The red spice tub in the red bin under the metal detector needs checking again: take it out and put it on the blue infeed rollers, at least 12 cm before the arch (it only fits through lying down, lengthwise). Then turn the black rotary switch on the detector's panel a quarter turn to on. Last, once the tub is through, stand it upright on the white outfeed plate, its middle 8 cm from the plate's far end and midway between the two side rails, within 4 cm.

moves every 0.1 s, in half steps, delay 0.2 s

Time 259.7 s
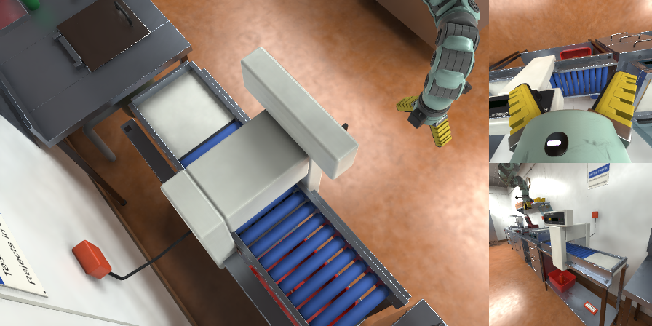C567 R586769382499600500561500421087e598719421

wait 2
R498500500500496502500
R494502500500490506500
R490502499499482508500
R486502499499474512500
R482500497501468516500
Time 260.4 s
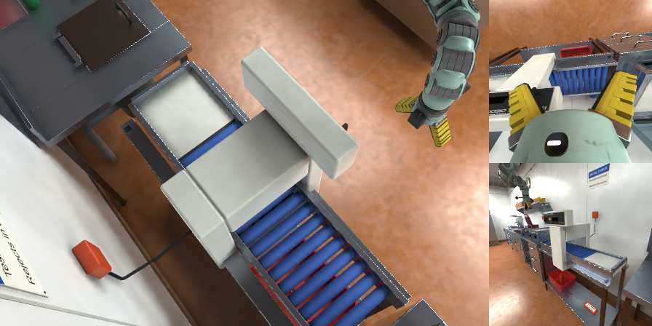C567 R584769382496600499567502425087e598720422

R476500496500462520500
R474498494500456522500e508506507
R472496494504450526500e508506507
R471492490506446531500e506510504
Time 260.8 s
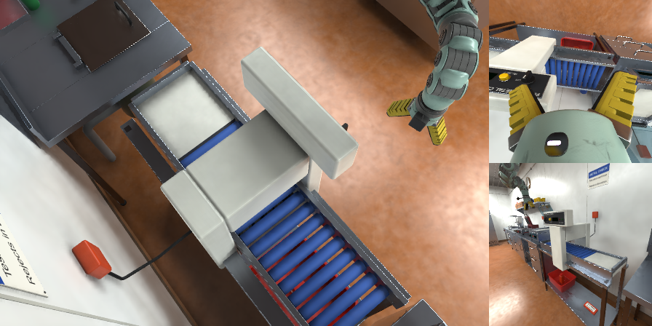C567 R580769381482598496584513447087e598722422

R467486485508440533500e504512506
R467482483511436535500e504512506
R467476481513436539500e506512506
R470472478517434543500e506512506
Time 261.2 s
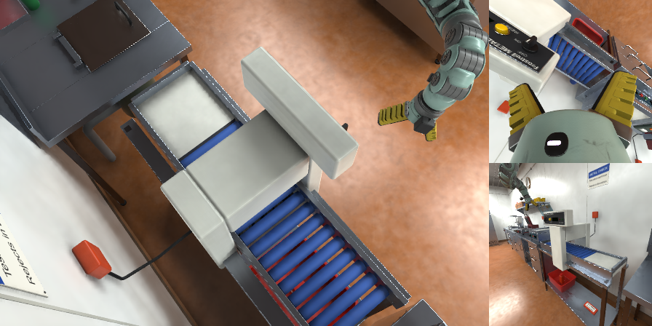C567 R573766378462592490592537489087e599724423

R472466474521432546500e504512506
R474458472522432548500e502512506
R478454470526436552500e502512506
R482448471528438554500e502510504
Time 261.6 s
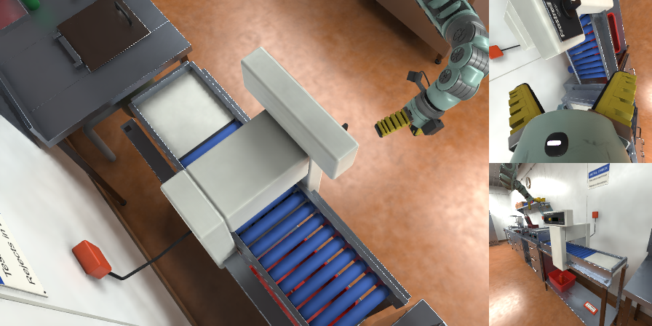C567 R566758373441578478568562538087e600726425

R488444471530442554500
R494442469530446556500
R498438470532450559500
R502438472532456557500
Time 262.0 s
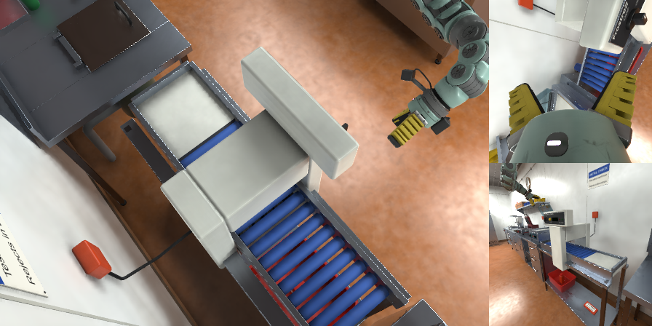C567 R564745365424553462508566575087e600728425

R508438477530462556500
R510440479528468554500
R513444481528472552500
R515446483526476548500
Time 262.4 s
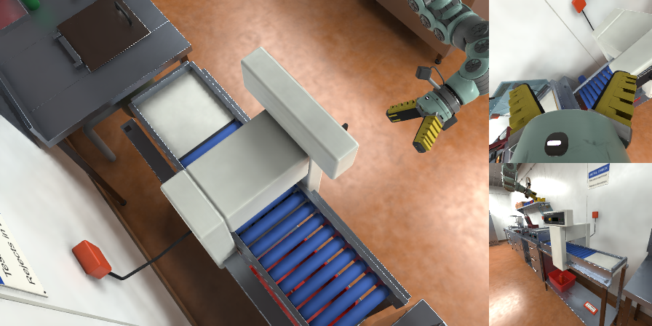C567 R565733361419533451468544584087e600729425

R515450487523480546500
R517456489519484540500
R515464491515488535500
R513470493512492529500
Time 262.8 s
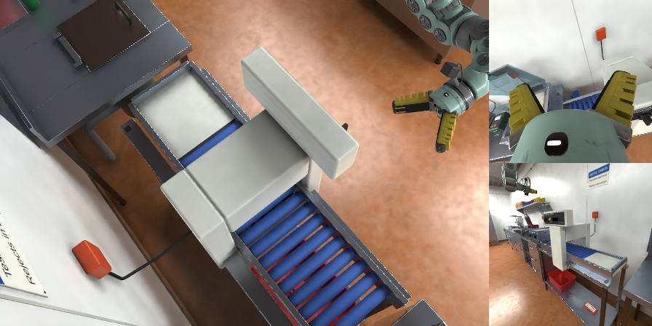C567 R569722358419515443445514582087e600730424

R510478497508494521500
R508484499507496515500
R504490498503498508500
R500496498502500504500
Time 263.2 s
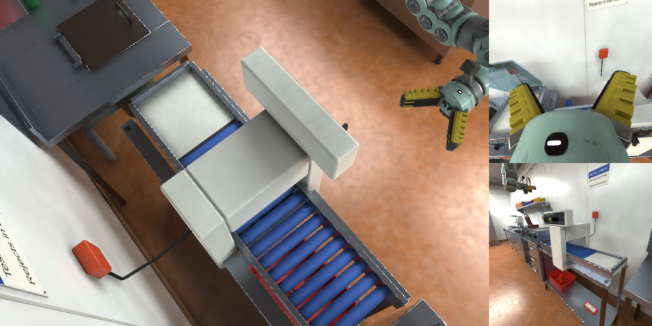C567 R571716357420505440440497580087e600730424

hold
hold
hold
R500504500
R500510500e506510502
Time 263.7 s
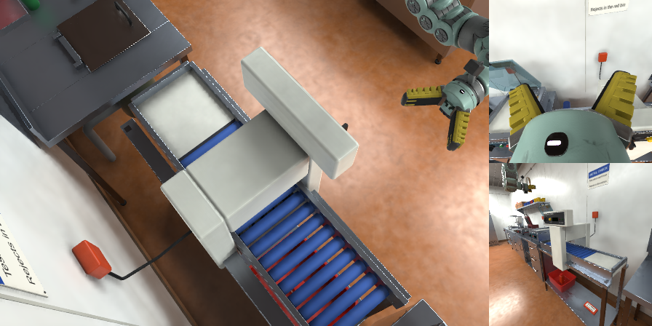C567 R571716357420505440440496580087e600730424

R500518500e506518502
R500524500e502526500
R502528500e500530500
R502536500e500538500
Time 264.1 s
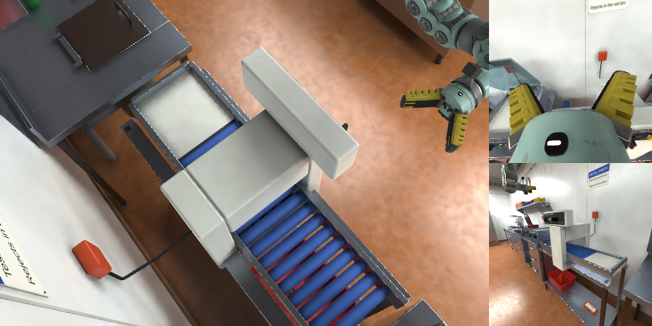C567 R571719357420505440440496580087e601733424

R500542500e500542500
R500548500e498546502
R500554500e498548502
R500554500e498548502
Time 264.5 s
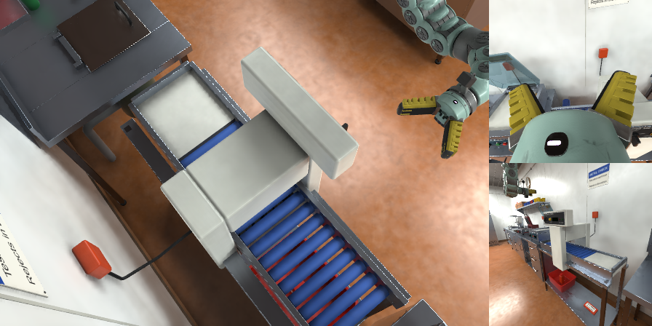C567 R571730357420505440440496580087e601742424

R498546500e500544502
R500540500e500540500
R500540500e500540500
R500542500e500542500
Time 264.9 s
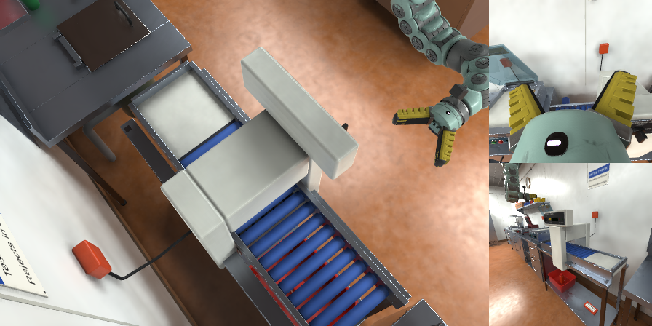C567 R571739357420505440440496580087e601752425

R500542500e500542500
R500540500e500540500
R500538500e500540500
R500540500e500542500
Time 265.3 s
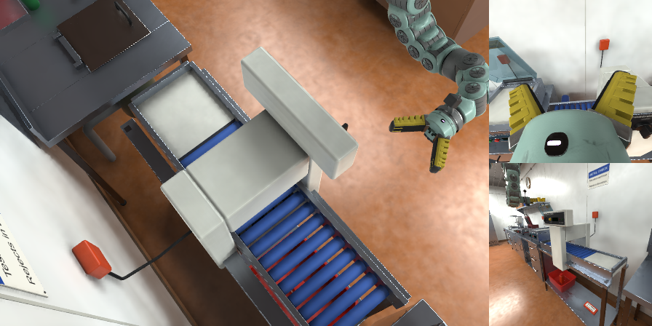C567 R571748357420505440440496580087e601761425

R502544500e500544500
R500544500e500544500
R500544500e500544500
R500542500e500542500
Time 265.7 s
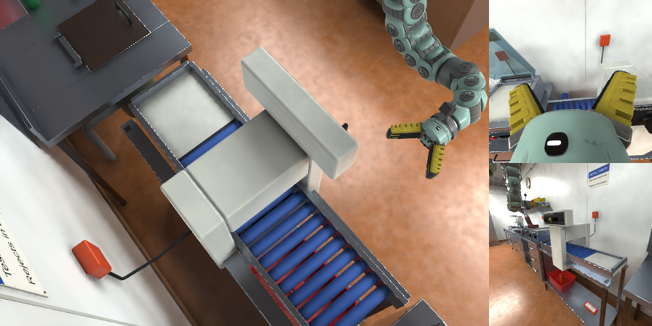C567 R571758357420505440440496580087e601770425

R500540500e500540500
R500538500e500540500
R500542500e500542500
R500542500e500542500
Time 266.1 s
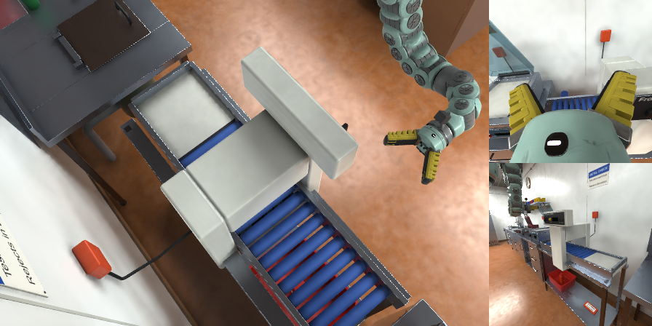C567 R571766357420505440440496580087e601779425

R498542500e500542502
R500540500e500542500
R500542500e500542500
R500544500e500542502
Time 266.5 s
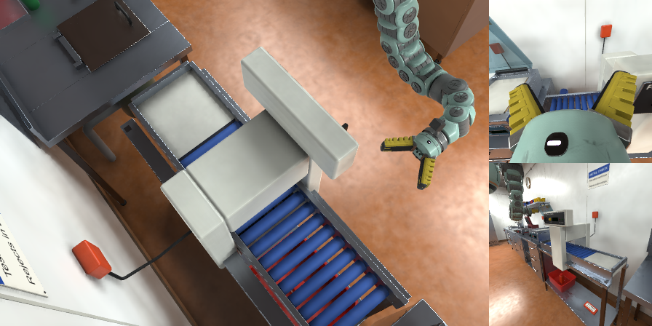C567 R571777357420505440440496580087e601789425

R500542500e500540500
R502540500e500540500
R500540500e500540500
R500540500e500540500
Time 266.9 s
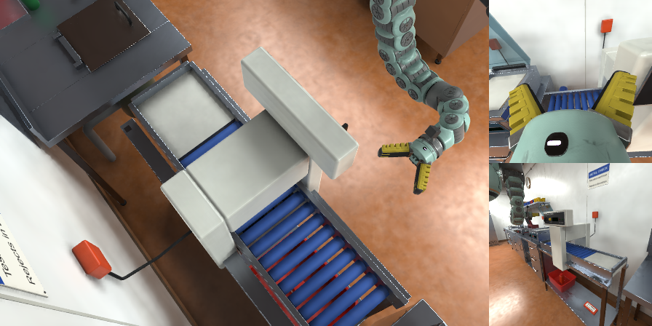C567 R571786357420505440440496580087e601797425

R500538500e500540500
R500542500e500542500
R500542500e500542500
R500540500e500542500
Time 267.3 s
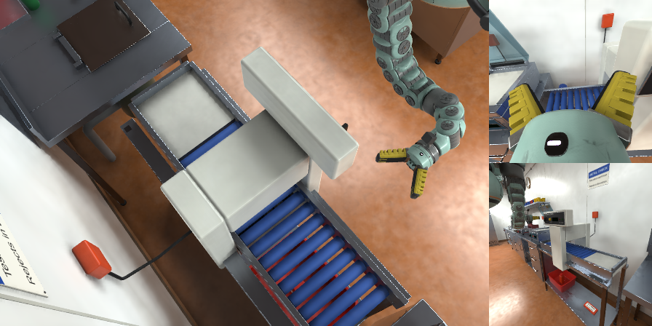C567 R571794357420505440440496580087e601806425

R500542500e500542500
R500542500e500542500
R500536500e500540500
R500530500e502538498
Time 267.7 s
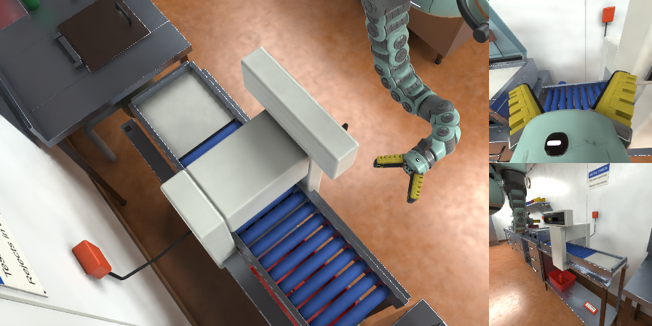C567 R571803357420505440440496580087e601816425

R500526500e502532498
R500520500e500520500
R500510500e500510500
hold
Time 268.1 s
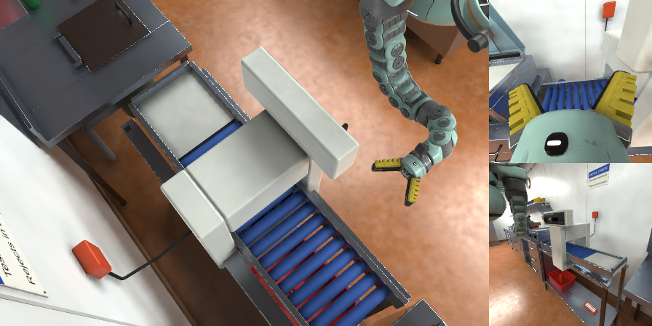C567 R571808357420505440440496580087e601822424

R500502500
hold
hold
hold
hold
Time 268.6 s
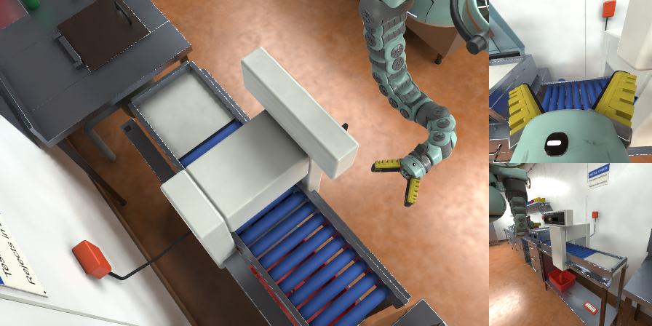C567 R571809357420505440440496580087e601823424

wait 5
R500504500
R500508500e500508500
R500514500e500516500
R500522500e500522500
R500528500e500528500
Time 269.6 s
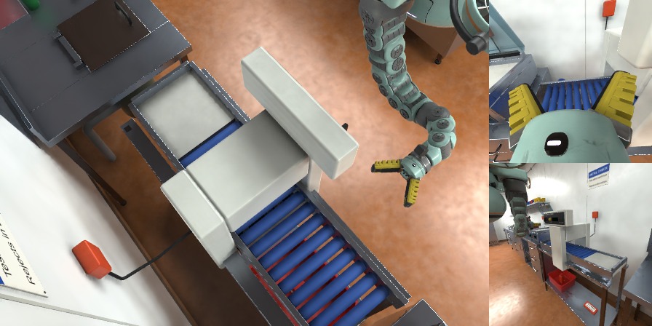C567 R571811357420505440440496580087e601824424

R500534500e500534500
R500540500e500540500
R500546500e500544502
R500552500e498546502
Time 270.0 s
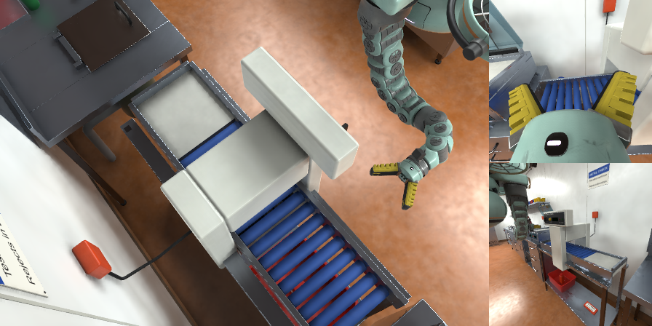C567 R571818357420505440440496580087e601832424

R500552500e498546502
R500544500e500544502
R500542500e500542500
R500542500e500542500
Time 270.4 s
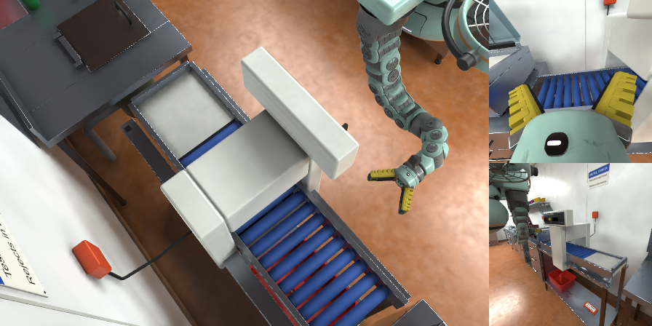C567 R571829357420505440440496580087e601842425

R500542500e500542500
R500542500e500542500
R500544500e500542500
R500542500e500542500
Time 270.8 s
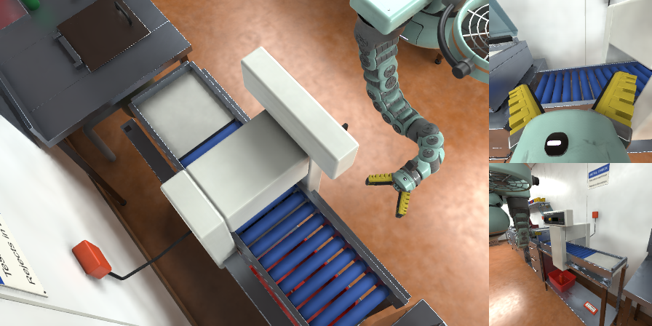C567 R571838357420505440440496580087e601851425

R500542500e500542500
R500540500e500542500
R500542500e500542500
R500542500e500542500
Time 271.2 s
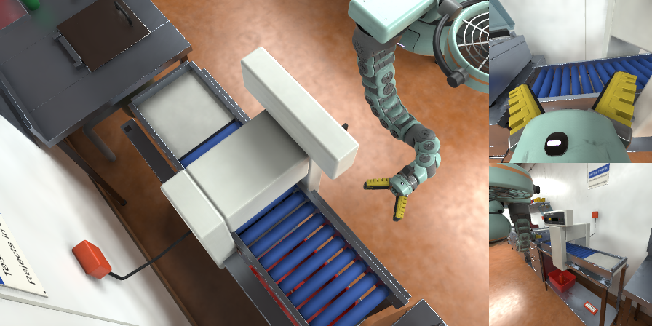C567 R571848357420505440440496580087e601860425

R500540500e500542500
R500542500e500542500
R500542500e500542500
R500540500e500542500
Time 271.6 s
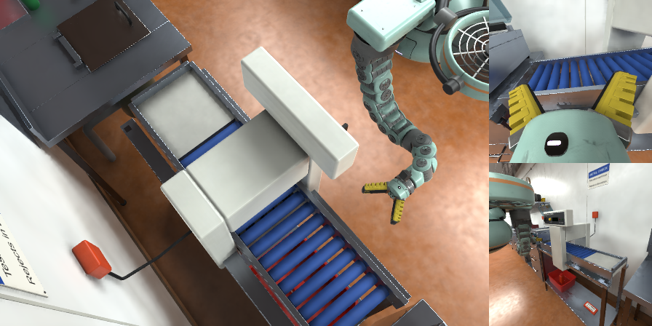C567 R571856357420505440440496580087e601869425

R500542500e500544500
R500546500e500544500
R500544500e500542500
R500542500e500542500
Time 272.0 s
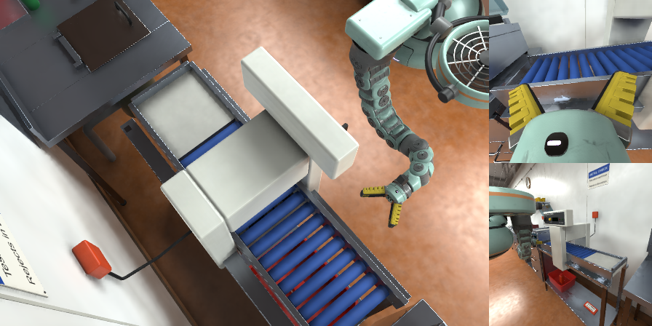C567 R571866357420505440440496580087e601879425

R500542500e500542500
R500540500e500542500
R500544500e500542500
R500542500e500540500
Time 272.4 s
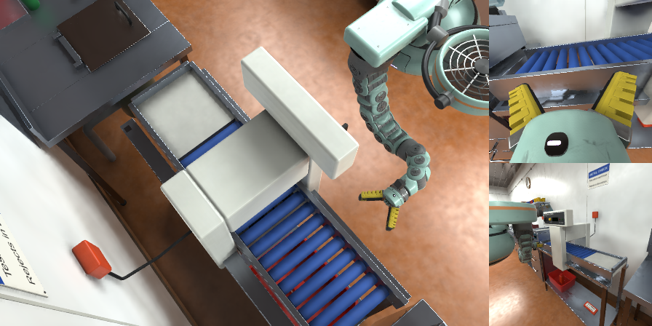C567 R571875357420505440440496580087e601888425

R500538500e500538500
R500536500e500538500
R500540500e500540500
R500542500e500542500
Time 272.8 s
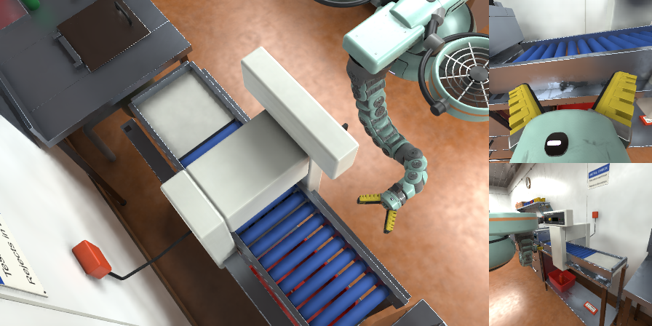C567 R571883357420505440440496580087e601896425

R500542500e500542500
R500540500e500540500
R500538500e500540500
R500538500e500540500
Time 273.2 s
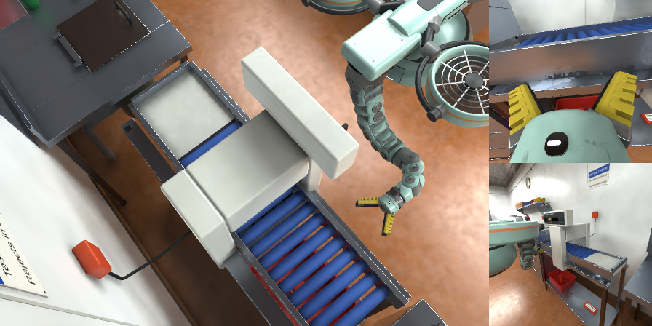C567 R571892357420505440440496580087e601905425

R500536500e502538500
R500530500e502536498
R500522500e500528498
R500514500e500516500
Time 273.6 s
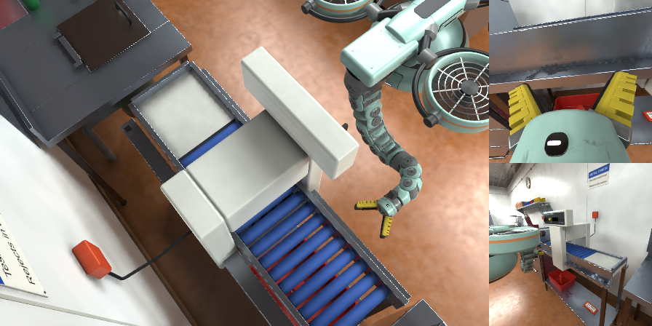C567 R571900357420505440440496580087e601914425

R500506500
hold
hold
hold
R500504500
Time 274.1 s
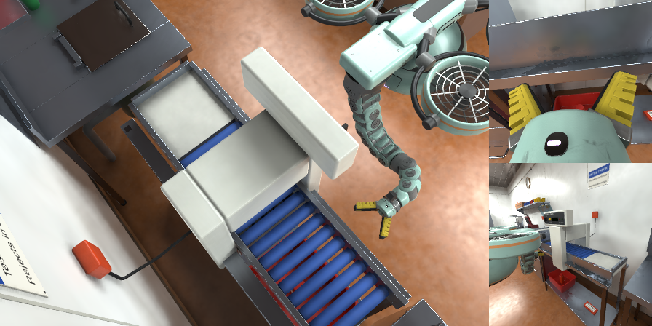C567 R571902357420505440440496580087e601916424

R500508500e500508500
R500516500e500516500
R500522500e500524500
R500528500e500528500
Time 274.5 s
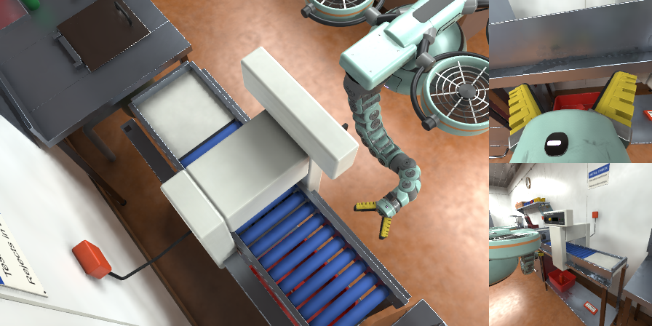C567 R571904357420505440440496580087e601917425

R500534500e500534500
R500540500e500540500
R500546500e500544502
R500552500e498546502
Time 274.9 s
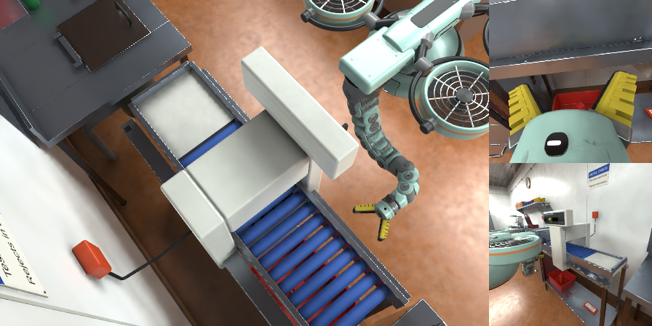C567 R571911357420505440440496580087e601925424

R500550500e498544502
R500546500e500542502
R500540500e500540500
R500540500e500540500
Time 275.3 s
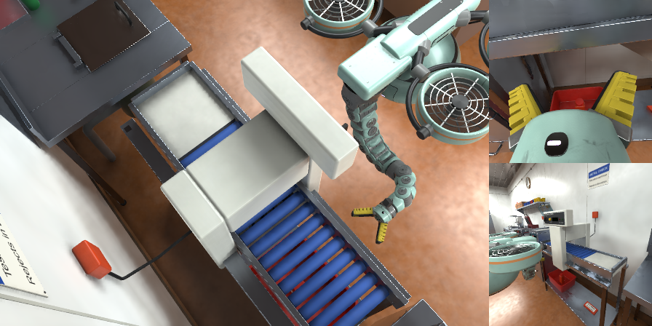C567 R571922357420505440440496580087e601934425

R500538500e500540500
R500540500e500540500
R502540500e500540500
R500540500e500540500
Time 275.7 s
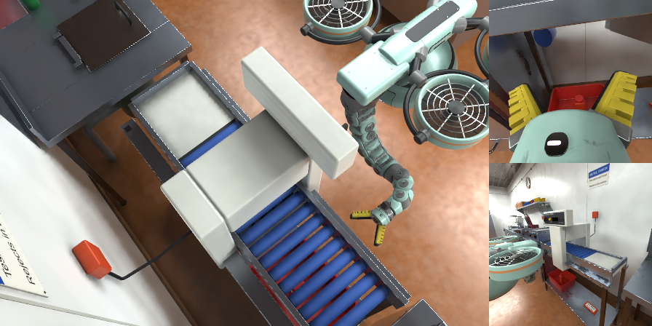C567 R571930357420505440440496580087e601943425

R500540500e500540500
R500540500e500540500
R500542500e500542500
R500542500e500542500
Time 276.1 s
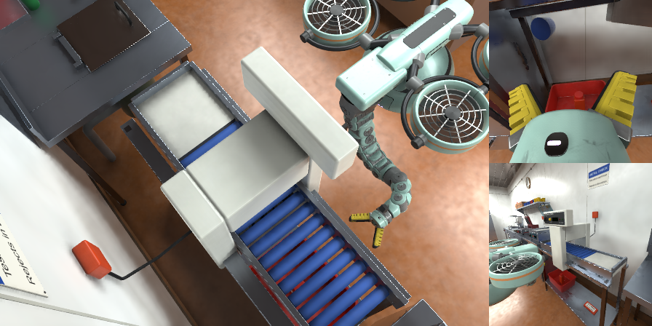C567 R571939357420505440440496580087e601952425

R500540500e500542500
R500542500e500542500
R500542500e500542500
R500540500e500540500
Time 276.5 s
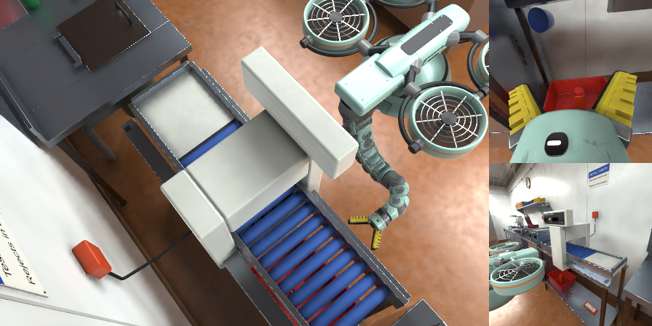C567 R571948357420505440440496580087e601961425

R500538500e500540500
R500542500e500542500
R500546500e500544502
R500542500e500542500
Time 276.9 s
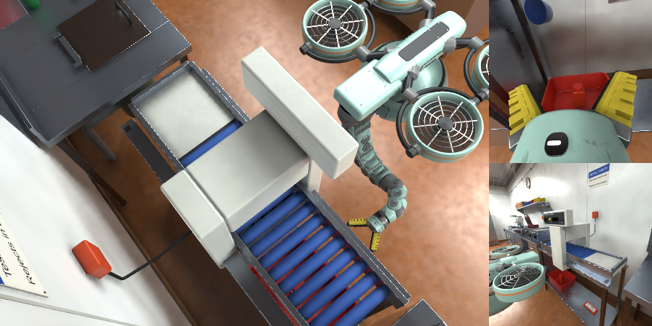C567 R571957357420505440440496580087e601970425

R500542500e500542500
R500544500e500542500
R500540500e500540500
R500538500e500540500
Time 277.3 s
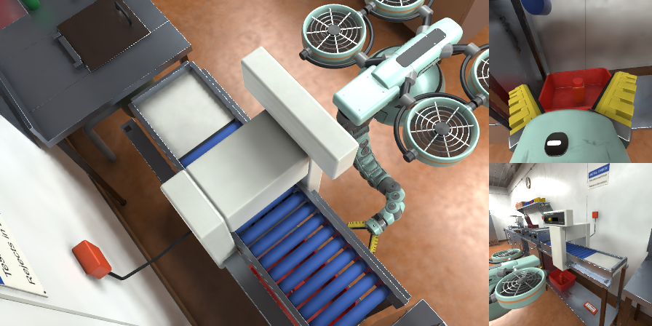C567 R571967357420505440440496580087e601979425

R500540500e500542500
R500544500e500544500
R500544500e500544500
R500542500e500542500
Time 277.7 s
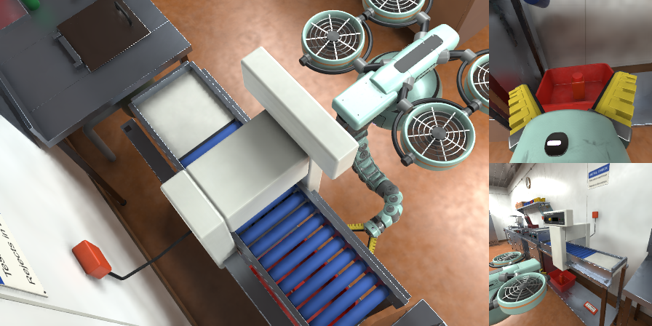C567 R571975357420505440440496580087e601988425

R500542500e500542500
R500542500e500542500
R500540500e500542500
R500540500e500542500
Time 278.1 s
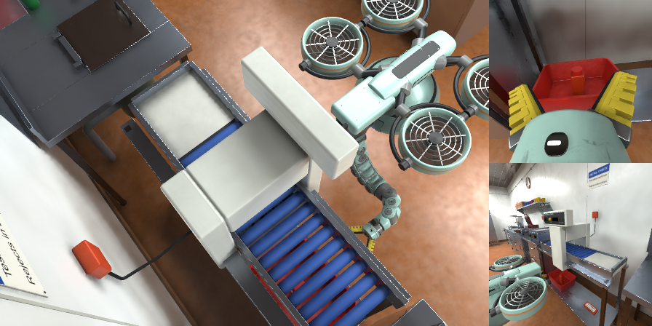C567 R571986357420505440440496580087e601998425

R500538500e502540500
R500530500e502536498
R500524500e500528498
R500518500e500518500
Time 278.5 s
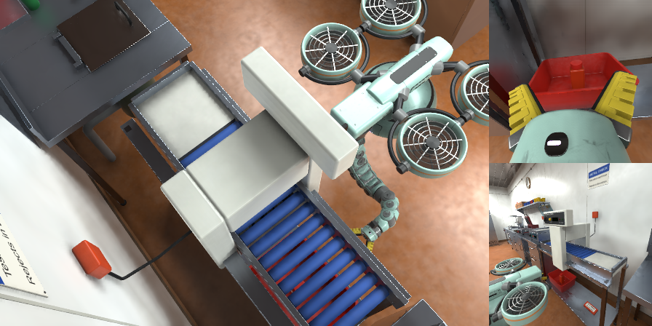C567 R571993357420505440440496580087e601999425

R500510500e500510500
hold
hold
hold
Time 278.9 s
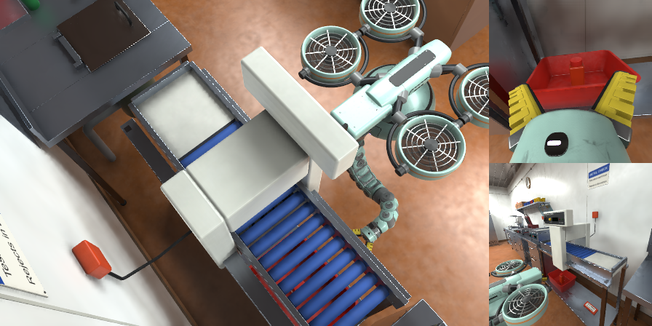C567 R571995357420505440440496580087e601999424

hold
R491502491
R479504482500500498500
R460504469502502496500
R443506458502502494500
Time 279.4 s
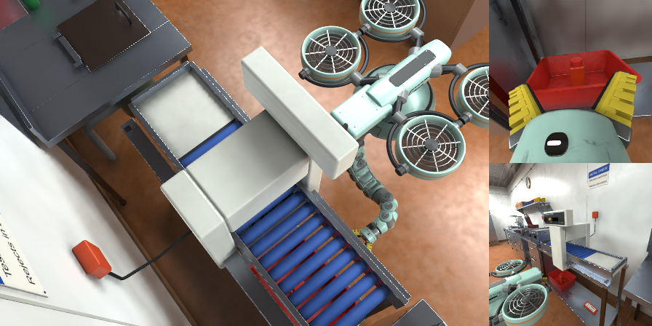C567 R569995355420505440440497580087e600999423

R426506446503500492500
R416506441503500492500
R410508441503500490500
R408514445505500490500
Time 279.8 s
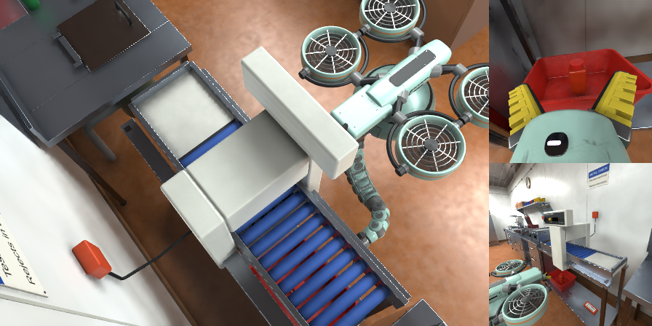C567 R554996344419510442441498581087e591999413

R408518449505496490500
R409524455505496488500
R419528464503496488500
R432526473503496490500
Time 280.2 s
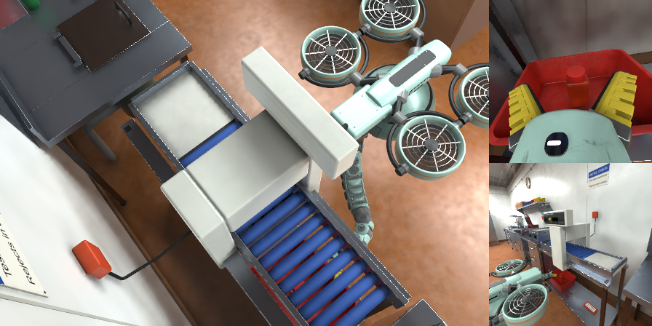C567 R534999333420518442441499581087e578999403

R451526484
R473516490500496496500
R490510497
hold
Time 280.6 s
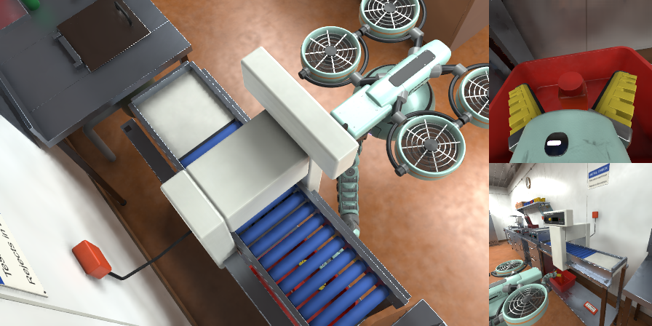C567 R522999328422522441440500580087e570999400

R500500500
hold
hold
hold
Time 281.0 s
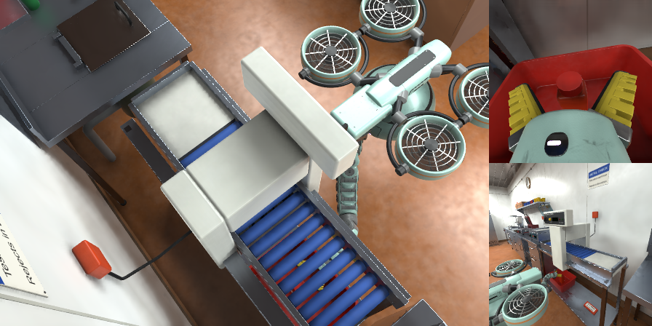C567 R522999328423523441439501579087e569999400

R496504494502496500500
R489506485502492498500
R478510472502486498500
R469514464502480498500
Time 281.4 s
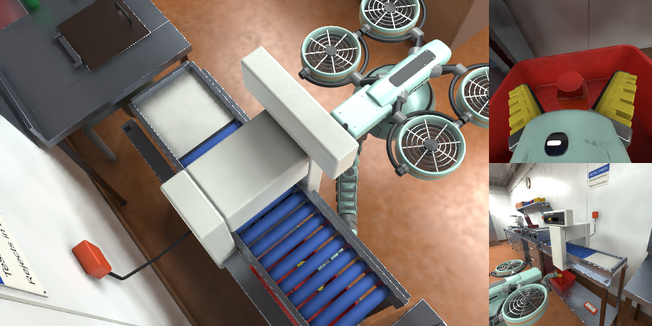C567 R521999327424524439437500578087e568999399

R465524461502478496500
R467530465502478496500
R476528474502480496500
R487528485502484498500
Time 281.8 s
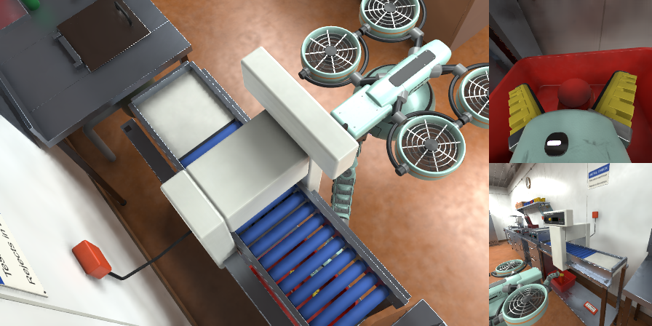C567 R514999319434526429427500568087e560997396

R495524492502490498500
R498514496500494498500
hold
R498504500
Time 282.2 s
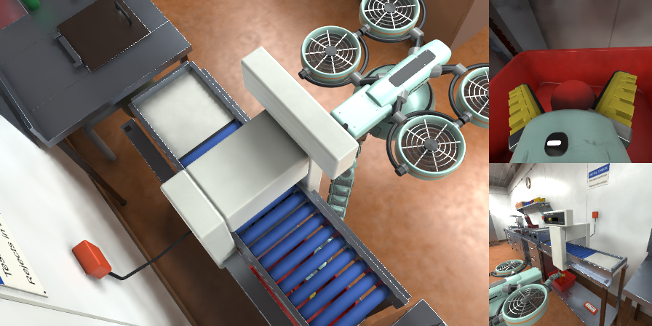C567 R512999316441527424421501562087e556996395

hold
R500500500500500500460
R500498500500500500460
R500500500500500500460
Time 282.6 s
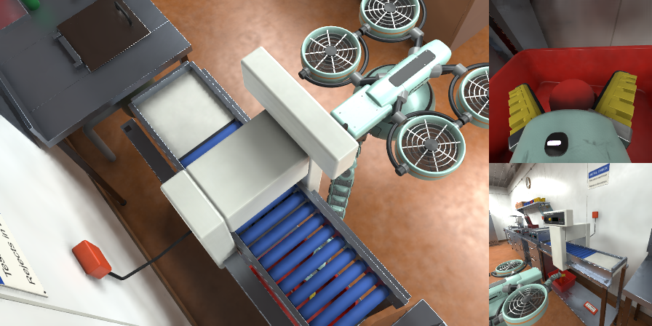C567 R512999316441527424421501562087e556996395

hold
hold
R500500500500500500460
R500500500500500500460
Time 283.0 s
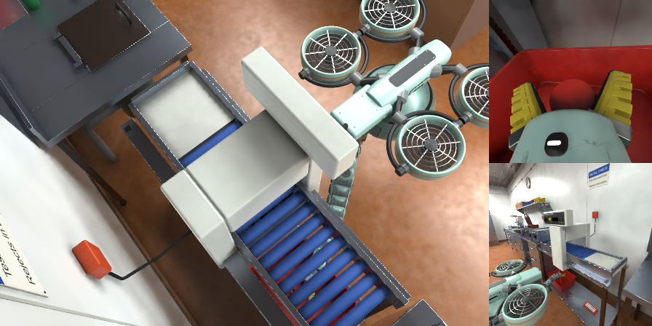C567 R512999316441527424421500562075e556996395

R500500500500500500460
R502500500500500500460
R502502500500500498490
R502500498500500498490
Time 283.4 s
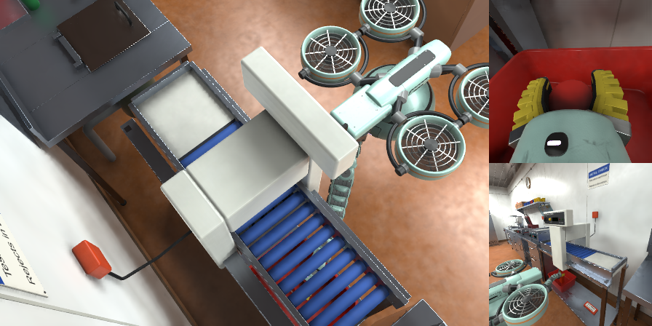C567 R512999316441527424421500562053e556997395

R500500498500500498490
R500500498500500498490
R500500498500500498490
hold
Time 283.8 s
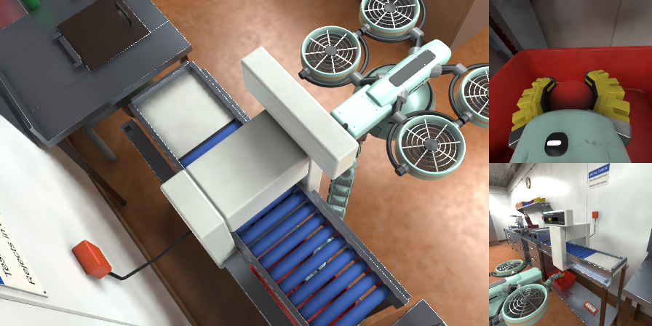C567 R512999316441528424421500562047e556996395

hold
hold
hold
hold
hold
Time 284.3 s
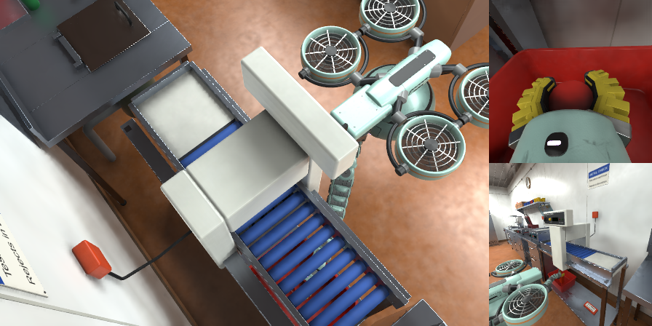C567 R512999316441528424421500562046e556996395

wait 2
R502488498498502502500
R502474500496504504500
R502448500492508505500
R502426502489510507500
R504402500487514511500
R506396502485516513500
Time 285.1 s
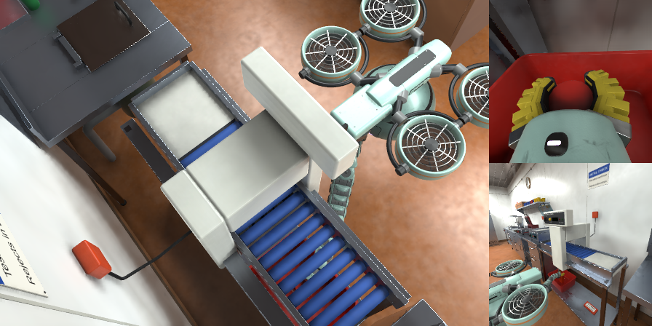C567 R513999317437523426424500565046e558996396

R522396506483512507500
R537406509484508501500
R553420514484504495500
R571432515485498487500
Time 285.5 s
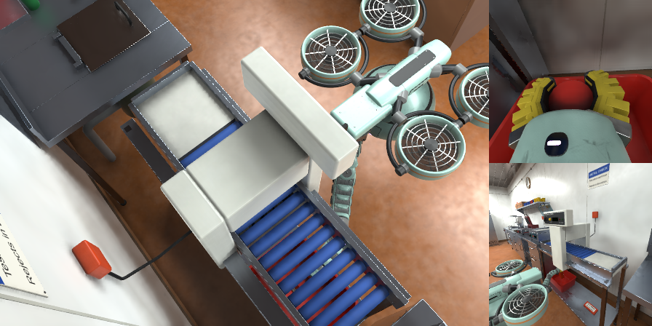C567 R516988319430513430430503571046e563992395

R585444516485496481500
R591452519488496479500
R597458519490496477500
R601464520492496477500
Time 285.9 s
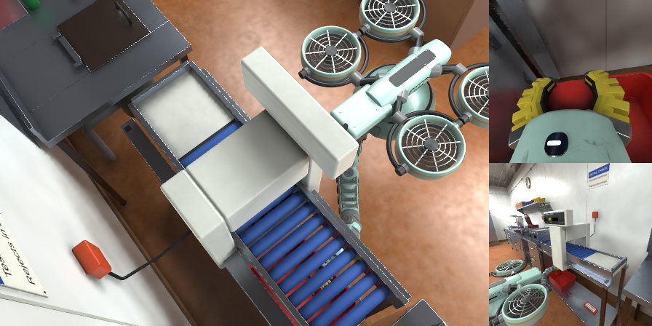C567 R532975323432514428430518569046e575989396

R601470522496498478500
R602478524498498476500
R604480524496500474500
R604482524494502471500
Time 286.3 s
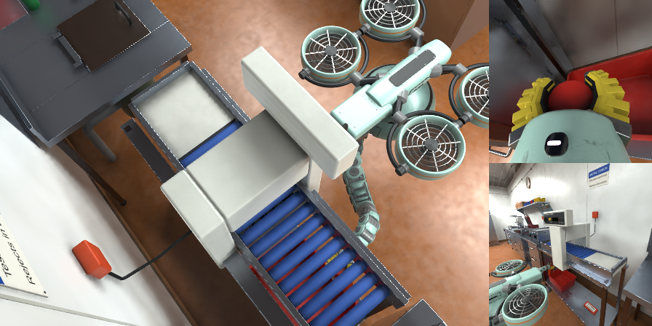C567 R554969329438522425432532566045e591985399

R601484522496504470500
R595484517496506470500
R579486512494508471500
R562486509494506473500
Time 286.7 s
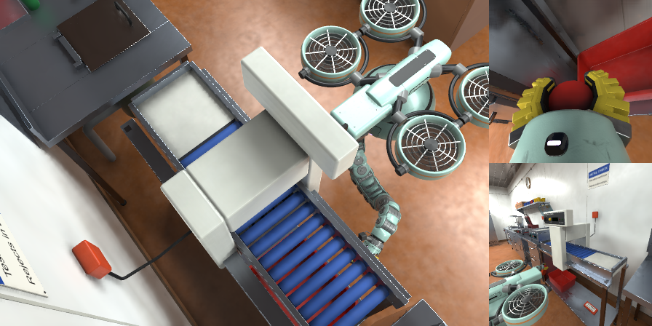C567 R576966334443533425441546566045e606978402

R540492505498504480500
R522494502499504488500
R510496499498502494500
R504496498498500496500
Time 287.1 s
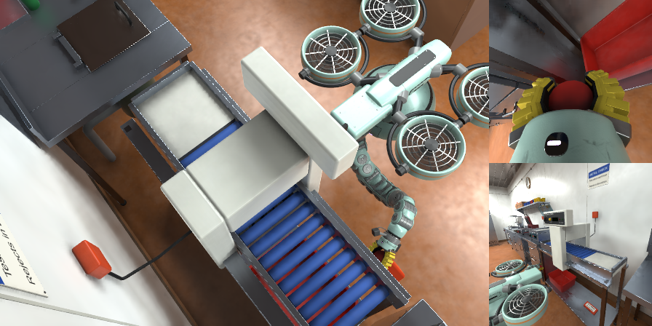C567 R587964336445540427452557567045e613973403

hold
hold
hold
R498492498
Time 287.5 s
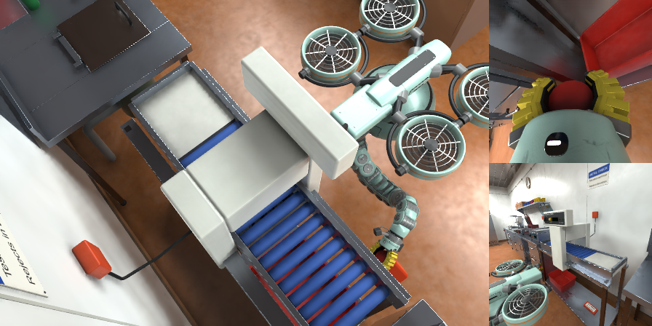C567 R588964336445540427453558567045e613973403

R498482498498500496500e502480502
R500470498e504466504
R500462498e504460504
R500454498e502456500
R500444500500500498500e502446498
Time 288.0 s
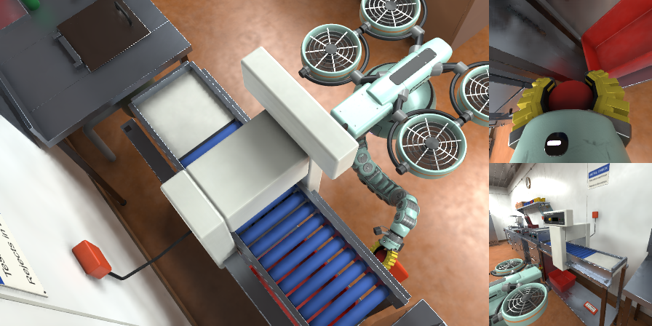C567 R588959336446540426454559566045e613967403

R500440500e504442498
R500448498e502450500
R500452498e502452500
R500456498e502454502
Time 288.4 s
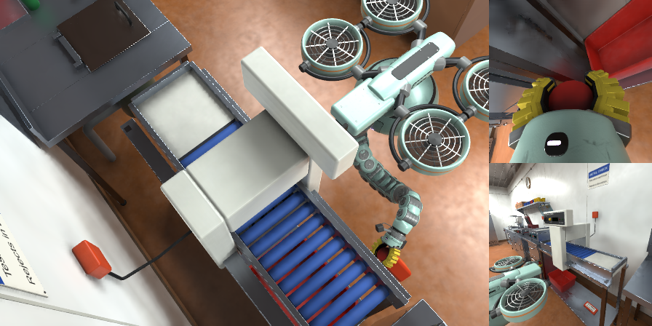C567 R588947336446541427454559567045e613956403

R500454500e502454502
R500452500e502452502
R500450498e502452500
R498452498e500454500
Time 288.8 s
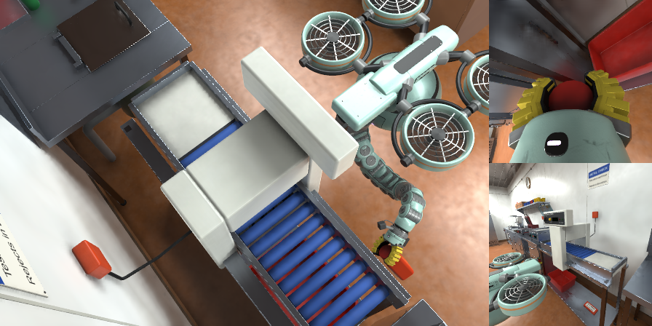C567 R588939336446541427454558567045e613946403

R500454498e502454502
R500454498e502454502
R500452500e502452502
R500450500e504452502
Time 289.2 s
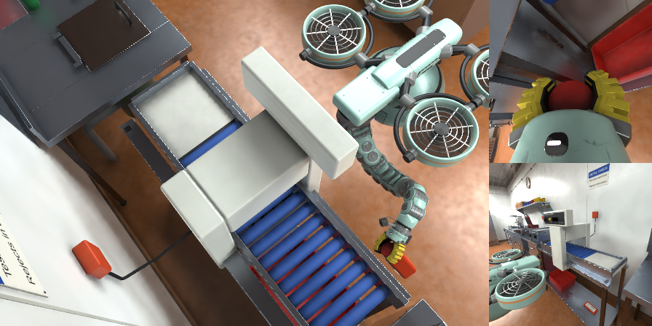C567 R588927336446541427454558567045e613936403

R500452498e502452502
R500454498e502454502
R500456498e502456502
R500462500e502460504
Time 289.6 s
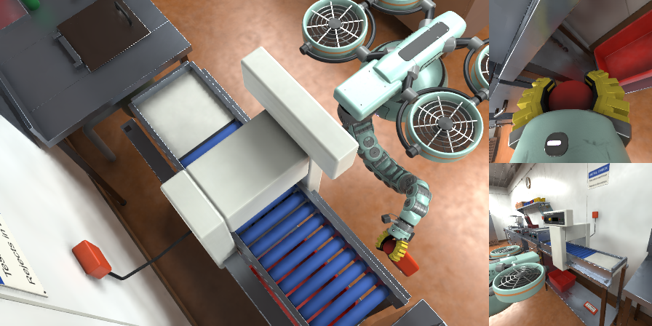C567 R588919336446541427454558567045e613926403

R500472500e502470504
R500482500e502484502
Re504492500
hold
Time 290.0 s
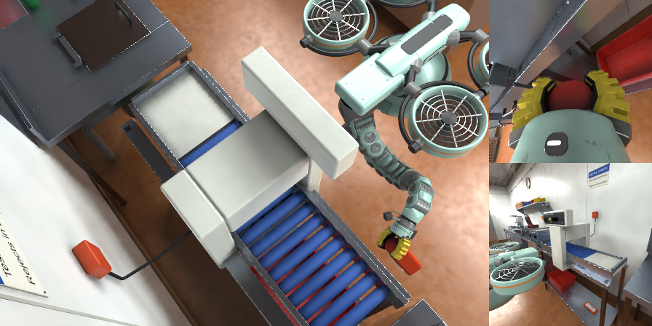C567 R588912336446541427454558567045e613920403

R500496498
hold
hold
R500494500
R500488500e504488502
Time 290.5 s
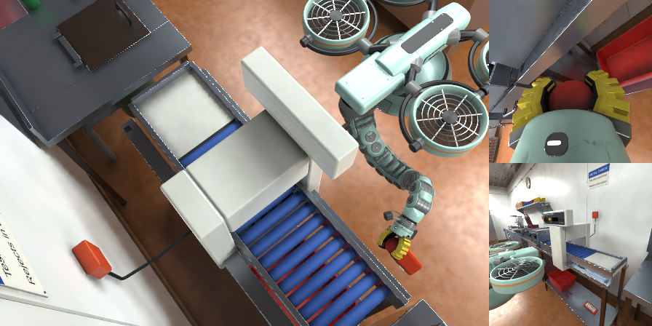C567 R588912336446541427454558567045e613920403

R500478498e504478504
R500468498e502468502
R500458498e502458502
R500450498e502450502
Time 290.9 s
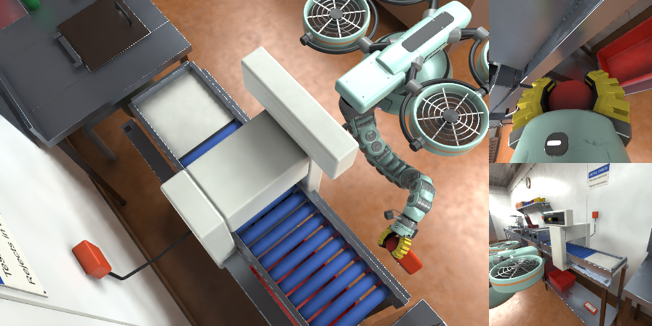C567 R588907336446541427454558567045e613916403

R498444498e502444500
R500438500e504442498
R500442500e502446498
R500450498e502452500
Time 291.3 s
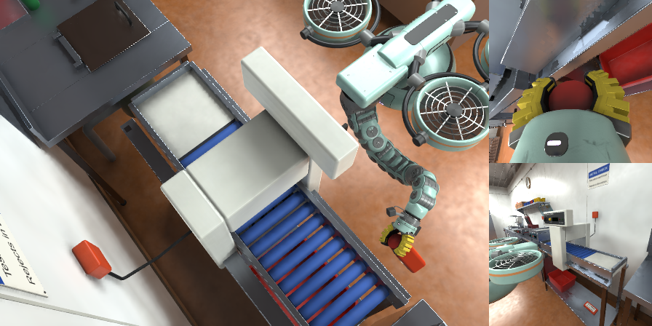C567 R588896336446541427454558567045e613905403

R500452498e502452500
R500452500e504452502
R500456500e502456502
R500456498e502454502
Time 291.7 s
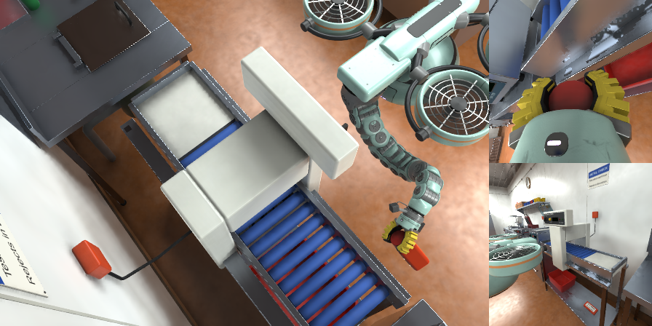C567 R588885336446541426454559567045e613894403

R500454498e502452502
R500452500e502454502
R500452500e502454500
R500450500e502452500
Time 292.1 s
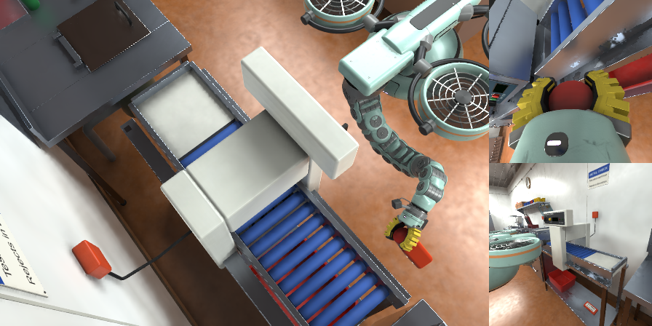C567 R588875336446541427454558567045e613885403

R500452498e502452502
R500452498e502452502
R500454500e502454502
R500458500e502456502
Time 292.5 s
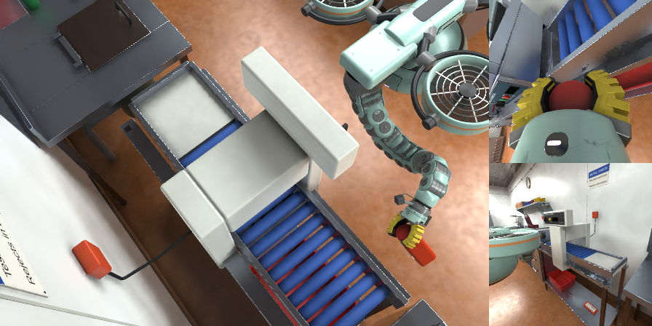C567 R588866336446541427454558567045e613875403

R500466498e502464504
R500476498e502474504
R500488500e502488502
Re502496500
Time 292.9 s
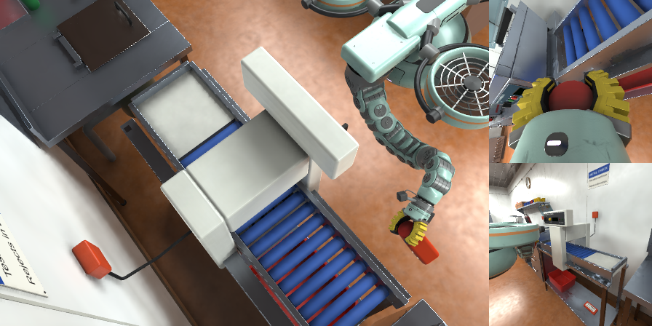C567 R588859336446541427454558567045e613868403

hold
hold
hold
R494494496498502494500
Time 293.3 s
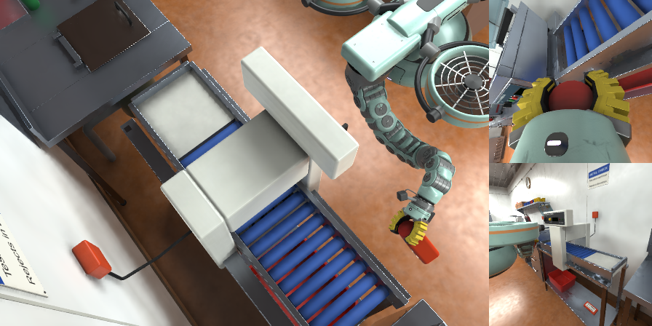C567 R588859336446541427454558567045e613868403

R487492491499506490500
R473488482497510484500
R462484475496514478500
R454482470494518473500
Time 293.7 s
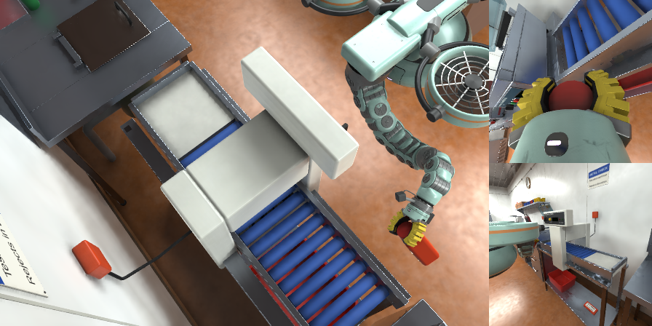C567 R585858334445543429460562568045e611865400

R448482470494520469500
R444482472495522465500
R444482474495522465500
R444484476495520465500
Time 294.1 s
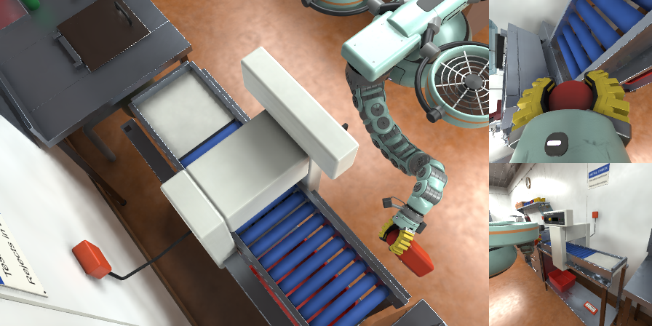C567 R574855328444552435485570570045e601856391

R444488478493520465500
R443492482495520465500
R443498486497520466500
R443504488497520464500
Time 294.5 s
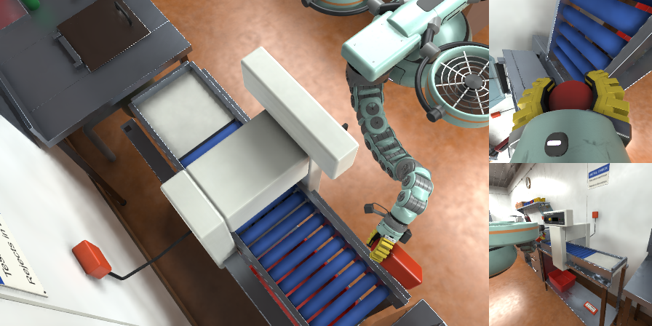C567 R561854323448563443513572568045e589847385

R442516492499520464500
R444522498501520466500
R446530502505520466500
R449538506507518464500
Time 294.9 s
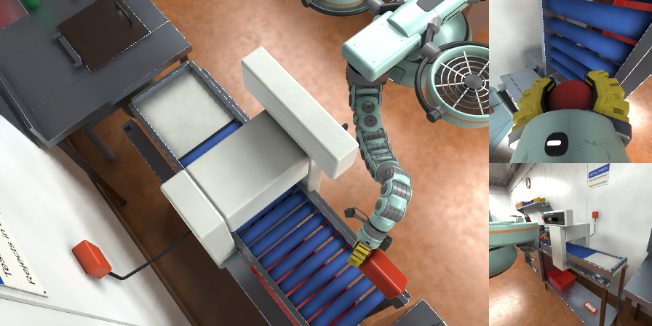C567 R549857321457575450541566564046e575841381

R455542511507516464500
R461546517509516465500
R468544524513514467500
R476540524512508469500
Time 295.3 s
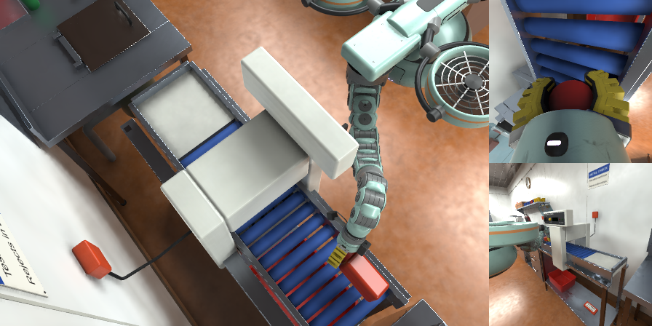C567 R539868324471587461564548561046e561839380

R482532523510506473500
R489522517507504481500
R493512512505502486500
hold
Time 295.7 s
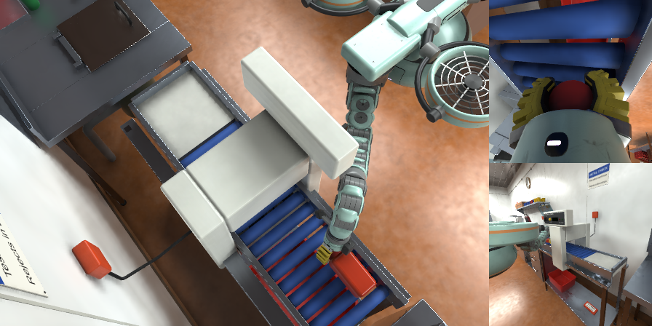C567 R534875329486595471574530560046e552839381

hold
hold
hold
R498498498
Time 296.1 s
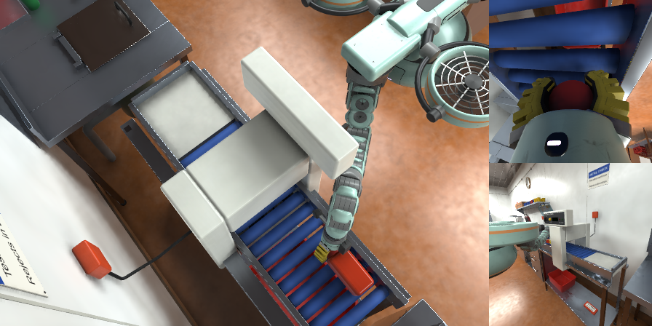C567 R534876330488595472575527561046e551838381

R498500498
R498502500
R496504498496500498500
R496508498
R496508500
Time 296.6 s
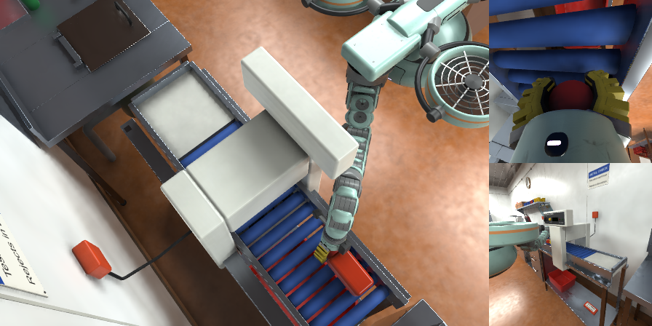C567 R534877330488595472575527561046e551840382

R498504498
R496506498500500500514
R498504500502502502500
R498500500502502502510
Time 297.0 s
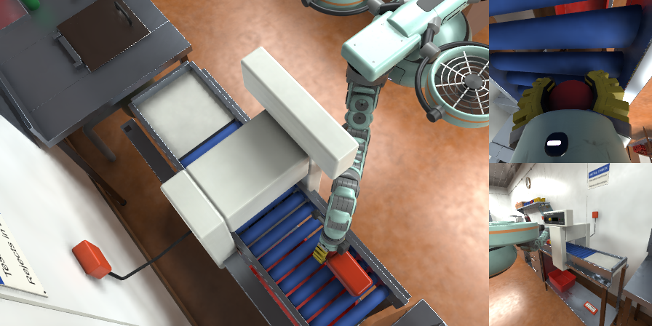C567 R533879329490595471575527561046e550841382

hold
hold
hold
R502502500
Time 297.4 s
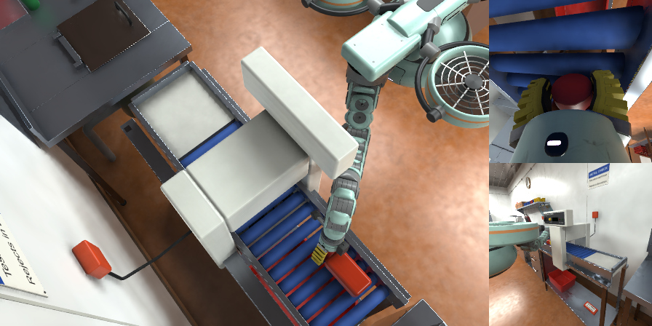C567 R533879329489595472575527560066e550841382

hold
hold
hold
hold
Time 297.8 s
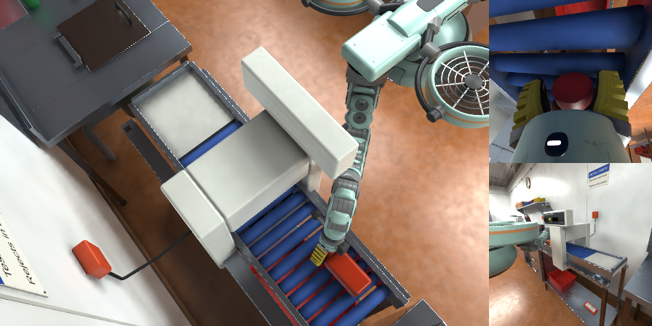C567 R533879329488595472575527560067e551841382

hold
R500500502
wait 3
R504492502500500502500
R510482503498500504500
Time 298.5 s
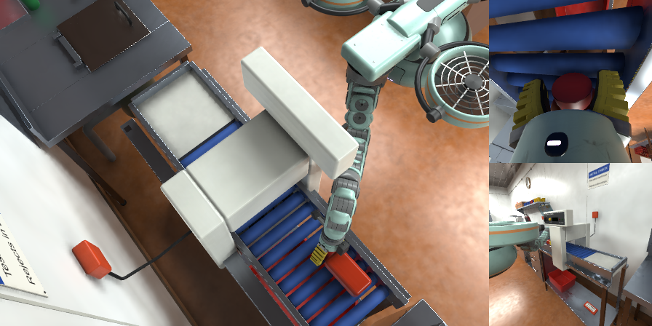C567 R533879329488595472575527560067e550841382

R524470496496502506500
R539458489491506511500
R560450480487508517500
R574452476482510521500
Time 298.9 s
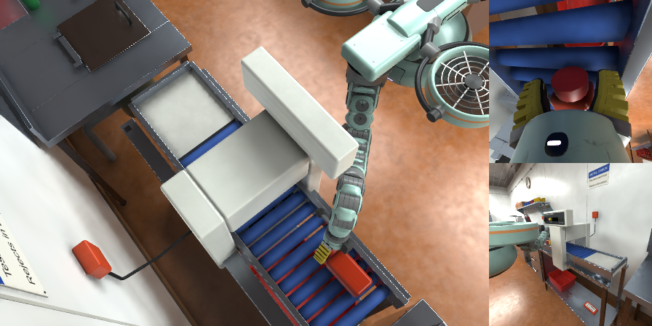C567 R539872328481593467575535557067e556841381

R576458476478510522500
R568466479476512522500
R561476487474512520500
R553482492472512520500
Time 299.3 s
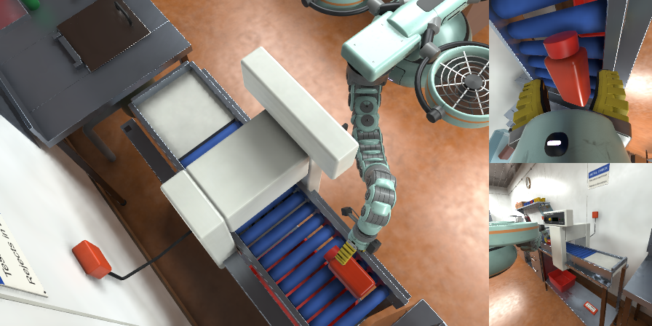C567 R555863323464582455572555543067e574842381

R542492499471512518500
R534500507467512516500
R525510516467514512500
R518514521465512509500
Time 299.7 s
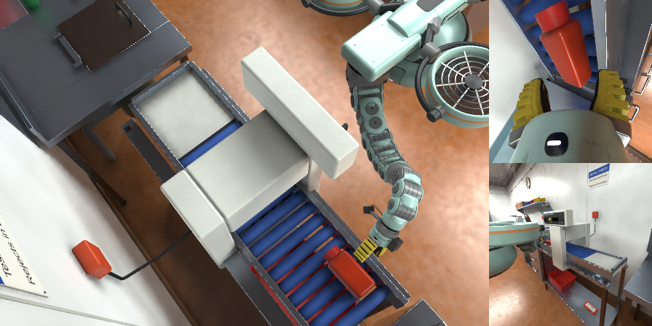C567 R563861323452567443567569525067e589852385

R510518525463510507500
R504522530464510503494
R498524532464510501500
R493528534464510499480
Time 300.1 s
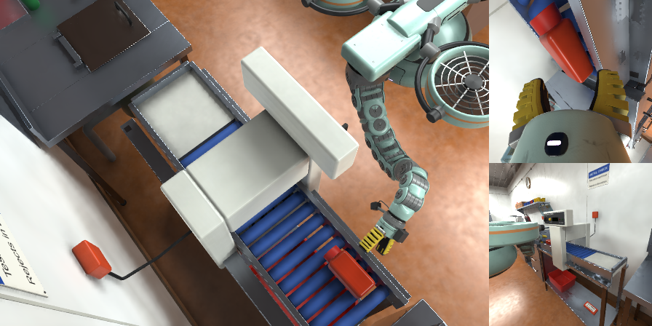C567 R566865330444546431565576497067e596868394

R489530537464510497500
R485528541464510497469
R483528543464510497500
R483528545464510495500
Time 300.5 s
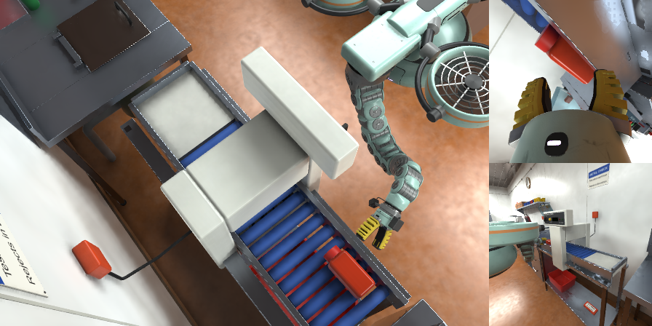C567 R564870337440530426566571475054e595884406

R480526549464510493500
R480524551464512493500
R480522553464512493500
R482516555464512493500
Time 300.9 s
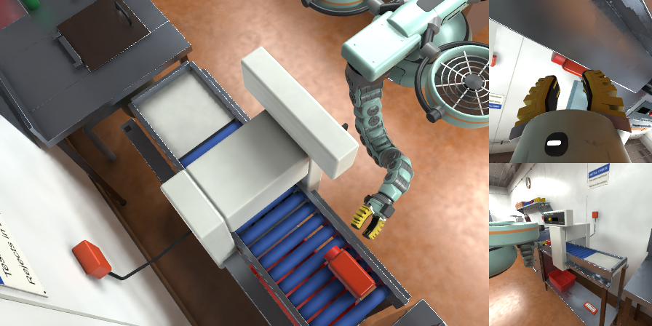C567 R560876349435510425566556450037e592897418

R483512561464514493500
R487510565466516493500
R489504567466518493500
R491498571466520493500
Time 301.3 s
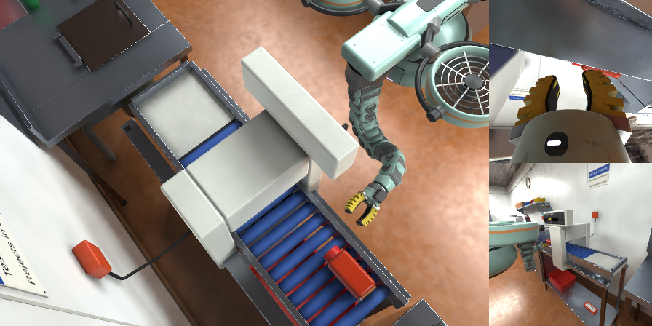C567 R558878361429496430563540434037e588905430

R494490576468520494500
R496484582468520494500
R495476586468522494500e494508526
R495470588468522496500e514504529
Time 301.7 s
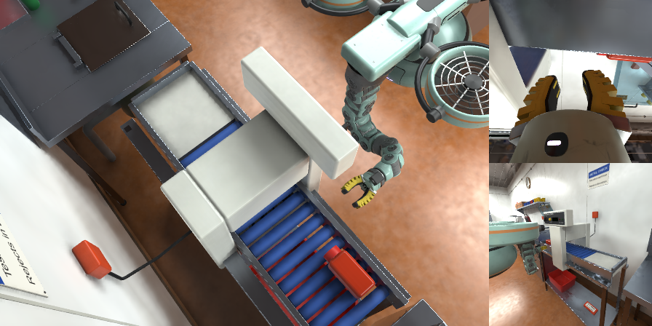C567 R557877378420484442555518419037e584909439

R496468582472520494500e528500532
R497470572478518494500e530496526
R496478552484514497500e523498518
R498486532490510499500e513498509
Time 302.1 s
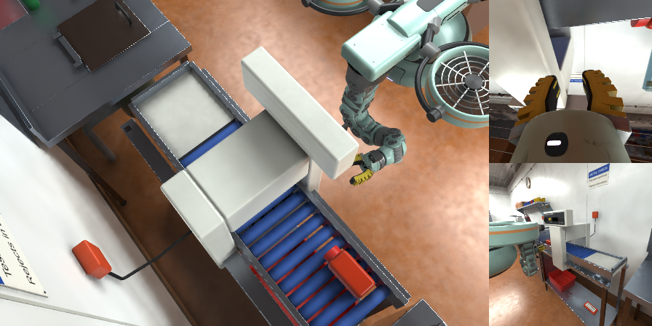C567 R556870396413477457545499410037e588909446

R499494516496506500500
hold
R500500500500502500500
hold
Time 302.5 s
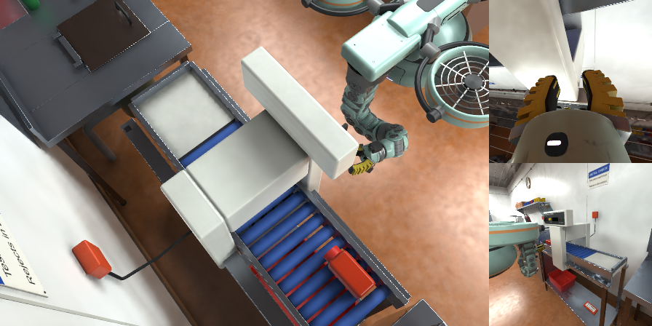C567 R556868400411476462541494409037e590909447

hold
R500496500
R500488500e502488502
R500478500e500476502
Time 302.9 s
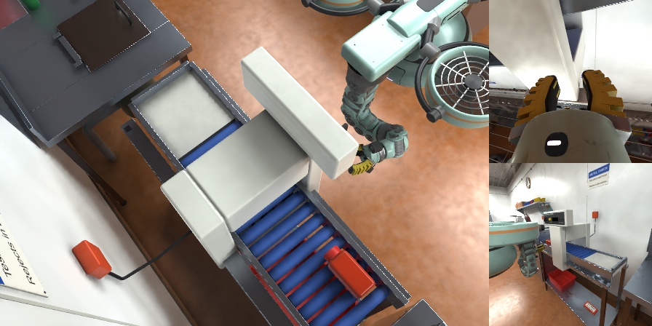C567 R556868400411476462540494409037e590909447

R500472500e498468502
R500464500e498462500
R500456500e500456500
R500448500e504452498
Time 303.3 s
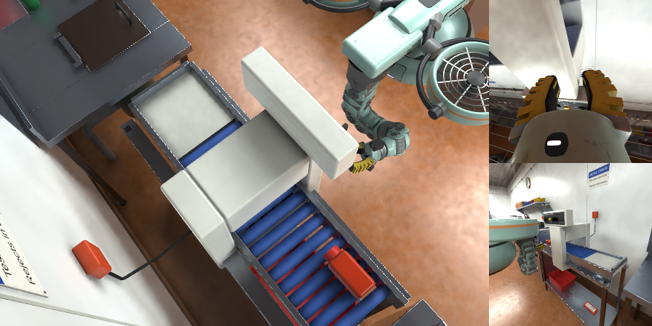C567 R556862400411476462540494409037e590902447

R500446500e504452496
R500450500e502454496
R500456500e500456498
R500458500e500458500
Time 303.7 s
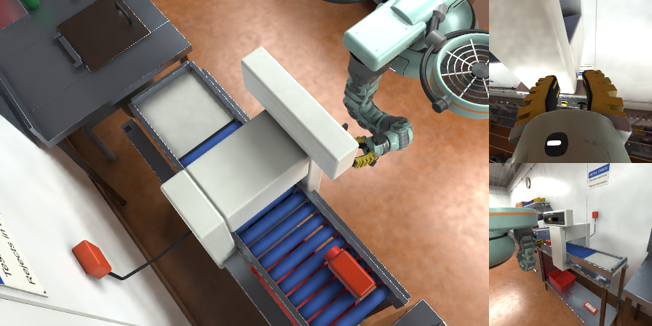C567 R556850400411476462540494409037e591892446

R500458500e500458500
R500456500e500458500
R500458500e500458500
R500458500e500458500
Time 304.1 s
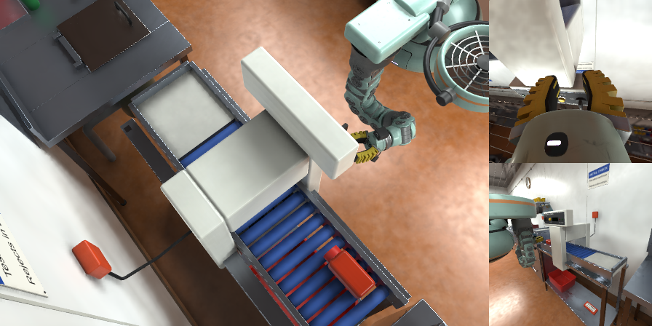C567 R556841400411476462540494409037e591883446

R500460500e500458502
R500458500e500458500
R500460500e498460500
R500458500e500458500
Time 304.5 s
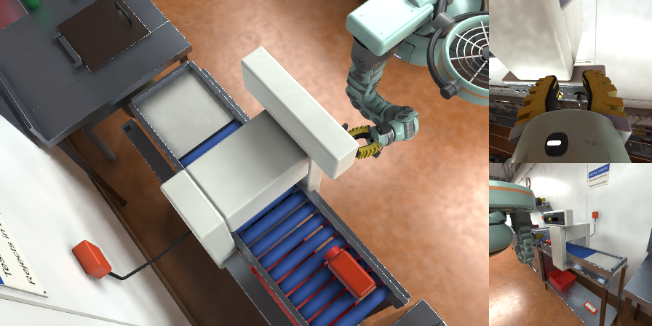C567 R556832400411476462540494409037e591873446

R500456500e500456500
R500456500e500456500
R500458500e500458500
R500462500e498460502
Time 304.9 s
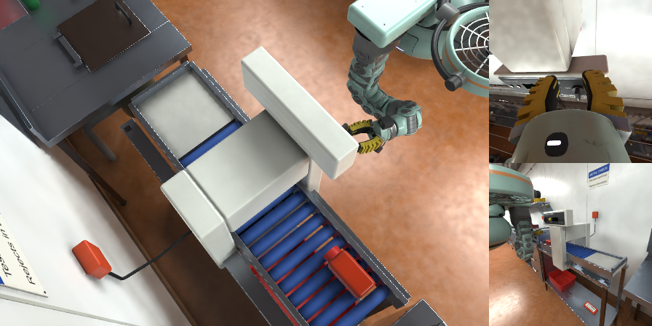C567 R556822400411476462540494409037e591864446

R500460500e500458500
R500456500e500458500
R500458500e500458500
R500460500e500458500
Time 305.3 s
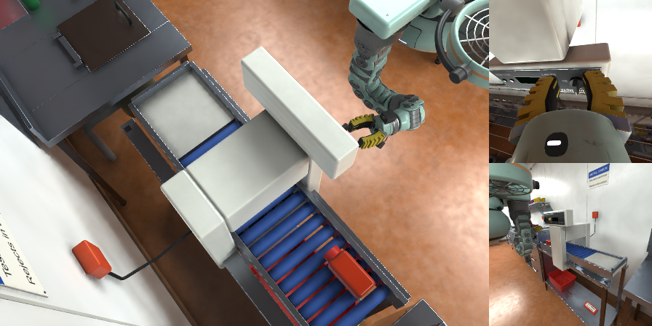C567 R556813400411476462540494409037e591855446

R500460500e500458500
R500458500e500458500
R500460500e498460502
R500466500e496462504
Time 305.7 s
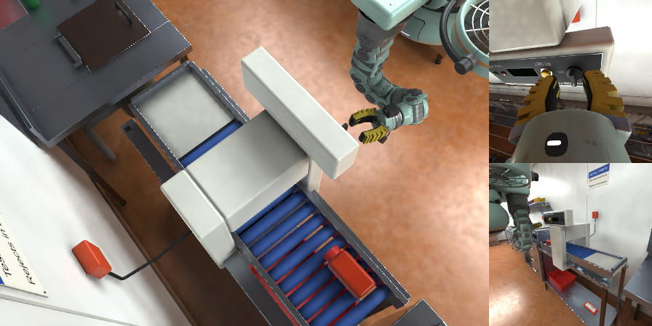C567 R556804400411476462540494409037e591846447

R500476500e496468506
R500484500e498480504
hold
hold
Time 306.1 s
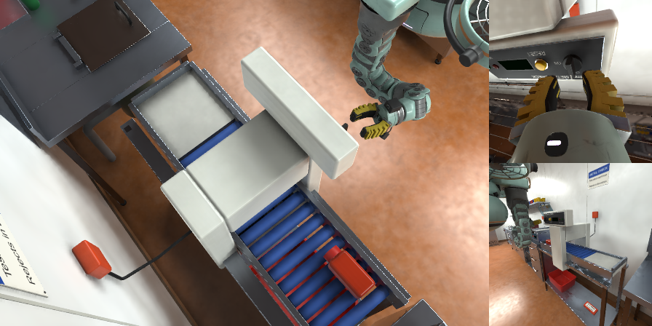C567 R556799400411476462540494409037e590839447

hold
hold
R494498498
R486496495
R477494492
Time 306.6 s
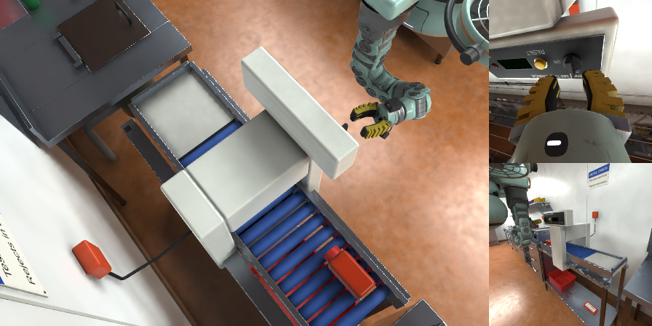C567 R555798400411476462540494409037e590839447

R469494490
R467494487
R469492486
R475494490
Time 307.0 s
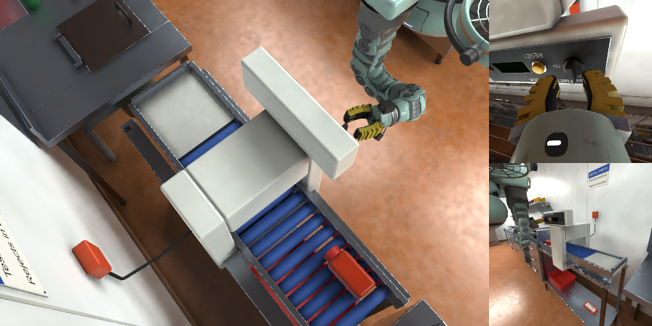C567 R548797397410476463540494408037e588838446

R484496495
hold
R498500500
R498500500500500500463
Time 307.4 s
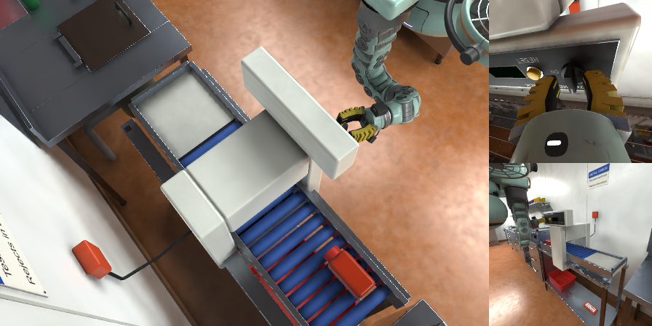C567 R545796396411476462540494409037e587838445

hold
hold
hold
hold
hold
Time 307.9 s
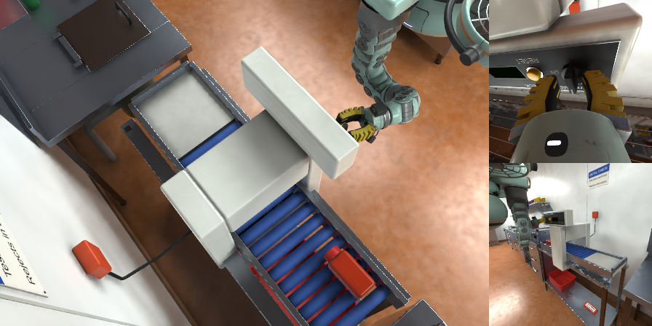C567 R545796396411476462540494409030e586838445

hold
hold
R500500500498500498500
R498500500486496495500
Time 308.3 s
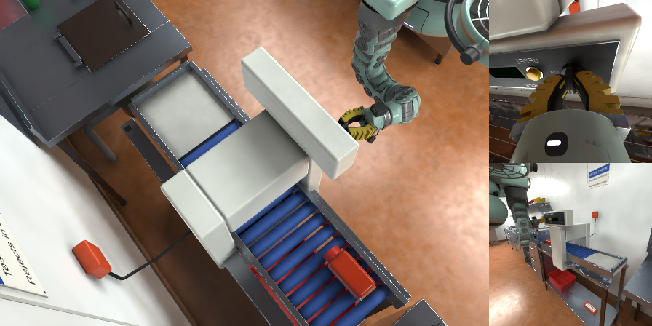C567 R545796396411476462540494409012e587838445

R498500500473494488500
R496500498457490481500
R496500498444486476500e492502495
R496500500438484475500
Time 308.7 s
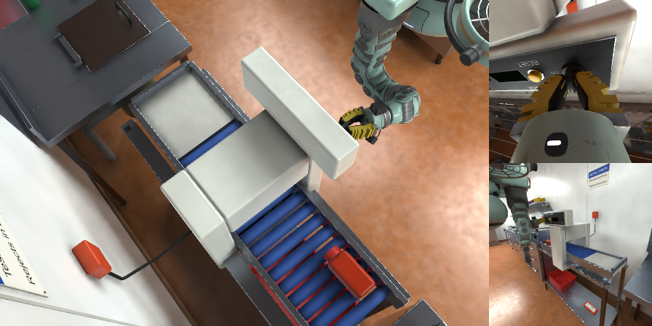C567 R546796396410476462543479412010e585838444

R496500500436484475500
R496500500436484475500
R496500500438484473500
R496500500438484473500e494500498
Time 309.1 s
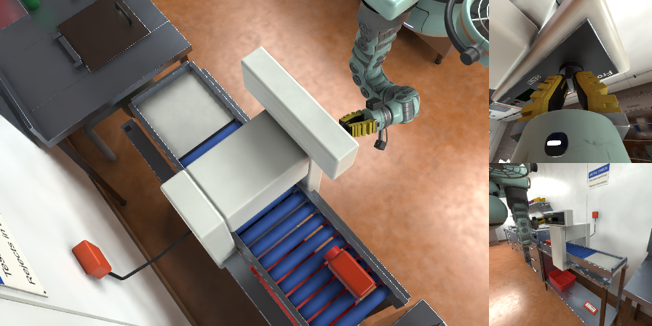C567 R546796396411476462544436437009e583838443

R496500502438484473500
R496500502436482473500
R496500502438482473500
R496502502450484478500
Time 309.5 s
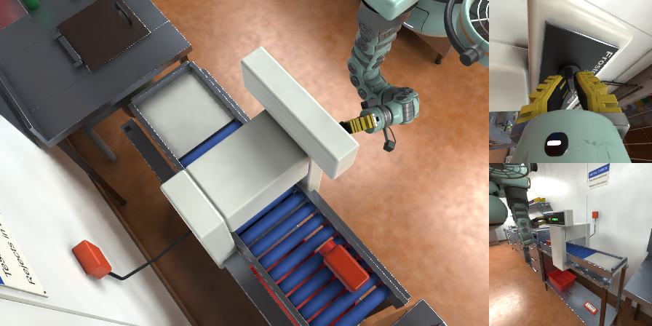C567 R546796396410476463534408479010e581838442

R498502502463488485500
R498502504481494493500
R496502504494498498536
R496502502
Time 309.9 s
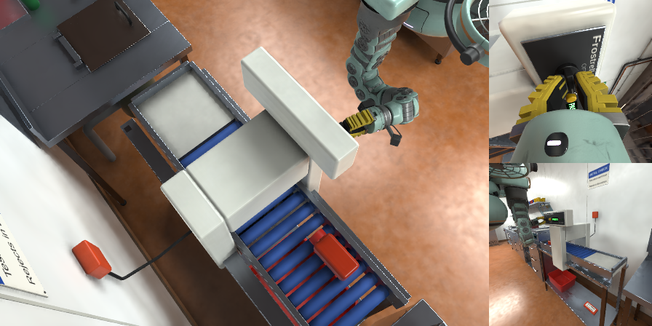C567 R546796396410476463521403512011e580838442

hold
hold
R500500502498498500500
hold
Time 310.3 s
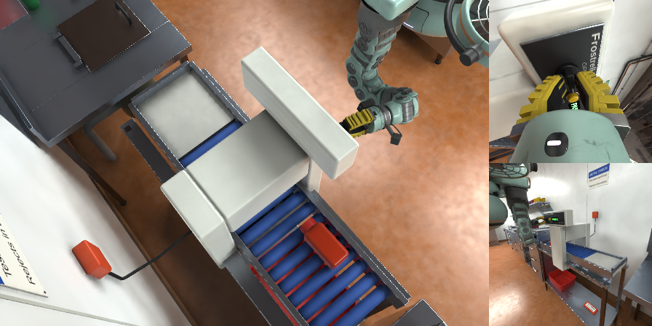C567 R545796396410476462520403513022e580838442

hold
hold
hold
hold
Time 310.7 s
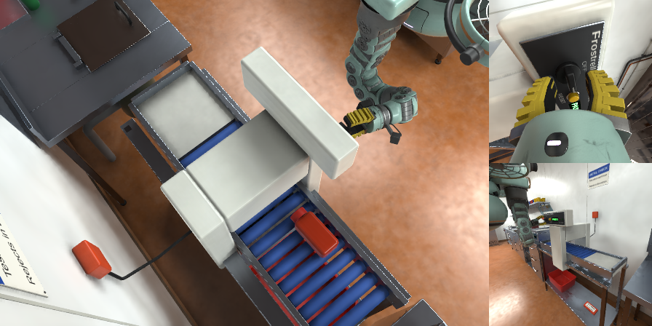C567 R545796396411476462520403514045e580838442

hold
hold
hold
hold
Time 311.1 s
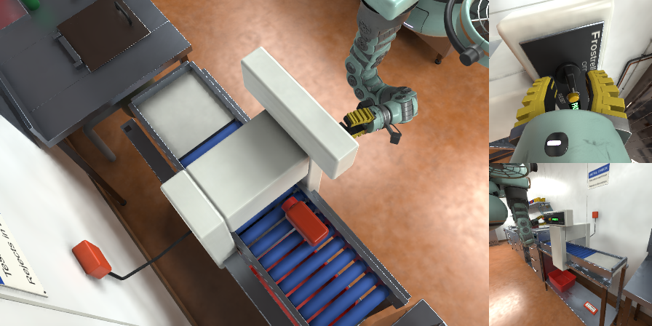C567 R545796396411476462520403514045e580838442

hold
hold
hold
hold
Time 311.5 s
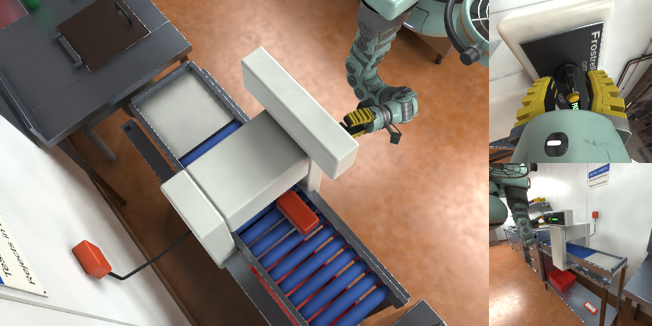C567 R545796396411476462520403514045e580838442

hold
hold
hold
hold
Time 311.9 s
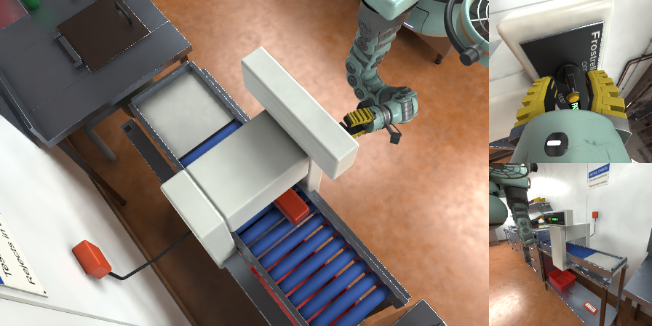C567 R545796396411476462520403514045e580838442

hold
hold
hold
hold
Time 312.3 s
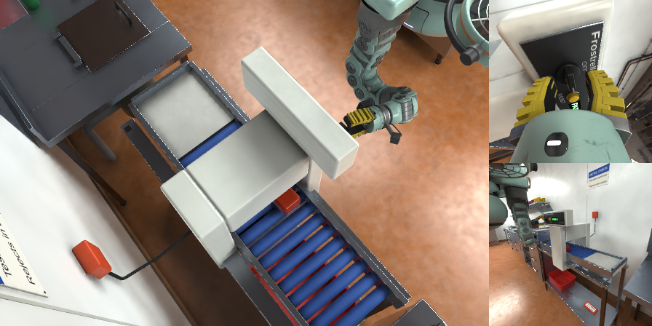C567 R545796396411476462520403514045e580838442

hold
hold
hold
hold
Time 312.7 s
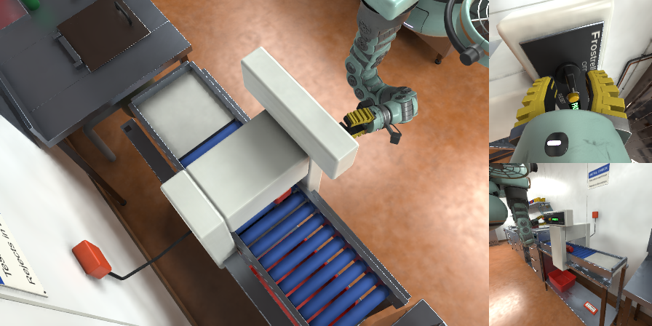C567 R545796396411476462520403514045e580838442

hold
hold
hold
hold
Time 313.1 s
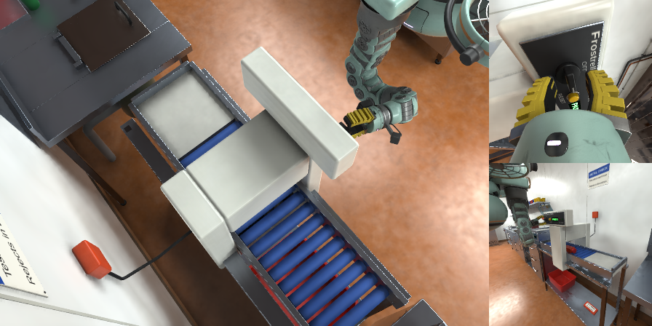C567 R545796396411476462520403514045e580838442

hold
hold
hold
hold
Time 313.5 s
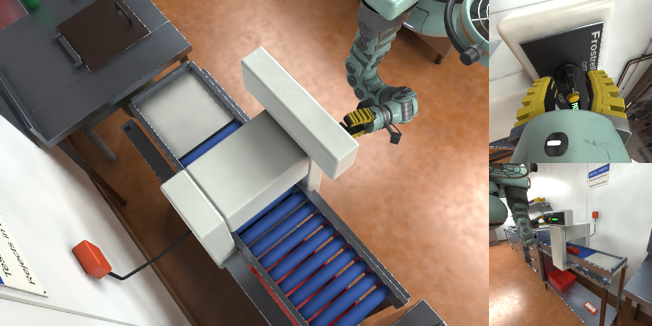C567 R545796396411476462520403514045e580838442

hold
hold
hold
hold
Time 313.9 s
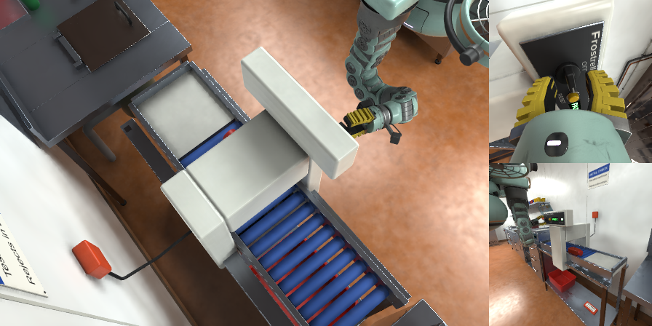C567 R545796396411476462520403514045e580838442

hold
hold
hold
R502500500
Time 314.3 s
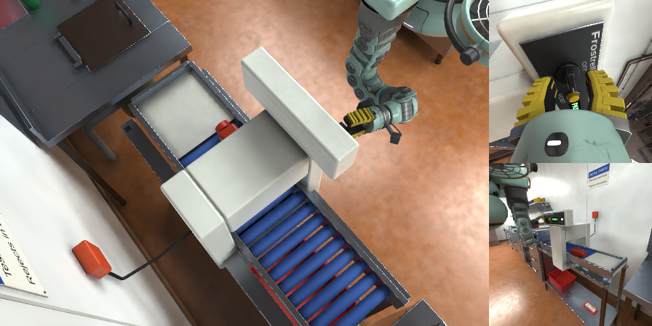C567 R545796396411476462520403514045e580838442

R508500505
R513498513502502500500e512500507
R516498521506506502500e523500510
R516496525512510503500e531500510
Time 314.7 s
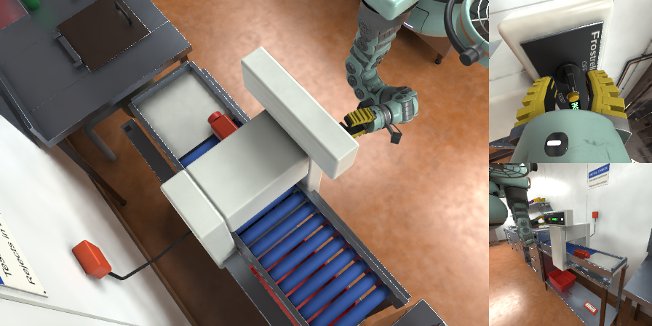C567 R546796397411476462520403514045e581838443

R510494527518516505500e528498504
R500492526523520508500e530496502
R492490523527524508500e532492502
R486490523528526506500e524492496
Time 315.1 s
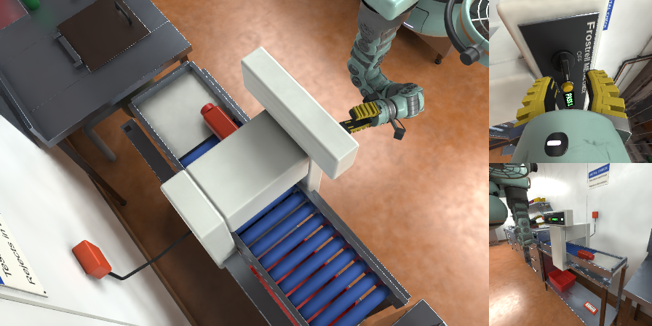C567 R549795402408477468524403501045e587838445

R482490523528526506500
R480488525528526506500
R480488525526526504500
R480490527526526502500
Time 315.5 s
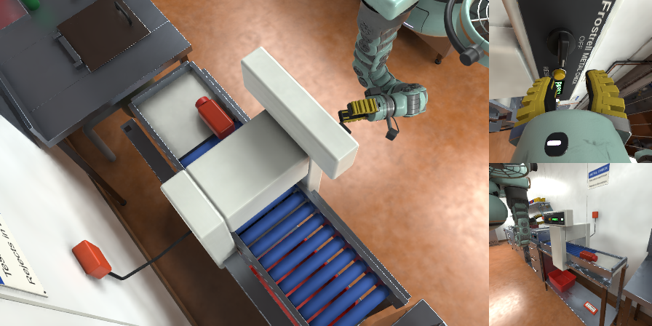C567 R546793407404478481527407476045e590836443

R480492529526528502500
R478494530526528504500
R476494530526528502500e498498494
R475496534524528500500e500496494
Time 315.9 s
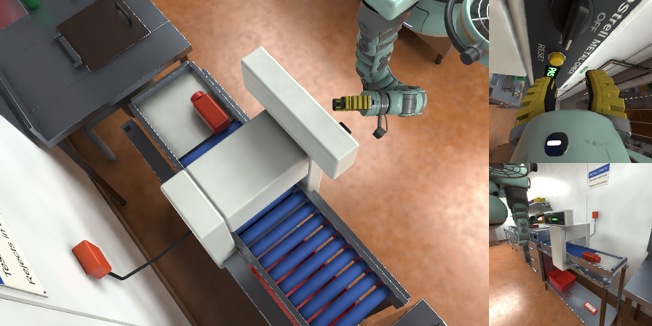C567 R541791413402478496521414453045e590835440

R477498536524530500500e494500496
R477500538524530500500e488502497
R475502540522530500500e480504496
R473504542520530498500e474506498
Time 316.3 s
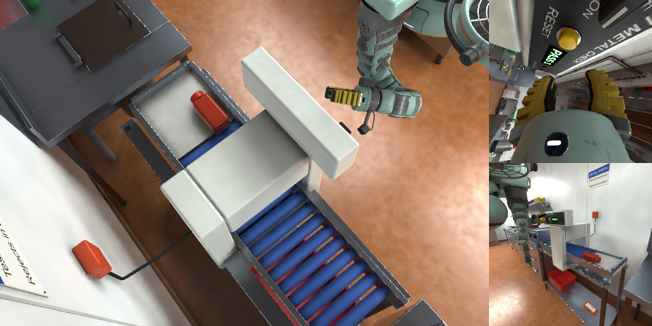C567 R536790421404477513509425434045e589835439

R472504546520532498500
R472506548520532498500
R470510552518534495500
R470512556516534495500
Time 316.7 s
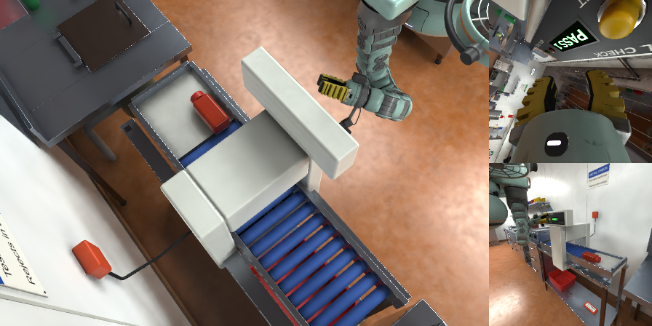C567 R530791431409475532491437423045e583836440

R469514562514534495500e479506512
R467518568513534493500e481506515
R464522574509534493500e475508518
R460528577507534492500e472508520
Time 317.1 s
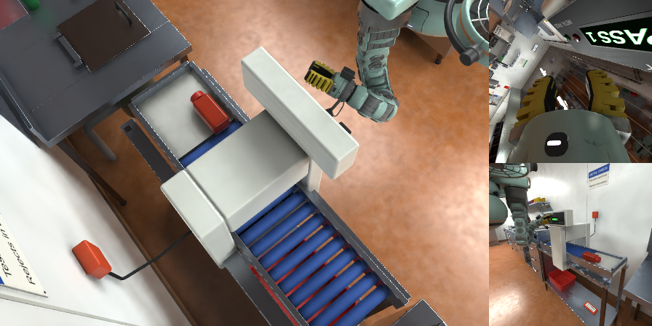C567 R523794444418473551469447421045e578838442

R452532581505532492500e473506518
R444534582500528494500e473504512
R436536579494520494500e470502504
R430538571490512495500e466500497
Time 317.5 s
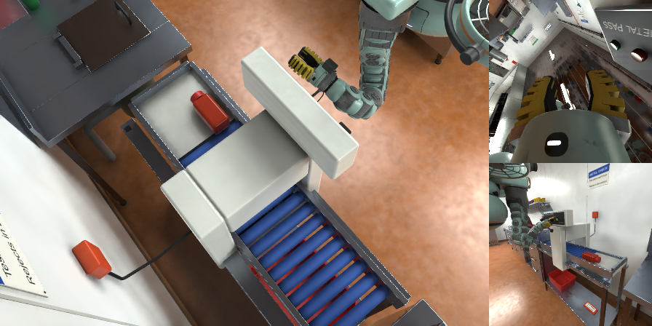C567 R513799461432474569447453430045e572840446

R431534559488504497500e466498493
R440530548488498497500e470498494
R458522531e478500496
R473516518496496500500
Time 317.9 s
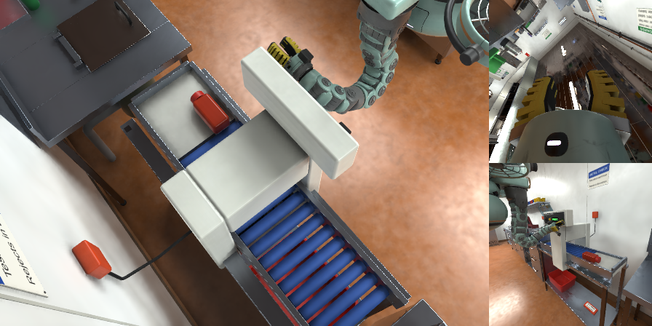C567 R499807475438481576439450438045e564839445

R484508505496496500500
hold
hold
hold
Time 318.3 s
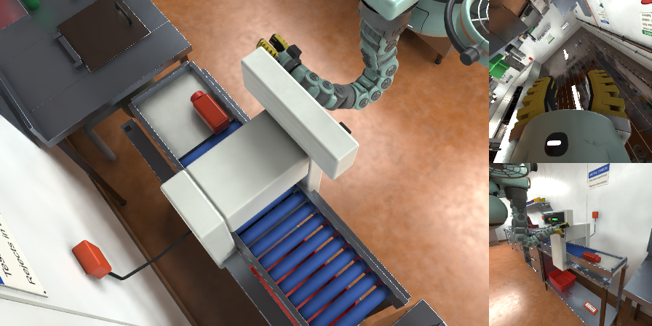C567 R493809479437483576440449438045e562839445

R500500500
hold
hold
hold
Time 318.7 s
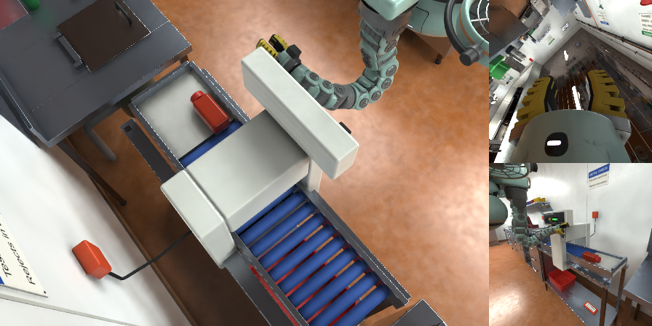C567 R493809479436483575440449438045e562839445

hold
hold
hold
R500504500
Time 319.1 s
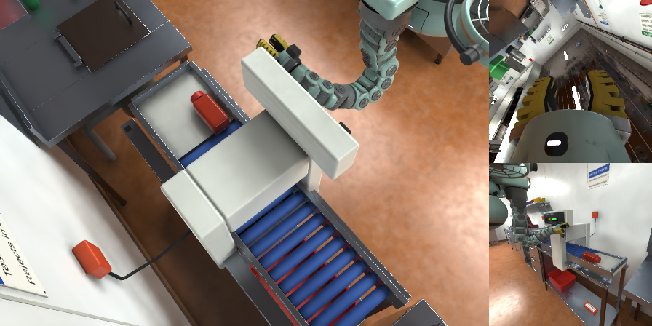C567 R493809479436483575440449438045e562839445

R500514500e502512502
R500524500e502524500
R500532500e500534498
R500540500e500540500
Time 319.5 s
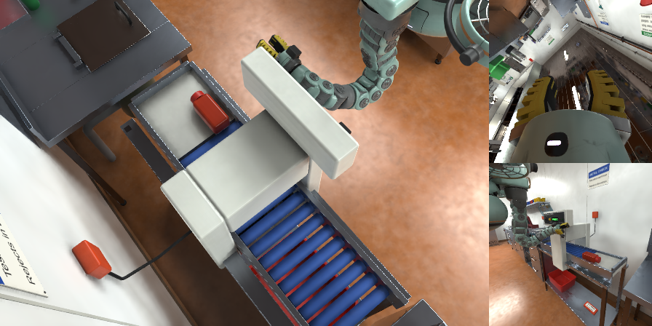C567 R493811479436483575440449438045e562842445

R500550500e504546504
R500552500e504546506
R500544500e502542504
R500540500e502540500
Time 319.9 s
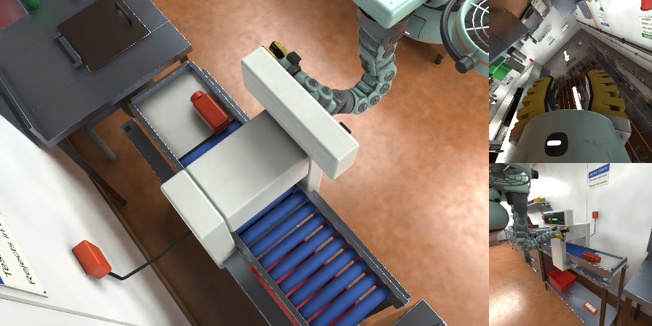C567 R493821479436483575440449438045e562851446

R500540500e502540500
R500538502e500540500
R500540500e500540500
R500540500e502540500
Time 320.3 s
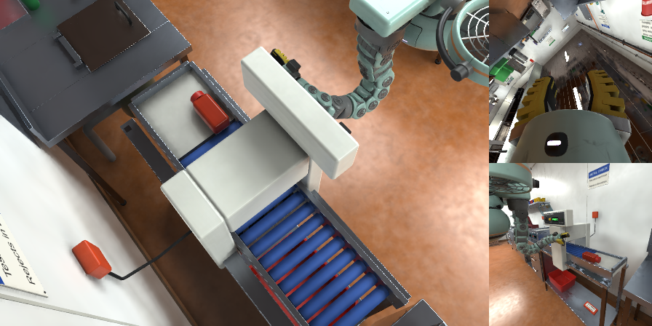C567 R493830479436483575440449438045e562860446

R500536500e500538498
R500538500e500540500
R500540500e502540500
R500540500e502540500
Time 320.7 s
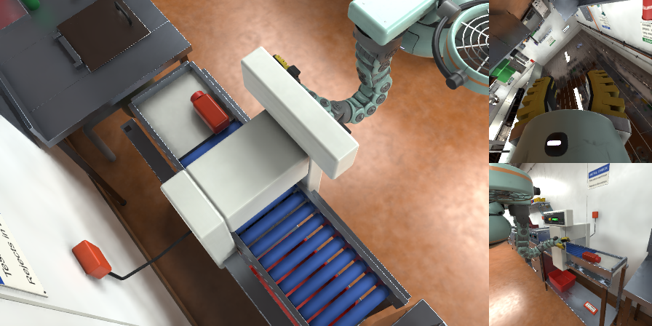C567 R493840479436483575440449438045e562869446

R500540500e502540500
R500538500e500540500
R500540500e502540500
R500540500e502540500
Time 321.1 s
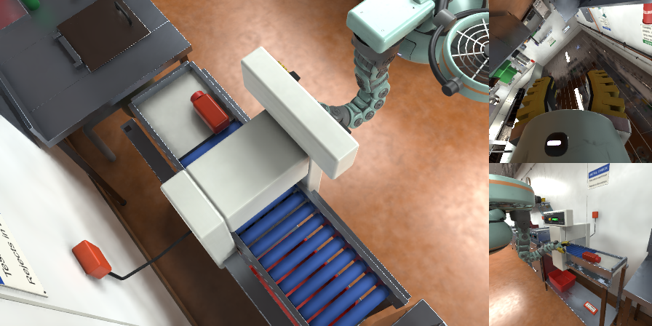C567 R493847479436483575440449438045e562878446

R500538500e500540500
R500538500e500540500
R500540500e502540500
R500538500e500538498
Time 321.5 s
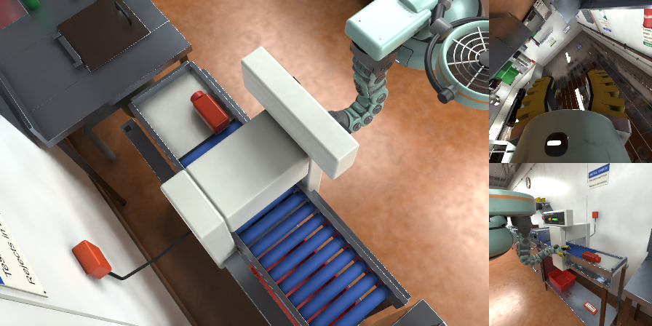C567 R493856479436483575440449438045e562886446

R500530500e498536494
R500520500e498528494
R500510500
hold
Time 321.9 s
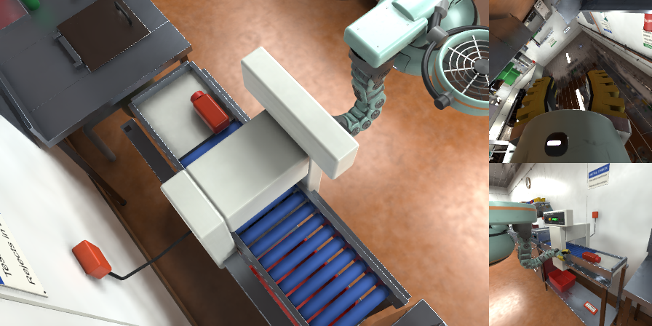C567 R493863479436483575440449438045e562894445

hold
hold
R500502500
hold
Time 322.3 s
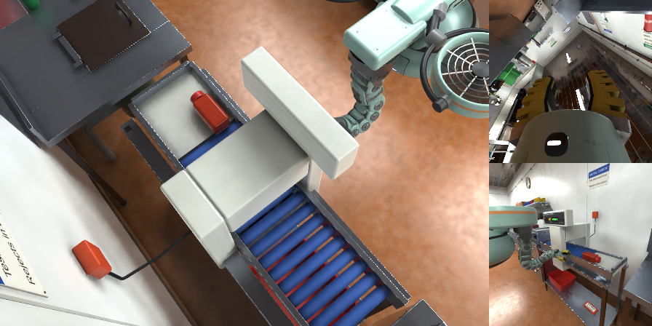C567 R493864479436483575440449438045e562894445

hold
hold
hold
hold
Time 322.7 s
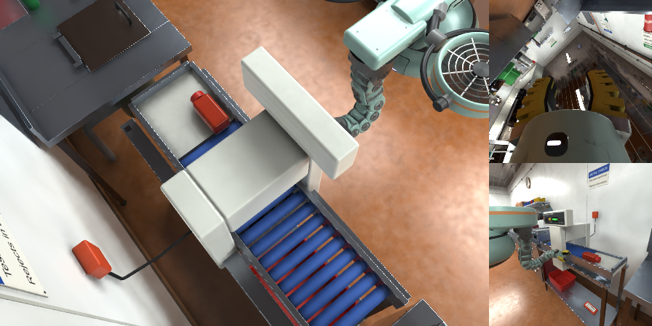C567 R493864479436483575440449438045e562894445

hold
hold
hold
hold
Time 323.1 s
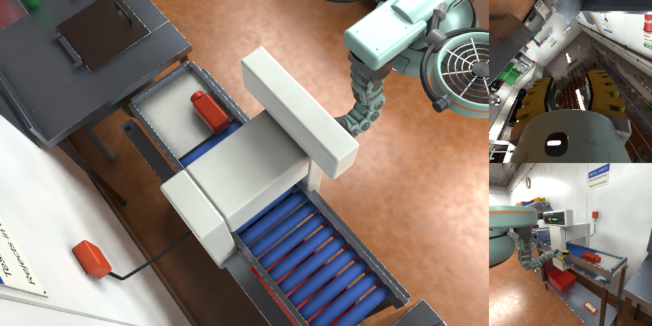C567 R493864479436483575440449438045e562894445

hold
hold
hold
hold
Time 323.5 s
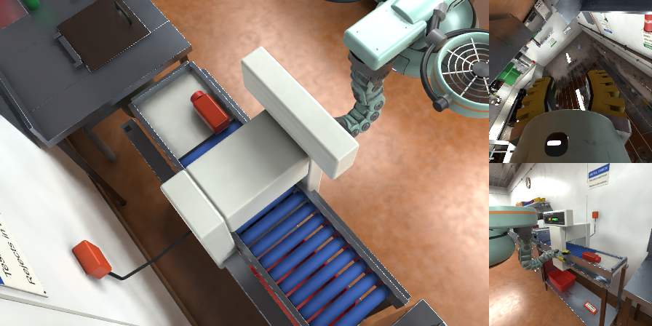C567 R493864479436483575440449438045e562894445

hold
hold
hold
hold
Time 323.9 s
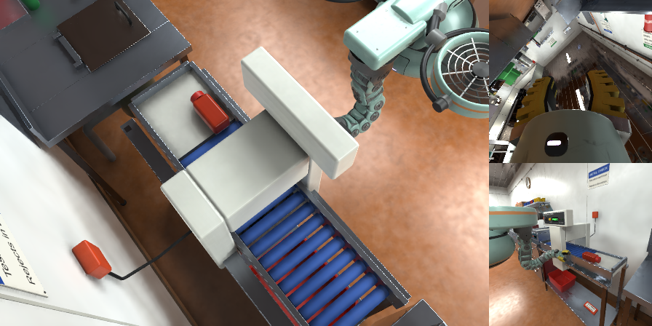C567 R493864479436483575440449438045e562894445

hold
hold
hold
hold
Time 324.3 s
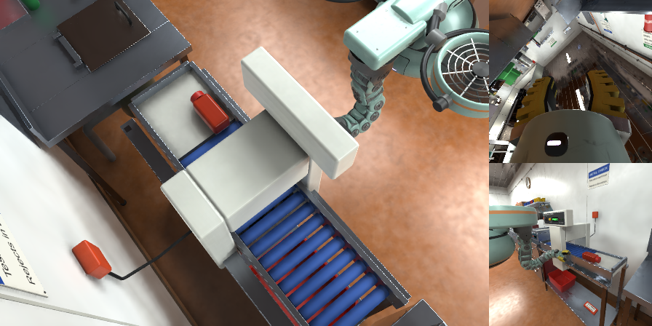C567 R493864479436483575440449438045e562894445

hold
hold
hold
R498502502
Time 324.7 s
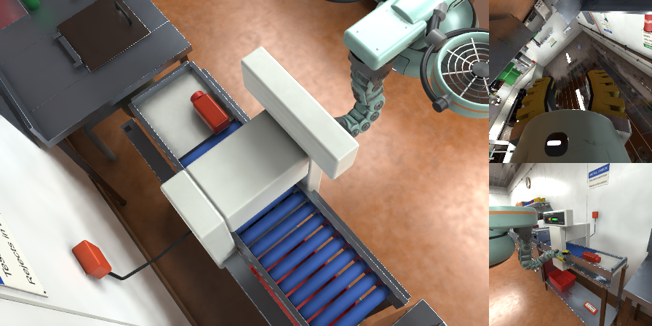C567 R493864479436483575440449438045e562894445

R491506507498496502500
R483510515494494502503
R466518529490490503500
R449526540486484505510
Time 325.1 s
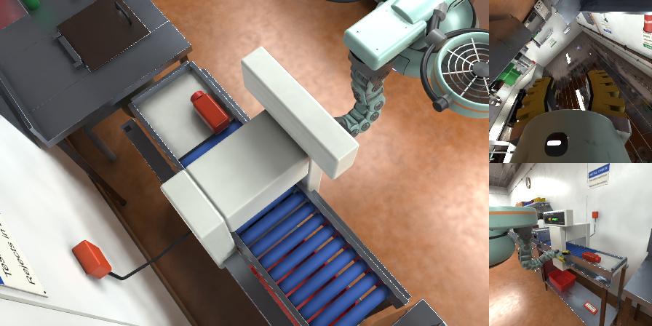C567 R492865480435484575442447438045e561894445

R436530551481478507500e468490496
R432532553477474508514e456486495
R438522545477476508500e452482498
R449510534479480506500e457490515
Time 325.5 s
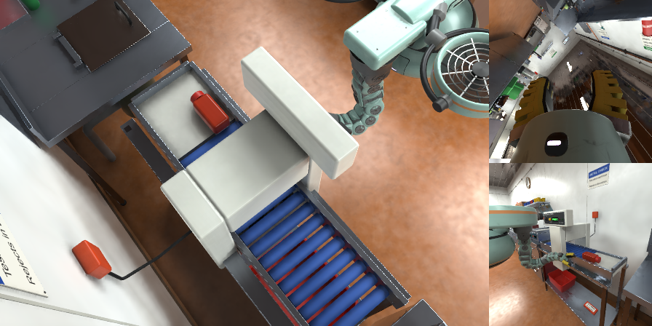C567 R480871490427490568451438438059e554893445

R452506528482480503503e462504545
R448508522480478496500e464512572
R443506516479474492500e462506583
R441498510477472488500
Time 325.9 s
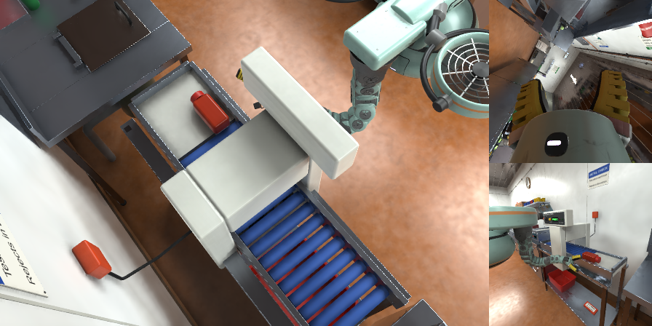C567 R467874498417498556463427443072e544892453

R443492506477472482500
R446484498480474478500
R448484494482474477500
R453482488482474475500
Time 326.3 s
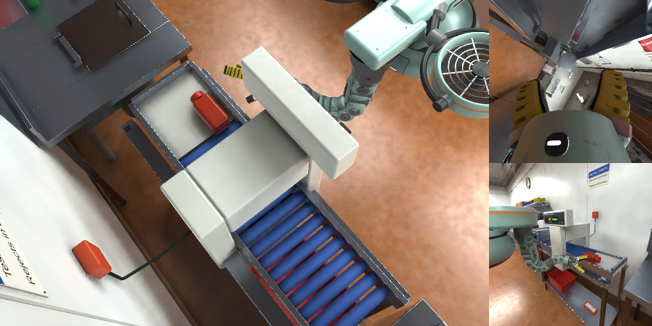C567 R456873500410513541465422448072e534889470

R459482487484474473500
R461480481484476473500
R464480477484478473500
R468482473484478473500
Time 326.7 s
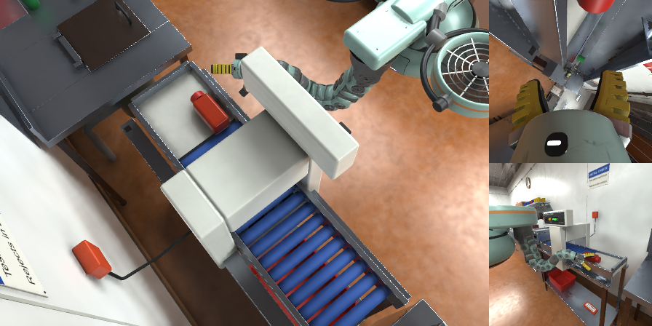C567 R446869498408534521460423451073e522878479

R474484472484478473500
R478490466484478471500
R481490462484480471500
R485494457484480471500
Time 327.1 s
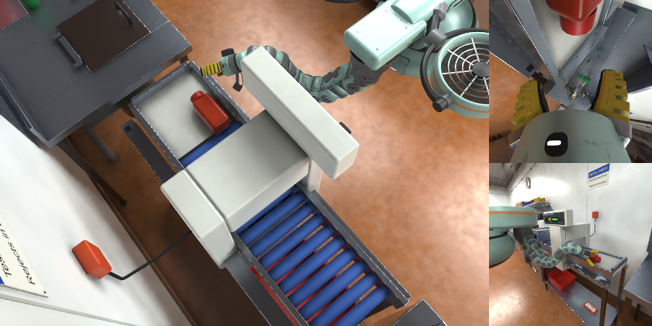C567 R439866492416554501452426453073e510865482

R489500455484482471500
R493506457486484473500
R493502461488486479500
R496506474491490483500
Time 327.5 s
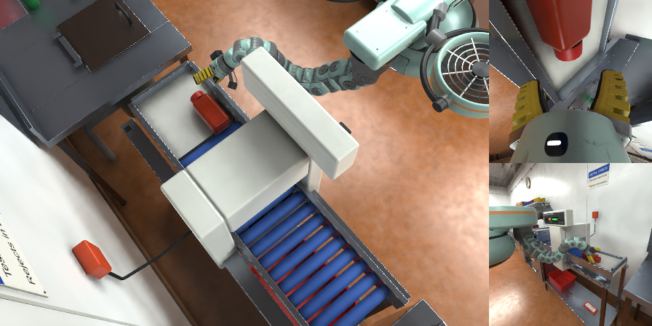C567 R436865482430569483443432454072e502854483

R499502482495492490500
R501502492496496494500
R500500498
hold
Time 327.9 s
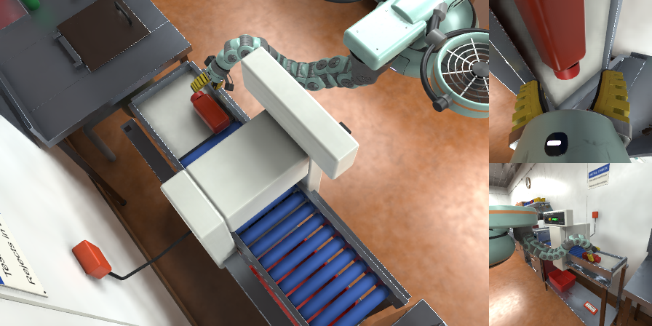C567 R435866477440576474439436454073e499850484

hold
hold
hold
hold
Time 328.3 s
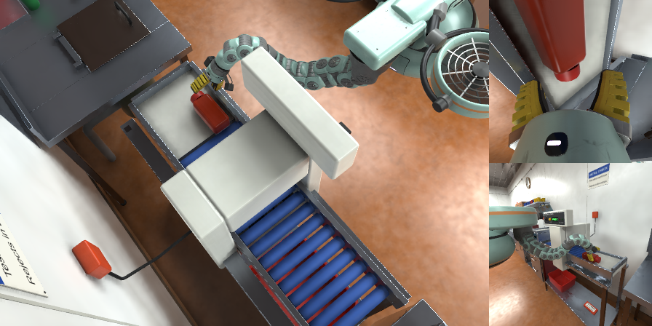C567 R435866477440576474439436454072e499850484

hold
hold
hold
hold
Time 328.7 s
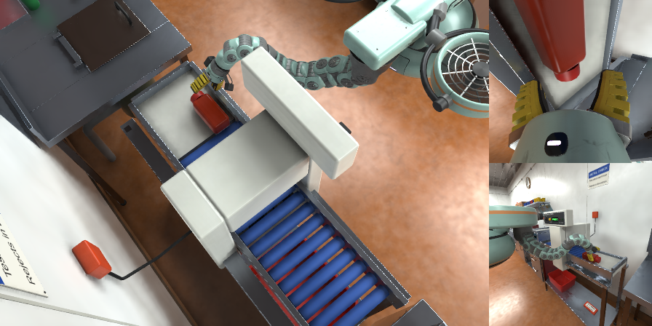C567 R435866477440576474439436454072e499850484

hold
hold
hold
hold
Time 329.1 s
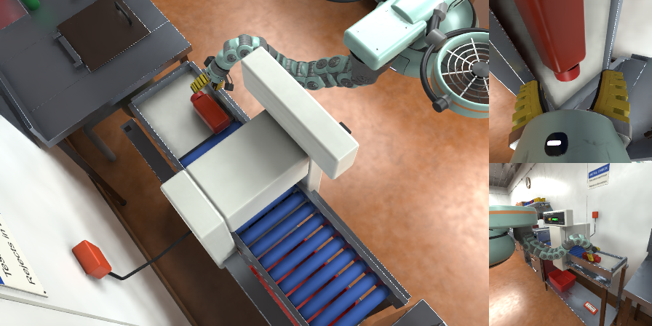C567 R435866477440576474439436454072e499850484

hold
hold
hold
hold
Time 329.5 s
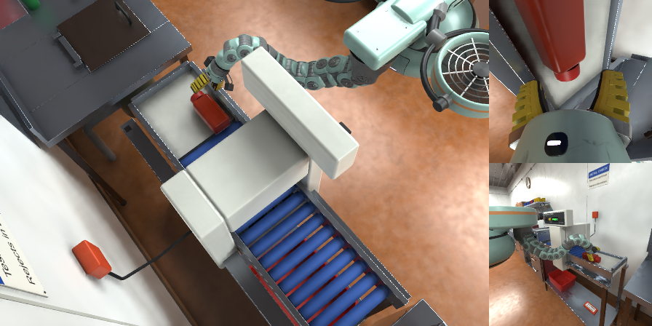C567 R435866477440576474439436454072e499850484

hold
hold
hold
hold
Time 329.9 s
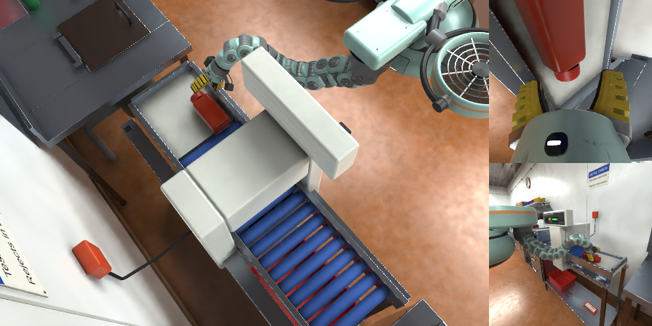C567 R435866477440576474439436454072e499850484

hold
hold
hold
hold
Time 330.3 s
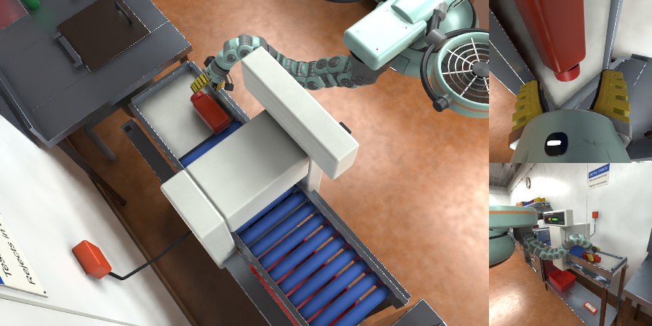C567 R435866477440576474439436454072e499850484

hold
R496504500502500498503
R490510501504500494496
R480520500509500489500
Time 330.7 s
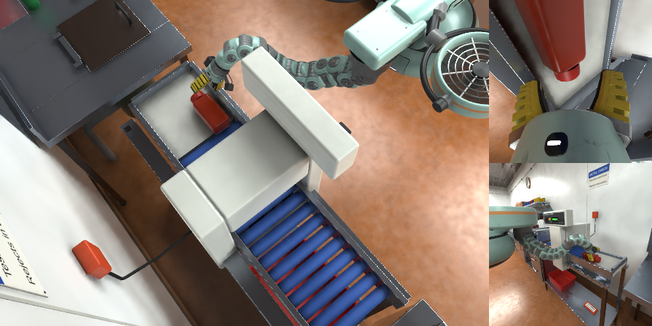C567 R435866477440576474439436454073e499850484

R472528500511500485494
R470534498513498485504
R472536498515498485490
R478534496511500487500
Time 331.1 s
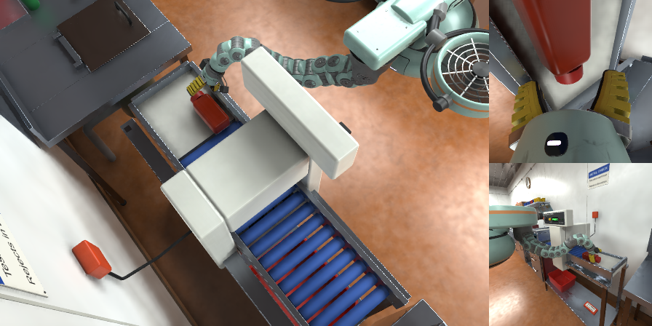C567 R430871477448582479433445450075e494844483

R482532501509500491500
R486530503
R492530503502500500460
R496526504500500504460
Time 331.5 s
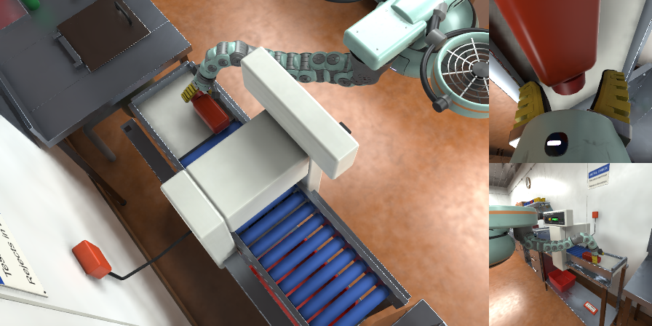C567 R426876476457589485428457446075e489835480

R498524502500498506460
R498506500500498506460
R500504500500498504490
R500502500500498502490
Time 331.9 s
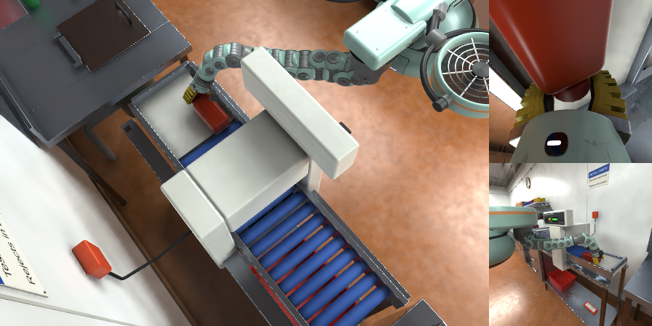C567 R425879477457589486428457446052e489836480

R500502500500500500490
hold
hold
hold
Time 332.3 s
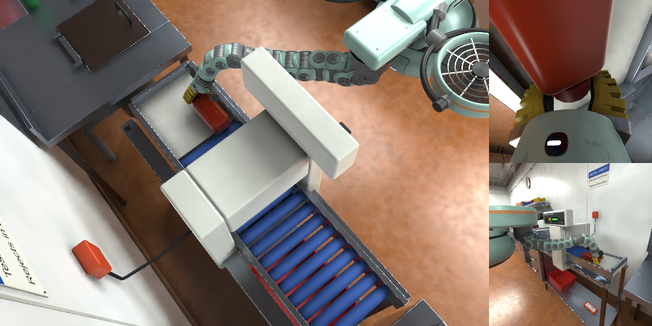C567 R425879477456589486429456445052e489837480

hold
hold
hold
hold
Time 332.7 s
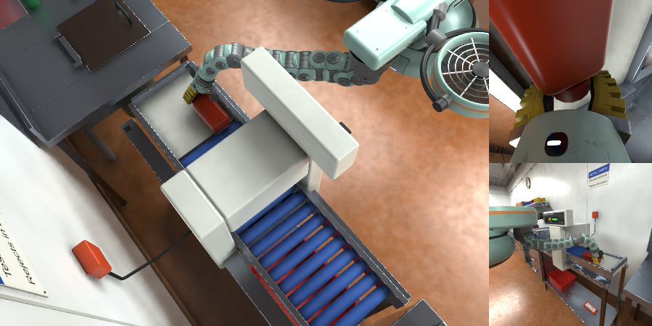C567 R425879477456589486429456445052e489837480

hold
hold
hold
hold
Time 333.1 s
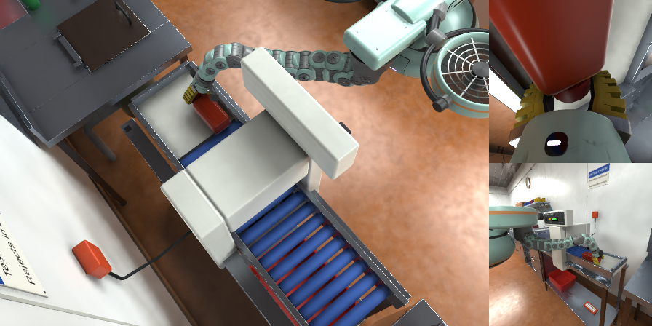C567 R425879477456589486429456445052e489837480

hold
hold
hold
hold
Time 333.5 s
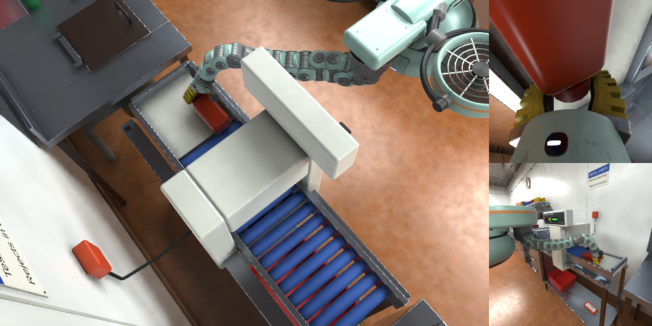C567 R425879477456589486429456445052e489837480

R498496500504498502500
R498488500506498506500
R494474500513494511500
R492462499517492513500
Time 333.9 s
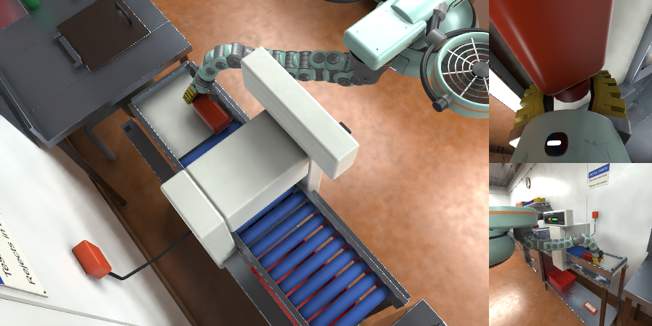C567 R425879476456589487429456445052e489838480

R486452499521490518500
R484446499525488520500
R482444497524486522500
R478448498524486522500
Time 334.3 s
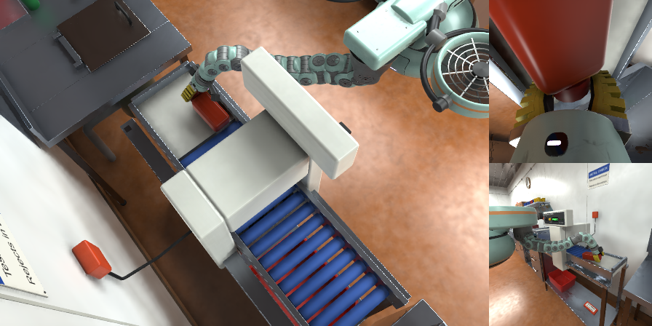C567 R423869476445583497440458432052e490839475

R476454498525486520500
R476456498525484520500
R476458496523484520500
R476462496523484520500
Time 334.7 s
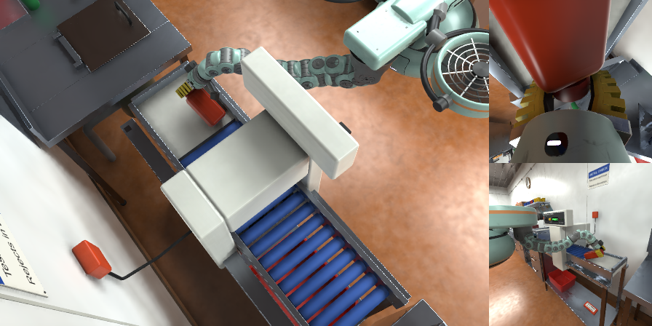C567 R419860476434575505453463420052e491838471

R476464498522484522500
R476464498522484524500
R476468498522486522500
R476472498522484522500
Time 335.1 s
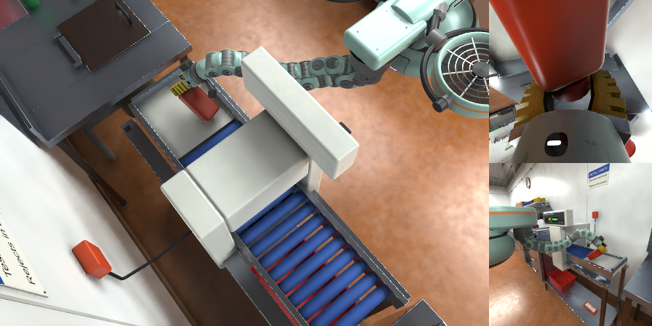C567 R413851475421560508471474408052e491839470

R476474498522484522500
R476476498522486524500
R480480496520486524500
R484486497520488524500
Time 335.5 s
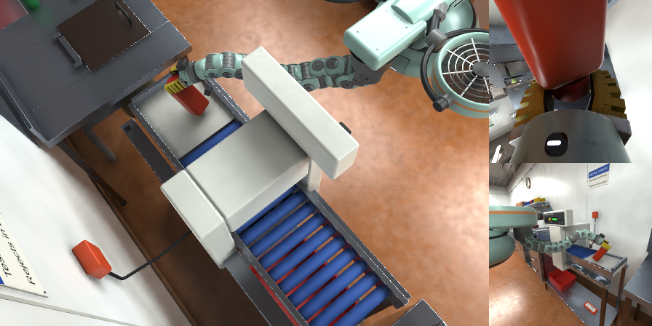C567 R408847475412547508483485403052e491842469

R488492499516492521500
R492498497513494519500
R496504500509496513500
R498508500506498506500
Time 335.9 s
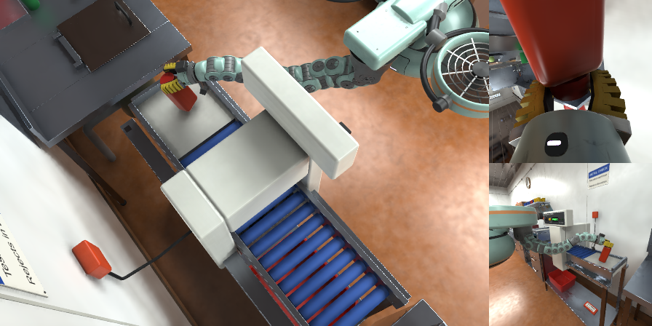C567 R405844475405530506492497400052e492847470

R498510500
R498512500
hold
hold
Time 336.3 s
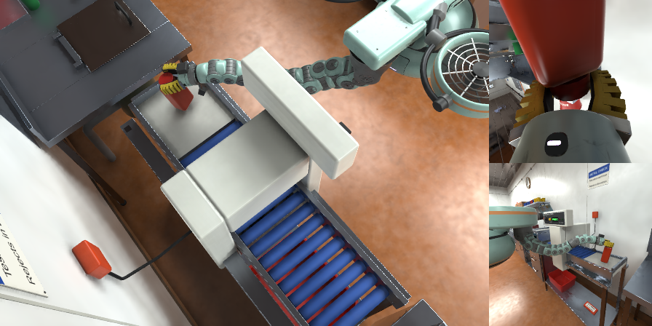C567 R404844474403524506494500400052e493849470

hold
hold
hold
hold
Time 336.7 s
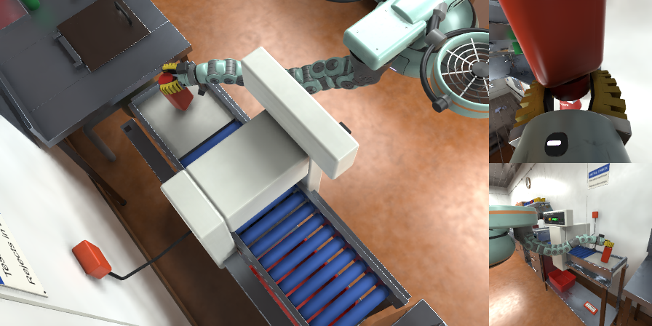C567 R404844474403524506494500400052e493849469

hold
hold
hold
hold
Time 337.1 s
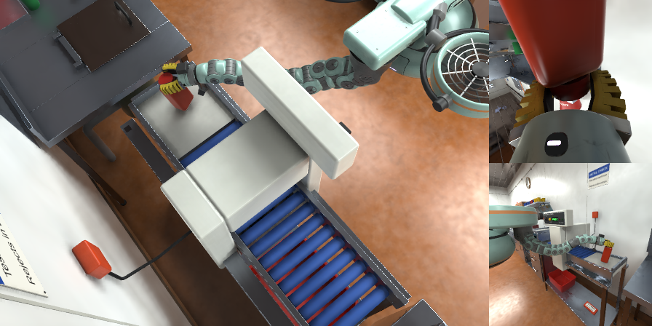C567 R404844474403524506494500400052e493849469

hold
hold
hold
hold
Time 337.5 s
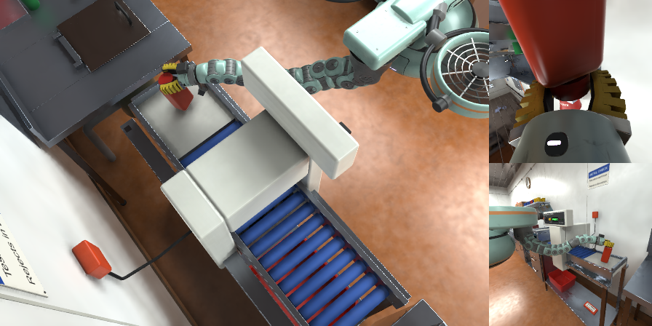C567 R404844474403524506494500400052e493849469

hold
hold
hold
hold
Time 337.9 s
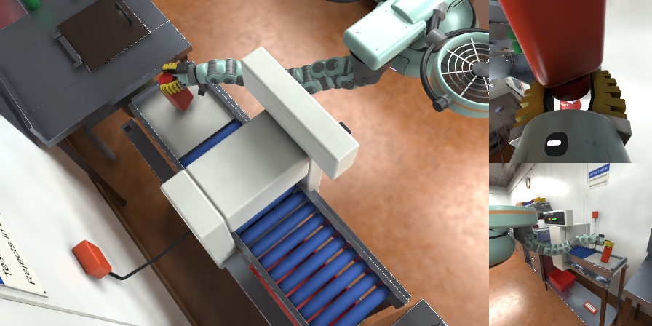C567 R404844474403524506494500400052e493849469

hold
hold
hold
hold
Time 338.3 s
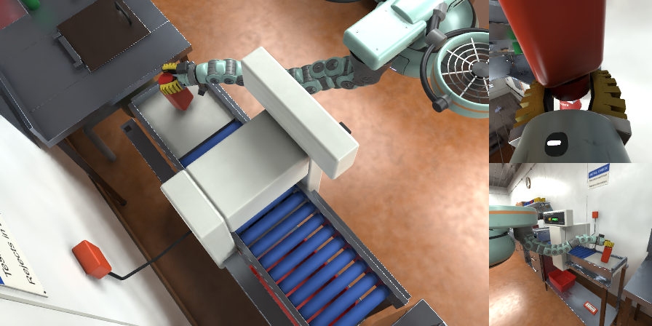C567 R404844474403524506494500400052e493849469

hold
hold
hold
R502510500
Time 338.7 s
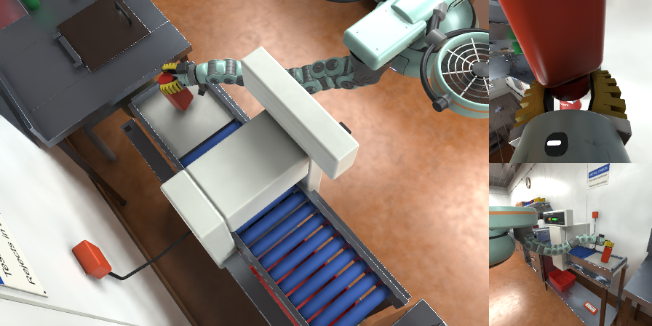C567 R404844474403524506494500400052e493849469

R502506500500500500500
R500500500502500504500
R500494500501500510500
R498490502501500516500
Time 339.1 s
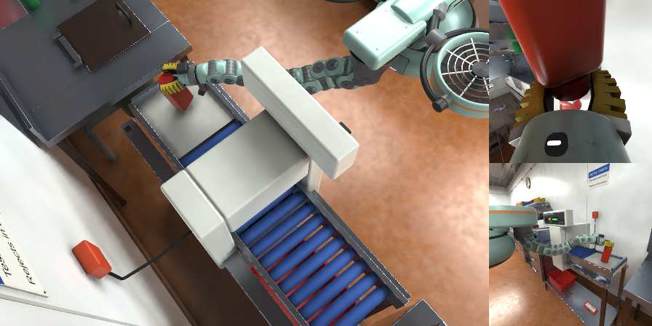C567 R404844474403523505494499400052e493850469

R498486502501500518500
R498488502501500518500
R498494500501500518500
R500498500501500514500
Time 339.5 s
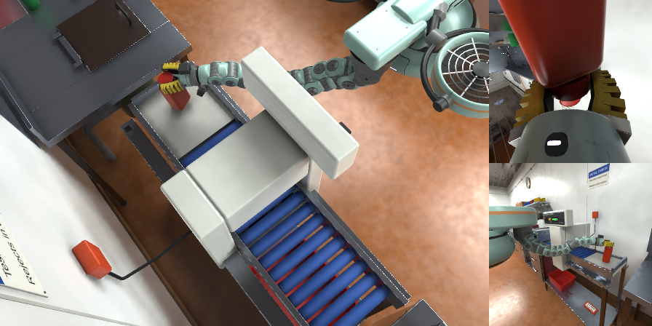C567 R404843475401511506494500400052e494854469

R500496500501500508500
hold
hold
hold
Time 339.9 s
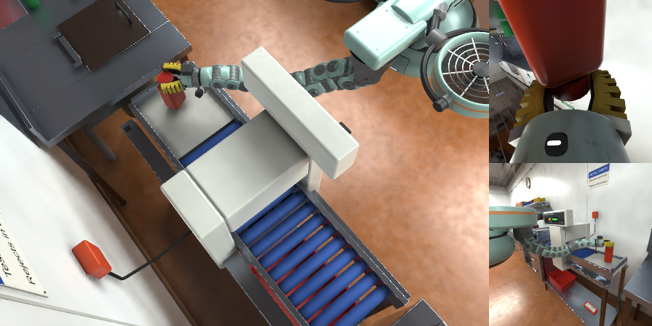C567 R404843475400503506494500400052e495857469

hold
hold
hold
hold
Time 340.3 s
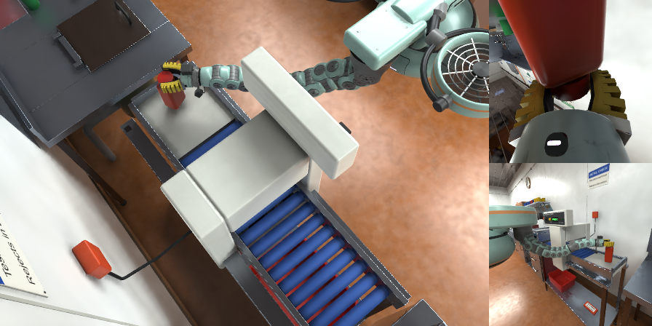C567 R404843475400503506494500400052e495856469

hold
hold
hold
hold
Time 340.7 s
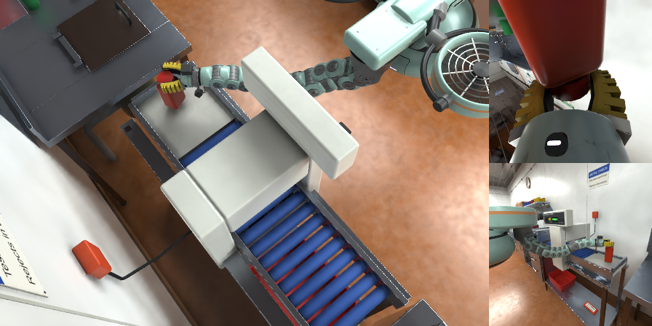C567 R404843475400503506494500400052e495856469

hold
hold
hold
hold
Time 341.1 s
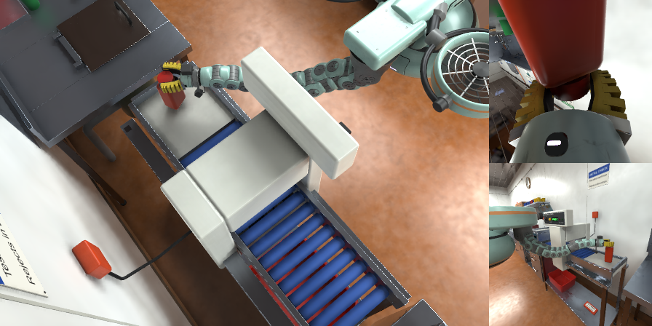C567 R404843475400503506494500400052e495856469

hold
hold
hold
hold
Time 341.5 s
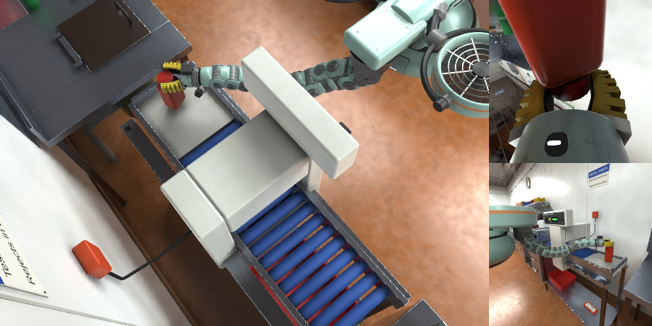C567 R404843475400503506494500400052e495856469

hold
hold
hold
hold
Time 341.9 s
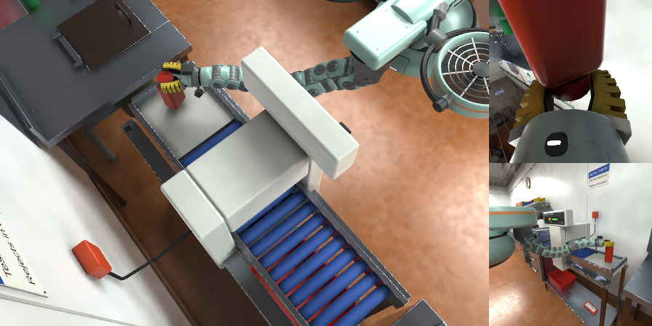C567 R404843475400503506494500400052e495856469

hold
hold
hold
hold
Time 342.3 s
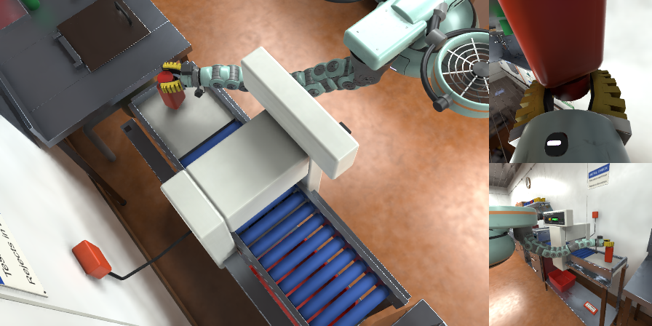C567 R404843475400503506494500400052e495856469

hold
hold
R498498500
R498500500
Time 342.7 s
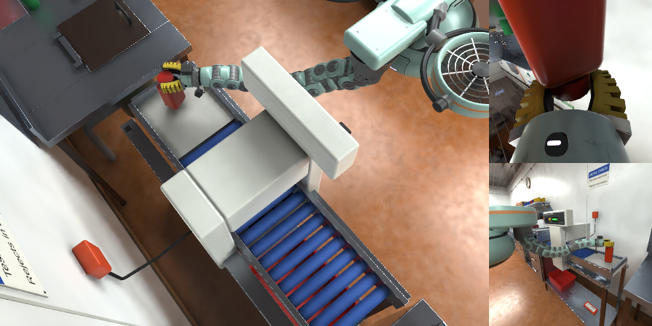C567 R404843475400503506494500400052e495856469

R500502500500500502500
R500504500
R500506500500500502500
R498504500
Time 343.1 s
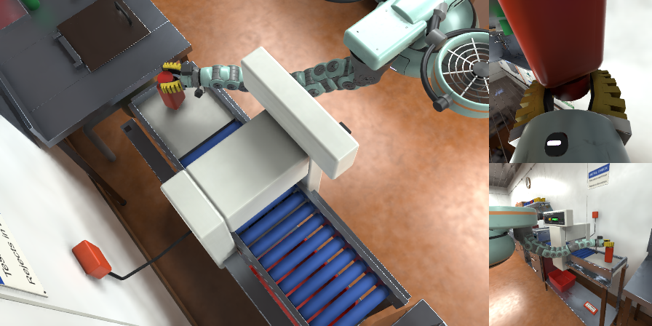C567 R404843475400502506494500400052e495857469

R498502500
R498498500500500502500
hold
hold
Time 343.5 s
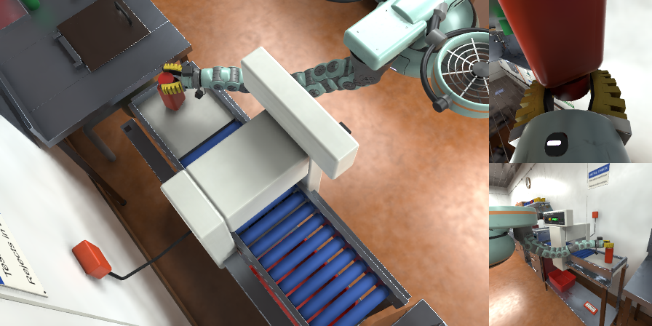C567 R404845475400501506494500400052e495858469

hold
hold
R500498500
hold
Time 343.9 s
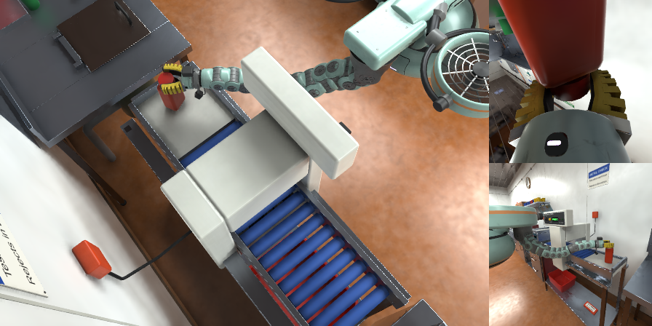C567 R404845475400501506494500400052e495858469

hold
R498496500
hold
hold
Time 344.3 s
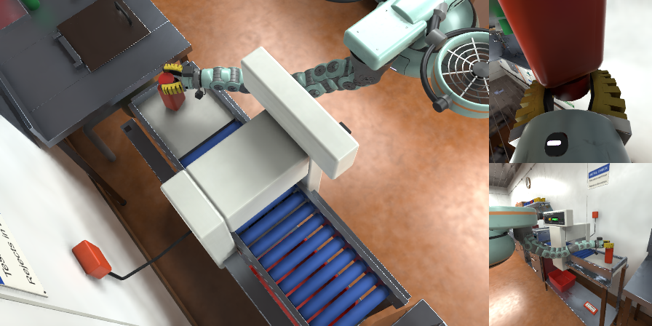C567 R404845475400501506494500400052e496859469

hold
hold
hold
hold
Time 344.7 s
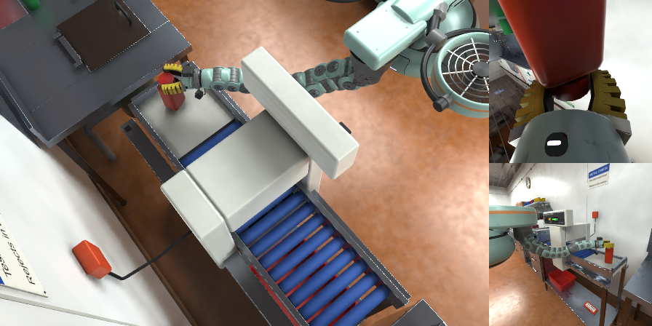C567 R404845475400501506494500400052e496859469

hold
hold
hold
hold
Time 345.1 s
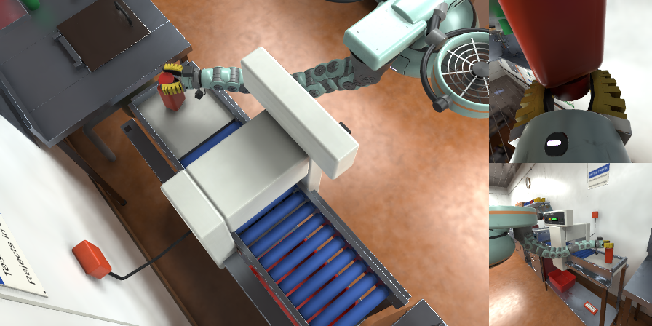C567 R404845475400501506494500400052e496859469

hold
hold
hold
R498500500
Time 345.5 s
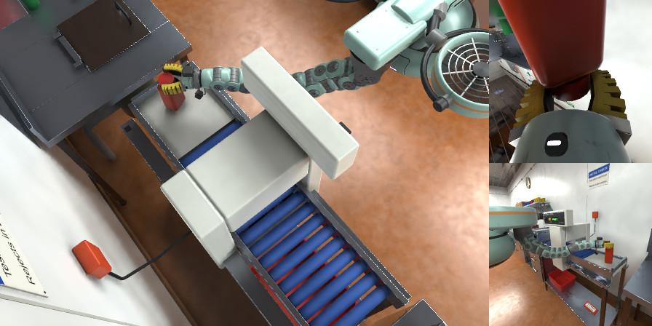C567 R404845475400501506494500400052e496859469

R498502500
hold
hold
hold
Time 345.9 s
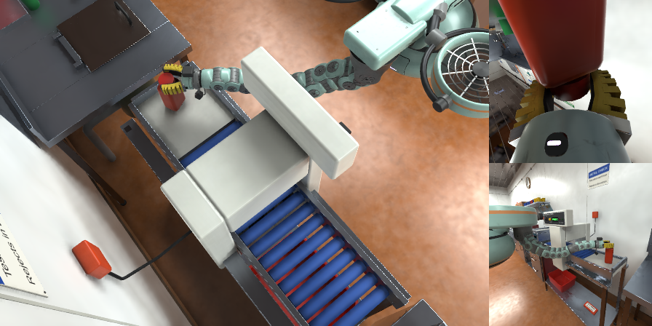C567 R404845475400501506494500400052e496859469

hold
hold
hold
hold
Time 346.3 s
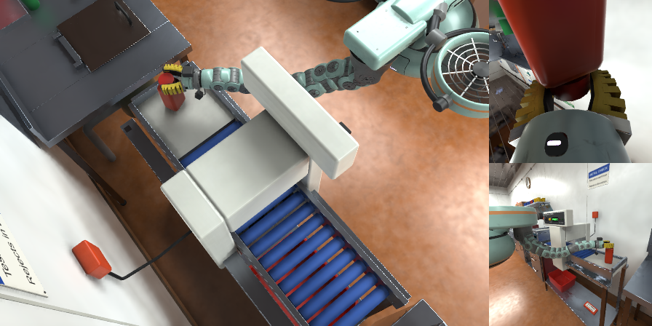C567 R404845475400501506494500400052e496859469

hold
hold
hold
hold
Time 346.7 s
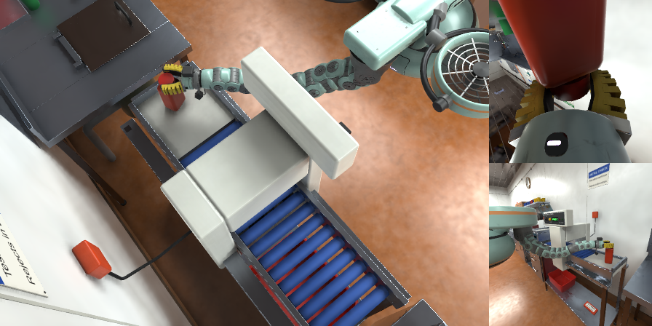C567 R404845475400501506494500400052e496859469

hold
R500498500500500500526
hold
hold
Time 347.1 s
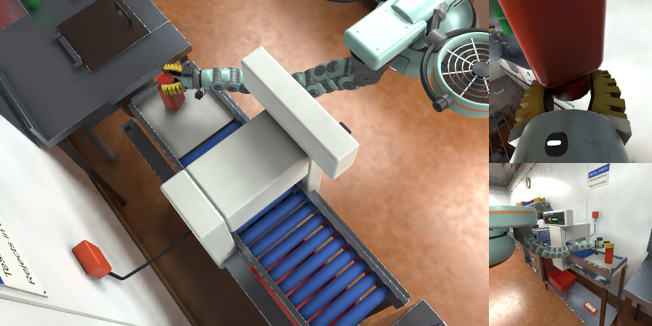C567 R404845475400501506494500400052e496859469

R498500500
hold
hold
hold
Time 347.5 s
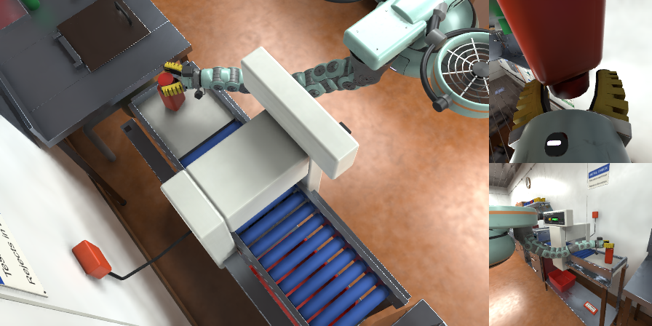C567 R404845475400501506494500400073e496859469

hold
R506498498
R514496499
R530490498
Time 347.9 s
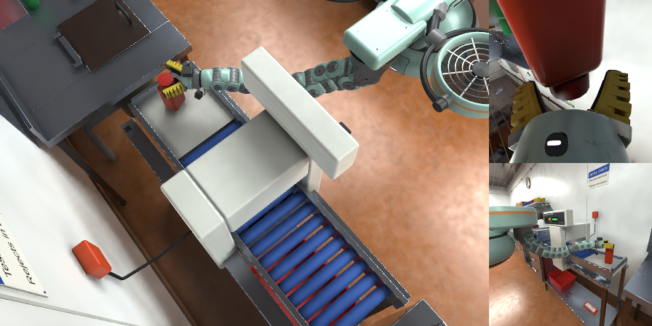C567 R404845475400501506494500400079e496859469

R548488498
R558480498
R560480499
R550480498
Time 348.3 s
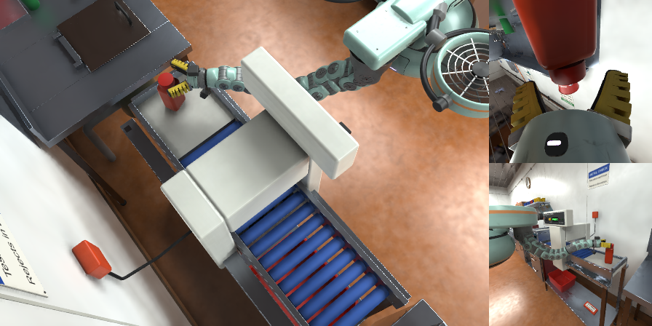C567 R413843474400501506494500400079e502864466

R534488497
R518490499
R506500498
hold
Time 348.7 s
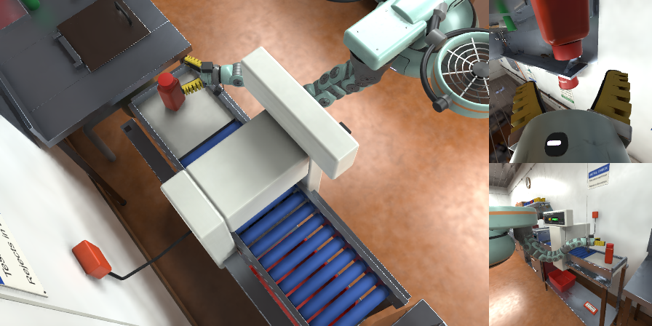C567 R423839474400501506494500400079e506866464

hold
hold
hold
hold
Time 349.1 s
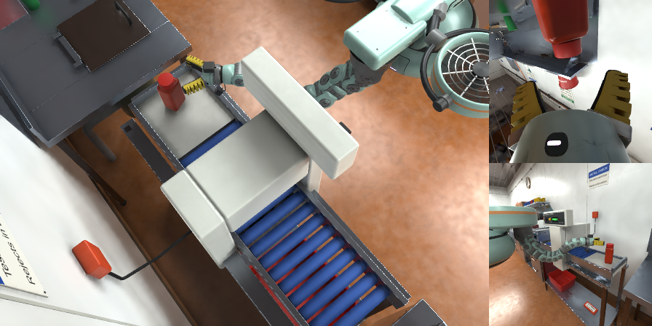C567 R423839474400501506494500400079e506866463

hold
hold
hold
hold
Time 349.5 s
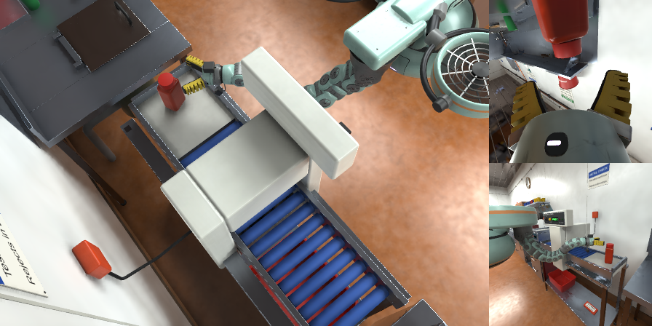C567 R423839474400501506494500400079e506866463

hold
hold
hold
hold
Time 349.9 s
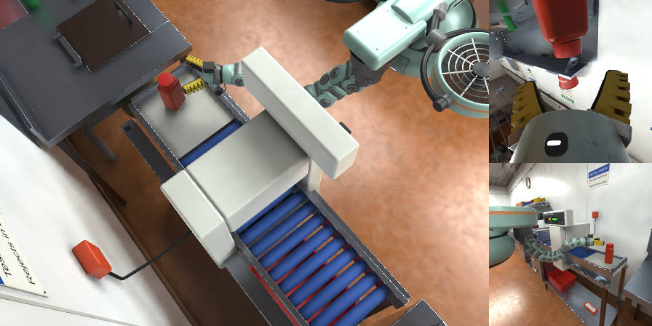C567 R423839474400501506494500400079e506866463

hold
hold
hold
hold
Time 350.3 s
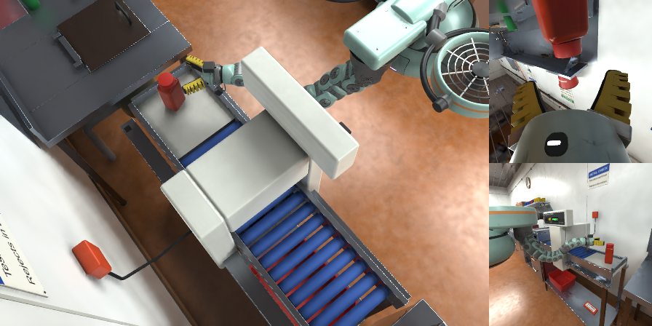C567 R423839474400501506494500400079e506866463

hold
hold
hold
hold
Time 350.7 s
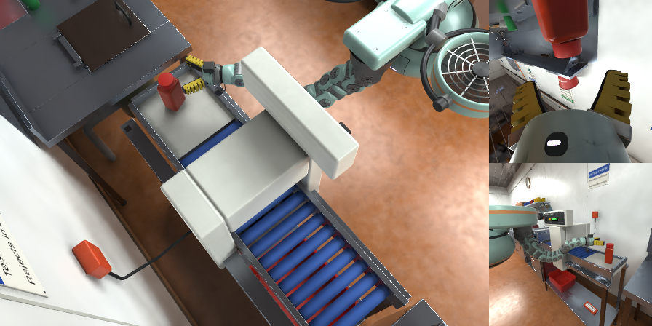C567 R423839474400501506494500400079e506866463

hold
hold
hold
hold
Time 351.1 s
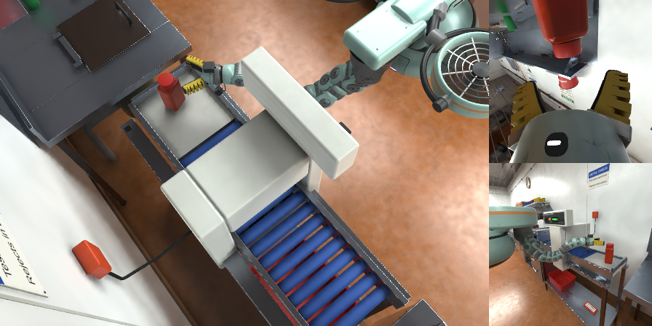C567 R423839474400501506494500400079e506866463

hold
hold
hold
hold
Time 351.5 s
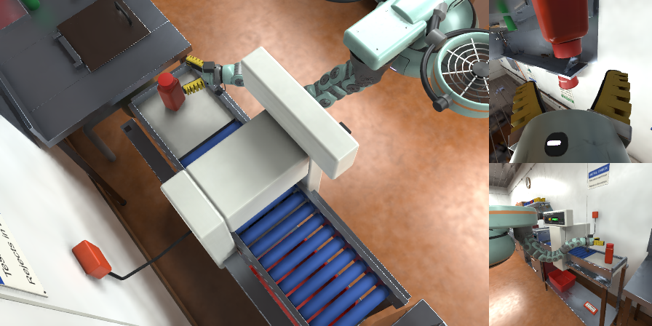C567 R423839474400501506494500400079e506866463

hold
hold
hold
hold
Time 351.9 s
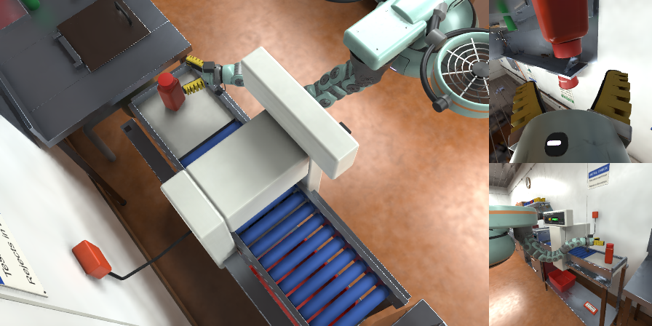C567 R423839474400501506494500400079e506866463

hold
hold
hold
hold
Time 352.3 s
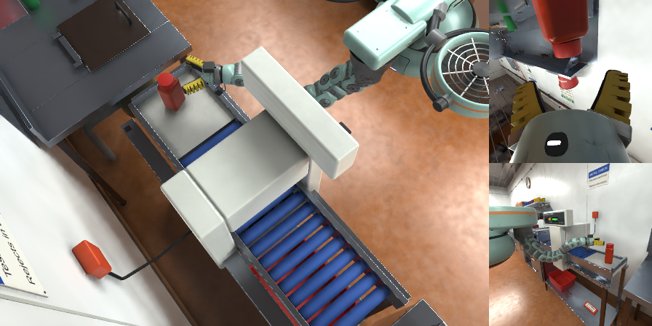C567 R423839474400501506494500400079e506866463

hold
hold
hold
hold
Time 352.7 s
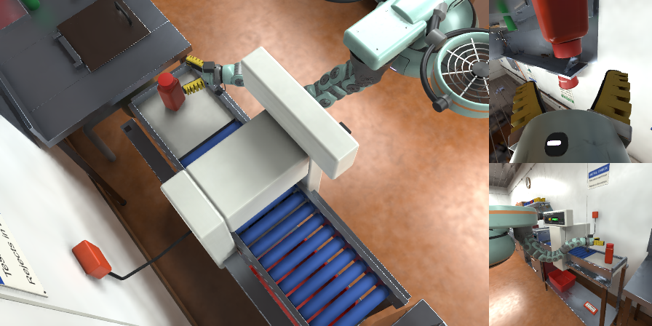C567 R423839474400501506494500400079e506866463

hold
hold
hold
hold
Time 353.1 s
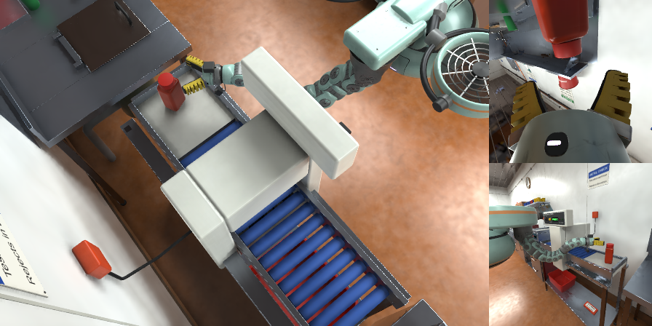C567 R423839474400501506494500400079e506866463

done
